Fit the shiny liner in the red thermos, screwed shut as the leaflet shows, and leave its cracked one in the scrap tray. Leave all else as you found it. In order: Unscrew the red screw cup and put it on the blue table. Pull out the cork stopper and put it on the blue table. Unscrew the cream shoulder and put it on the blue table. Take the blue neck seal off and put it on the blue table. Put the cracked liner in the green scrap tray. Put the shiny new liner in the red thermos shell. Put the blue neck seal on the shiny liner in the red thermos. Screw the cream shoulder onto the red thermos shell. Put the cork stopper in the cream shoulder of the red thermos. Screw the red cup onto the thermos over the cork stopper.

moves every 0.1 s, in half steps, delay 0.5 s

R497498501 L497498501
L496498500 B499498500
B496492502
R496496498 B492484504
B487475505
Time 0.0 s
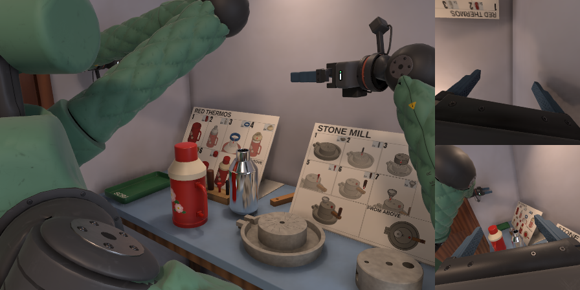C516 R553510441446507584584499554110e585609325 L429502559556509582421475556110e503473452

B483467506
B479460508
B477454510
L499500502 B473447511
B471442512
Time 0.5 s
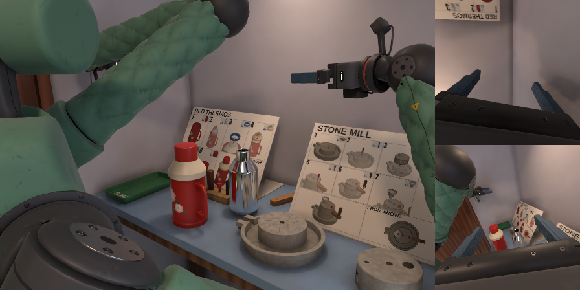C516 R552510437445507583583499555110e587609320 L427503553555509583421475556110e502473446

B469438512
B468436513
B467435513
B467433513
B468436513
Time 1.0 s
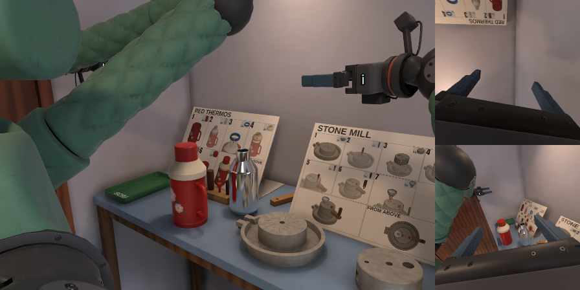C516 R553510414442507581581499558110e591609299 L424503526552509585419475553110e503473422

B469437513
B470440512
B472446510
B474450510
B478456509
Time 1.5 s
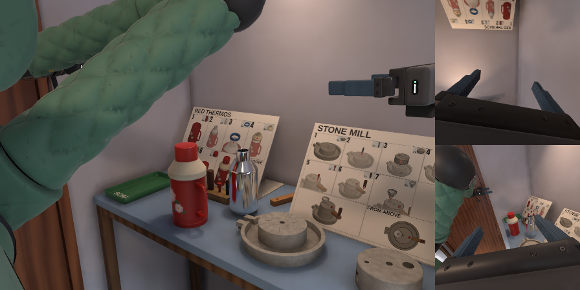C516 R555510382438507578579499562110e599609270 L421502488548509587416475549110e505473389

B482464507
B486472506
B490479504
B494487502
hold
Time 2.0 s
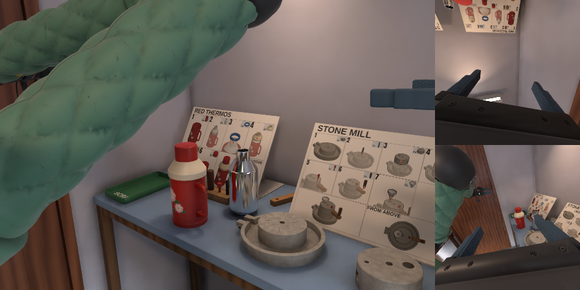C516 R558510357435507576576499565110e606609247 L420502458545509589414475546110e507473362

hold
hold
hold
hold
R497496496500500500460 L504504506510500516500
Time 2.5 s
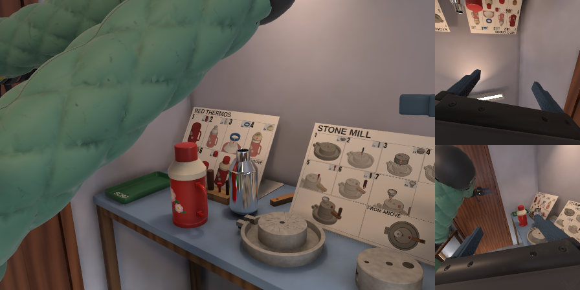C516 R560510348434507575575499566110e609609239 L420502447544509590414475545110e508473353

R496498500500500500460 L509516518523502535500
R496500503500500500460 L517530533535502557500
R498498504500500500460 L521534539544502570500
R497496501500500500460 L526540542550502580500
R496496498500500500466 L527542544556502587500
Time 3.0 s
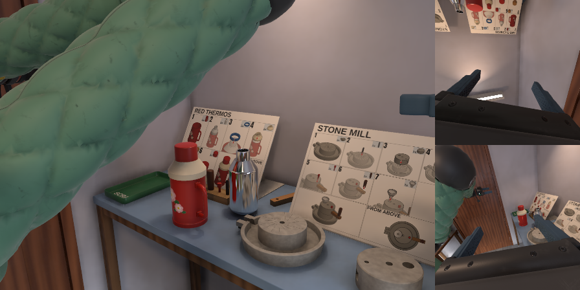C516 R560510348434507575575499566110e609609238 L421502448543509590415471544110e510475353

L527542544555500589500e543688545
L528544543556500587500e534692534
L529544541555500584500e519696529
L529546541553498583500e509698522
R496496500 L530546539554500582500e498694513
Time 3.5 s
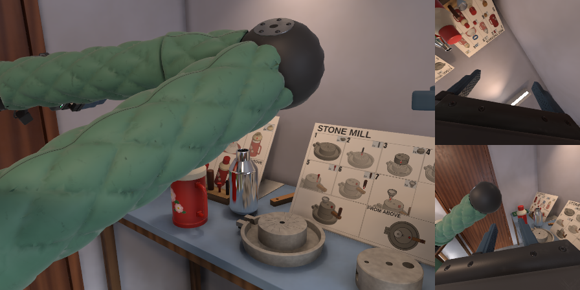C516 R560510349434507575575499566033e609609239 L427512458542501591455414522110e521509368

L534548536554502582500e485696508
L531544528554506577500e466682510
L531542519552510576500e452674512
L529532505548514579500e438660519
L525522490543518581485e427640527
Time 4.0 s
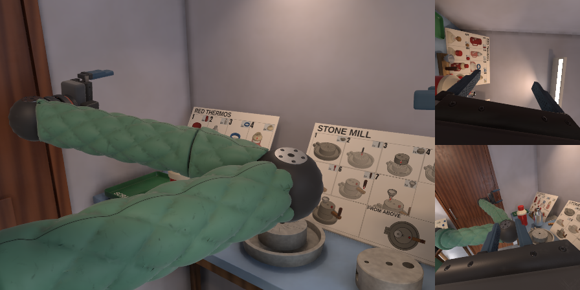C516 R560510349434507575575499566033e609609239 L436524469545491589530408476110e523556377

L524508483540518582500e417622533
L524502483539518581500e407612537
L526500488535518579500e402600537
R496500503 L527502495535518579500e397588539
R487508518497502496500 L530504501535520579500e391580541
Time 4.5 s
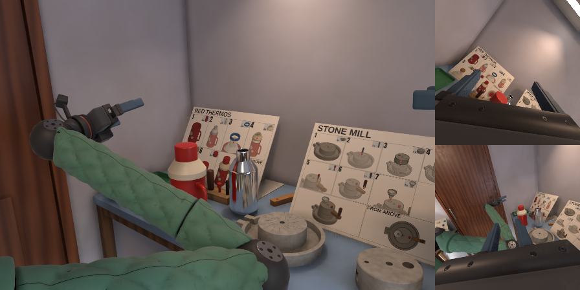C516 R559510349434507575575499566033e609609238 L444533472560492579573465441109e509597383

R475518539494502495500 L529504505533522574500e390566540
R461530561489504495500 L527506509530524570500
R450542576487506494500 L523506511528524567500e360554546
R447548581488508492500 L522508510527526564500e331552551
R446548583488508492500 L520508510526530561500e319536552
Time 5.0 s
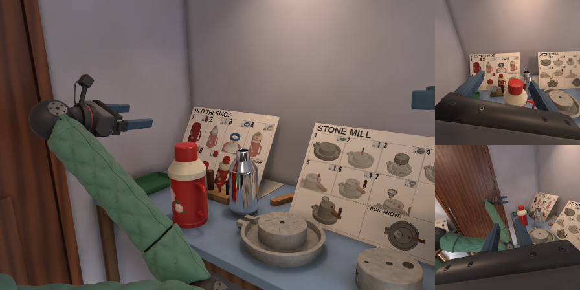C516 R558511350435508575576499565033e609609239 L451535470570516570561538431095e483620395

R446552585486508491500 L520508510524532561500e317512551
R444552584486508491500 L521506508522534560500e329488550
R446554585486508493500 L521506508520538559500e339470549
R446556585484508492500 L520506510519540556500e351452546
R444558588485508490500 L518506509518542555500e362438542
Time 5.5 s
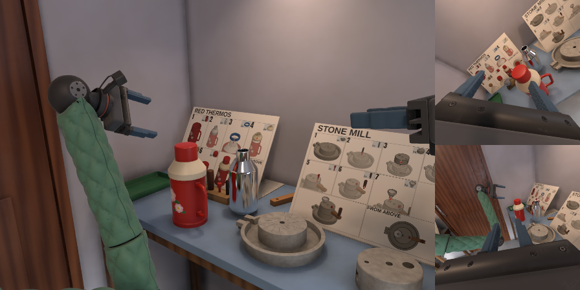C516 R545524373440521577579502561033e607605250 L459538474566545561502580439095e444632408

R445558587486510491500 L516506508514544553500e379428539
R446556585486510491500 L516506508511546550500e394420535
R446558585486510491500 L515504510510546549500e408412533
R446556585486508491500 L514502509507546546500e410400530
R445558587486508491500 L514502507503546544500e402380528
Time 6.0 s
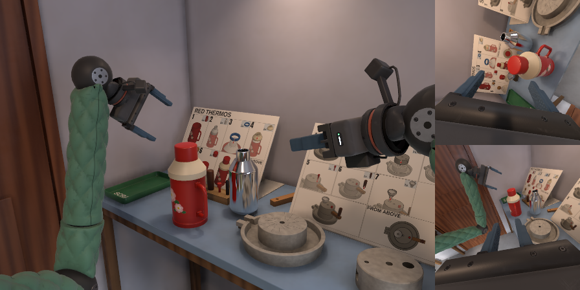C516 R530539396447535577583503555033e603601267 L464542477555568549443573463095e403622421

R445558587486510491500 L514502509501546540500e413372524
R445560587486510491500 L514502509499548539500e437378520
R447558586486510491500 L514502509496548536500e469396518
R449558587486510491500 L514504509493546532500e500420518
R453554579486510491500 L514502509492542530500e515440516
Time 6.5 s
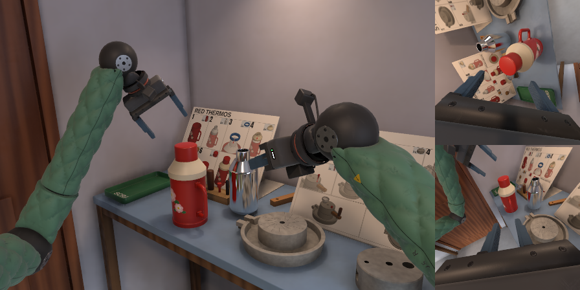C516 R518553417455547576587503549033e594598285 L468544480540584536411545494095e377597429

R454550571488508492500 L514500509492538525500e522444515
R461544563490508493500 L510500507491532522500e514442511
R462542560492508494500 L511500505490530520500e511436510
R466542557492508494500 L511500505491530518500e507432508
R471540550491506496500 L513500506490528515500e512434508
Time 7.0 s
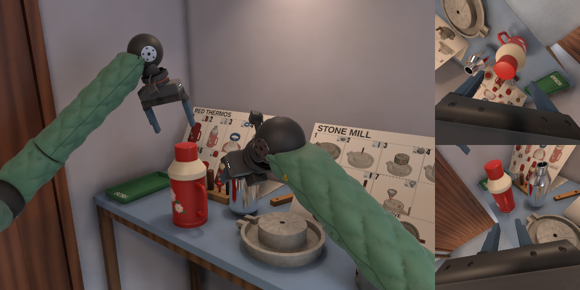C516 R503571441466561572591502541033e581594304 L472547484520597517407513535095e369572434

R477534542493504497500 L510500507490526515500e518444509
R485518526497504496500e473496518 L508498506492520512500e520454505
R491508514499502497500e476498517 L506498501494514508500e516468503
R496502503 L503498499497508505500
hold
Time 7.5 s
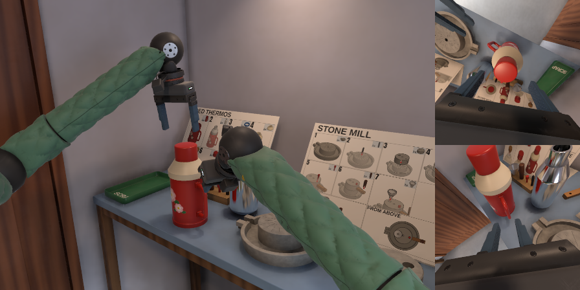C516 R494582456473568568593501536033e568591317 L474549486507600505417502556095e371554436

R501496498500502500500 L501498498500500500500
hold
R499496497
L500494496
hold
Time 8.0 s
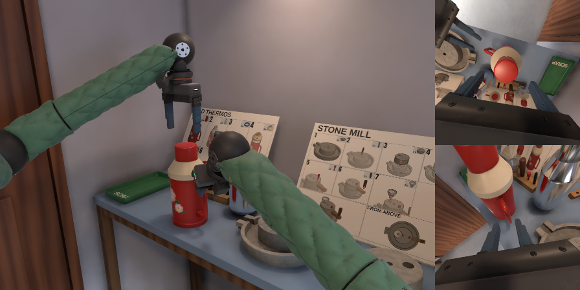C516 R492585460475569567594500535033e565590320 L476549487500600500424500565095e373547436

hold
R500494496 L501494494e508498502
R501492494 L502492492e508496502
Le508498502
L500492496
hold
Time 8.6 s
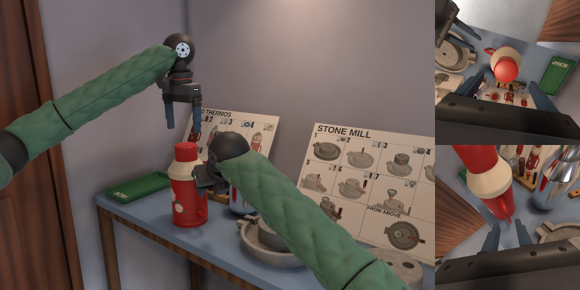C516 R492585460476570568594500534033e565590320 L476549487500600500424500565095e373547437

hold
R495510511 L502510496500500500492e500496500
R490524524 L504524497e498496499
R487534531 L503528499e498498499
R487536531 L501524498
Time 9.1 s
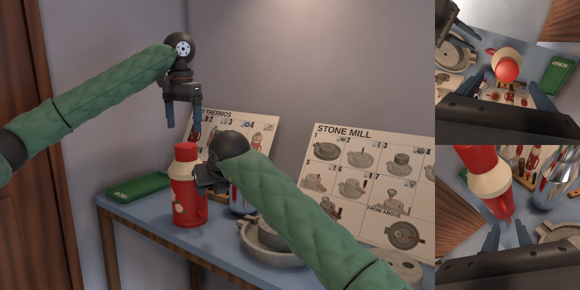C516 R492584460476570568594500534033e565590320 L476548487500600500424500565095e373546436

R490526531 L502512496
R489524523 L503506495
R491514514 L502500496
R497506505
hold
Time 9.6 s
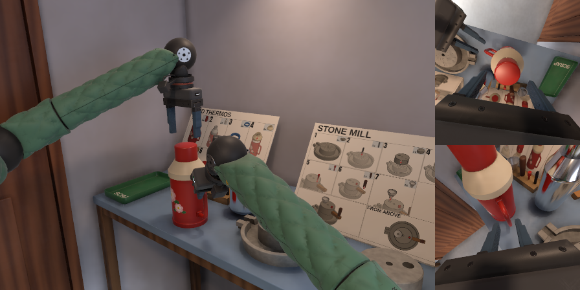C516 R490590465475570567594500534033e560592323 L476554487500600500424500565087e371545436

hold
R499496497500498500467
hold
hold
hold
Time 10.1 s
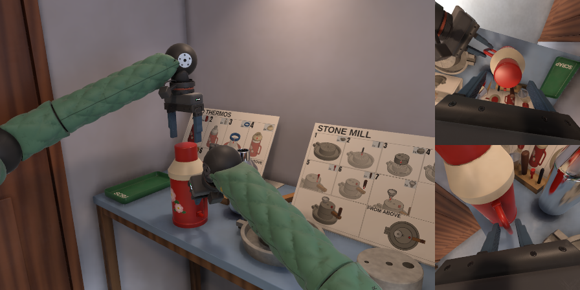C516 R489596470476570568594500534033e557593325 L477556487500600500424500565087e370545436

hold
hold
hold
hold
hold
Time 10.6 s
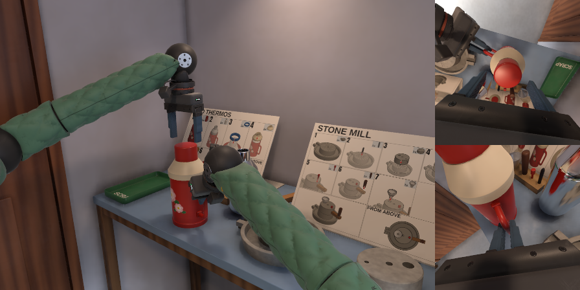C516 R489596470475570567594500535011e557592325 L476556487500600500424500565087e370545436

hold
hold
hold
L499496497
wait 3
L499512497
L499530497
L498542499
L499540497
L500536496
L500526496
L499516497
L499508497
hold
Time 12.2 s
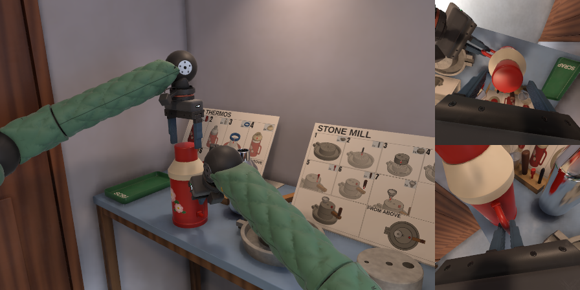C516 R489596470475570567594500535011e557592325 L476563487500600500424500565087e368548435

hold
hold
L501496498500500500460
L501496498500500500460
L500496496500500500460
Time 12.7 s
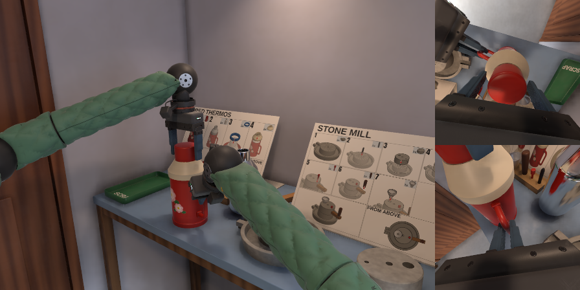C516 R489596470475570567594500535011e557592325 L476569487500600500424500565087e367549435

L500496496500500500460
R499496497 L499496497500500500460
L499496497500500500490
L499496497500476500490
L499496497500432500490
L499494497500398500500e510498503
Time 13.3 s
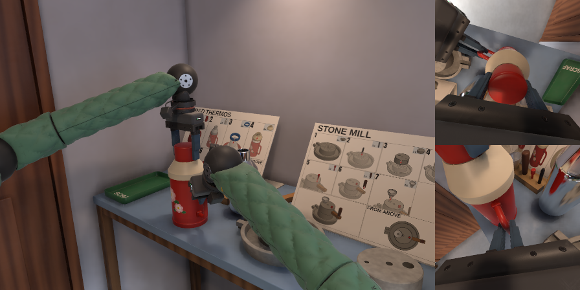C516 R489596470475570567594500535011e557592325 L476569487500600500424500565066e367549435

L499494497500384500500
L499494497502382501500
L500494496502384501500
L500494496502386501500e512500503
L502494496502384501500
L501494498502384501500
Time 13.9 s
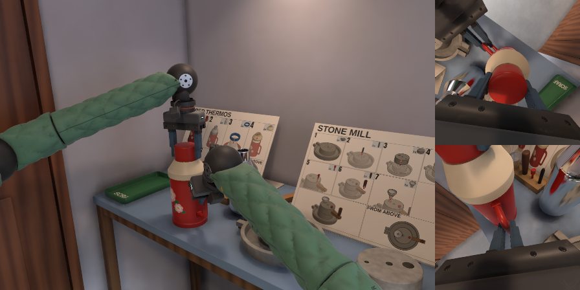C516 R489596470475570567594500535011e557592325 L476569487500600500402500520065e367549435

L499494497500386500500
L499494497500384500500e512500503
L499494497502384501500
L502494496502386501500
L502494496502384501500
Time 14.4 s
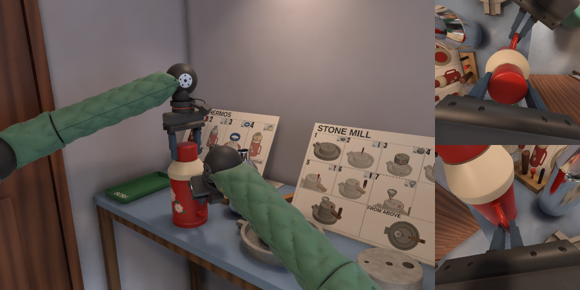C516 R489596470475569567594500535011e557593325 L476569487500600500441500419065e367549435

L501494498500384500500
L499494497500384500500e510500503
L499494497500384500500
L499494497502384501500
L501494498500384500500
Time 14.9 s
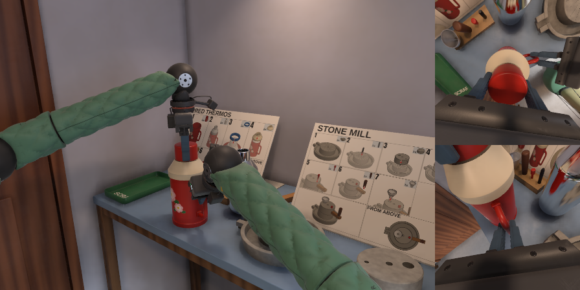C516 R489596470475570567594500534011e557592325 L476568487500600500529500404065e367549435

L501494498500386500500e512504503
L499494497500384500500
L499494497500384500500
Re490504506 L498494499500384500500e510502503
L498494499500386500500
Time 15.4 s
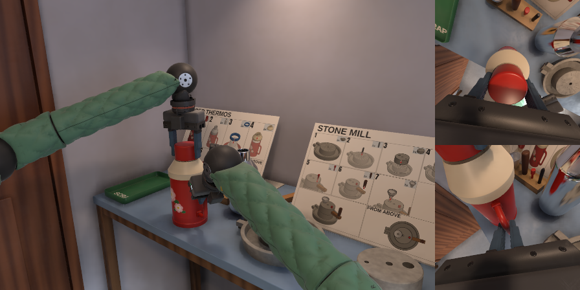C516 R488596470475570567594500534011e557592325 L476568487500600500597500477065e367550435

L498494499500386500500
L499494497500384500500e512502503
L499494497500402500500
L499494497500426500500
L499494497500456500515
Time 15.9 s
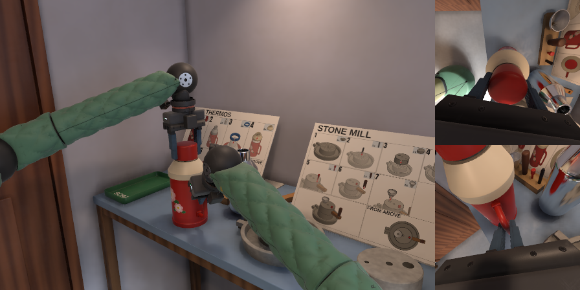C516 R488596470475570567594500535011e557592325 L476568487500600500569500572065e367549435

hold
L499494497500496500500
hold
L500496496500522500500
L500496496500562500500
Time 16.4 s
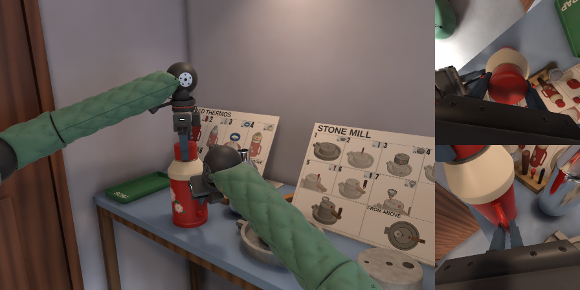C516 R488596470475570567594500535011e557592325 L476568487500600500493500600065e367549435

L499496497500592500500e508502502
L501496498500600500500
L499496497500602500500
L500498496500604500500
Re490500506 L499494497500580500500e510500503
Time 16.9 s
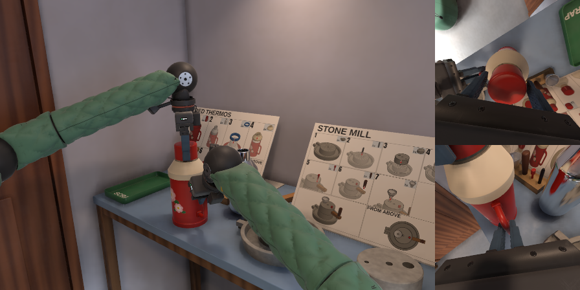C516 R488596470475570567594500535011e557592324 L476568487500600500508500600080e367550435

L501494498500540500500
hold
L500498496
L500498496500500500460
L499496497500500500460
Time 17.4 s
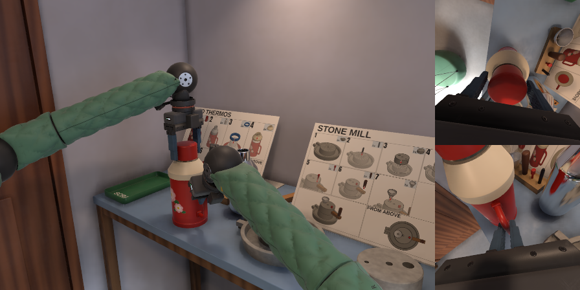C516 R488596470475570567594500535011e557592324 L476568487500600500578500563080e367549435

L499496497500500500460
L499496497500500500460
L500496496500500500490
L500496496500500500490
L500496496500478500490
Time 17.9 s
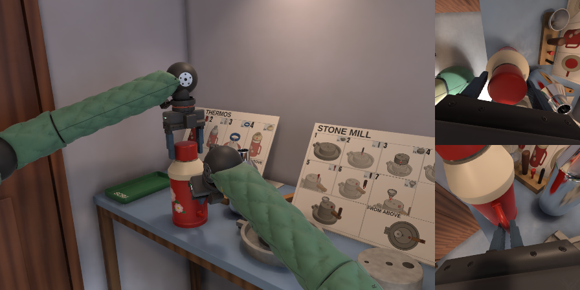C516 R488596470475570567594500535011e557592324 L476568487500600500584500555079e367549435

L499496497500438500500
L501494498500410500500
Re490502506 L501494498500398500500e510502503
L500496496502398501500
L499496497502396501500
L501492498500420500500
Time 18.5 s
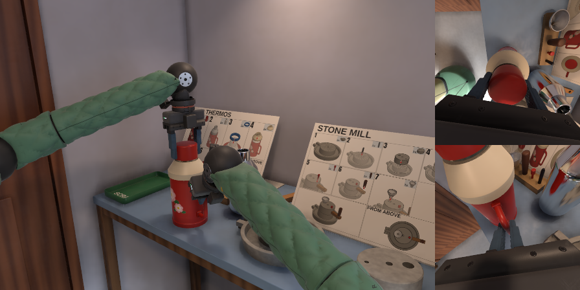C516 R488596470475570567594500535011e557592324 L476568487500600500577500564066e367549435

L501488498500460500500
L499488497
L500490496
hold
hold
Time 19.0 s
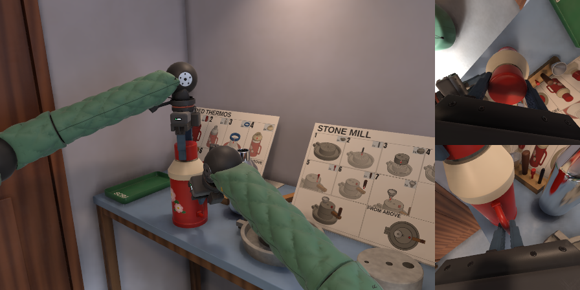C516 R488596470475570567594500535011e557592325 L476568487500600500498500600066e368549435

L499496497
L499482497
L499458497
L495432502500508500500e518482504
Re486506506 L484414510500522500500
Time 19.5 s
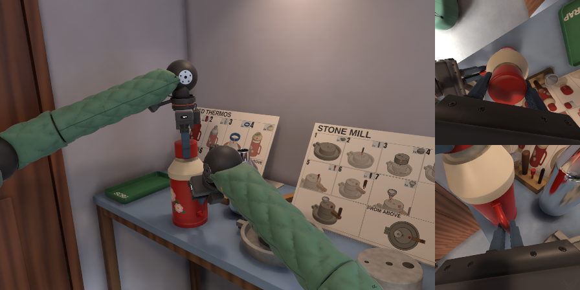C516 R488596470475570567594500535011e557592325 L476566487500600500489500599066e368549435

L463430526500534500500
L440474546500540500500
R498496499500500500500 L428524556500542500500
L428558556500542500500e463514489
L435576551502542501500
L441580545503542499500
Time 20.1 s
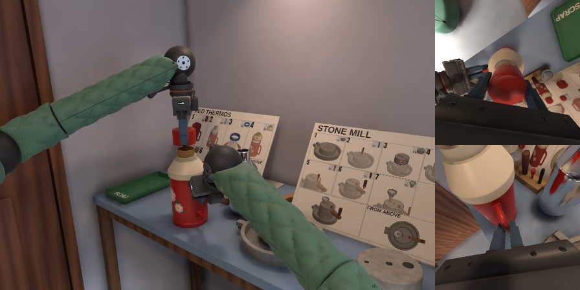C516 R489596470475570567594500535011e557592325 L474553489500600500499500600066e370545435

L445586540501540498500
L448590539500540500500
L451592536502540501500
L455594534502542501500
L458598531500542500500
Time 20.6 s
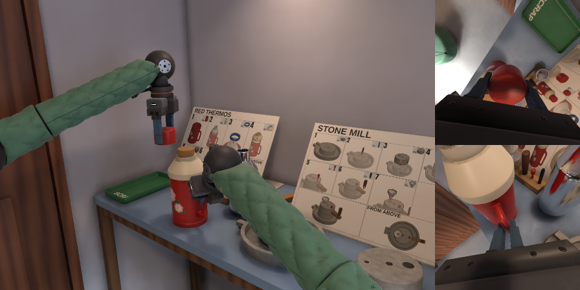C516 R488596470475570567594500535011e557592324 L455567505500600500540500591066e358548432

L465600525500540500500
L473598520500538500500
L480588513501530498500e504516502
L488570506501520498500
L496554500
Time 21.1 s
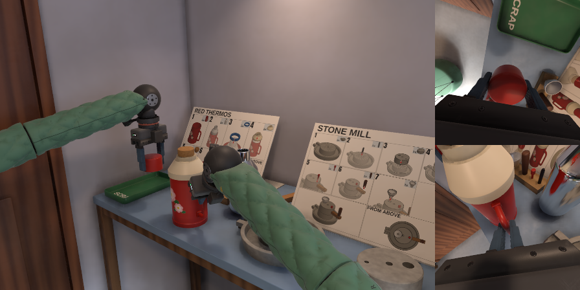C516 R488596470475570567594500535011e557592324 L444589514500600500568500573066e351553429

L501534498
L499520497
L499508497500500500518
hold
hold
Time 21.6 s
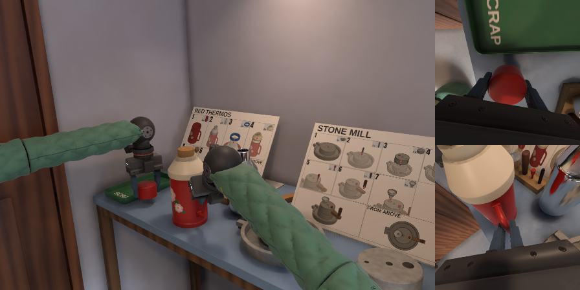C516 R488596470475570567594500535011e557592324 L438613518500600499585500553066e349557427

hold
hold
hold
hold
hold
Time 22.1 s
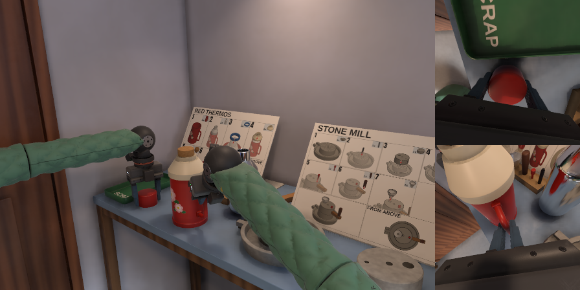C516 R488596470475570567594500535011e557592325 L438617518500600499585500553082e349557427

L499472497
L502446496502502501500
L502420496508508497500
L504402495512516494500
L506390492520526492500
L515390487525534490500
L520390481529538492500
L526390470530540492484
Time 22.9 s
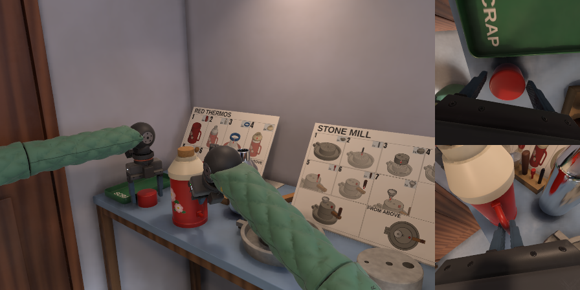C516 R488596470475570567594500535011e557592324 L439609518501600502586499550084e348556427

L533398458529540494500
L536406453531538495500
L544412446532536498500
L548418437534536499500
L554430430533534500500
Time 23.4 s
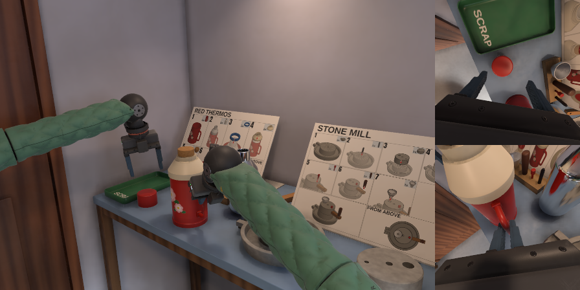C516 R488596470475570567594500535011e557592324 L442584515510598519596485525084e341552423

L558438426535534501500
L563450426536532504500e501494498
L564464429536530504500e504496500
L559482442531526504500e509500504
L551498458524520505500e512504508
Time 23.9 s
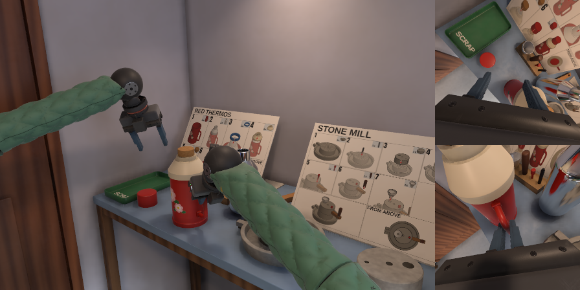C516 R488596470475570567594500535011e557592325 L452562502522588541597482487068e335549420

L540504473518516504500
L529506481514512503500
L517502488511508501500
L511500492506504501500
hold
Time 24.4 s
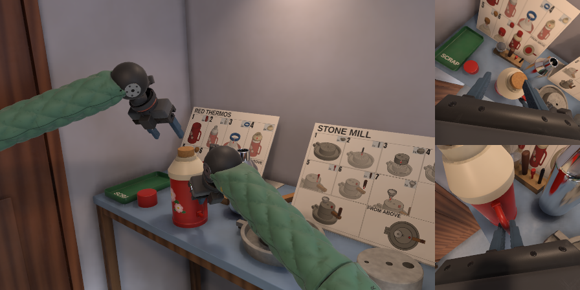C516 R488596470475570567594500535011e556592325 L468553486532574559591494459068e335548420

hold
hold
hold
hold
L506514510
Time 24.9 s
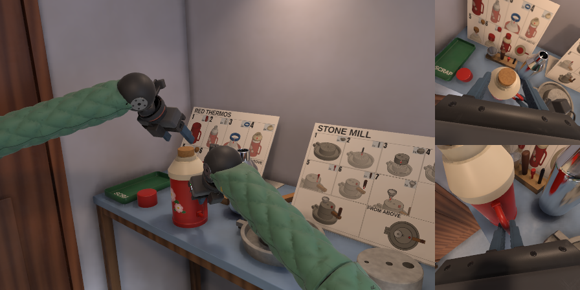C516 R488596470475570567594500535011e556592325 L474555483535569563587500451068e336549420

L512532521
L516542526
L515536525
L510524516
L504510506
L502500501
L501496498
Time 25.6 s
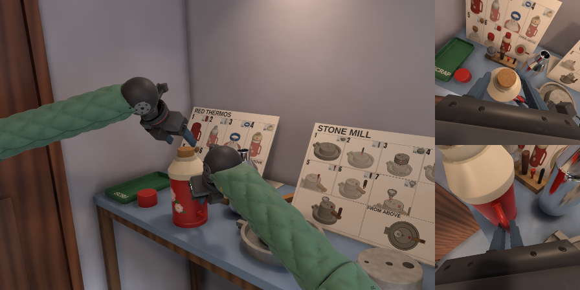C516 R488596470475570567594500535011e556592325 L476561487535569563587500451068e338550421

hold
L500496496500500500460
L500496496500500500460
L499496497500500500460
L501496498500500500460
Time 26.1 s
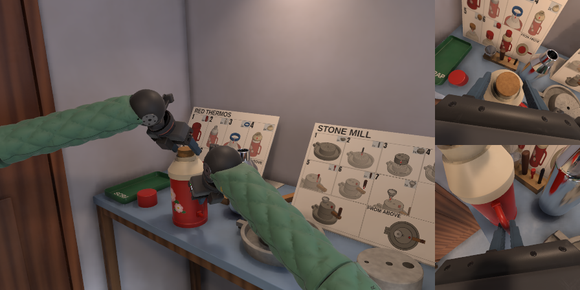C516 R488596470475570567594500535011e556592325 L477565489535569563587500451068e339551422

L501492498500500500490
L500480496500500500490
L500468496500500500490
L499464497
L499466497
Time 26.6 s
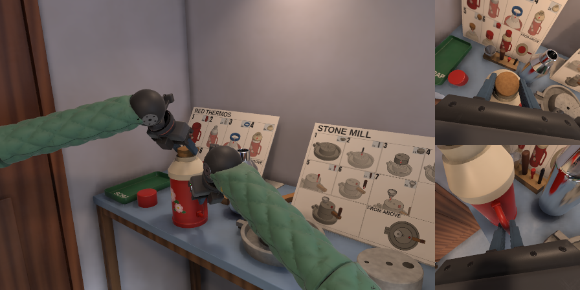C516 R488596470475570567594500535011e556592325 L477565489535569563587500451046e339551422

L501476498
L502484496
hold
hold
hold
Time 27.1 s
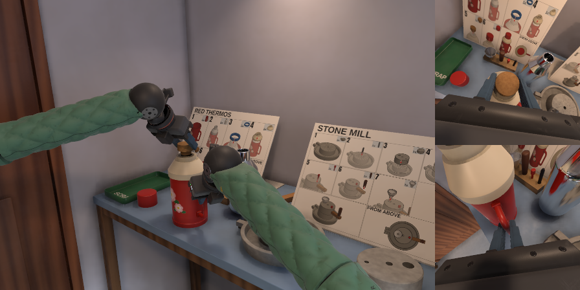C516 R488596470475570567594500535011e556592325 L477560489535569563587500451046e340550423

L489490517
L480486541503496499500
L468494567501494498500
L463512582500494500500
L457530588500494500500
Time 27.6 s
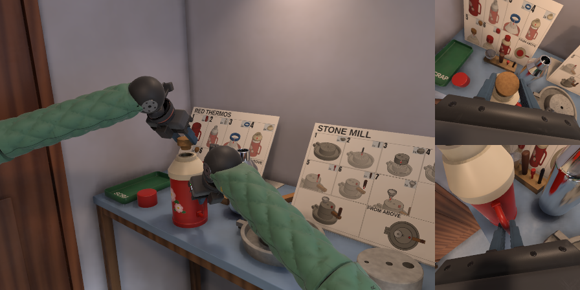C516 R488596470475570567594500535011e556592325 L477557489535569563587500451046e340550423

L459544585502494501500
L461556581502494501500
L463564580502492501500
L465572572501492498500
L468576567501494498500e510510507
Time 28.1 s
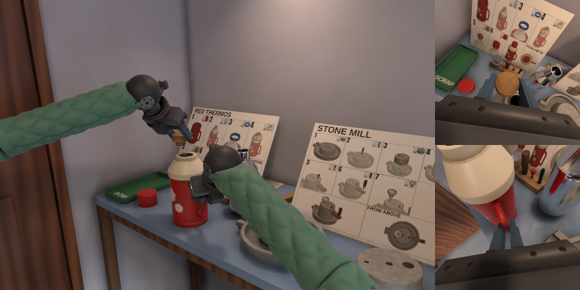C516 R488596470475570567594500535011e557592324 L471559505533570564589500454046e339550422

L469582559502494501500e514510509
L476586550502494501500
L481592540500494500500
L485596531500494500500
L489588517500494500500
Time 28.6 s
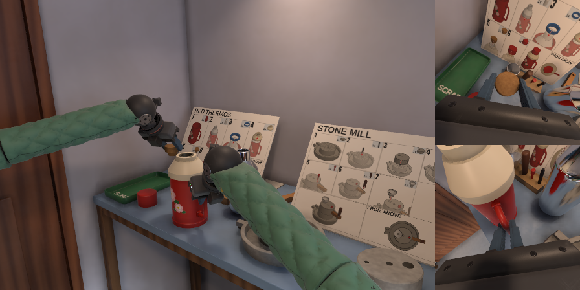C516 R488596470475570567594500535011e557592324 L461576526529569566592500460046e339553422

L495572506
L496554500
L498540499503498499500
L499524497
L502512496500500500519
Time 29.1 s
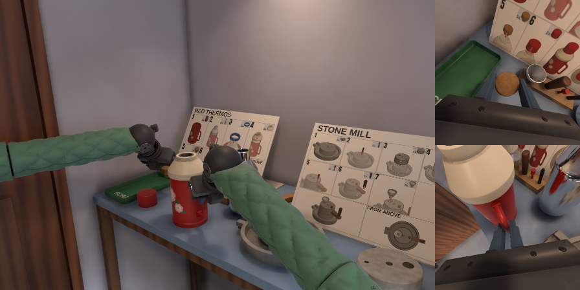C516 R488596470475570567594500535011e557592324 L456600537525569567594500465046e341556423

L500504496
hold
L499496497
hold
hold
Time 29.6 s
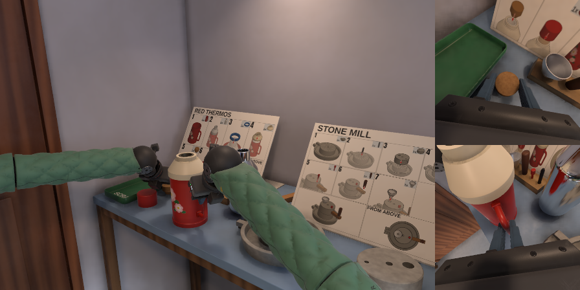C516 R488596470475570567594500535011e557592324 L455613538524568569594500467046e341558423

L496476485
L492458471501502503500
L492450467501512512500
L496456471500524522500
L500456473500536536500
L500456473502546546500
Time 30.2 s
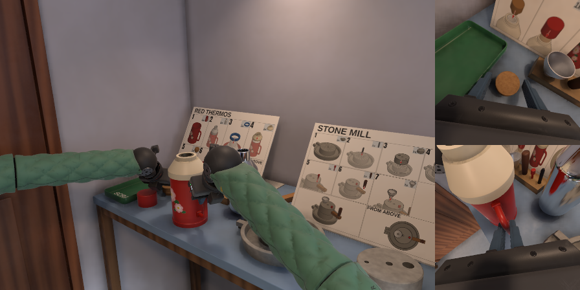C516 R488596470475570567594500535011e557592324 L455613538524569568594500466065e341558423

L503452470502554550500
L507450468502558552500
L510448465502562552500e522490515
L510448465500564551500
L513448464498566550500
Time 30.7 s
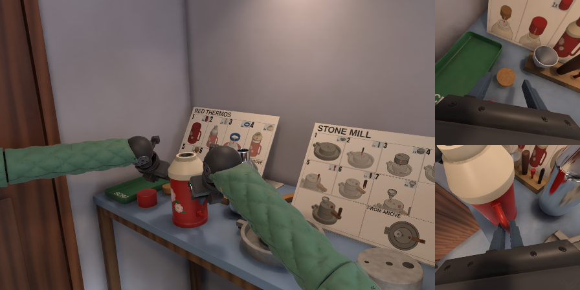C516 R488596470475570567594500535011e557592324 L454602531524573564584518448065e338555421

L516450463499570548500
L516452463498570546500
L516452463497570543513
L518452462496570540500
Re490502506 L518454462495572538500e538488518
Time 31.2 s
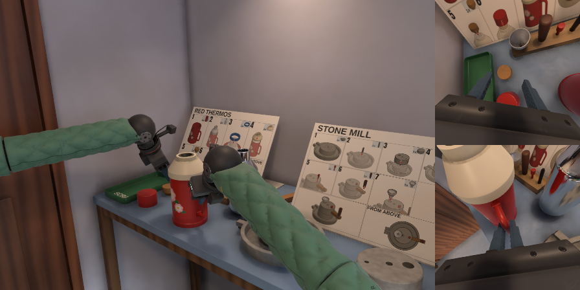C516 R488596470475570567594500535011e557592324 L455590523520583553530546416065e341552423

L519452460494574535500
L521450461495576533500
L522454459493578532500
L522456459492576530500
L523456458491576527500
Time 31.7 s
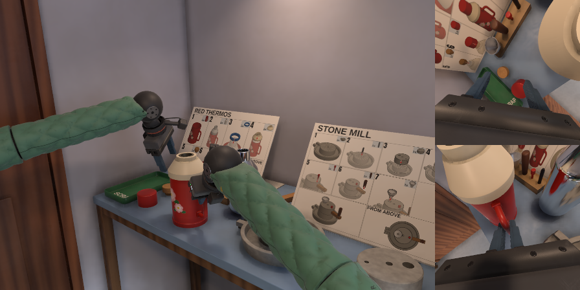C516 R488596470475570567594500535011e557592324 L460579514515591539457541420078e347550426

L523454458490578524500
L525456459490580522500e549486519
L525458459489578519500e545486517
Re488504506 L524466460488574516500e544486515
L520478463489568514500
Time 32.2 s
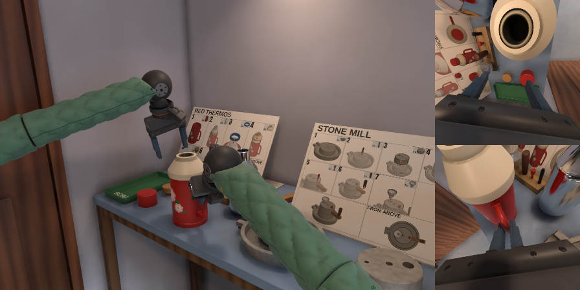C516 R488596470475570567594500535011e557592325 L465568504510596525408518466078e355547430

L518484467490560511500
L518486471490552506500
L515492474491544505500
L512494479494536504500
L511494483496528505500
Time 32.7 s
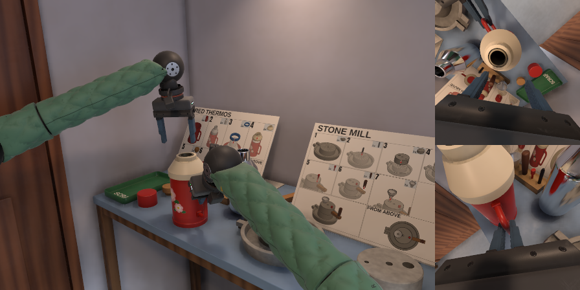C516 R488596470475569568594500535011e557593324 L471559494504599510405501533078e363544433

L506494487496520503500
L503494490497512501500
L501496494499506502500
hold
L502496496500500500500
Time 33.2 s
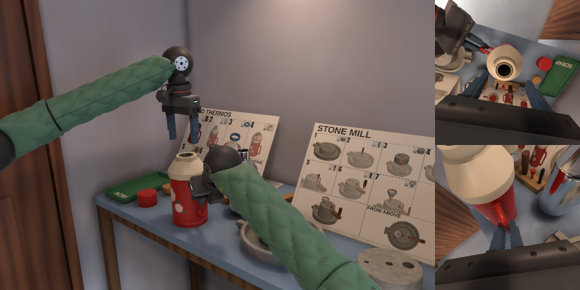C516 R488596470475570567594500535011e557592325 L476557488501600501427500568078e368543435

hold
hold
hold
L499518497
L499542497
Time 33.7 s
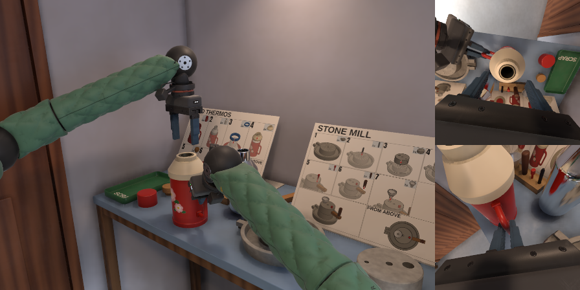C516 R488596470475570567594500535011e557592325 L476557487500600500433500574078e369543435

L499554497e494516499
L499544497
L500530496
L500518496
hold
hold
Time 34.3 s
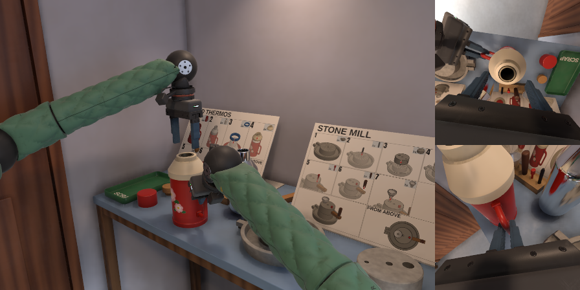C516 R488596470475570567594500535011e557592324 L476563487500600500433500574078e367545435

L501494498500500500460
L501494498500500500460
L500496496500500500460
L500496496
L499496497500500500460
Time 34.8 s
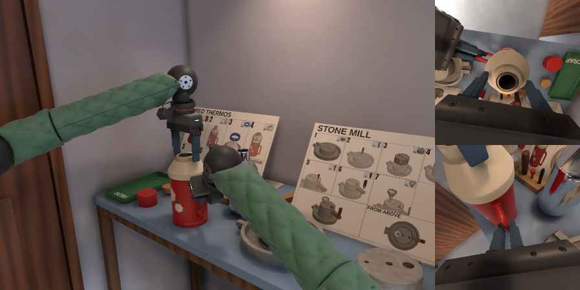C516 R488596470475570567594500535011e556592324 L476570487500600500433500574078e366546434

L499496497500500500490
L499496497500494500490
L499496497500454500490
L501496498500412500500
L501496498502386501500e508502502
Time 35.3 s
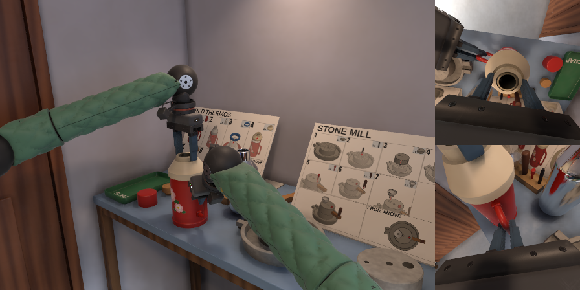C516 R488596470475570567594500535011e556592324 L476570487500600500433500574056e366546434

L499494497502384501500
L499494497502384501500
L499494497502384501500e512500503
L501494498502386501500
L499494497502384501500
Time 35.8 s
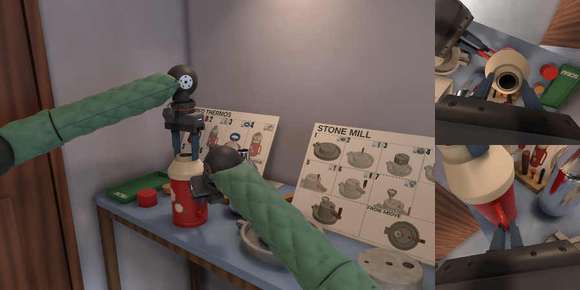C516 R488596470475570567594500535011e556592324 L476570487500600499409500541055e366546434

L501494498500384500500
L499494497500386500500e513498504
L500494496499386502500
L500494496499384502500
L501494498499386502500
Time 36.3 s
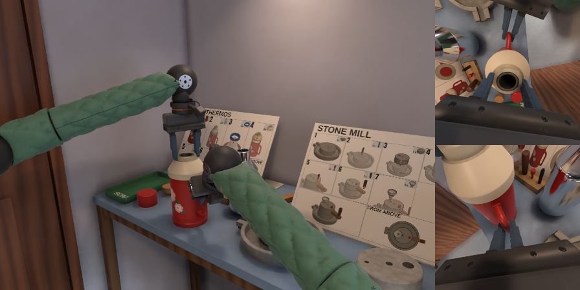C516 R488596470475570567594500534011e556592325 L476569487500600500425500434055e366546434

L499494497500386500500e511500505
L499496497500384500500
L499494497500384500500
L500496496499386502500e514504503
L501494498500386500500
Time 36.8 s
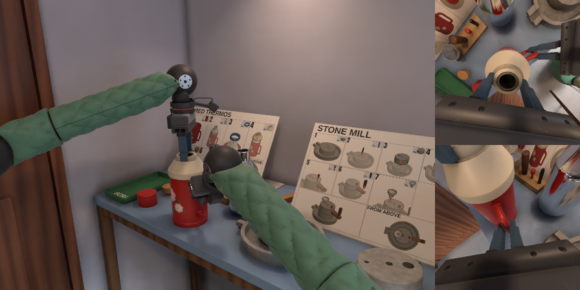C516 R489596470475570567594500535011e557593325 L476569487500600500507500400055e366546434

L501494498500386500500
L501494498500384500500e512500503
L499494497500384500500
L499494497500386500500
L499494497500384500500e509500504
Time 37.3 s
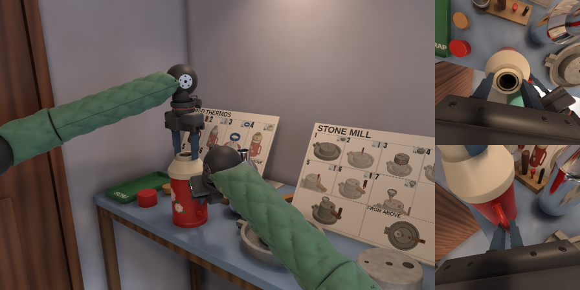C516 R488596470475569568594500534011e557593325 L476569487500600500589500455055e366546434

R500496496 L499494497500384500500
L499494497500384500500
L499496497502390501500
L499494497500414500500e510502503
L499494497500442500517
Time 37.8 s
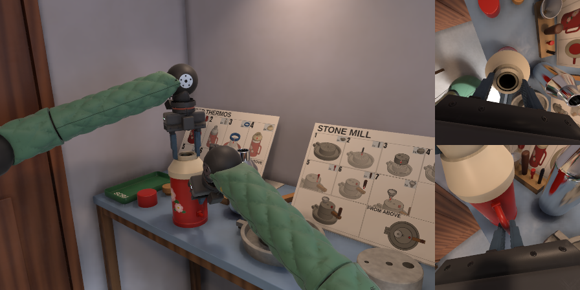C516 R488596471475570567594500534011e556593325 L477569487500600500584500554055e366546434

L499494497500470500500
hold
hold
hold
hold
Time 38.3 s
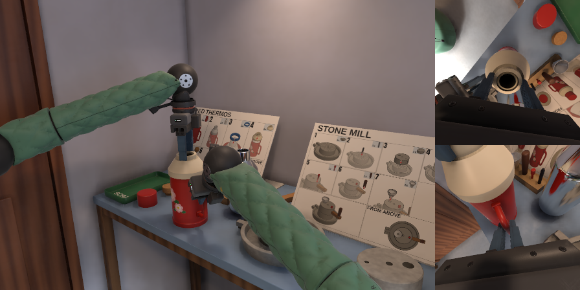C516 R488596470475570567594500535011e557592325 L476569487500600500510500600055e366545434

L499496497500544500500
L499496497500586500500
L500496496500608500500e512500503
L502496496500606500500
L501494498500606500500
L499496497500608500500
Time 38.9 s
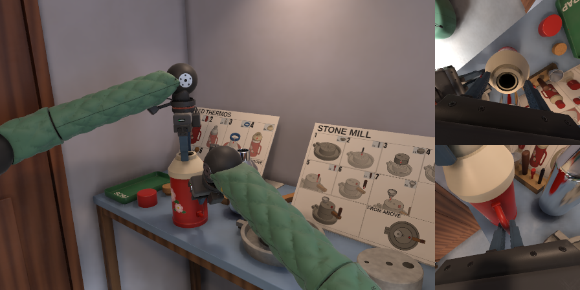C516 R488596470475569567594500535011e557592325 L476569487500600500503500600072e366545434

L499496497501608498500e505504503
L500496496501608498500
L500496496500608500500
L500498496500608500500e510506503
L501496498500608500500
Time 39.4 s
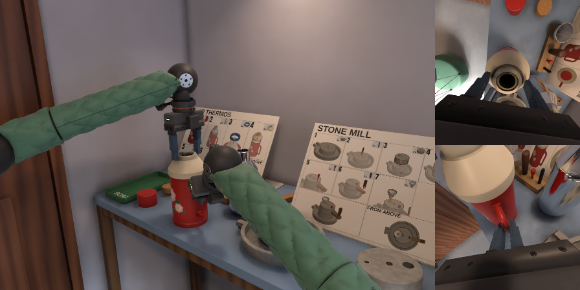C516 R488596470475570567594500535011e557593325 L476569487500600500588501548072e367546434

L499494497500608500500
L499494497500606500500e513500504
L499496497500608500500
L501496498500606500500
L502496496500608500500
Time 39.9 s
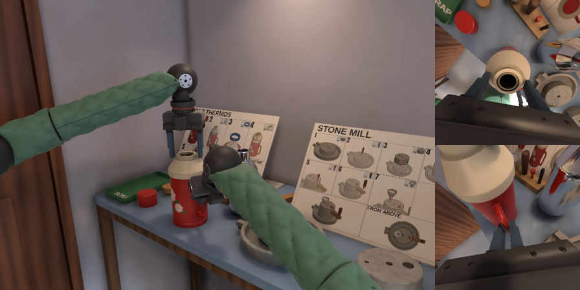C516 R488596470475569568594500535011e557592324 L476569487500600500589500454072e366546434

L500496496501606498500e512500503
L499494497501606498500
L499494497502608501500
L502496496502608501500
L500498496500608500500e509502504
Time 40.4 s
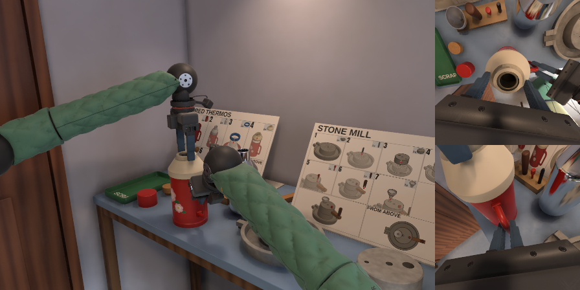C516 R488596470475570567594500535011e557592324 L477569487500600499514499401072e367546435

L499496497500602500500
L499496497500564500500
hold
hold
L499496497500500500460
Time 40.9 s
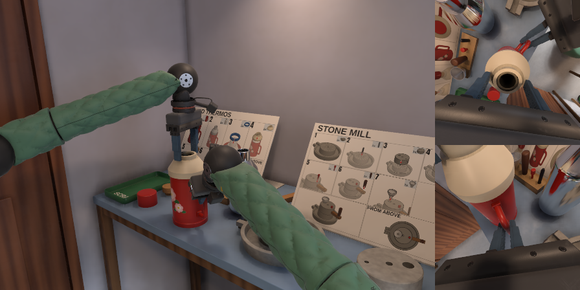C516 R489596470475570567594500535011e557593325 L477569487500600500433500426072e366546434

L500496496500500500460
L500496496500500500460
L502496496500500500460
L499496497500500500490
L499496497500500500490
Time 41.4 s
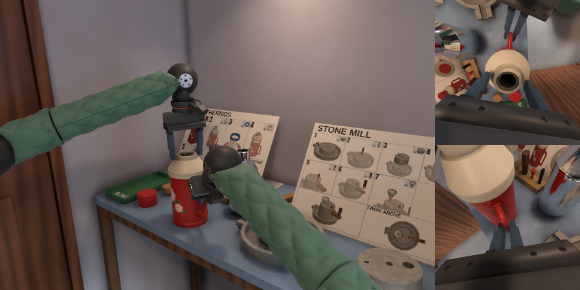C516 R488596470475569567594500535011e557592324 L476569487500600500410500456072e366546435

L499496497500492500490
L499496497500456500500
L499494497500418500500e512498503
L499494497502396501500
L499494497502394501500
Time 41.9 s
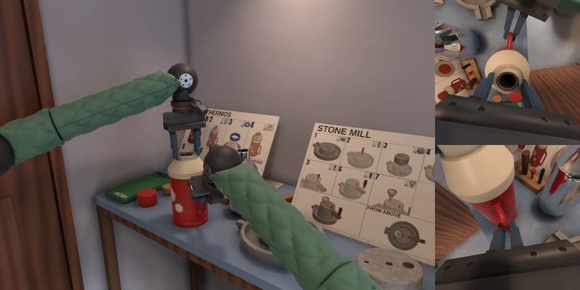C516 R488596470475570567594500535011e557592324 L476569487500600500410500456055e366546434

L501494498502392501500
L501494498502392501500e512498503
L499496497502394501500
L499496497502392501500
L499496497502394501500
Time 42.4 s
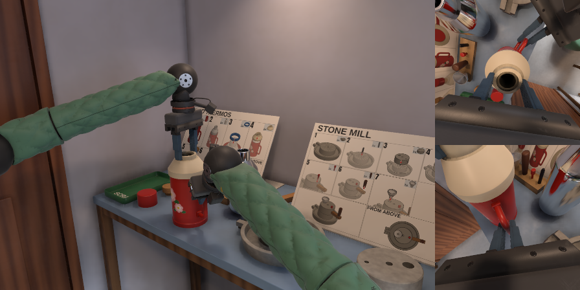C516 R488596470475570567594500535011e557592325 L476569487500600500458500409055e366546434

L499496497502392501500
L499496497500394500500e512498503
L499496497500392500500
L499496497499390502500
L499496497499392502500
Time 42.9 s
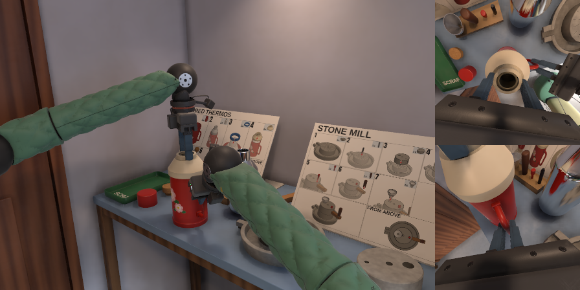C516 R488596470475570567594500535011e557593325 L476568487500600500551500414055e366546434

L499496497500394500500e511500505
L499496497500392500500
L499496497499394502500
L499496497501394503500
L499496497499394502500e510502503
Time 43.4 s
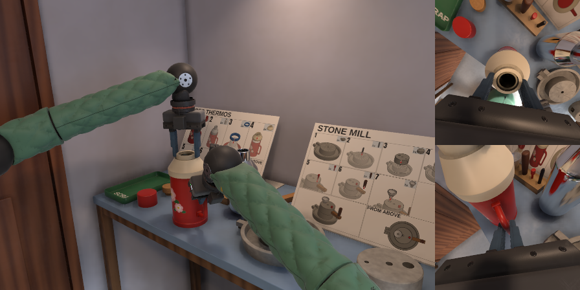C516 R488596470475570567594500535011e557593325 L477568487500600500600500492055e366546434

L499496497499394502500
L499496497499394502500
L499494497499398502500e510502503
L499492497500434500500
L499488497500474500500
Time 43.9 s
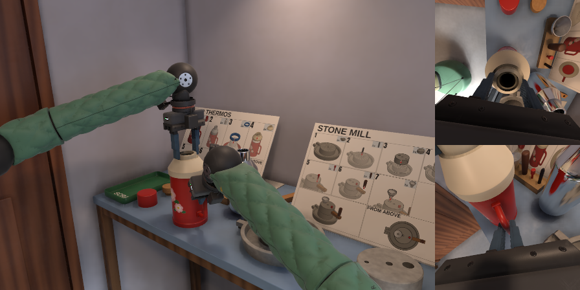C516 R488596470475570567594500535011e556592324 L477568487500600500563500578055e366546434

L499488497
hold
hold
hold
L500472496
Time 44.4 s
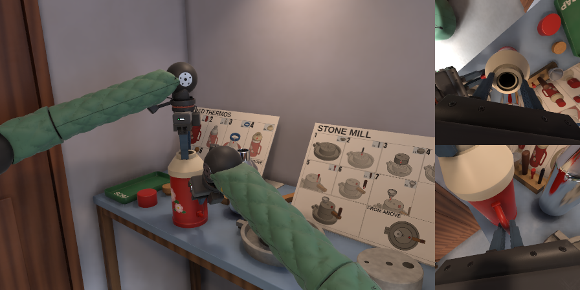C516 R488596470475570567594500535011e557592324 L476567487500600500501500600055e366545434

L500446496
L497426496500502500500
L489422495500508500500
L464438492500524500500
L437460487500542500500
L415474488500556500500e443500479
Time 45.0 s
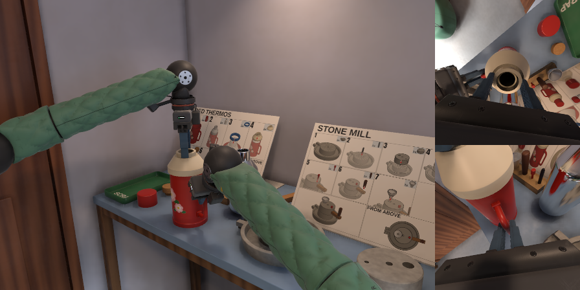C516 R488596470475569567594500535011e557592324 L476564487500600500501500600055e367544435

L408478493500564500500e440502478
L406484506500564500500e442506477
L412494517499566502500
L421514535499566502500
L441528549500566500500
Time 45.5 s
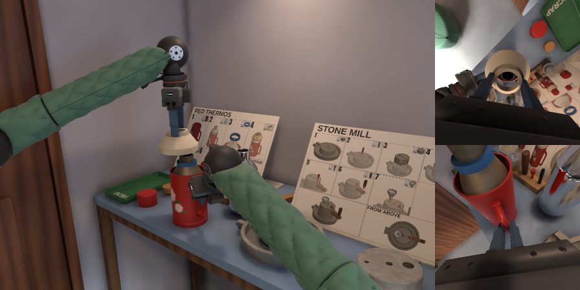C516 R488596470475570567594500535011e557592325 L465550486500600500529500596055e360541432

L465548559502566501500
L488560561502566501500
L513568555502566501500
L527570549500564500500
L537570542501564498500
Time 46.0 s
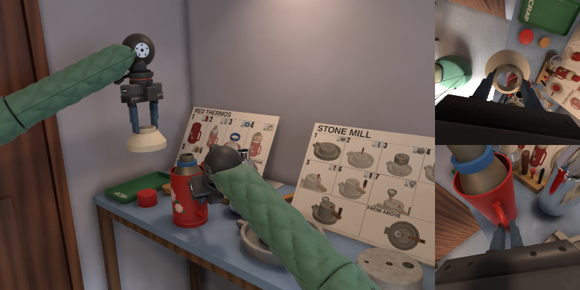C516 R489596470475570567594500535011e557593325 L445550491500600499573500568055e348543427

L546572538503566499500e549508522
L549572532503566499500
L553570528502564501500
L555572524500564500500
L554566522500562500500
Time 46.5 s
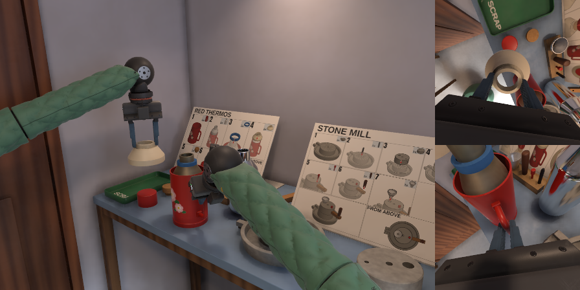C516 R489596470475570567594500535011e557593324 L446568506500600499599500516055e353547429

L549558517501556498500
L545552513503548499500
L534546508503536499500
L525544503500526500500
L513540502500514500500
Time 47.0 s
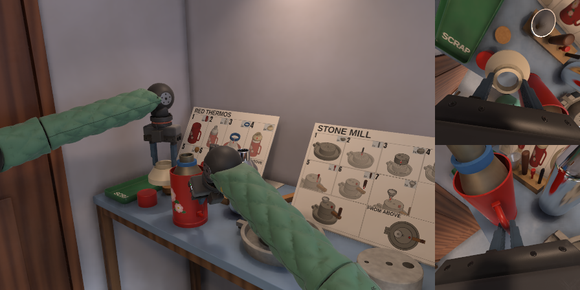C516 R488596470475569567594500535011e557592324 L459587515500600499591500459055e364550434

L505536498500506500500e522508506
L499522497e513506502
L499510497501500498520
hold
L502498496
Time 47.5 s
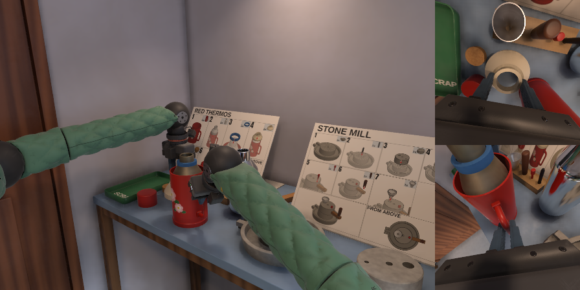C516 R488596470475570567594500535011e557592324 L468601518500600500572500430055e371554436

hold
hold
hold
L499470497503498499500
L499442497506498496500
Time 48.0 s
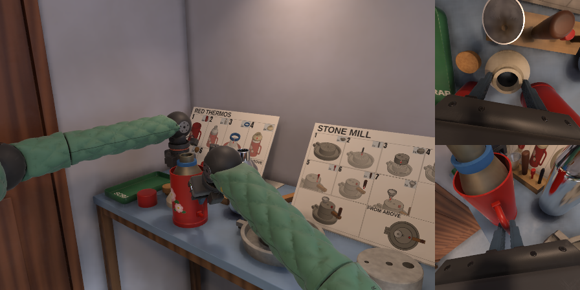C516 R488596470475570567594500535011e557592324 L468607518500600500571500430075e371554436

L502408496515494492500
L503390495522492486500
L503378490528490484500
Re487502509 L503376484528488483503e468478489
L504382473527488480500e466480488
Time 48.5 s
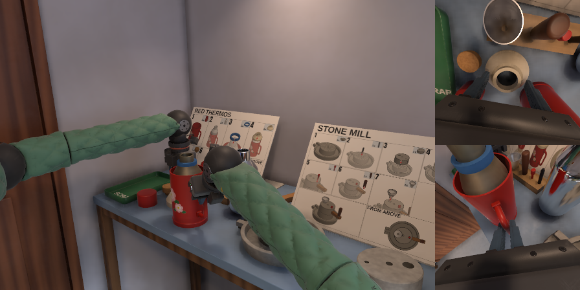C516 R488596470475570567594500535011e557592324 L468602518501600502572500430075e370553436

L505384462527490480500e464486487
L505396444527490480500e458492482
L504408427527490480500e452496479
L503434411526490479500e446502474
L508456402527492477500
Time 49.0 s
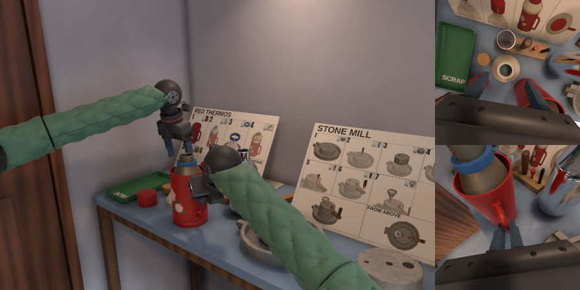C516 R488596470475569567594500535011e557593324 L469573515514596525578505438078e359547432

L510492402524492478500
L511520412523492480500
L513536437518494482500
L513540460514496485500
L510528480509498491500
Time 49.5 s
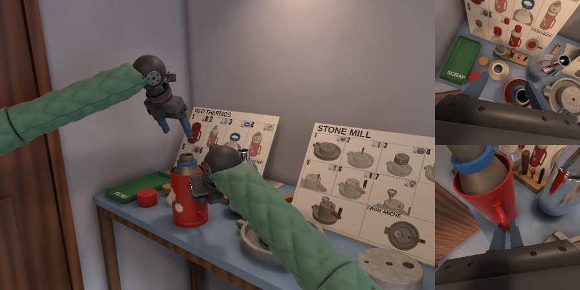C516 R489596470475570567594500535011e557593325 L471553494528581551585504447078e344546425

L507516490504500495500
hold
hold
hold
hold
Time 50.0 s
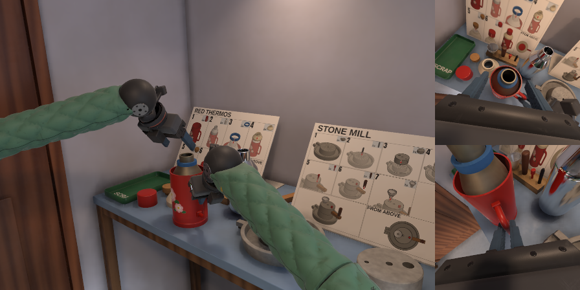C516 R489596470475570567594500535011e557593325 L474561482535569563587500451078e335549419

hold
L507516508
L513534520
L516542526
L515534523
L510524516
L505510507
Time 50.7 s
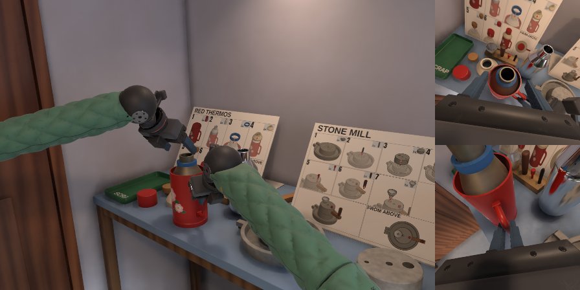C516 R488596470475570567594500535011e557593325 L474562483536569563587500451078e335549419

hold
hold
L499496497502498501460
L499498497502500501460
L500498496500500500460
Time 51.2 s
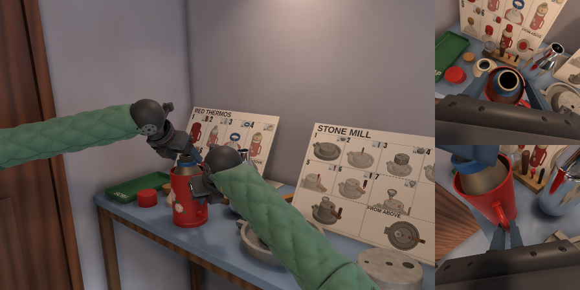C516 R488596470475570567594500535011e557593325 L477571489535569563587500451078e337550421

L499496497500500500460
L501494498500500500490
L501478498500500500490
L499458497500500500490
L500448496
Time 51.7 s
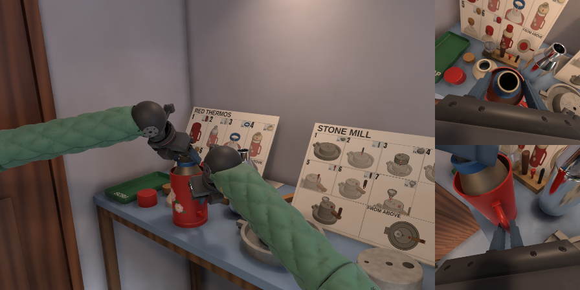C516 R488596470475570567594500535011e557593325 L477572489535569563587500451057e337550421

L500452496
L501466498
L501478498
hold
hold
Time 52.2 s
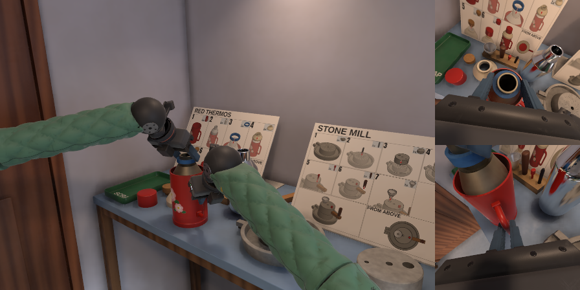C516 R488596470475570567594500535011e557593325 L477567489535569563587500451057e338550422

hold
L486476502500498500500
L470460508500496500500
L445456518500494500500
L425472526500492500500
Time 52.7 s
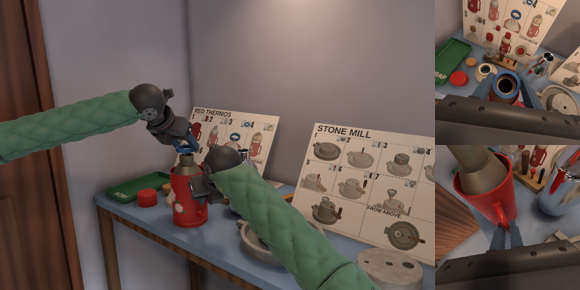C516 R488596470475570567594500535011e557593325 L477561489535569563587500451057e339549422

L413504529501490498500
L416540526501490498500
L431570522502492501500
L447584517502492501500
L461596512500492500500
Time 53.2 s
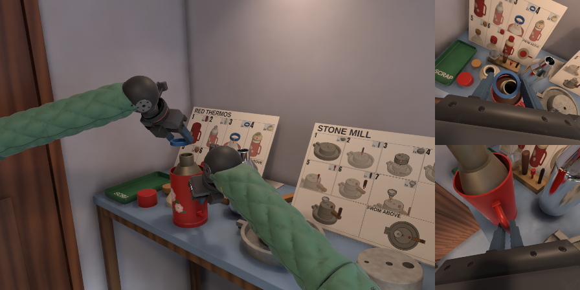C516 R488596470475570567594500535011e557593325 L469555492533569564589500454057e333549419

L467602508500492500500
L475604506500492500500
L480606504500492500500
L488602501500492500500
L491600500500492500500
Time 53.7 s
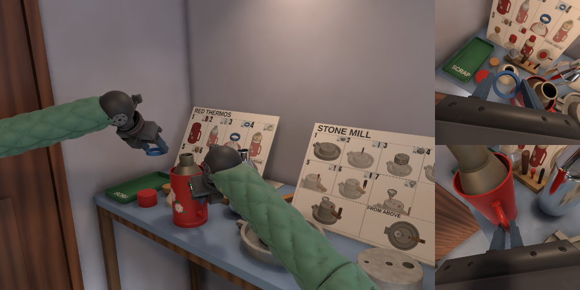C516 R489596470475570567594500535011e557593324 L451573499528569567592500462057e321550410

L495586497500494500500
L496576498500496500500
L499556497
L499540497500498500500
L499522497
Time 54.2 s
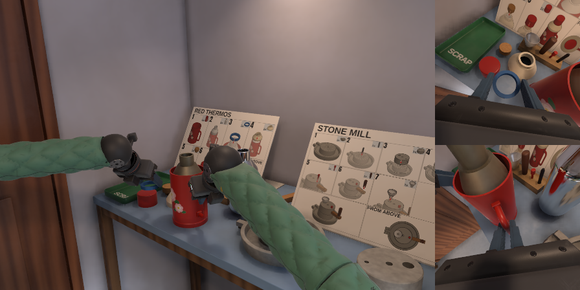C516 R488596470475570567594500535011e557593325 L446601500523569569595500469057e320550408

L499510497500500500518
L502502496
hold
hold
hold
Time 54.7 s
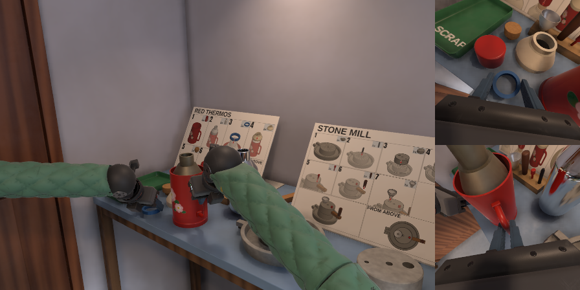C516 R488596470475570567594500535011e557593325 L445615501521569570596500471057e321552410

hold
L494476481
L490458462500502500500
L484440437500504500500
Re488498507 L484430419500506500500e463494466
L494418415500508500500e467498468
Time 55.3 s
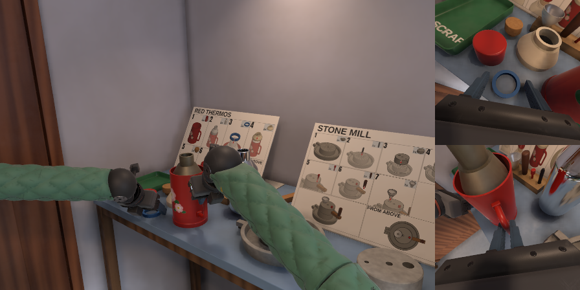C516 R488596470475570567594500535011e557593325 L446616500521569569596500471075e322552410

L508406415500510500488e476502477
L521398424500510500500
L534400443500510500500
L548396456499510502500
L555398469499508502500
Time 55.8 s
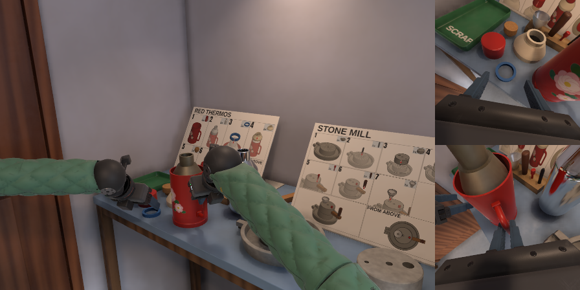C516 R488596470475570567594500535011e557593324 L443602486524569569594500467075e313549402

L566398483500508500500
L572408499500510500500
L578426522500510500500
L574448540501508498500
L558474546501506498500
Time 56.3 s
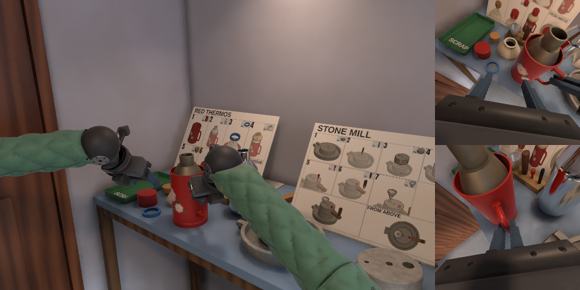C516 R489596470475570567594500535011e557593324 L452577472529569566591500459063e315549404

L541490540
L524498527502502501500
L514498513502502501500
hold
hold
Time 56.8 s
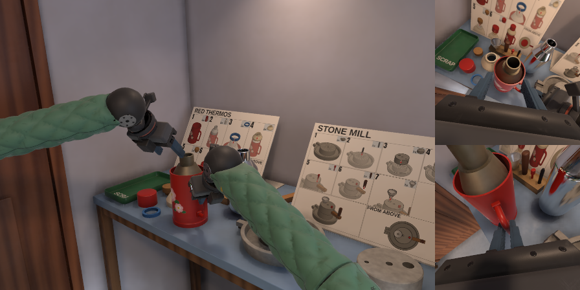C516 R488596470475570567594500535011e556592325 L470561478534569564588500453063e331549417

L499494497
hold
hold
hold
L505508507
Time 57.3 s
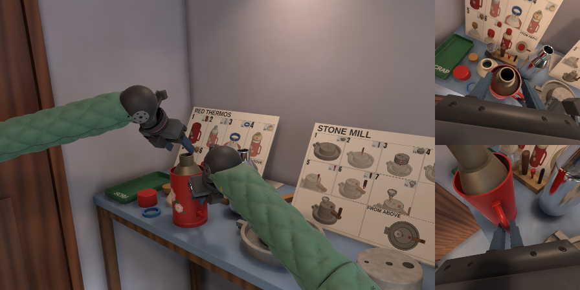C516 R488596470475570567594500535011e556592324 L474562483535569563587500451063e335549419

L510522516
L514532522
L513532520
L512526517
L507518512
L505512507
L504506502
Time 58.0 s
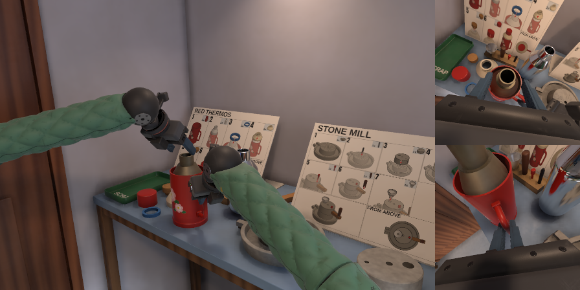C516 R488596470475570567594500535011e557592324 L475565485535569564587500451063e336550420

hold
hold
L499494497500500500472
hold
hold
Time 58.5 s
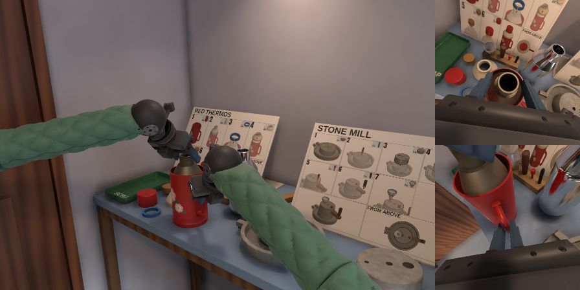C516 R488596470475570567594500535011e557592324 L478571489535569563587500451063e338551422

hold
hold
hold
L499496497500500500492
hold
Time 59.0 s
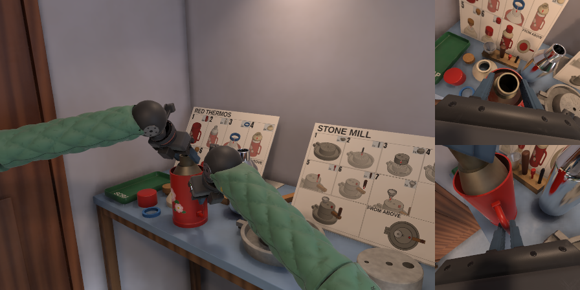C516 R488596470475570567594500535011e557592324 L478571490535569563587500451041e338551422

hold
L501476498
L501452498
Re490500506 L502420496e515486510
L500402496
L500388496
L500386496
L501394498
L501400498
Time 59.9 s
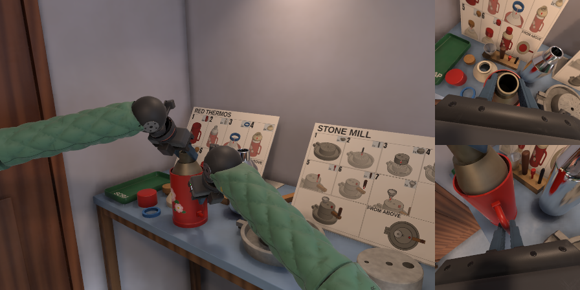C516 R488596470475570567594500535011e557592324 L478564490535569563587500451042e339549422

L502420496
L499438497
L500462496
L499476497
hold
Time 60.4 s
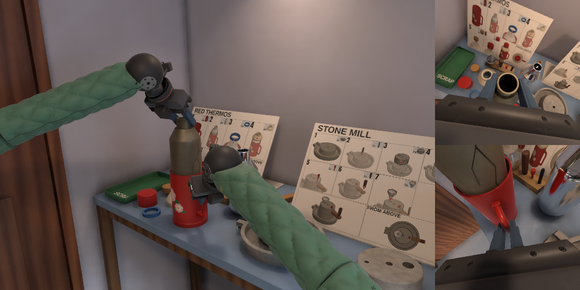C516 R488596470475570567594500535011e557592325 L478539490535569563587500451041e345545426

hold
hold
L487486514501498498500
L474478536501496498500e495498497
L455480560500494500500e493498497
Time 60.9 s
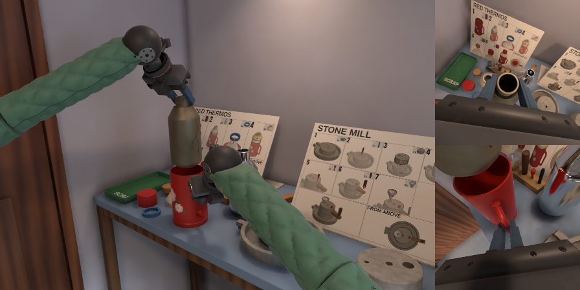C516 R488596470475570567594500535011e557592325 L478529490535569563587500451041e348543427

L443490577500492500500e491502496
L438504586500490500500e491508496
L438514586502490501500e489508495
L439522584502490501500e491508496
L438528588500490500500
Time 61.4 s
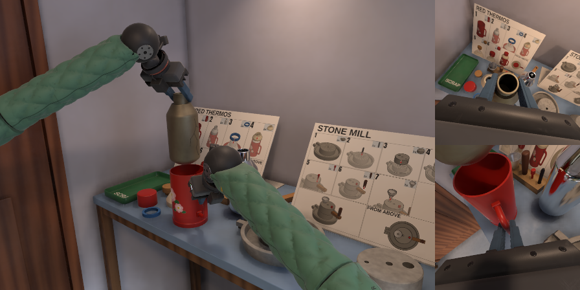C516 R488596470475570567594500535011e557592324 L473526497534569564589500454042e347543426

L438532586500490500500
L439536584502490501500
L441540580503490499500
L441544580501490498500
L443552577500490500500
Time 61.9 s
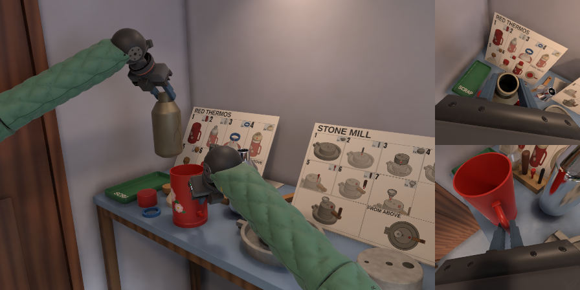C516 R488596470475570567594500535011e557592324 L458530518529569566592500460041e343544424

L448556570500490500500
L452564561500490500500
L461562548500492500500
L474556532502494501500
L484542519502496501500e511504505
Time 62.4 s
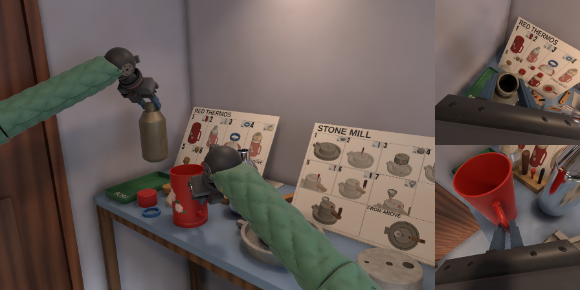C516 R488596470475570567594500535011e557592324 L443542540523569569595499468041e341547423

L492526507500496500500
L496512503
L499502497
hold
hold
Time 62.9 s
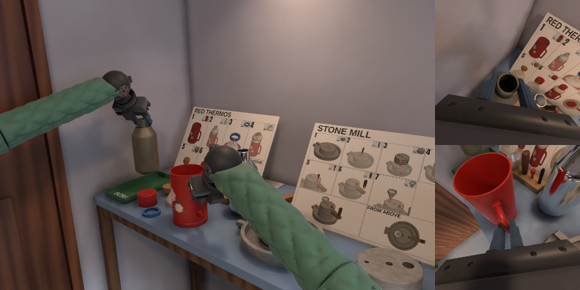C516 R488596470475570567594500535011e557592324 L433559554518569571597500475041e340549423

hold
hold
L498512499
L495532502
L495540502
L498532499
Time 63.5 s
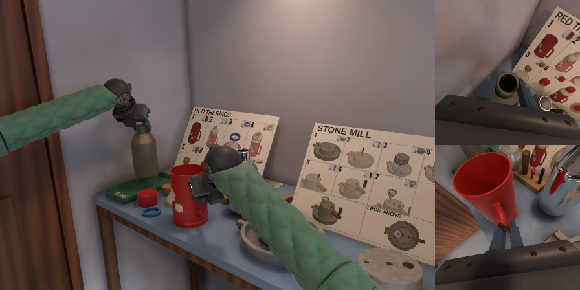C516 R488596470475570567594500535011e557592324 L432562555517569570597500476041e340549423

L500522496
L500512496500500500518
hold
hold
hold
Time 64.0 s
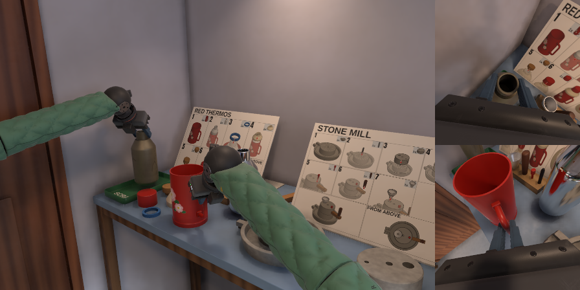C516 R488596470475570567594500535011e557592324 L431571556517569570597500476041e339550422

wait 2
L497476483
L497456465500502500500
L510438443502510501500
L532438429502518501500
L561446421500526500500
L580462421500530500500
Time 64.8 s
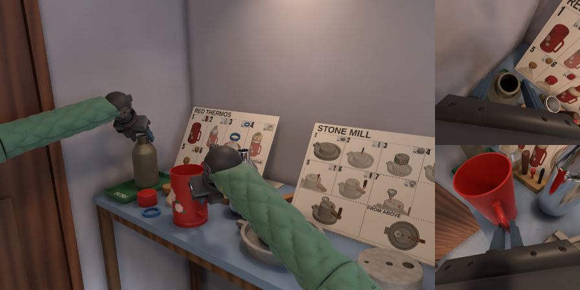C516 R488596470475570567594500535011e557592324 L431572556517569570597500476059e338550422

L595476424500532500500
L597484427500532500503
L599486428501534498500
Re489500508 L602488427501534498500e531498519
L601492429500532500500
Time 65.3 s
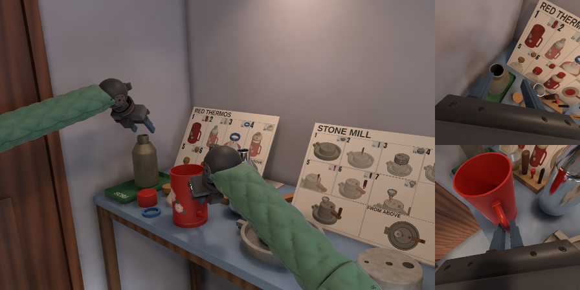C516 R489596470475570567594500535011e557592324 L440559540527568568593500463059e334549419

L603492430501534498500
L602498432499534497500
L601500433498532499500
Re490502506 L603502434500532500500e555502529
L604506437501532498500e558502528
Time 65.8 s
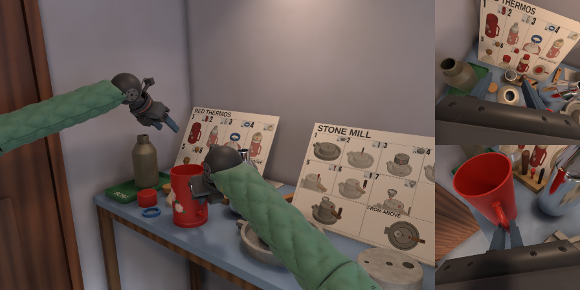C516 R488596470475570567594500535011e557592324 L465556522545568558579500438062e339548422

L599510443501532498500e558508528
L590518452501528498500e559510524
L573520464500524500500e552506521
L553516477500518500500e542510518
L532508484501512498500
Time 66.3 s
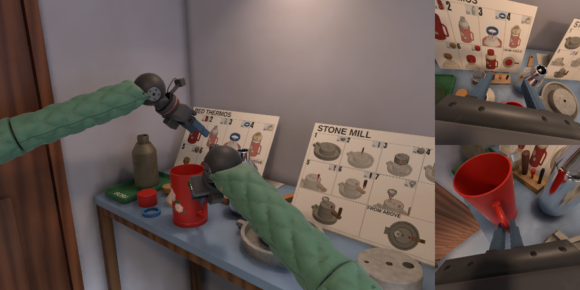C516 R488596470475570567594500535011e557592324 L492557506560568542557500418062e350549428

L519504489
L505500494500502500500
L502496496
hold
hold
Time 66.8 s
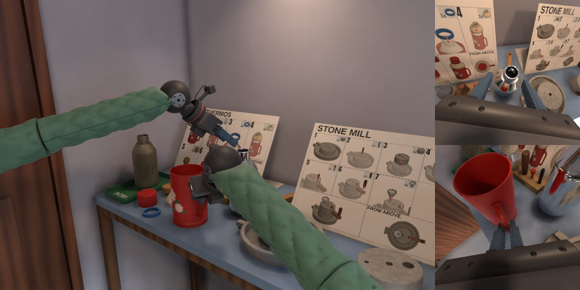C516 R488596470475570567594500535011e557592325 L512562497569567528538500408062e360550432

hold
L510508503
L522520506
L529530509
L530530508
L523528507
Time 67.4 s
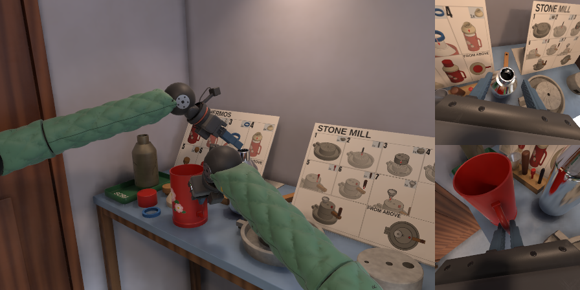C516 R488596470475570567594500535011e557592324 L513563496569567528537500407062e360550433

L518522504
L511512501
L507504499
hold
L502496496
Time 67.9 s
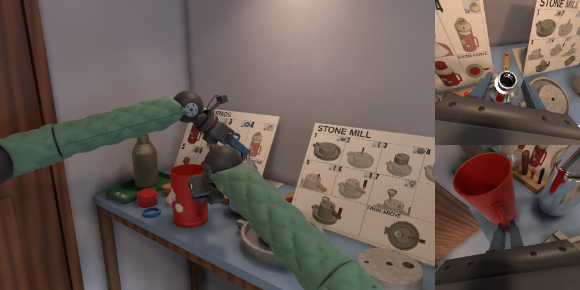C516 R489596470475570567594500535011e557592324 L519570499569567528537500407062e366552434

L500496496500500500472
hold
hold
hold
hold
hold
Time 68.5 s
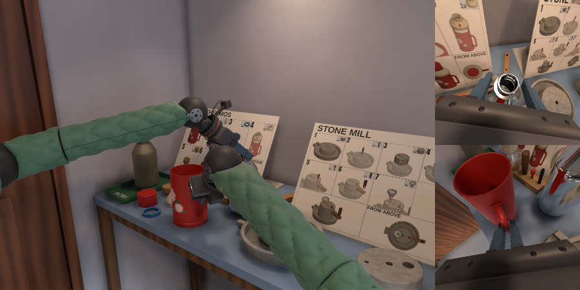C516 R488596470475570567594500535011e557592324 L521573500569567528537500407062e367553435

L499492497500500500492
L499478497
L499460497
L500448496
L500450496e515490505
L499462497e513492506
L499478497
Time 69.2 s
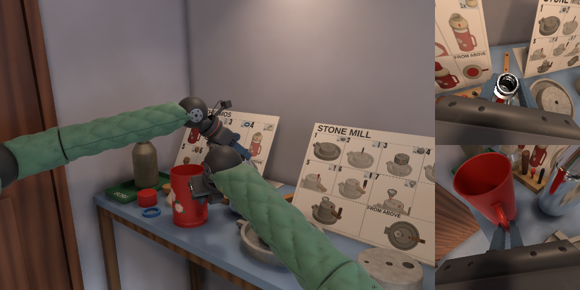C516 R488596470475570567594500535011e557592324 L520572500569567527537500407041e368553435

hold
hold
hold
L502472492501496498500
L503444486501492498500
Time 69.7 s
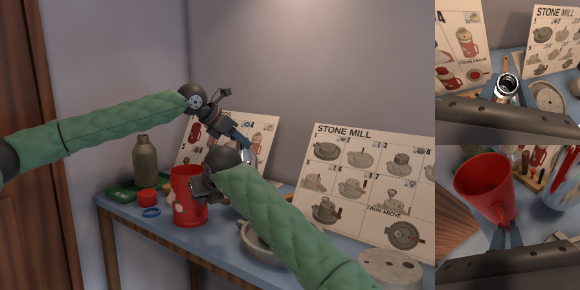C516 R488596470475570567594500535011e557592324 L520563500569567527537500407041e369550435

L502414477502488501500
L501398470500486500500
L498386468500484500500e524466505
L492386470500482500500e522462504
L489384468501482498500
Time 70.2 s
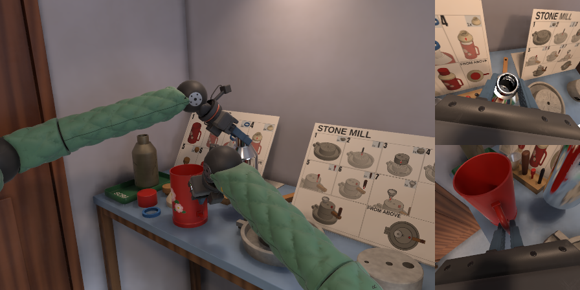C516 R488596470475570567594500535011e557592324 L521558499569567529540500408041e369549435

L484386468501484498500
L478388467501484498500
L473390469500482500500e513468500
L465392467500482500500e510464498
L456396467502484501500e506464496
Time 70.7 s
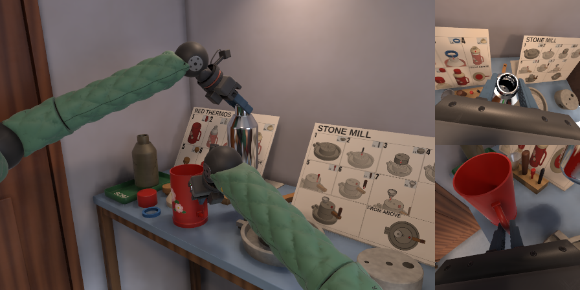C516 R489596470475570567594500535011e557592325 L519531492563567539553500415041e373540436

L442402468503484499500
L432416471501482498500
L413446478501482498500
L403486489500482500500
L408532502500482500500
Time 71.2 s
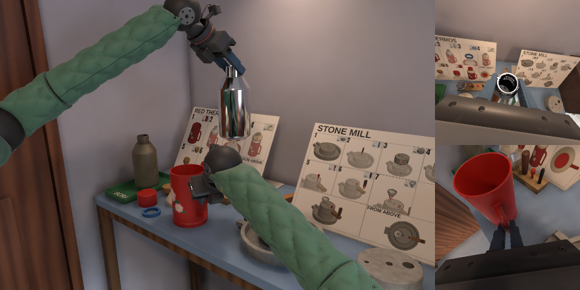C516 R488596470475570567594500535011e557592325 L511505484556567548565500424041e374531435

L425566513500482500500
L446592520500482500500e436540480
L462598524499484502500e449532482
L472594522499484502500
L479586521500486500500
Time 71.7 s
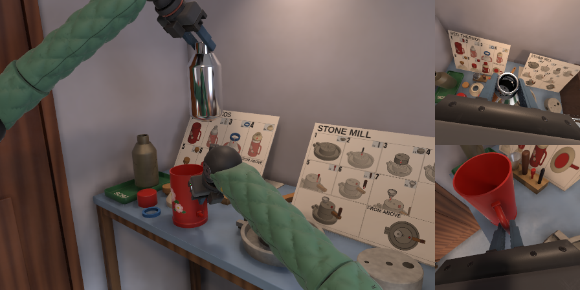C516 R488596470475570567594500535011e557592325 L489496481548566557576500435041e362531431

L485570517500488500500
L490550511500492500500
L493530505500494500500
L497512501
L499500497
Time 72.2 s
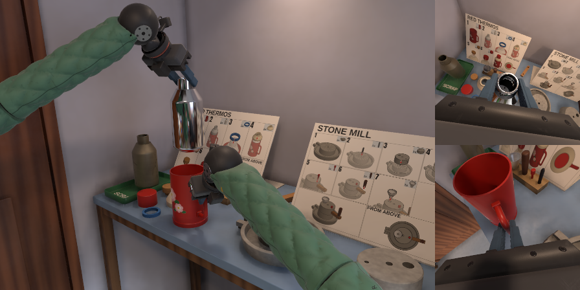C516 R489596470475570567594500535011e557592325 L479521487539567564585500447041e348540427

L500496496
L500494496500500500500
hold
hold
hold
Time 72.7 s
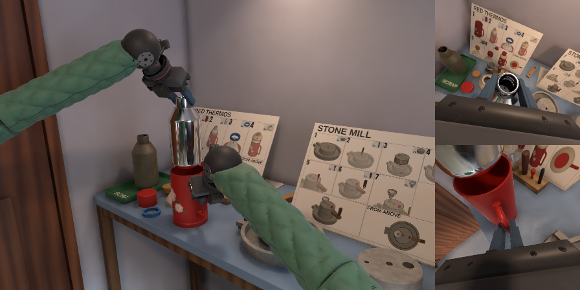C516 R488596470475570567594500535011e557592325 L478530490536567565587500451041e346542426

L501508498
L501522498
L499530497
L500532496
L500542496
L499556497
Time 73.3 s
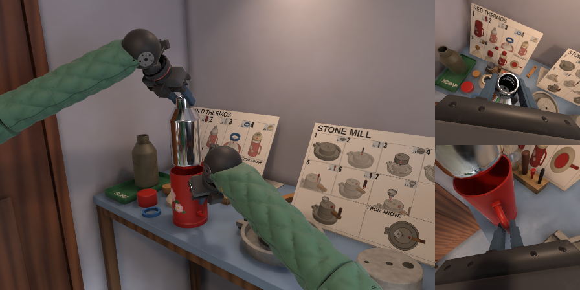C516 R488596470475570567594500535011e557592325 L478531490536567565587500451041e346542426

L497570496
L500576496
L500580496
L497580496e490510493
L498566495e493508497
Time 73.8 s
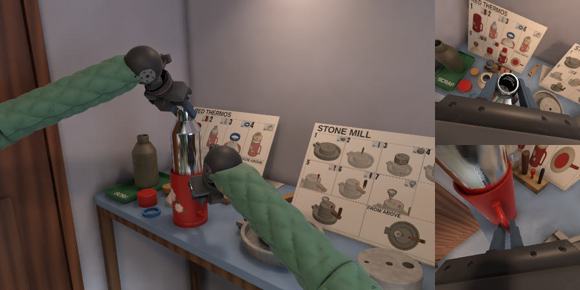C516 R488596470475570567594500535011e557592325 L478542490536567565587500451041e343545424

L500554496e498508499
L500542496e503506499
L499528497
L499512497
L499506497500500500522
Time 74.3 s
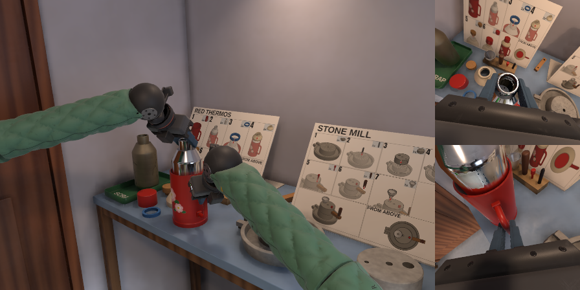C516 R488596470475570567594500535011e557592324 L478563490536566565587500451041e338548422

L500502496
L500498496
hold
hold
hold
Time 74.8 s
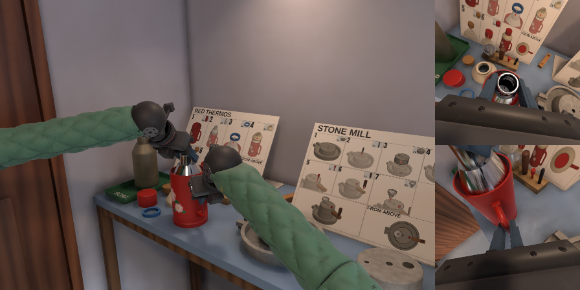C516 R488596470475570567594500535011e557592324 L478571490536567565587500451041e337549421

L499496497500500500471
hold
hold
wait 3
L500496496500500500492
L498496495
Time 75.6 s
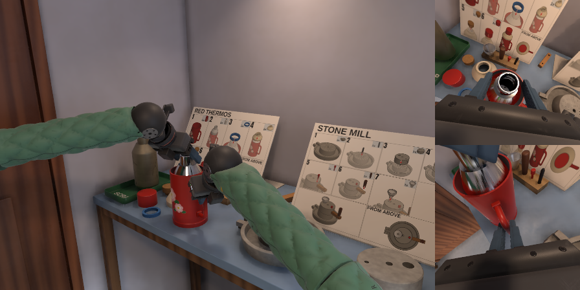C516 R488596470475570567594500535011e557592324 L478571490536567565587500451051e337549421

L498496495500500500522
L498496495
hold
hold
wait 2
L492476485
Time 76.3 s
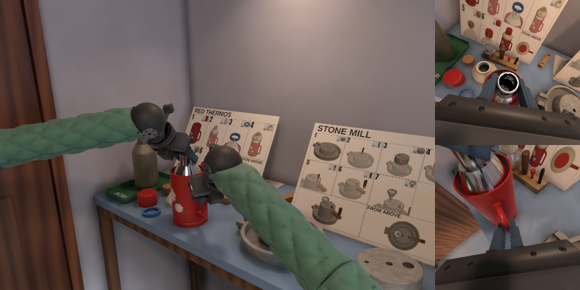C516 R488596470475570567594500535011e557592324 L478571490536567565587500451056e337549421

L483454472
L466430461500498500500
L449426462500494500500
L424450474500492500500
L409492491499490502514
L406536510499490502500
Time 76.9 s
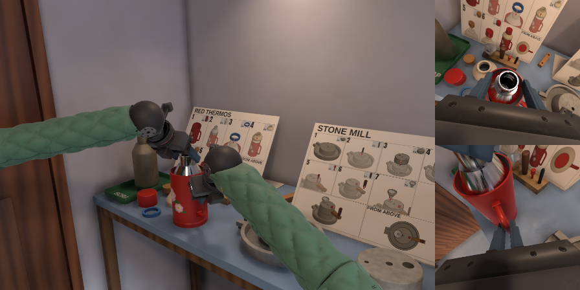C516 R488596470475570567594500535011e557592324 L476567487536567565587500451063e335549420

L422568520497490501500
L438590523497490501500
L453596524500490500500
L463602522500490500500
L474602521500490500500
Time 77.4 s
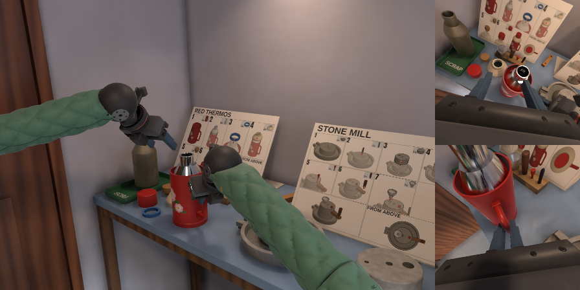C516 R488596470475570567594500534011e557592325 L455563484531567567591500458077e322549410

L482598518499492502500
L489594517499492502500
L494574513500494500500
L498556508500496500500
L501530503500498500500
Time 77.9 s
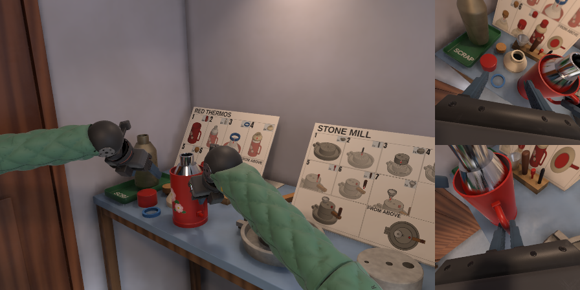C516 R488596470475570567594500535011e557592324 L445587490525568569594500466077e314550403

L500514500500498500500
L498502499
hold
hold
L501496498
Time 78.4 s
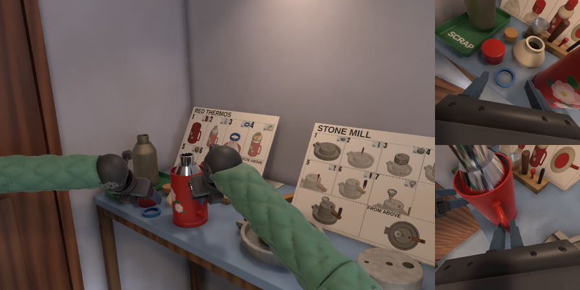C516 R488596470475570567594500535011e557592324 L444605493522568570595500470077e316550405

hold
hold
hold
L504514511
L508532524
L510540529
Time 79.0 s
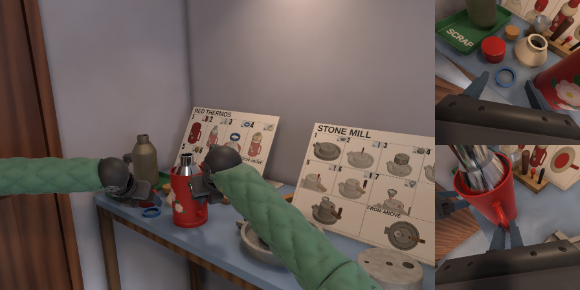C516 R488596470475570567594500535011e557592324 L444606493521568570596500471077e317550406

L507536526
L506524516
L502512510
hold
hold
L502496496500500500460
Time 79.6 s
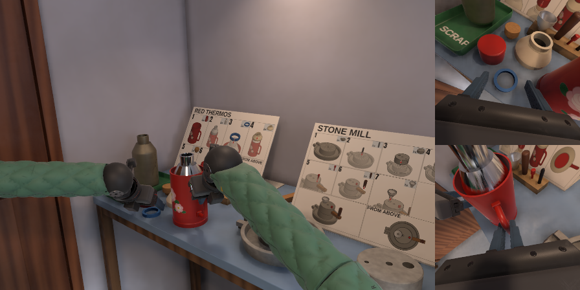C516 R489596470475570567594500535011e557592324 L445613499521569570596500471077e321552409

L501496498500500500460
L501496498500500500460
L499496497500500500460
L499492497500500500490
L499476497500500500490
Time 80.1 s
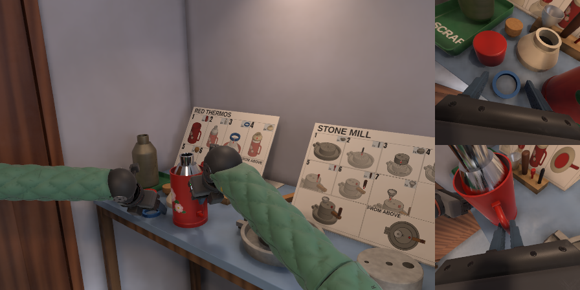C516 R488596470475570567594500535011e557592324 L446616501521568570596500471077e322552410

L501460498500500500490
L501452498
L499456497
L499466497
L499478497
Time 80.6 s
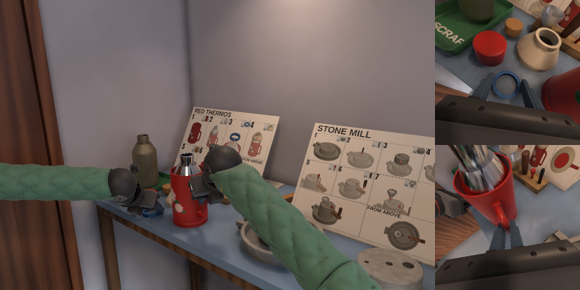C516 R488596470475570567594500535011e557592324 L446615501521569570596500471057e321552410

hold
hold
hold
L502472496
L502446496500504500500
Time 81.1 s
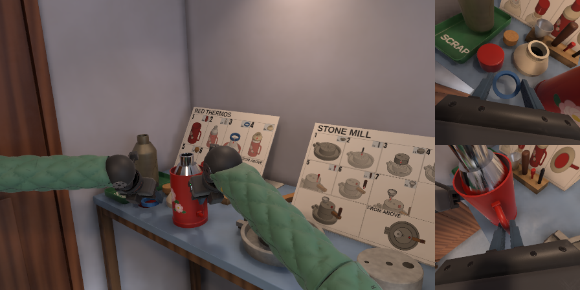C516 R488596470475570567594500535011e557592324 L446606501521569569596500471057e320551409

L504418495500506500500
L506400496500508500500
L512388493500508500500
L517386493500508500500
L525390490500508500500
L530392488500508500500
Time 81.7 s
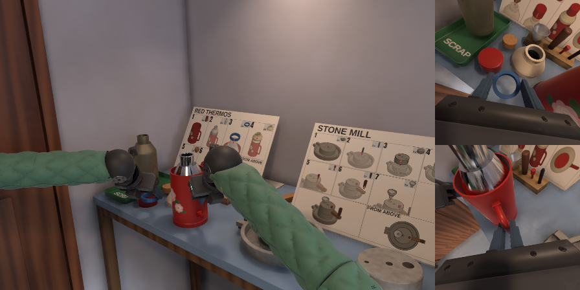C516 R488596470475570567594500535011e557592324 L446600501522569569595500469057e319550408

L542396482502508501500
L555406478503508499500
Re490500506 L574426471500510500500e557492543
L585450468500510500500
L591480464500510500500
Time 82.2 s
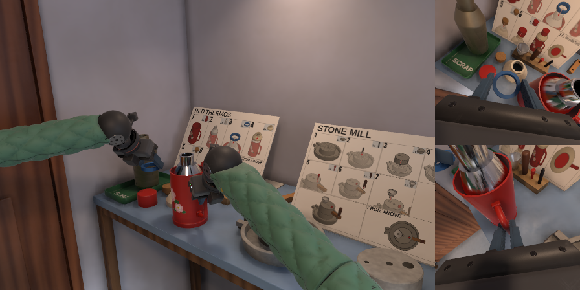C516 R488596470475570567594500535011e557592324 L450573499527569567593500462057e322549410

L583510467500508500500
L551536478500506500500
L531534486
L516524490500504500500
L510512494
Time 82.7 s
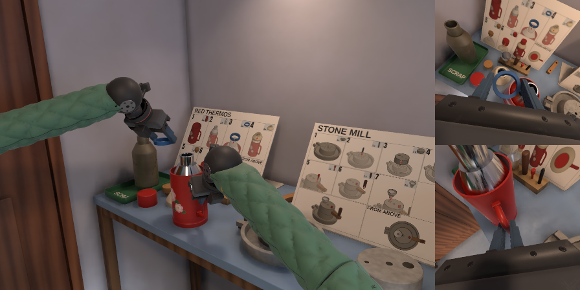C516 R488596470475570567594500535011e557592324 L467555493533569565589500455057e335547420

hold
L502498496
hold
hold
hold
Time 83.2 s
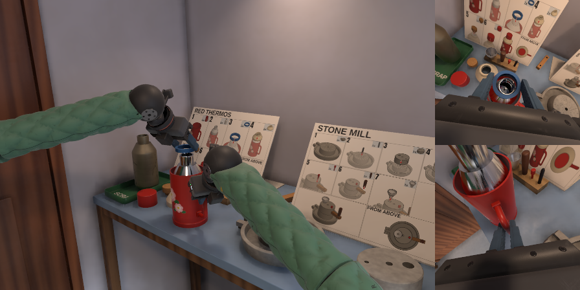C516 R488596470475570567594500535011e557592325 L477562490535569563587500451057e339548422

L500504496
L500512496
L499516497
L499516497
L499520497
L500524496
L499520497
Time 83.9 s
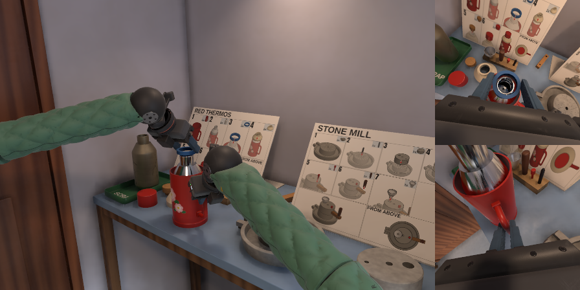C516 R488596470475570567594500535011e557592325 L478565489535569563587500451057e339548422

L499512497500500500518
L499504497
hold
hold
hold
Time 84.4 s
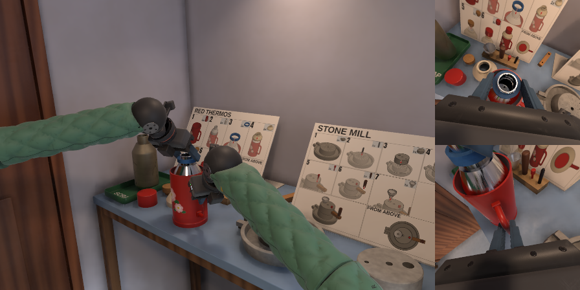C516 R488596470475570567594500535011e557592325 L478571489535569563587500451057e338549421

hold
L494478488
L487456480496502503500
L478430490488504510500
L477422511480506519500
L480434546473508524500e553476528
L483460572472510526503e565480536
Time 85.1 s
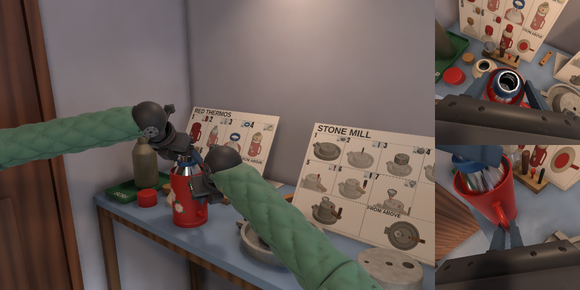C516 R488596470475570567594500535011e557592325 L478572489535569563587500451075e337549421

Re486506506 L486492589471510524500e571484537
L489528588471510524500
L488556579473510523500
L492572563474512521500
L493588548473510520500
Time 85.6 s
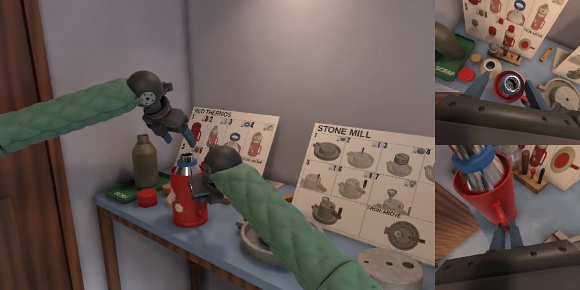C516 R488596470475570567594500535011e557592325 L473557493528582550585504447075e345545425

L493594532473510520500
L494590517473510518500e561514521
L494584508477510515500
L495564502483508512500
L499548497487506509500
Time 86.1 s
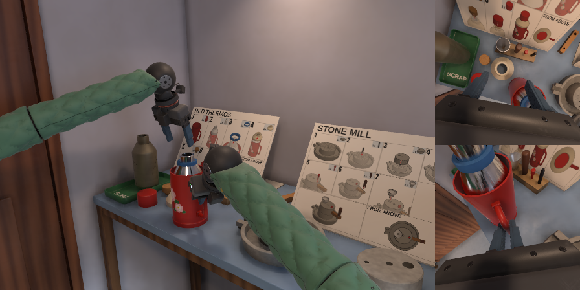C516 R488596470475570567594500535011e557593325 L470569514514596525578504437078e361545432

L499526497493502505500
L500514496496500503500
L499502497497500501500
hold
hold
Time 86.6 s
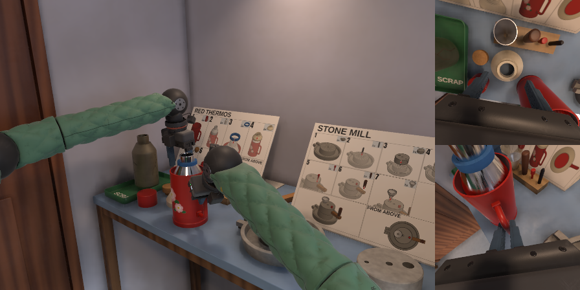C516 R488596470475570567594500535011e557593324 L468591518502600503572501430078e370548436

hold
hold
L499518497
L499540497
L497552496
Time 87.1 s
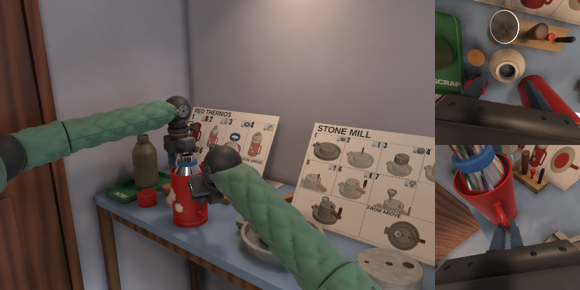C516 R488596470475570567594500535011e557593324 L468594518500600500571500430078e371549436

L499546497
L499530497
L500516496e517504506
L500502496
hold
hold
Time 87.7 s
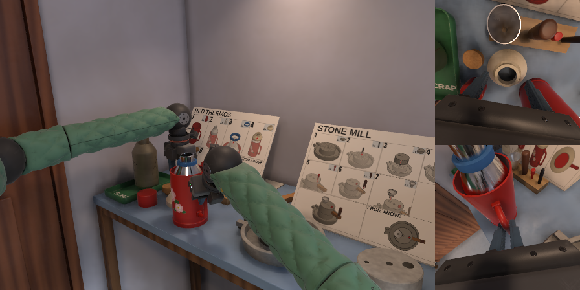C516 R489596470475570567594500535011e557593324 L468603518500600500571500430078e371552436

L499496497502500501460
L499496497502500501460
L501496498500500500460
L501496498500500500460
L499496497500500500490
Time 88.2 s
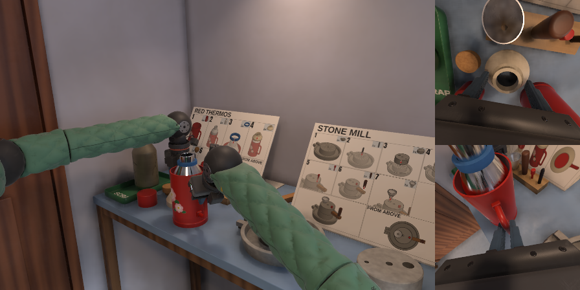C516 R489596470475570567594500535011e557593325 L468606518500600500571500430078e371551436

L499496497500500500490
L499486497500500500490
L499468497
L500454496
L502450496
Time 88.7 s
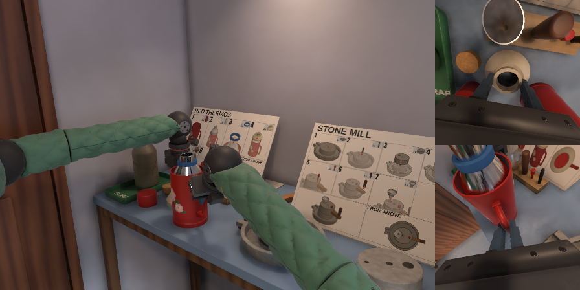C516 R488596470475570567594500535011e557593325 L468607518500600500571500430055e371551436

L501460498
L501474498
L499486497
hold
hold
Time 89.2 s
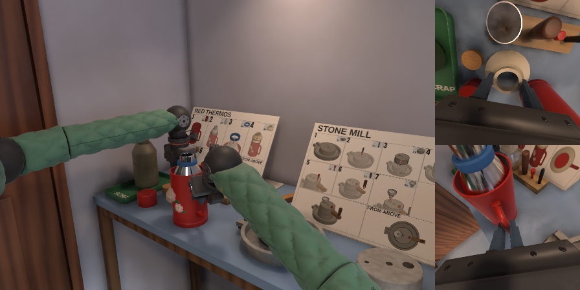C516 R488596470475570567594500535011e557593325 L468600518500600500571500430055e371550436

L500494496
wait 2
L489486495500492500500
L478476491500482500500
L465462485500470500500
L454452480500460500500
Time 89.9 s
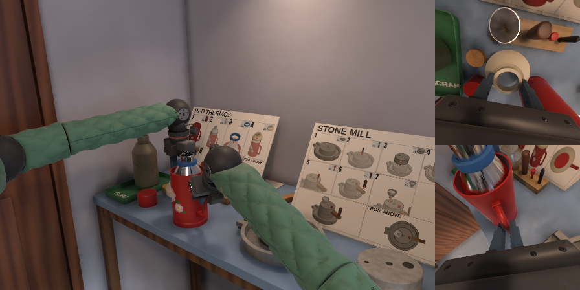C516 R488596470475570567594500535011e557593325 L468597518500600500571500430055e371549436

L440436473500448500500
L434428466500442500500e453484482
L435420460500438500500
L440416453500436500500
L448414446498434499500
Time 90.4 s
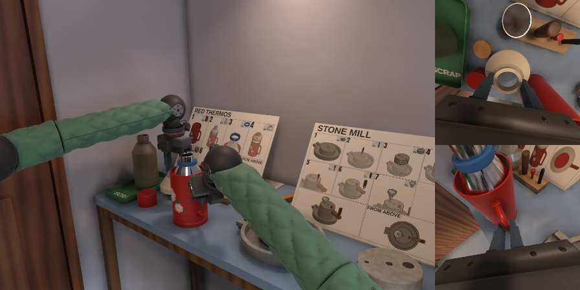C516 R488596470475570567594500535011e557593325 L461590516500600500584500446055e364548434

L457414442498434499500
L476416435499436502500
L496418431499436502500
L524426432499434502500
L550438438498434499500
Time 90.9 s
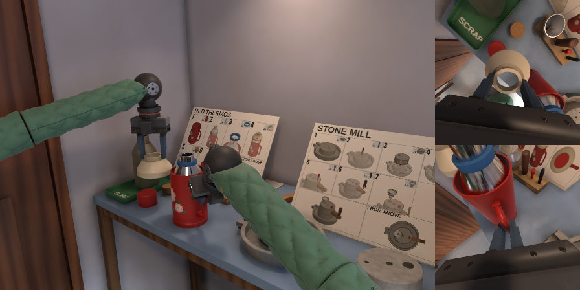C516 R488596470475570567594500535011e557593324 L446571505500600501600500498055e349545428

L577458451498436499500e551480523
L592476467500438500500e565478527
L590492484500444500500e572488530
L585502494500448500500e573494529
L571508501500456500500
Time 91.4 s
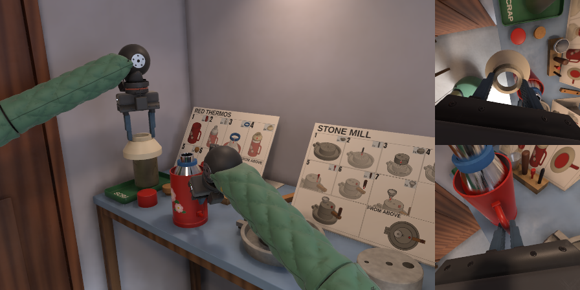C516 R489596470475570567594500535011e557593324 L447552489500600500584500554055e348542427

L556506503501464498500
L542504505501474498500
L530504503500480500500
L520500501502488501500
L510498498502494501500
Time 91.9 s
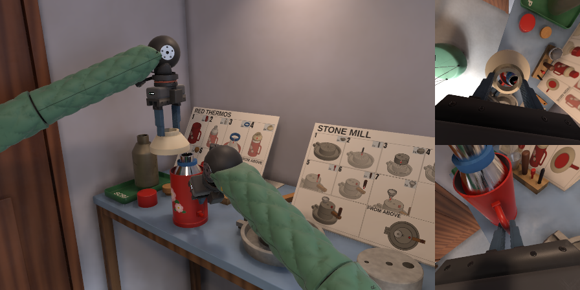C516 R488596470475569568594500535011e557593325 L469551486499600499548501588055e363538433

L504496495501498498500
hold
hold
hold
hold
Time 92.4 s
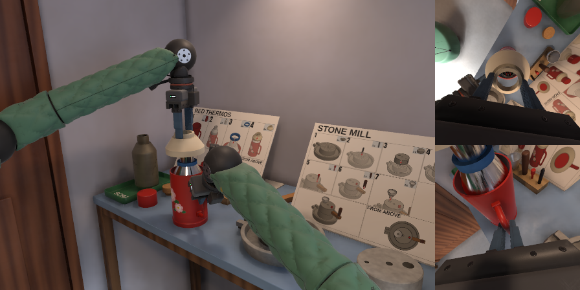C516 R488596470475570567594500535011e556593325 L476553487499600500534500594055e369538435

L499502497500492500500
L499508497500486500500
L499518497500486500500
L499522497500486500500
L499524497500486500500
L499524497500486500500
L500522496500488500500
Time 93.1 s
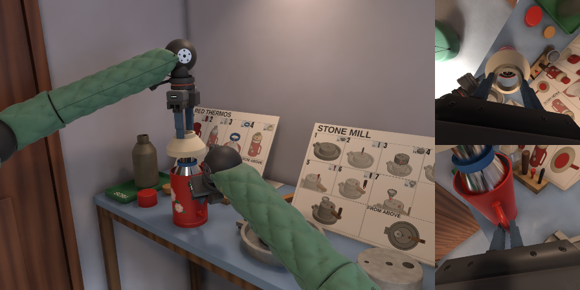C516 R488596470475570567594500535011e556593325 L477554487500600500530500595055e369539435

L500524496502488501500
L500522496502488501500
L499522497500486500500
L501516498500486500500
L501514498500486500500
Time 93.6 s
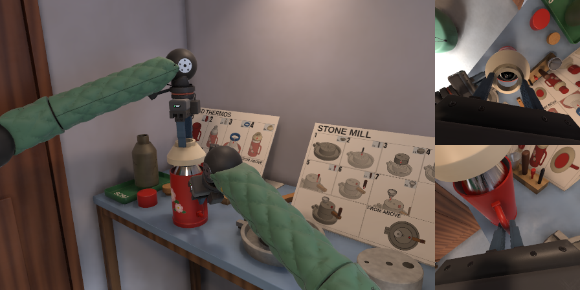C516 R488596470475570567594500535011e557593325 L476561487500600500518500598055e367541434

L500508496500490500500
L499506497500494500500e507502503
Le508498502
hold
hold
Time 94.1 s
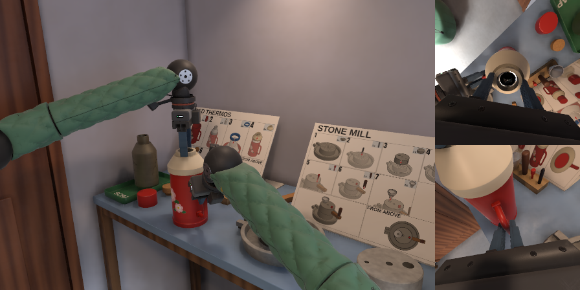C516 R488596470475570567594500535011e557593325 L477567487500600500505500600055e366543434

hold
L499500497500546500500
L499500497502592501500
L499500497500616500500e510502503
L499500497500616500500
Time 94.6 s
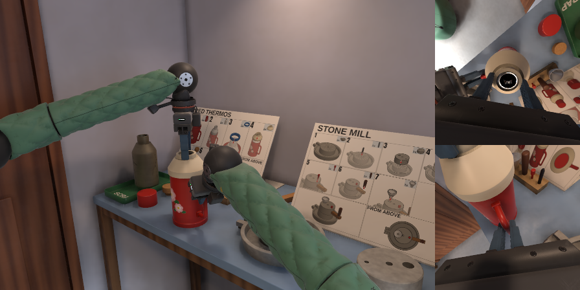C516 R488596470475569568594500535011e556593325 L477568487500600500502500600055e366542434

L498500499500616500500
L498500499500616500500
L499500497500618500500e505506503
L499500497500618500500
L501500498500616500500
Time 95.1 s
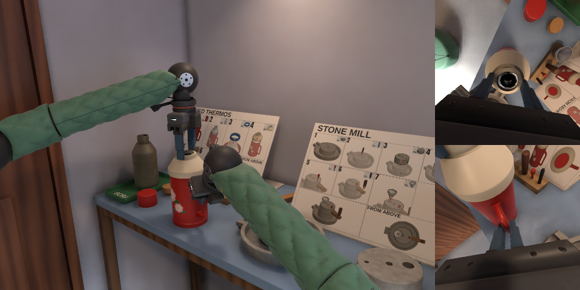C516 R488596470475570567594500535011e556594325 L477568487500600500559500581055e366542434

L501500498500616500500e512502503
L500500500500616500500
L498500499500618500500
L499500497500616500500
L501500498500614500500e510500503
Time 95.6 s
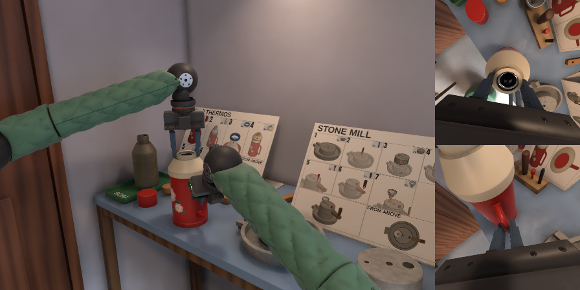C516 R488596470475570567594500535011e556593325 L476568487500600500599500489055e366543434

L501498498500614500500
L501498498500616500500
L501498498500616500500
L499498497500616500500e509502504
L499498497500616500500
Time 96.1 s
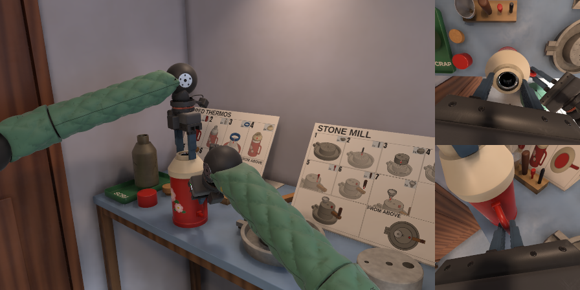C516 R488596470475569567594500535011e556594325 L476568487500600500542500409055e365543434

L499498497500616500500
L502498496502614501500e513504504
L501498498500612500500
L501498498500616500500
L499498497500616500500
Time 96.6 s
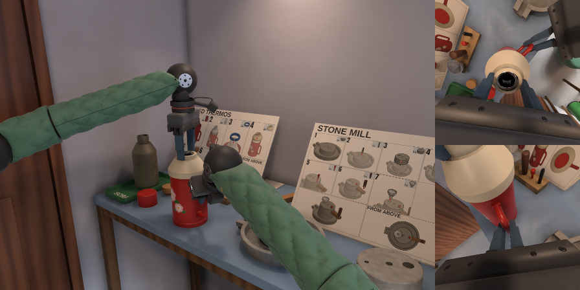C516 R488596470475570567594500535011e556593325 L476569487501600500443500418055e365544434

L499498497502614501500e510500503
L499498497502610501500
L499498497500586500500
L499498497500558500517
L499498497502530501500
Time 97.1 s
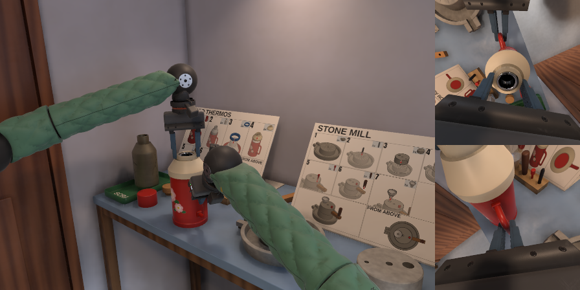C516 R488596470475569567594500535011e556593325 L477569487500600499400500506055e366545434

hold
hold
hold
hold
L500494496500456500500
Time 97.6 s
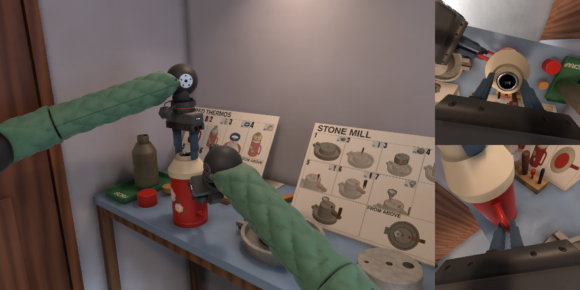C516 R488596470475570567594500535011e557594325 L477569487500600499432501573055e366544434

L500496496500412500500e509498504
L500496496500390500500
L499496497500390500500
L499498497500390500500
L501496498500390500500e508502502
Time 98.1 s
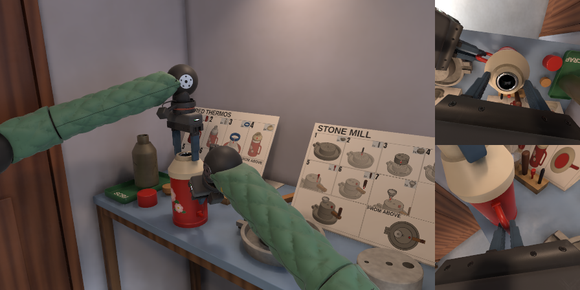C516 R488596470475569568594500535011e557594325 L476569487500600500426500567072e366545434

L502496496500390500500
L501494498500390500500
L501494498500392500500e512498503
L499496497502390501500
L500494496502390501500
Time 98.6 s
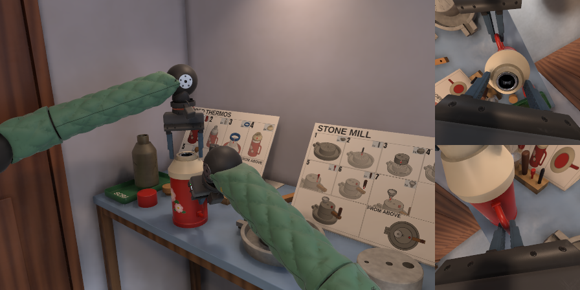C516 R488596470475569567594500535011e557593324 L476569487500600499403500476072e366544434

L500496496500392500500
L499496497500392500500e510498503
L499496497500390500500
L499494497500390500500
L499496497500388500500
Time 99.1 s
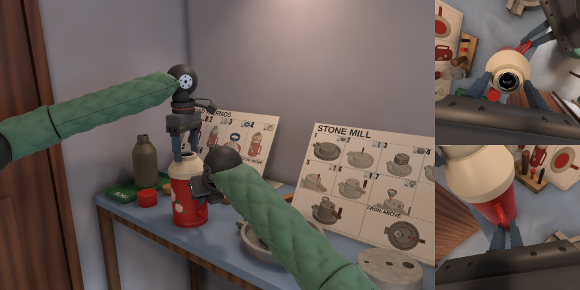C516 R488596470475570567594500535011e557593325 L477569487500600500468500405072e366544434

L499496497500388500500e509500504
L502496496500388500500
L500496496500392500500
L500500496500390500500
L501496498500390500500e508502502
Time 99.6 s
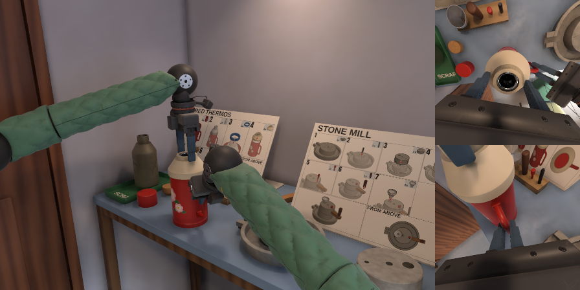C516 R488596470475570567594500535011e557594325 L476569487500600500560500420072e366544434

L501496498500398500500
L499494497500432500500
L500496496500472500500
hold
L499496497502500501460
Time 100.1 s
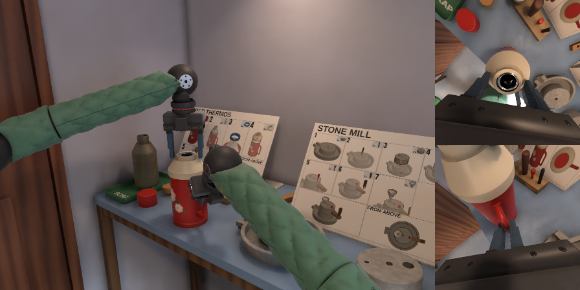C516 R488596470475569567594500535011e557593324 L477569487500600500600500506072e366543434

L499494497502500501460
L499494497500500500460
L500496496500502500490
L500496496500508500490
L502496496500542500490
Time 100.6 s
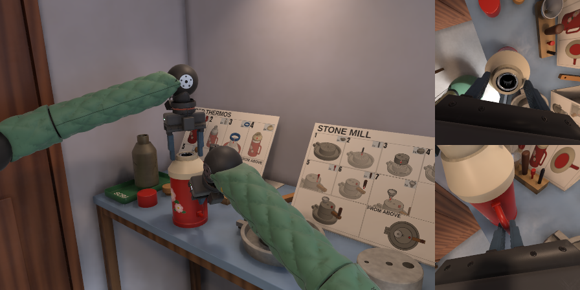C516 R488596470475569568594500535011e557593325 L476569487500600500593500536069e366543434

L502496496500580500500e510500503
L500496496500600500500
L499496497500606500500
L499496497500604500500
L499496497500606500500e510502503
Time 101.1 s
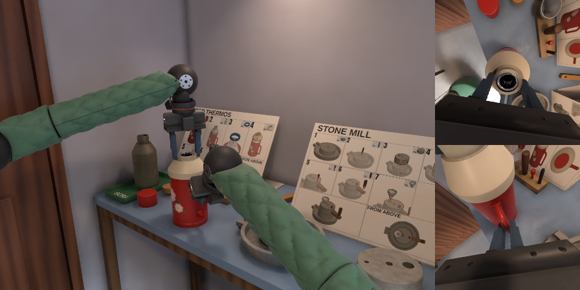C516 R488596470475569568594500535011e557593325 L476569487500600500597500525056e366544434

L500496496500606500500
L499496497500604500500
L499496497500604500500e509502504
L499496497500606500500
L499496497500606500500
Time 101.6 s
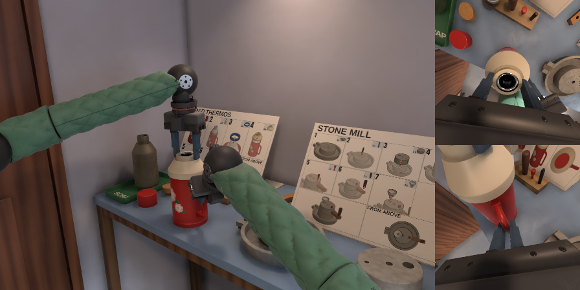C516 R488596470475569567594500535011e557593325 L477569487500600500577500437056e365544434

L499496497502604501500
L499496497502604501500e513500504
L499496497500604500500
L499496497500606500500
L498496499500606500500
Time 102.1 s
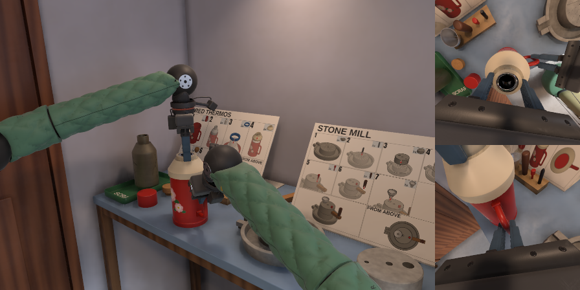C516 R488596470475570567594500535011e556593325 L477569487501600500494500400056e365544434

L498496499502606501500e513498504
L499496497502604501500
L499496497502604501500
L500496500500602500500
L500496500500588500500
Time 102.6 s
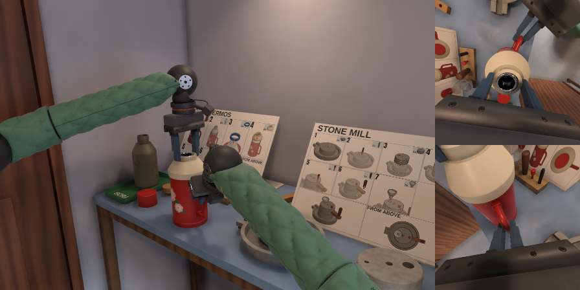C516 R488596470475570567594500535011e556593325 L477570487501600499415500447056e366545434

L501496498500568500500e512498503
L499496497502546501500
L500496496502534501500
hold
L500496496500508500500
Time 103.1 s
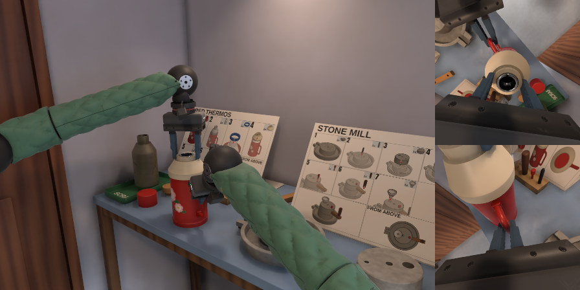C516 R488596470475570567594500534011e556593325 L476570487500600499405500532056e366545434

hold
hold
L499496497500502500520
hold
hold
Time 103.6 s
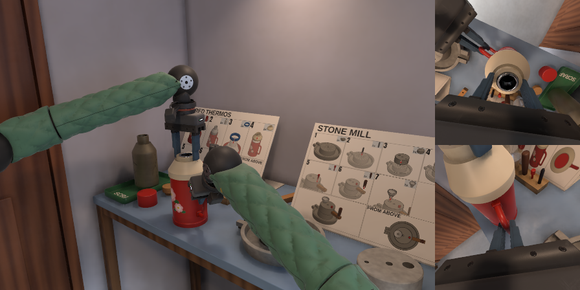C516 R488596470475569568594500534011e557594325 L477570487500600500416500554055e366544434

L500494496
hold
hold
hold
L498480499501498498500
L497466501503492499500
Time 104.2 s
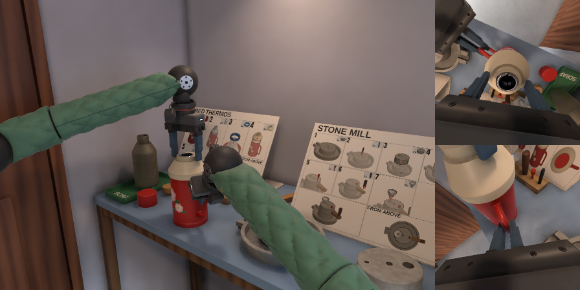C516 R488596470475569567594500535011e557594325 L476570487500600499416500555075e366544434

L492464507506478496500
L487478514507462495500
L480484524511448492500
L477484529513436491500
L472492535515428487500
L468502538514422485500e474504490
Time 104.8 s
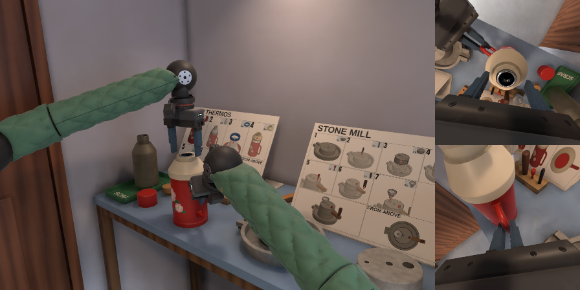C516 R488596470475569567594500535011e557594325 L476565488501600502413500549075e366543434

L467514542514420480500
L467516542513422477500
L469522541512422475500
L469526541511422472493
L473528538510424469500
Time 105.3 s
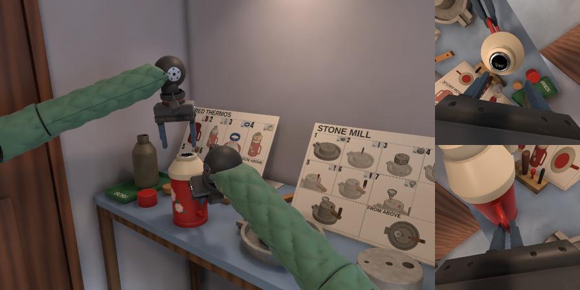C516 R488596470475569567594500535011e557594325 L469564497506599514400507494075e359544431

L475528539509426469500e478512491
L475532537508424466500e477508489
L475534537507424463500
L479536534507428459500
L482536533506430456500
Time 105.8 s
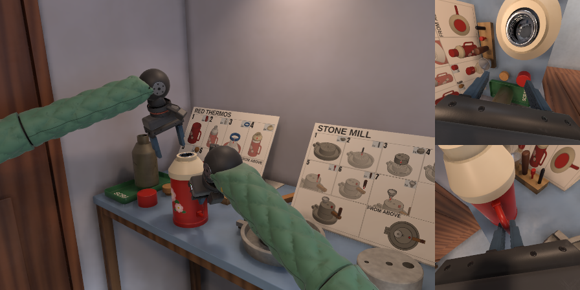C516 R488596470475569567594500535011e557594325 L461571508512594531432531434068e349548427

L483538532504430455500
L484538532505432453500
L488542530504434451500
L490542526502438450500
L491540522502442450500
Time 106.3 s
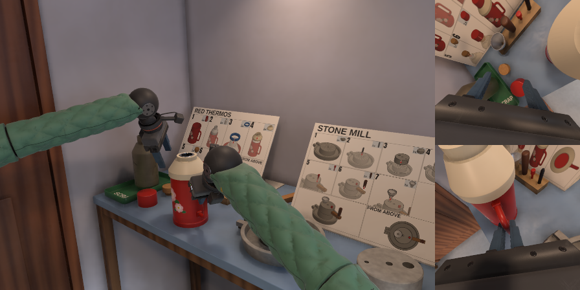C516 R488596470475569567594500535011e557594325 L456581518518587547500547412068e341551423

L494538522501446452500
L498534517499454455500
L500530513499460460500
L500524509500468467500
L501520507500474473500
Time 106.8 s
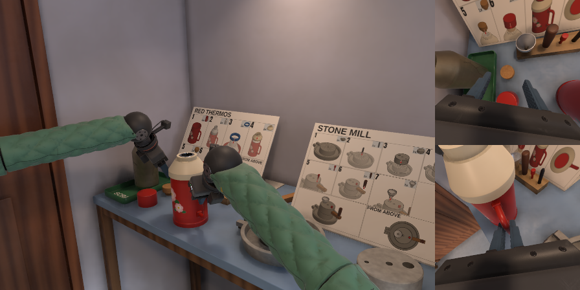C516 R488596470475569567594500535011e557594325 L452592527522577560565534432068e336554420

L500512504501480480500
L499508502501486485500
L500502500501492489500
L500500500501494494500
hold
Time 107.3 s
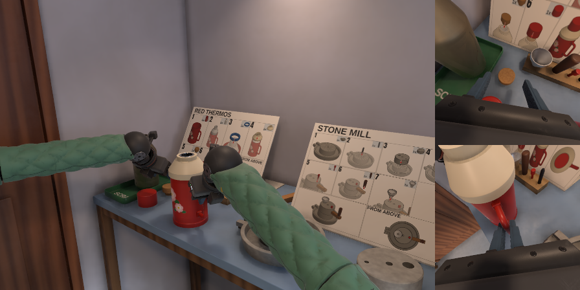C516 R488596470475569568594500535011e557594325 L452601531525569568591508459068e335555420

L499496497500500500500
hold
hold
hold
L506516510e524496514
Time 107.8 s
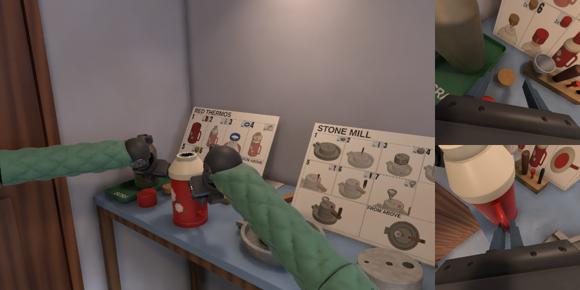C516 R488596470475569567594500535011e557594325 L452603531525567570594500467068e335556420

L509534522
L513542528
L508538524
L507522517
L505510509
hold
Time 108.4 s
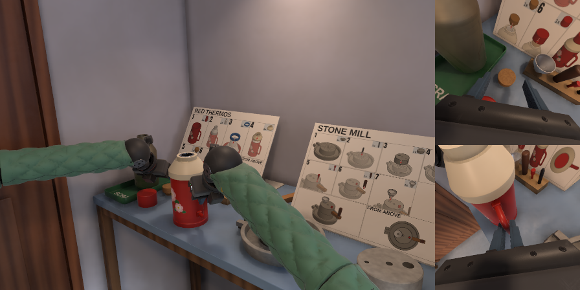C516 R488596470475570567594500535011e556592325 L453605533525567570594500466068e337555421

hold
L499494497500500500460
L499496497500500500460
L499496497500500500460
L499496497500500500460
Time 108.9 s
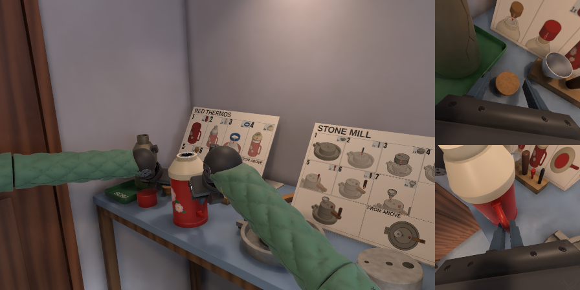C516 R488596470475569568594500535011e557593324 L455613538525567570594500466068e341557423

L499494497500500500490
L499494497500500500490
L499492497500500500490
L501476498
L501460498
L500452496
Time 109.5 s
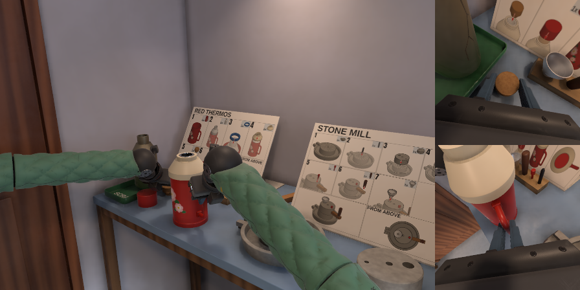C516 R488596470475569568594500535011e557593324 L455613538525567570594500466046e341557423

L500456496
L501466498
L501480498
L501490498
hold
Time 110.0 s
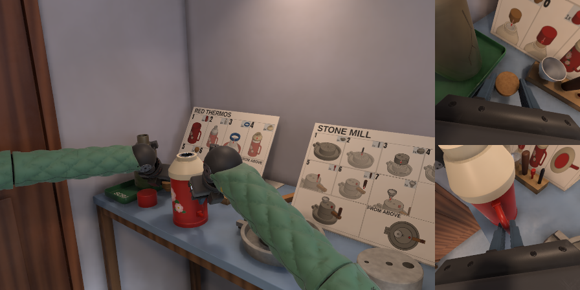C516 R488596470475569568594500535011e557593324 L455607538525567570594500466046e340556423

hold
hold
L502470492
L504442487502502501500
L510412476502506501500
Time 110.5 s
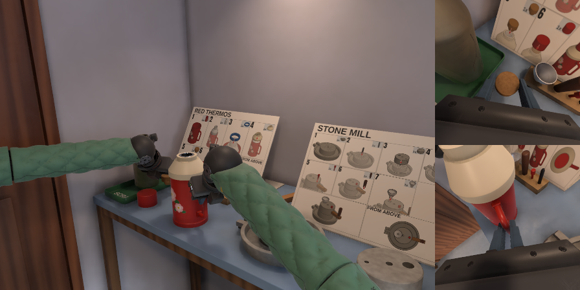C516 R488596470475569568594500535011e557593324 L455603538525567570594500466046e340555423

L517398466500508500500
L522392451500506500500
L528398438500506500500
L532406429500508500500
Re488502507 L536416422500508500500e507486503
L540422413500508500500
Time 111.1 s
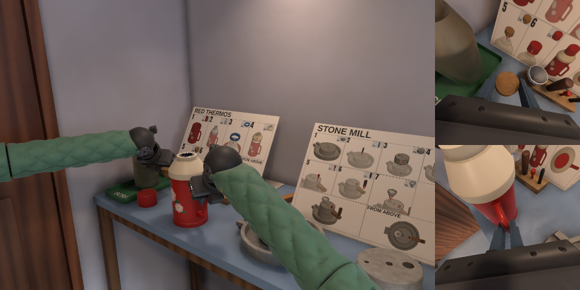C516 R488596470475569568594500535011e557593324 L456590535527567570593500464046e339553422

L543430407500506500500
L543446403498506499500
L544456399500508500500
L541480406500508500500
L536502422500506500500
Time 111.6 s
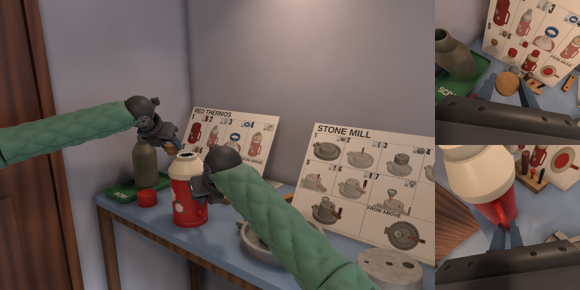C516 R488596470475569568594500535011e556593324 L465565516532566568591500458046e337550421

L524518450
L515524469498502499500
L505526485
L501524494
L499516497
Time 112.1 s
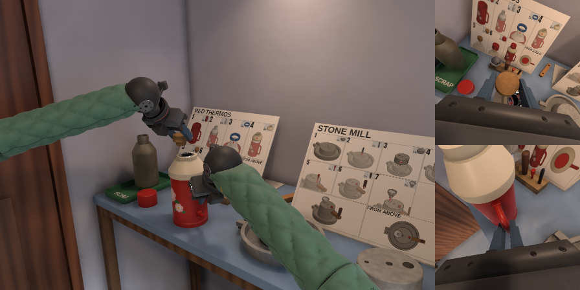C516 R488596470475569568594500535011e556593325 L475557495535566566588500453046e339549422

L499512497502500501519
hold
hold
hold
hold
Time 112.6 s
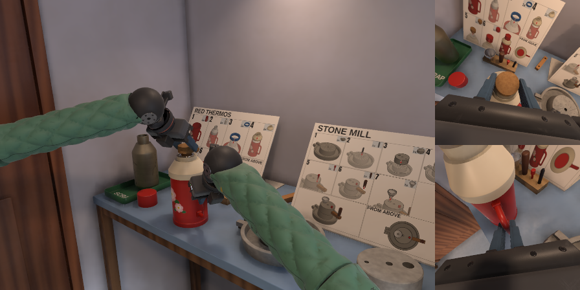C516 R488596470475569568594500535011e556593325 L478564489536567565588500452046e338550422

hold
L492476485
L483458476496498498500
L462450486486490497500
L442458510473482496500
L427476540463474493500
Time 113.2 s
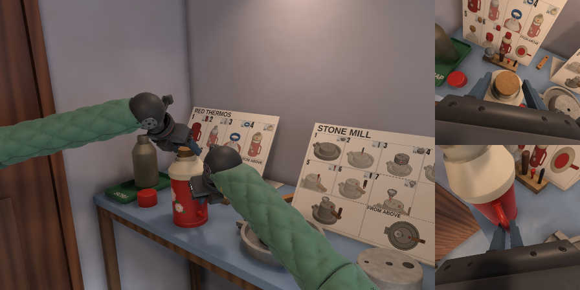C516 R488596470475569568594500535011e556593324 L478565489536567565588500452065e338550422

L422500560459468493522
L423524572456464494500
L427540573458462495500e514500507
L433556570461462499500e522502510
L441566562463462502500e528504516
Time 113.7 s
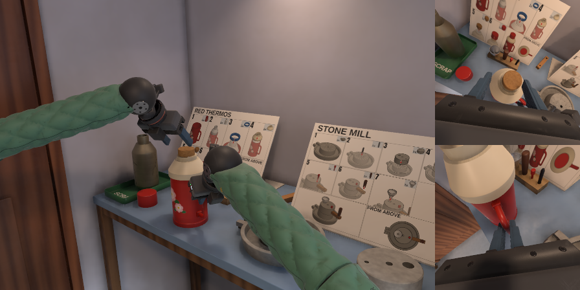C516 R488596470475569568594500535011e556593325 L466556490531576557592490463065e334549419

L450580553462460504500e536508522
L456588545464458505500
L464596534468458507500
L471598524471460510500
L480586513475466510500
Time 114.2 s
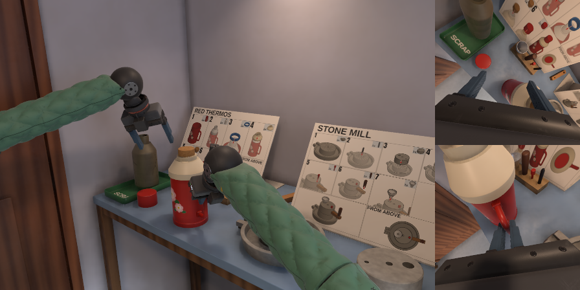C516 R488596470475569568594500535011e556593324 L449567507520591536598480497087e337549421

L487572505479472507500
L492556498483478507500
L495540497488482506500
L500524496494488504500
L499510497496494503500
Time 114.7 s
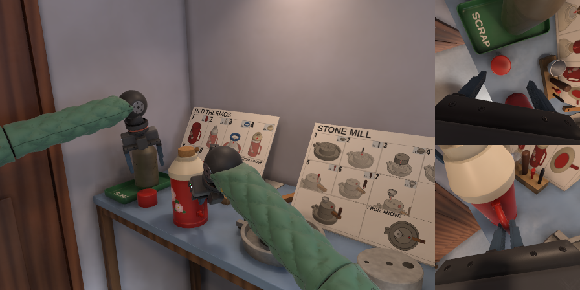C516 R488596470475569568594500535011e557593324 L440592518506599512592490537087e345552425

hold
hold
hold
hold
hold
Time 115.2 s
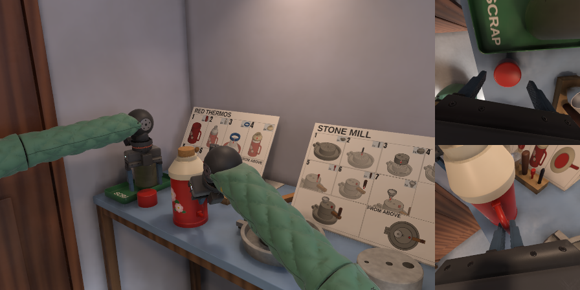C516 R488596470475569568594500535011e557593324 L438604518500600500585500553087e349554427

L499512497
L499528497
L499540497e513504506
L499538497e516506508
L499532497
L499528497
L501514498
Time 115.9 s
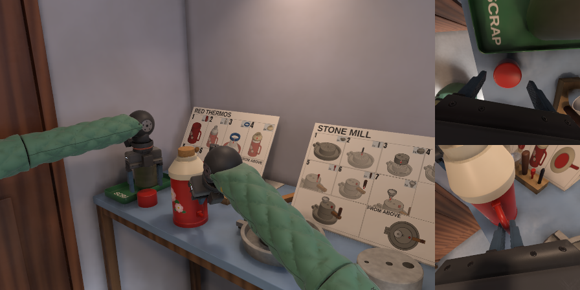C516 R488596470475569568594500535011e556593324 L438608518500600500585501553087e349555427

L499506497
hold
hold
L502496496500500500460
L501496498500500500460
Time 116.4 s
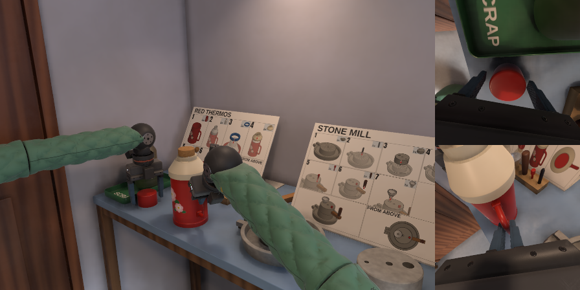C516 R488596470475569567594500535011e557593324 L438616518499600500585501553087e349556427

L501496498500500500460
L499496497500500500460
L500492496501500498490
L499476497503500499490
L499460497502500501490
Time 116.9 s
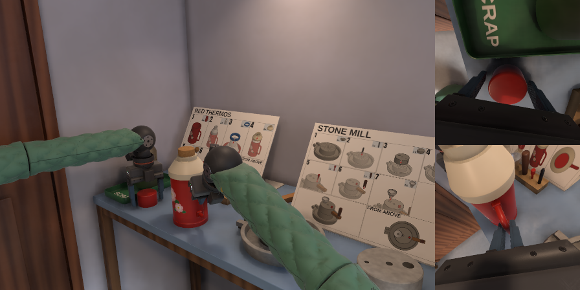C516 R488596470475569568594500535011e557593324 L438617518499600500585501553071e349556427

L501452498
L501456498
L501466498
L499478497
hold
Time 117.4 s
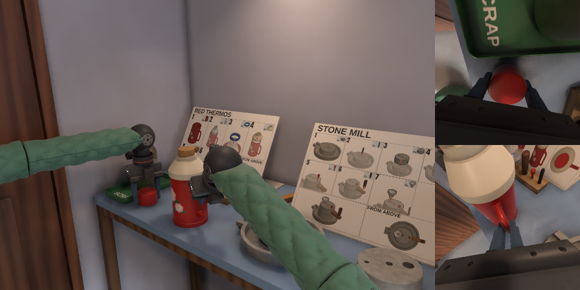C516 R488596470475569568594500535011e557593324 L438613518500600501585500553066e348555427

hold
hold
L502470496500494500500
L503442493500488500500
L510414489500482500500
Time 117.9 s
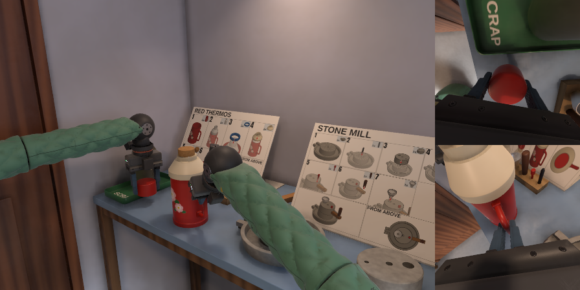C516 R488596470475569568594500535011e557593324 L438607518499600500585500553066e349554427

L514396485500476500500
Re488500507 L523388480500474500500e529480514
L531388473500474500500e533476514
L542394465500474500500
L550402457500474500500
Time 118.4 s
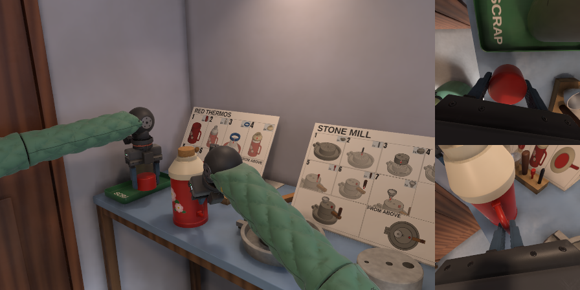C516 R488596470475569568594500535011e557593324 L439598517499600500581500559066e349553428

L558410450500474500500
L565420445500474500500
L572432439500472500500
L579442434498472499500
L578464436498474499500e551492518
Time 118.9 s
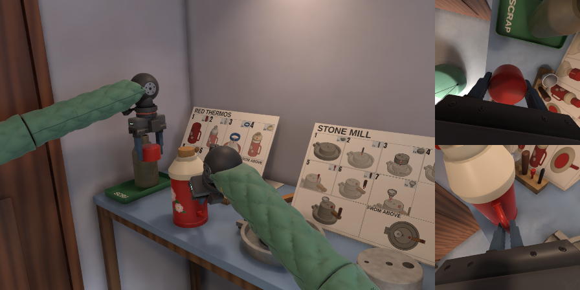C516 R488596470475569568594500535011e556593324 L448571510500600500565500576066e355547430

L573484437500476500500e545492513
L558504450500480500500
L540514464500486500500
L524510478498492499500
L512506484500496500500
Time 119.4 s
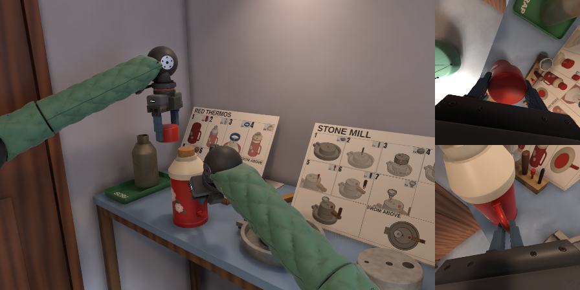C516 R488596470475569568594500535011e556593324 L466556496500600500544500590066e365544434

L506500492500498500500
hold
hold
hold
hold
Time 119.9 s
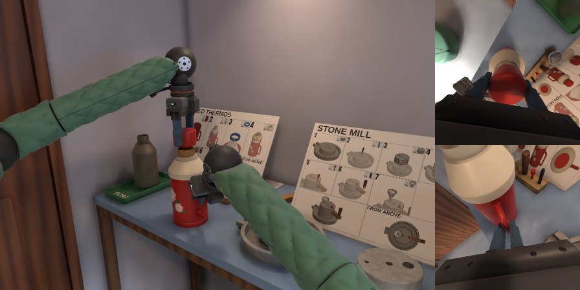C516 R488596470475569568594500535011e556593325 L476558488500600500534500594066e369544435

L500502496501492498500
L500510496501482498500
L499518497500474500500
L499522497500472500500
L499520497500474500500
L500516496500480500500
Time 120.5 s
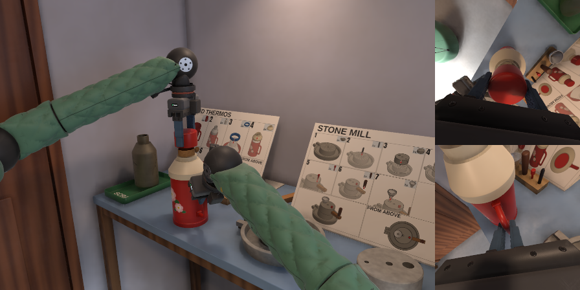C516 R488596470475569568594500535011e556593325 L477559487500600500531500595066e369544435

L500514496500484500500
L499514497500488500500
L499508497500490500500
L499504497
hold
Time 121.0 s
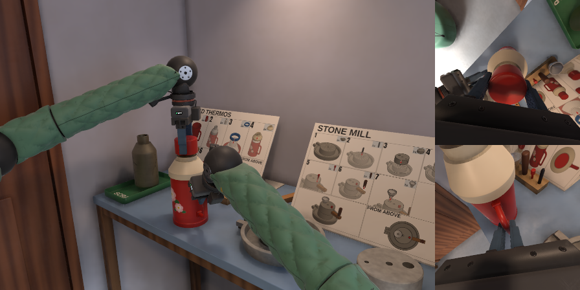C516 R488596470475569568594500535011e556593325 L477565487500600500508500600066e368546435

hold
L499496497502544501500e509500504
L499496497502590501500
L500498496500610500500
L500498496500614500500e511504501
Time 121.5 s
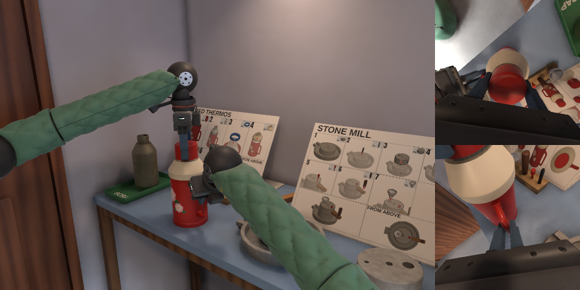C516 R488596470475569567594500535011e556593325 L477568487500600499503501600066e367547435

L501496498500612500500
L501496498501614498500
L501496498501614498500
L500496496501612498500e505502503
L500496496500612500500
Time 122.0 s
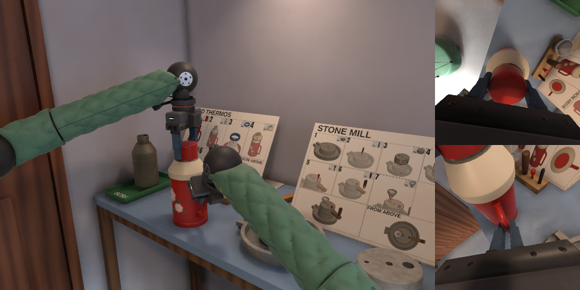C516 R488596470475569567594500535011e556593324 L476568487500600500567500574066e367546435

L500496496501612498500
L500496496500614500500e508506502
L499496497498612499500
L499496497498612499500
L500496496498614499500e510502503
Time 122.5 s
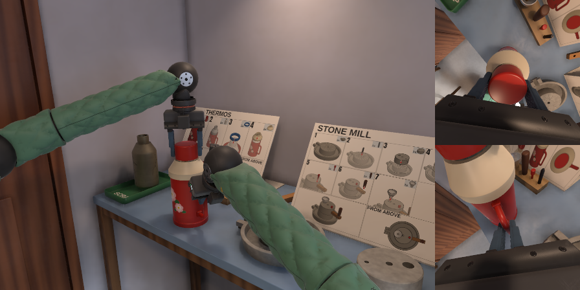C516 R489595470475570567594500535011e556592324 L477568487500600500598500482066e367547435

L500496496500616500500
L500496496500614500500
L499494497498614499500
L499494497498612499500e513498504
L500494496500612500500
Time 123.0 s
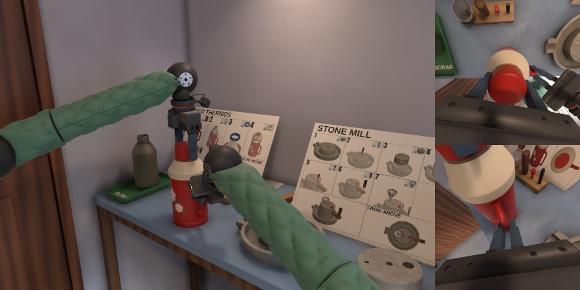C516 R488596470475570567594500535011e556593325 L477568487500600500537500407066e367547435

L500494496500612500500
L500494496499614502500
L499494497499614502500e512504503
L499494497500614500500
L499494497500612500500
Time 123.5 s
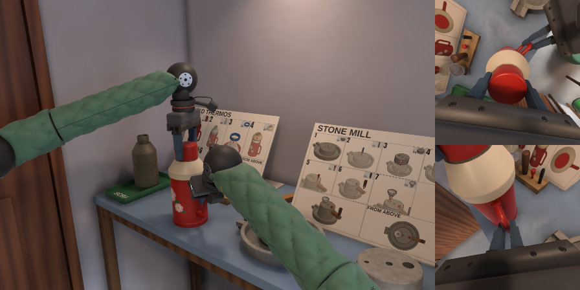C516 R488596470475570567594500535011e556593325 L477568487501600500432501427066e366547434

L499494497500614500500e512502503
L499494497502608501500
L499494497502584501500
L499494497502556501515
L499492497502528501500
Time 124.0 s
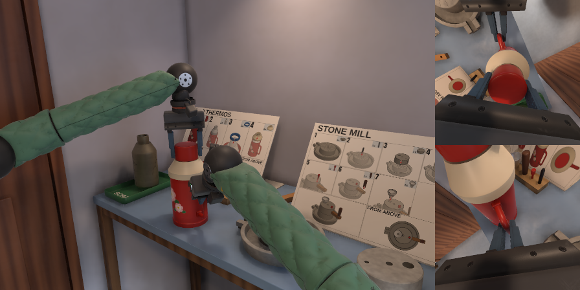C516 R488596470475570567594500535011e556593325 L477568487501600500400501510066e367548435

L499492497500510500500
hold
L500498496501494503500
L500498496501458503500
L502496496500420500500e510498503
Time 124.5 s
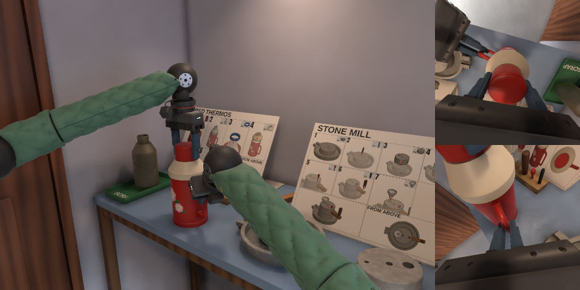C516 R488596470475569567594500535011e556593325 L477568487500600500427500569072e367548435

L499496497500400500500
L499494497500394500500
L499496497500394500500
L501496498500402500500e512500503
L499496497502436501500
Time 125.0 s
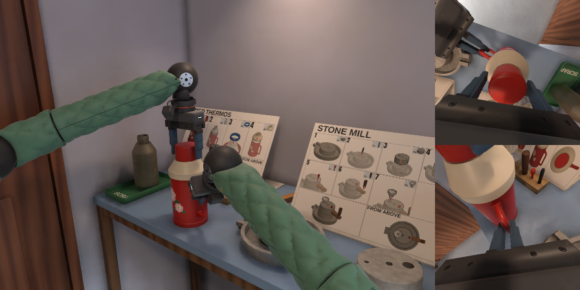C516 R488596470475569567594500535011e556593325 L477568487500600500412500547081e367547435

L500496496502474501500
L500496496
L501496498500500500460
L501496498500502500460
L499496497500502500460
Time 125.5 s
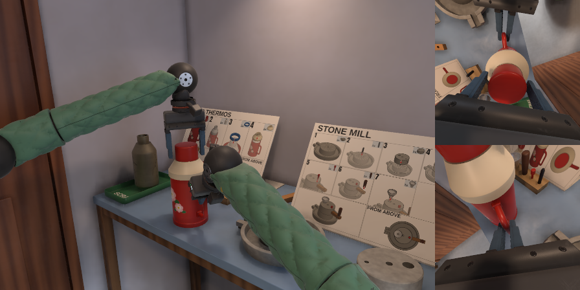C516 R488596470475569567594500535011e556593325 L477568487500600500406500466081e367547435

hold
L499494497500500500460
L500494496500500500490
L500494496500506500490
L500496496500536500490
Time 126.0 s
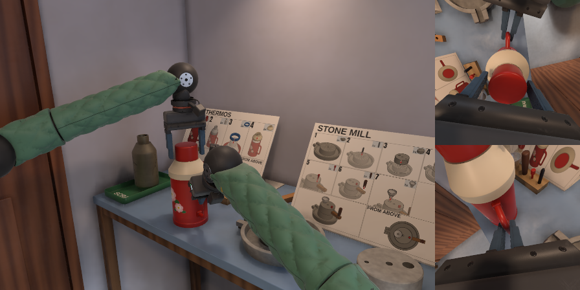C516 R488596470475570567594500535011e556593325 L477568487500600500406500465066e367547435

L499496497500570500500
L499496497500588500500
L499496497500588500500
L500496496500578500500e509500504
L500496496500562500500
L500496496500546500500
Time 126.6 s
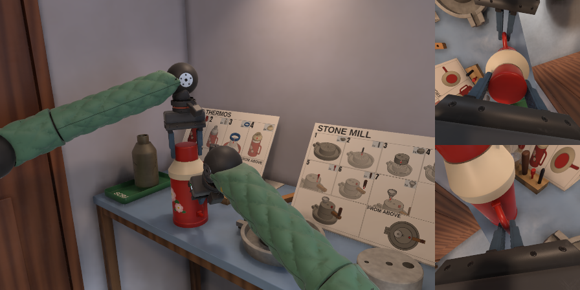C516 R488596470475570567594500535011e556593325 L477568487500600500401500489066e367547435

L500496496500532500500
L499494497500516500500
hold
L499496497500504500500
hold
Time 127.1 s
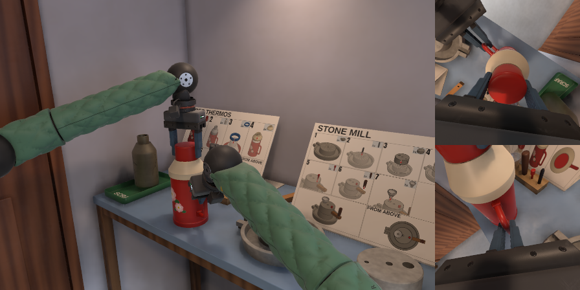C516 R488596470475569568594500534011e556592324 L477568487500600500413500549066e367547435

R503496499500500500521 L499496497500504500525
hold
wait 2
R501492494 L500490496
R505478480 L500470496
R510464465 L500446496500498500500
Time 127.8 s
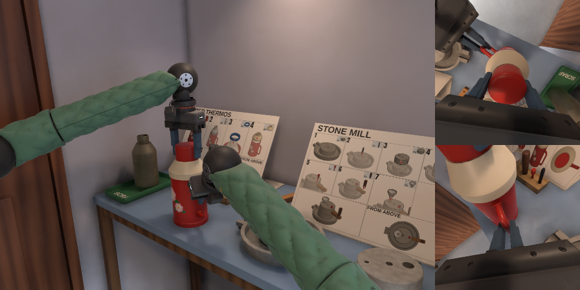C516 R488596470475570567594500534013e556592324 L477568487500600500416500555069e367547435

R516452454 L498432490508492497500
R517450451 L495432482517482493500
R515444450 L487438467530468484500
R515444450 L481452453538458476500
R513446455 L477466442543454472500
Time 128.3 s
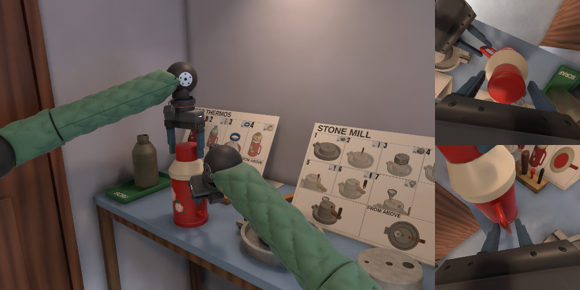C516 R489593468475570567594500534032e559591323 L477565487500600500417500556091e368546435

R514454462 L477472438540456468500
R508470475 L481478442535462468500
R507482486 L481480448531466468500
R502490492 L485480457525472472500
L488478465518478476500
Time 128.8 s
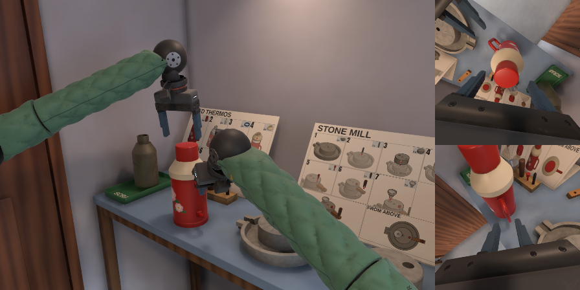C516 R493581456475570568594500534032e568588318 L474551480510596524406502533091e355545430

L492482471513484482500
L493486479511490487500
L495490487506494492500
L497492492504496495500
hold
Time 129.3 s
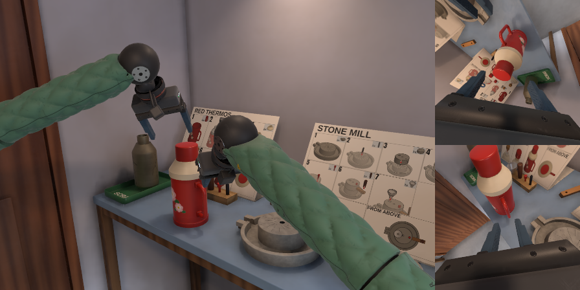C516 R495575452475570567594500534032e571586316 L469546467521581555403522505091e340546423

hold
hold
hold
hold
hold
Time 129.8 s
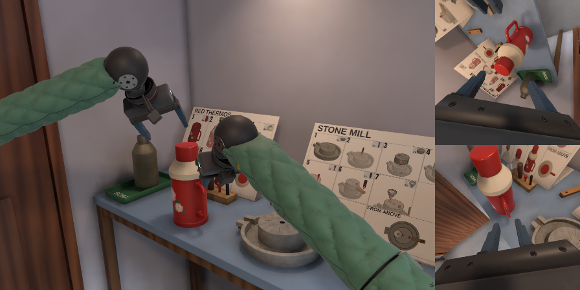C516 R495575452475570567594500535032e571586316 L468544464524574562405531500091e337546421

hold
hold
hold
hold
hold
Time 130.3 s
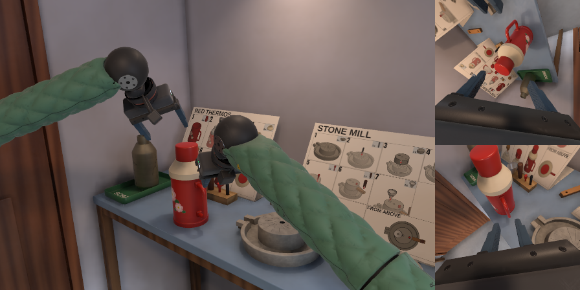C516 R495575452475570567594500535032e571586316 L468544464524574562405531500091e337546421

hold
hold
hold
hold
hold
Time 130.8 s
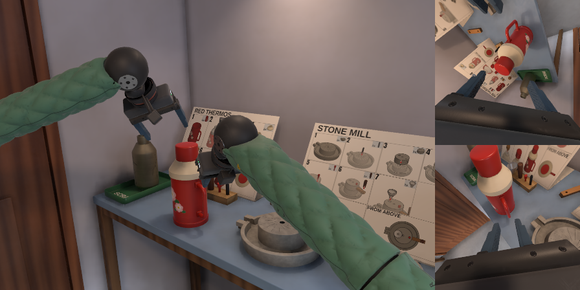C516 R495575452475570567594500535032e571586316 L468544464524574562405531500091e337546421

done
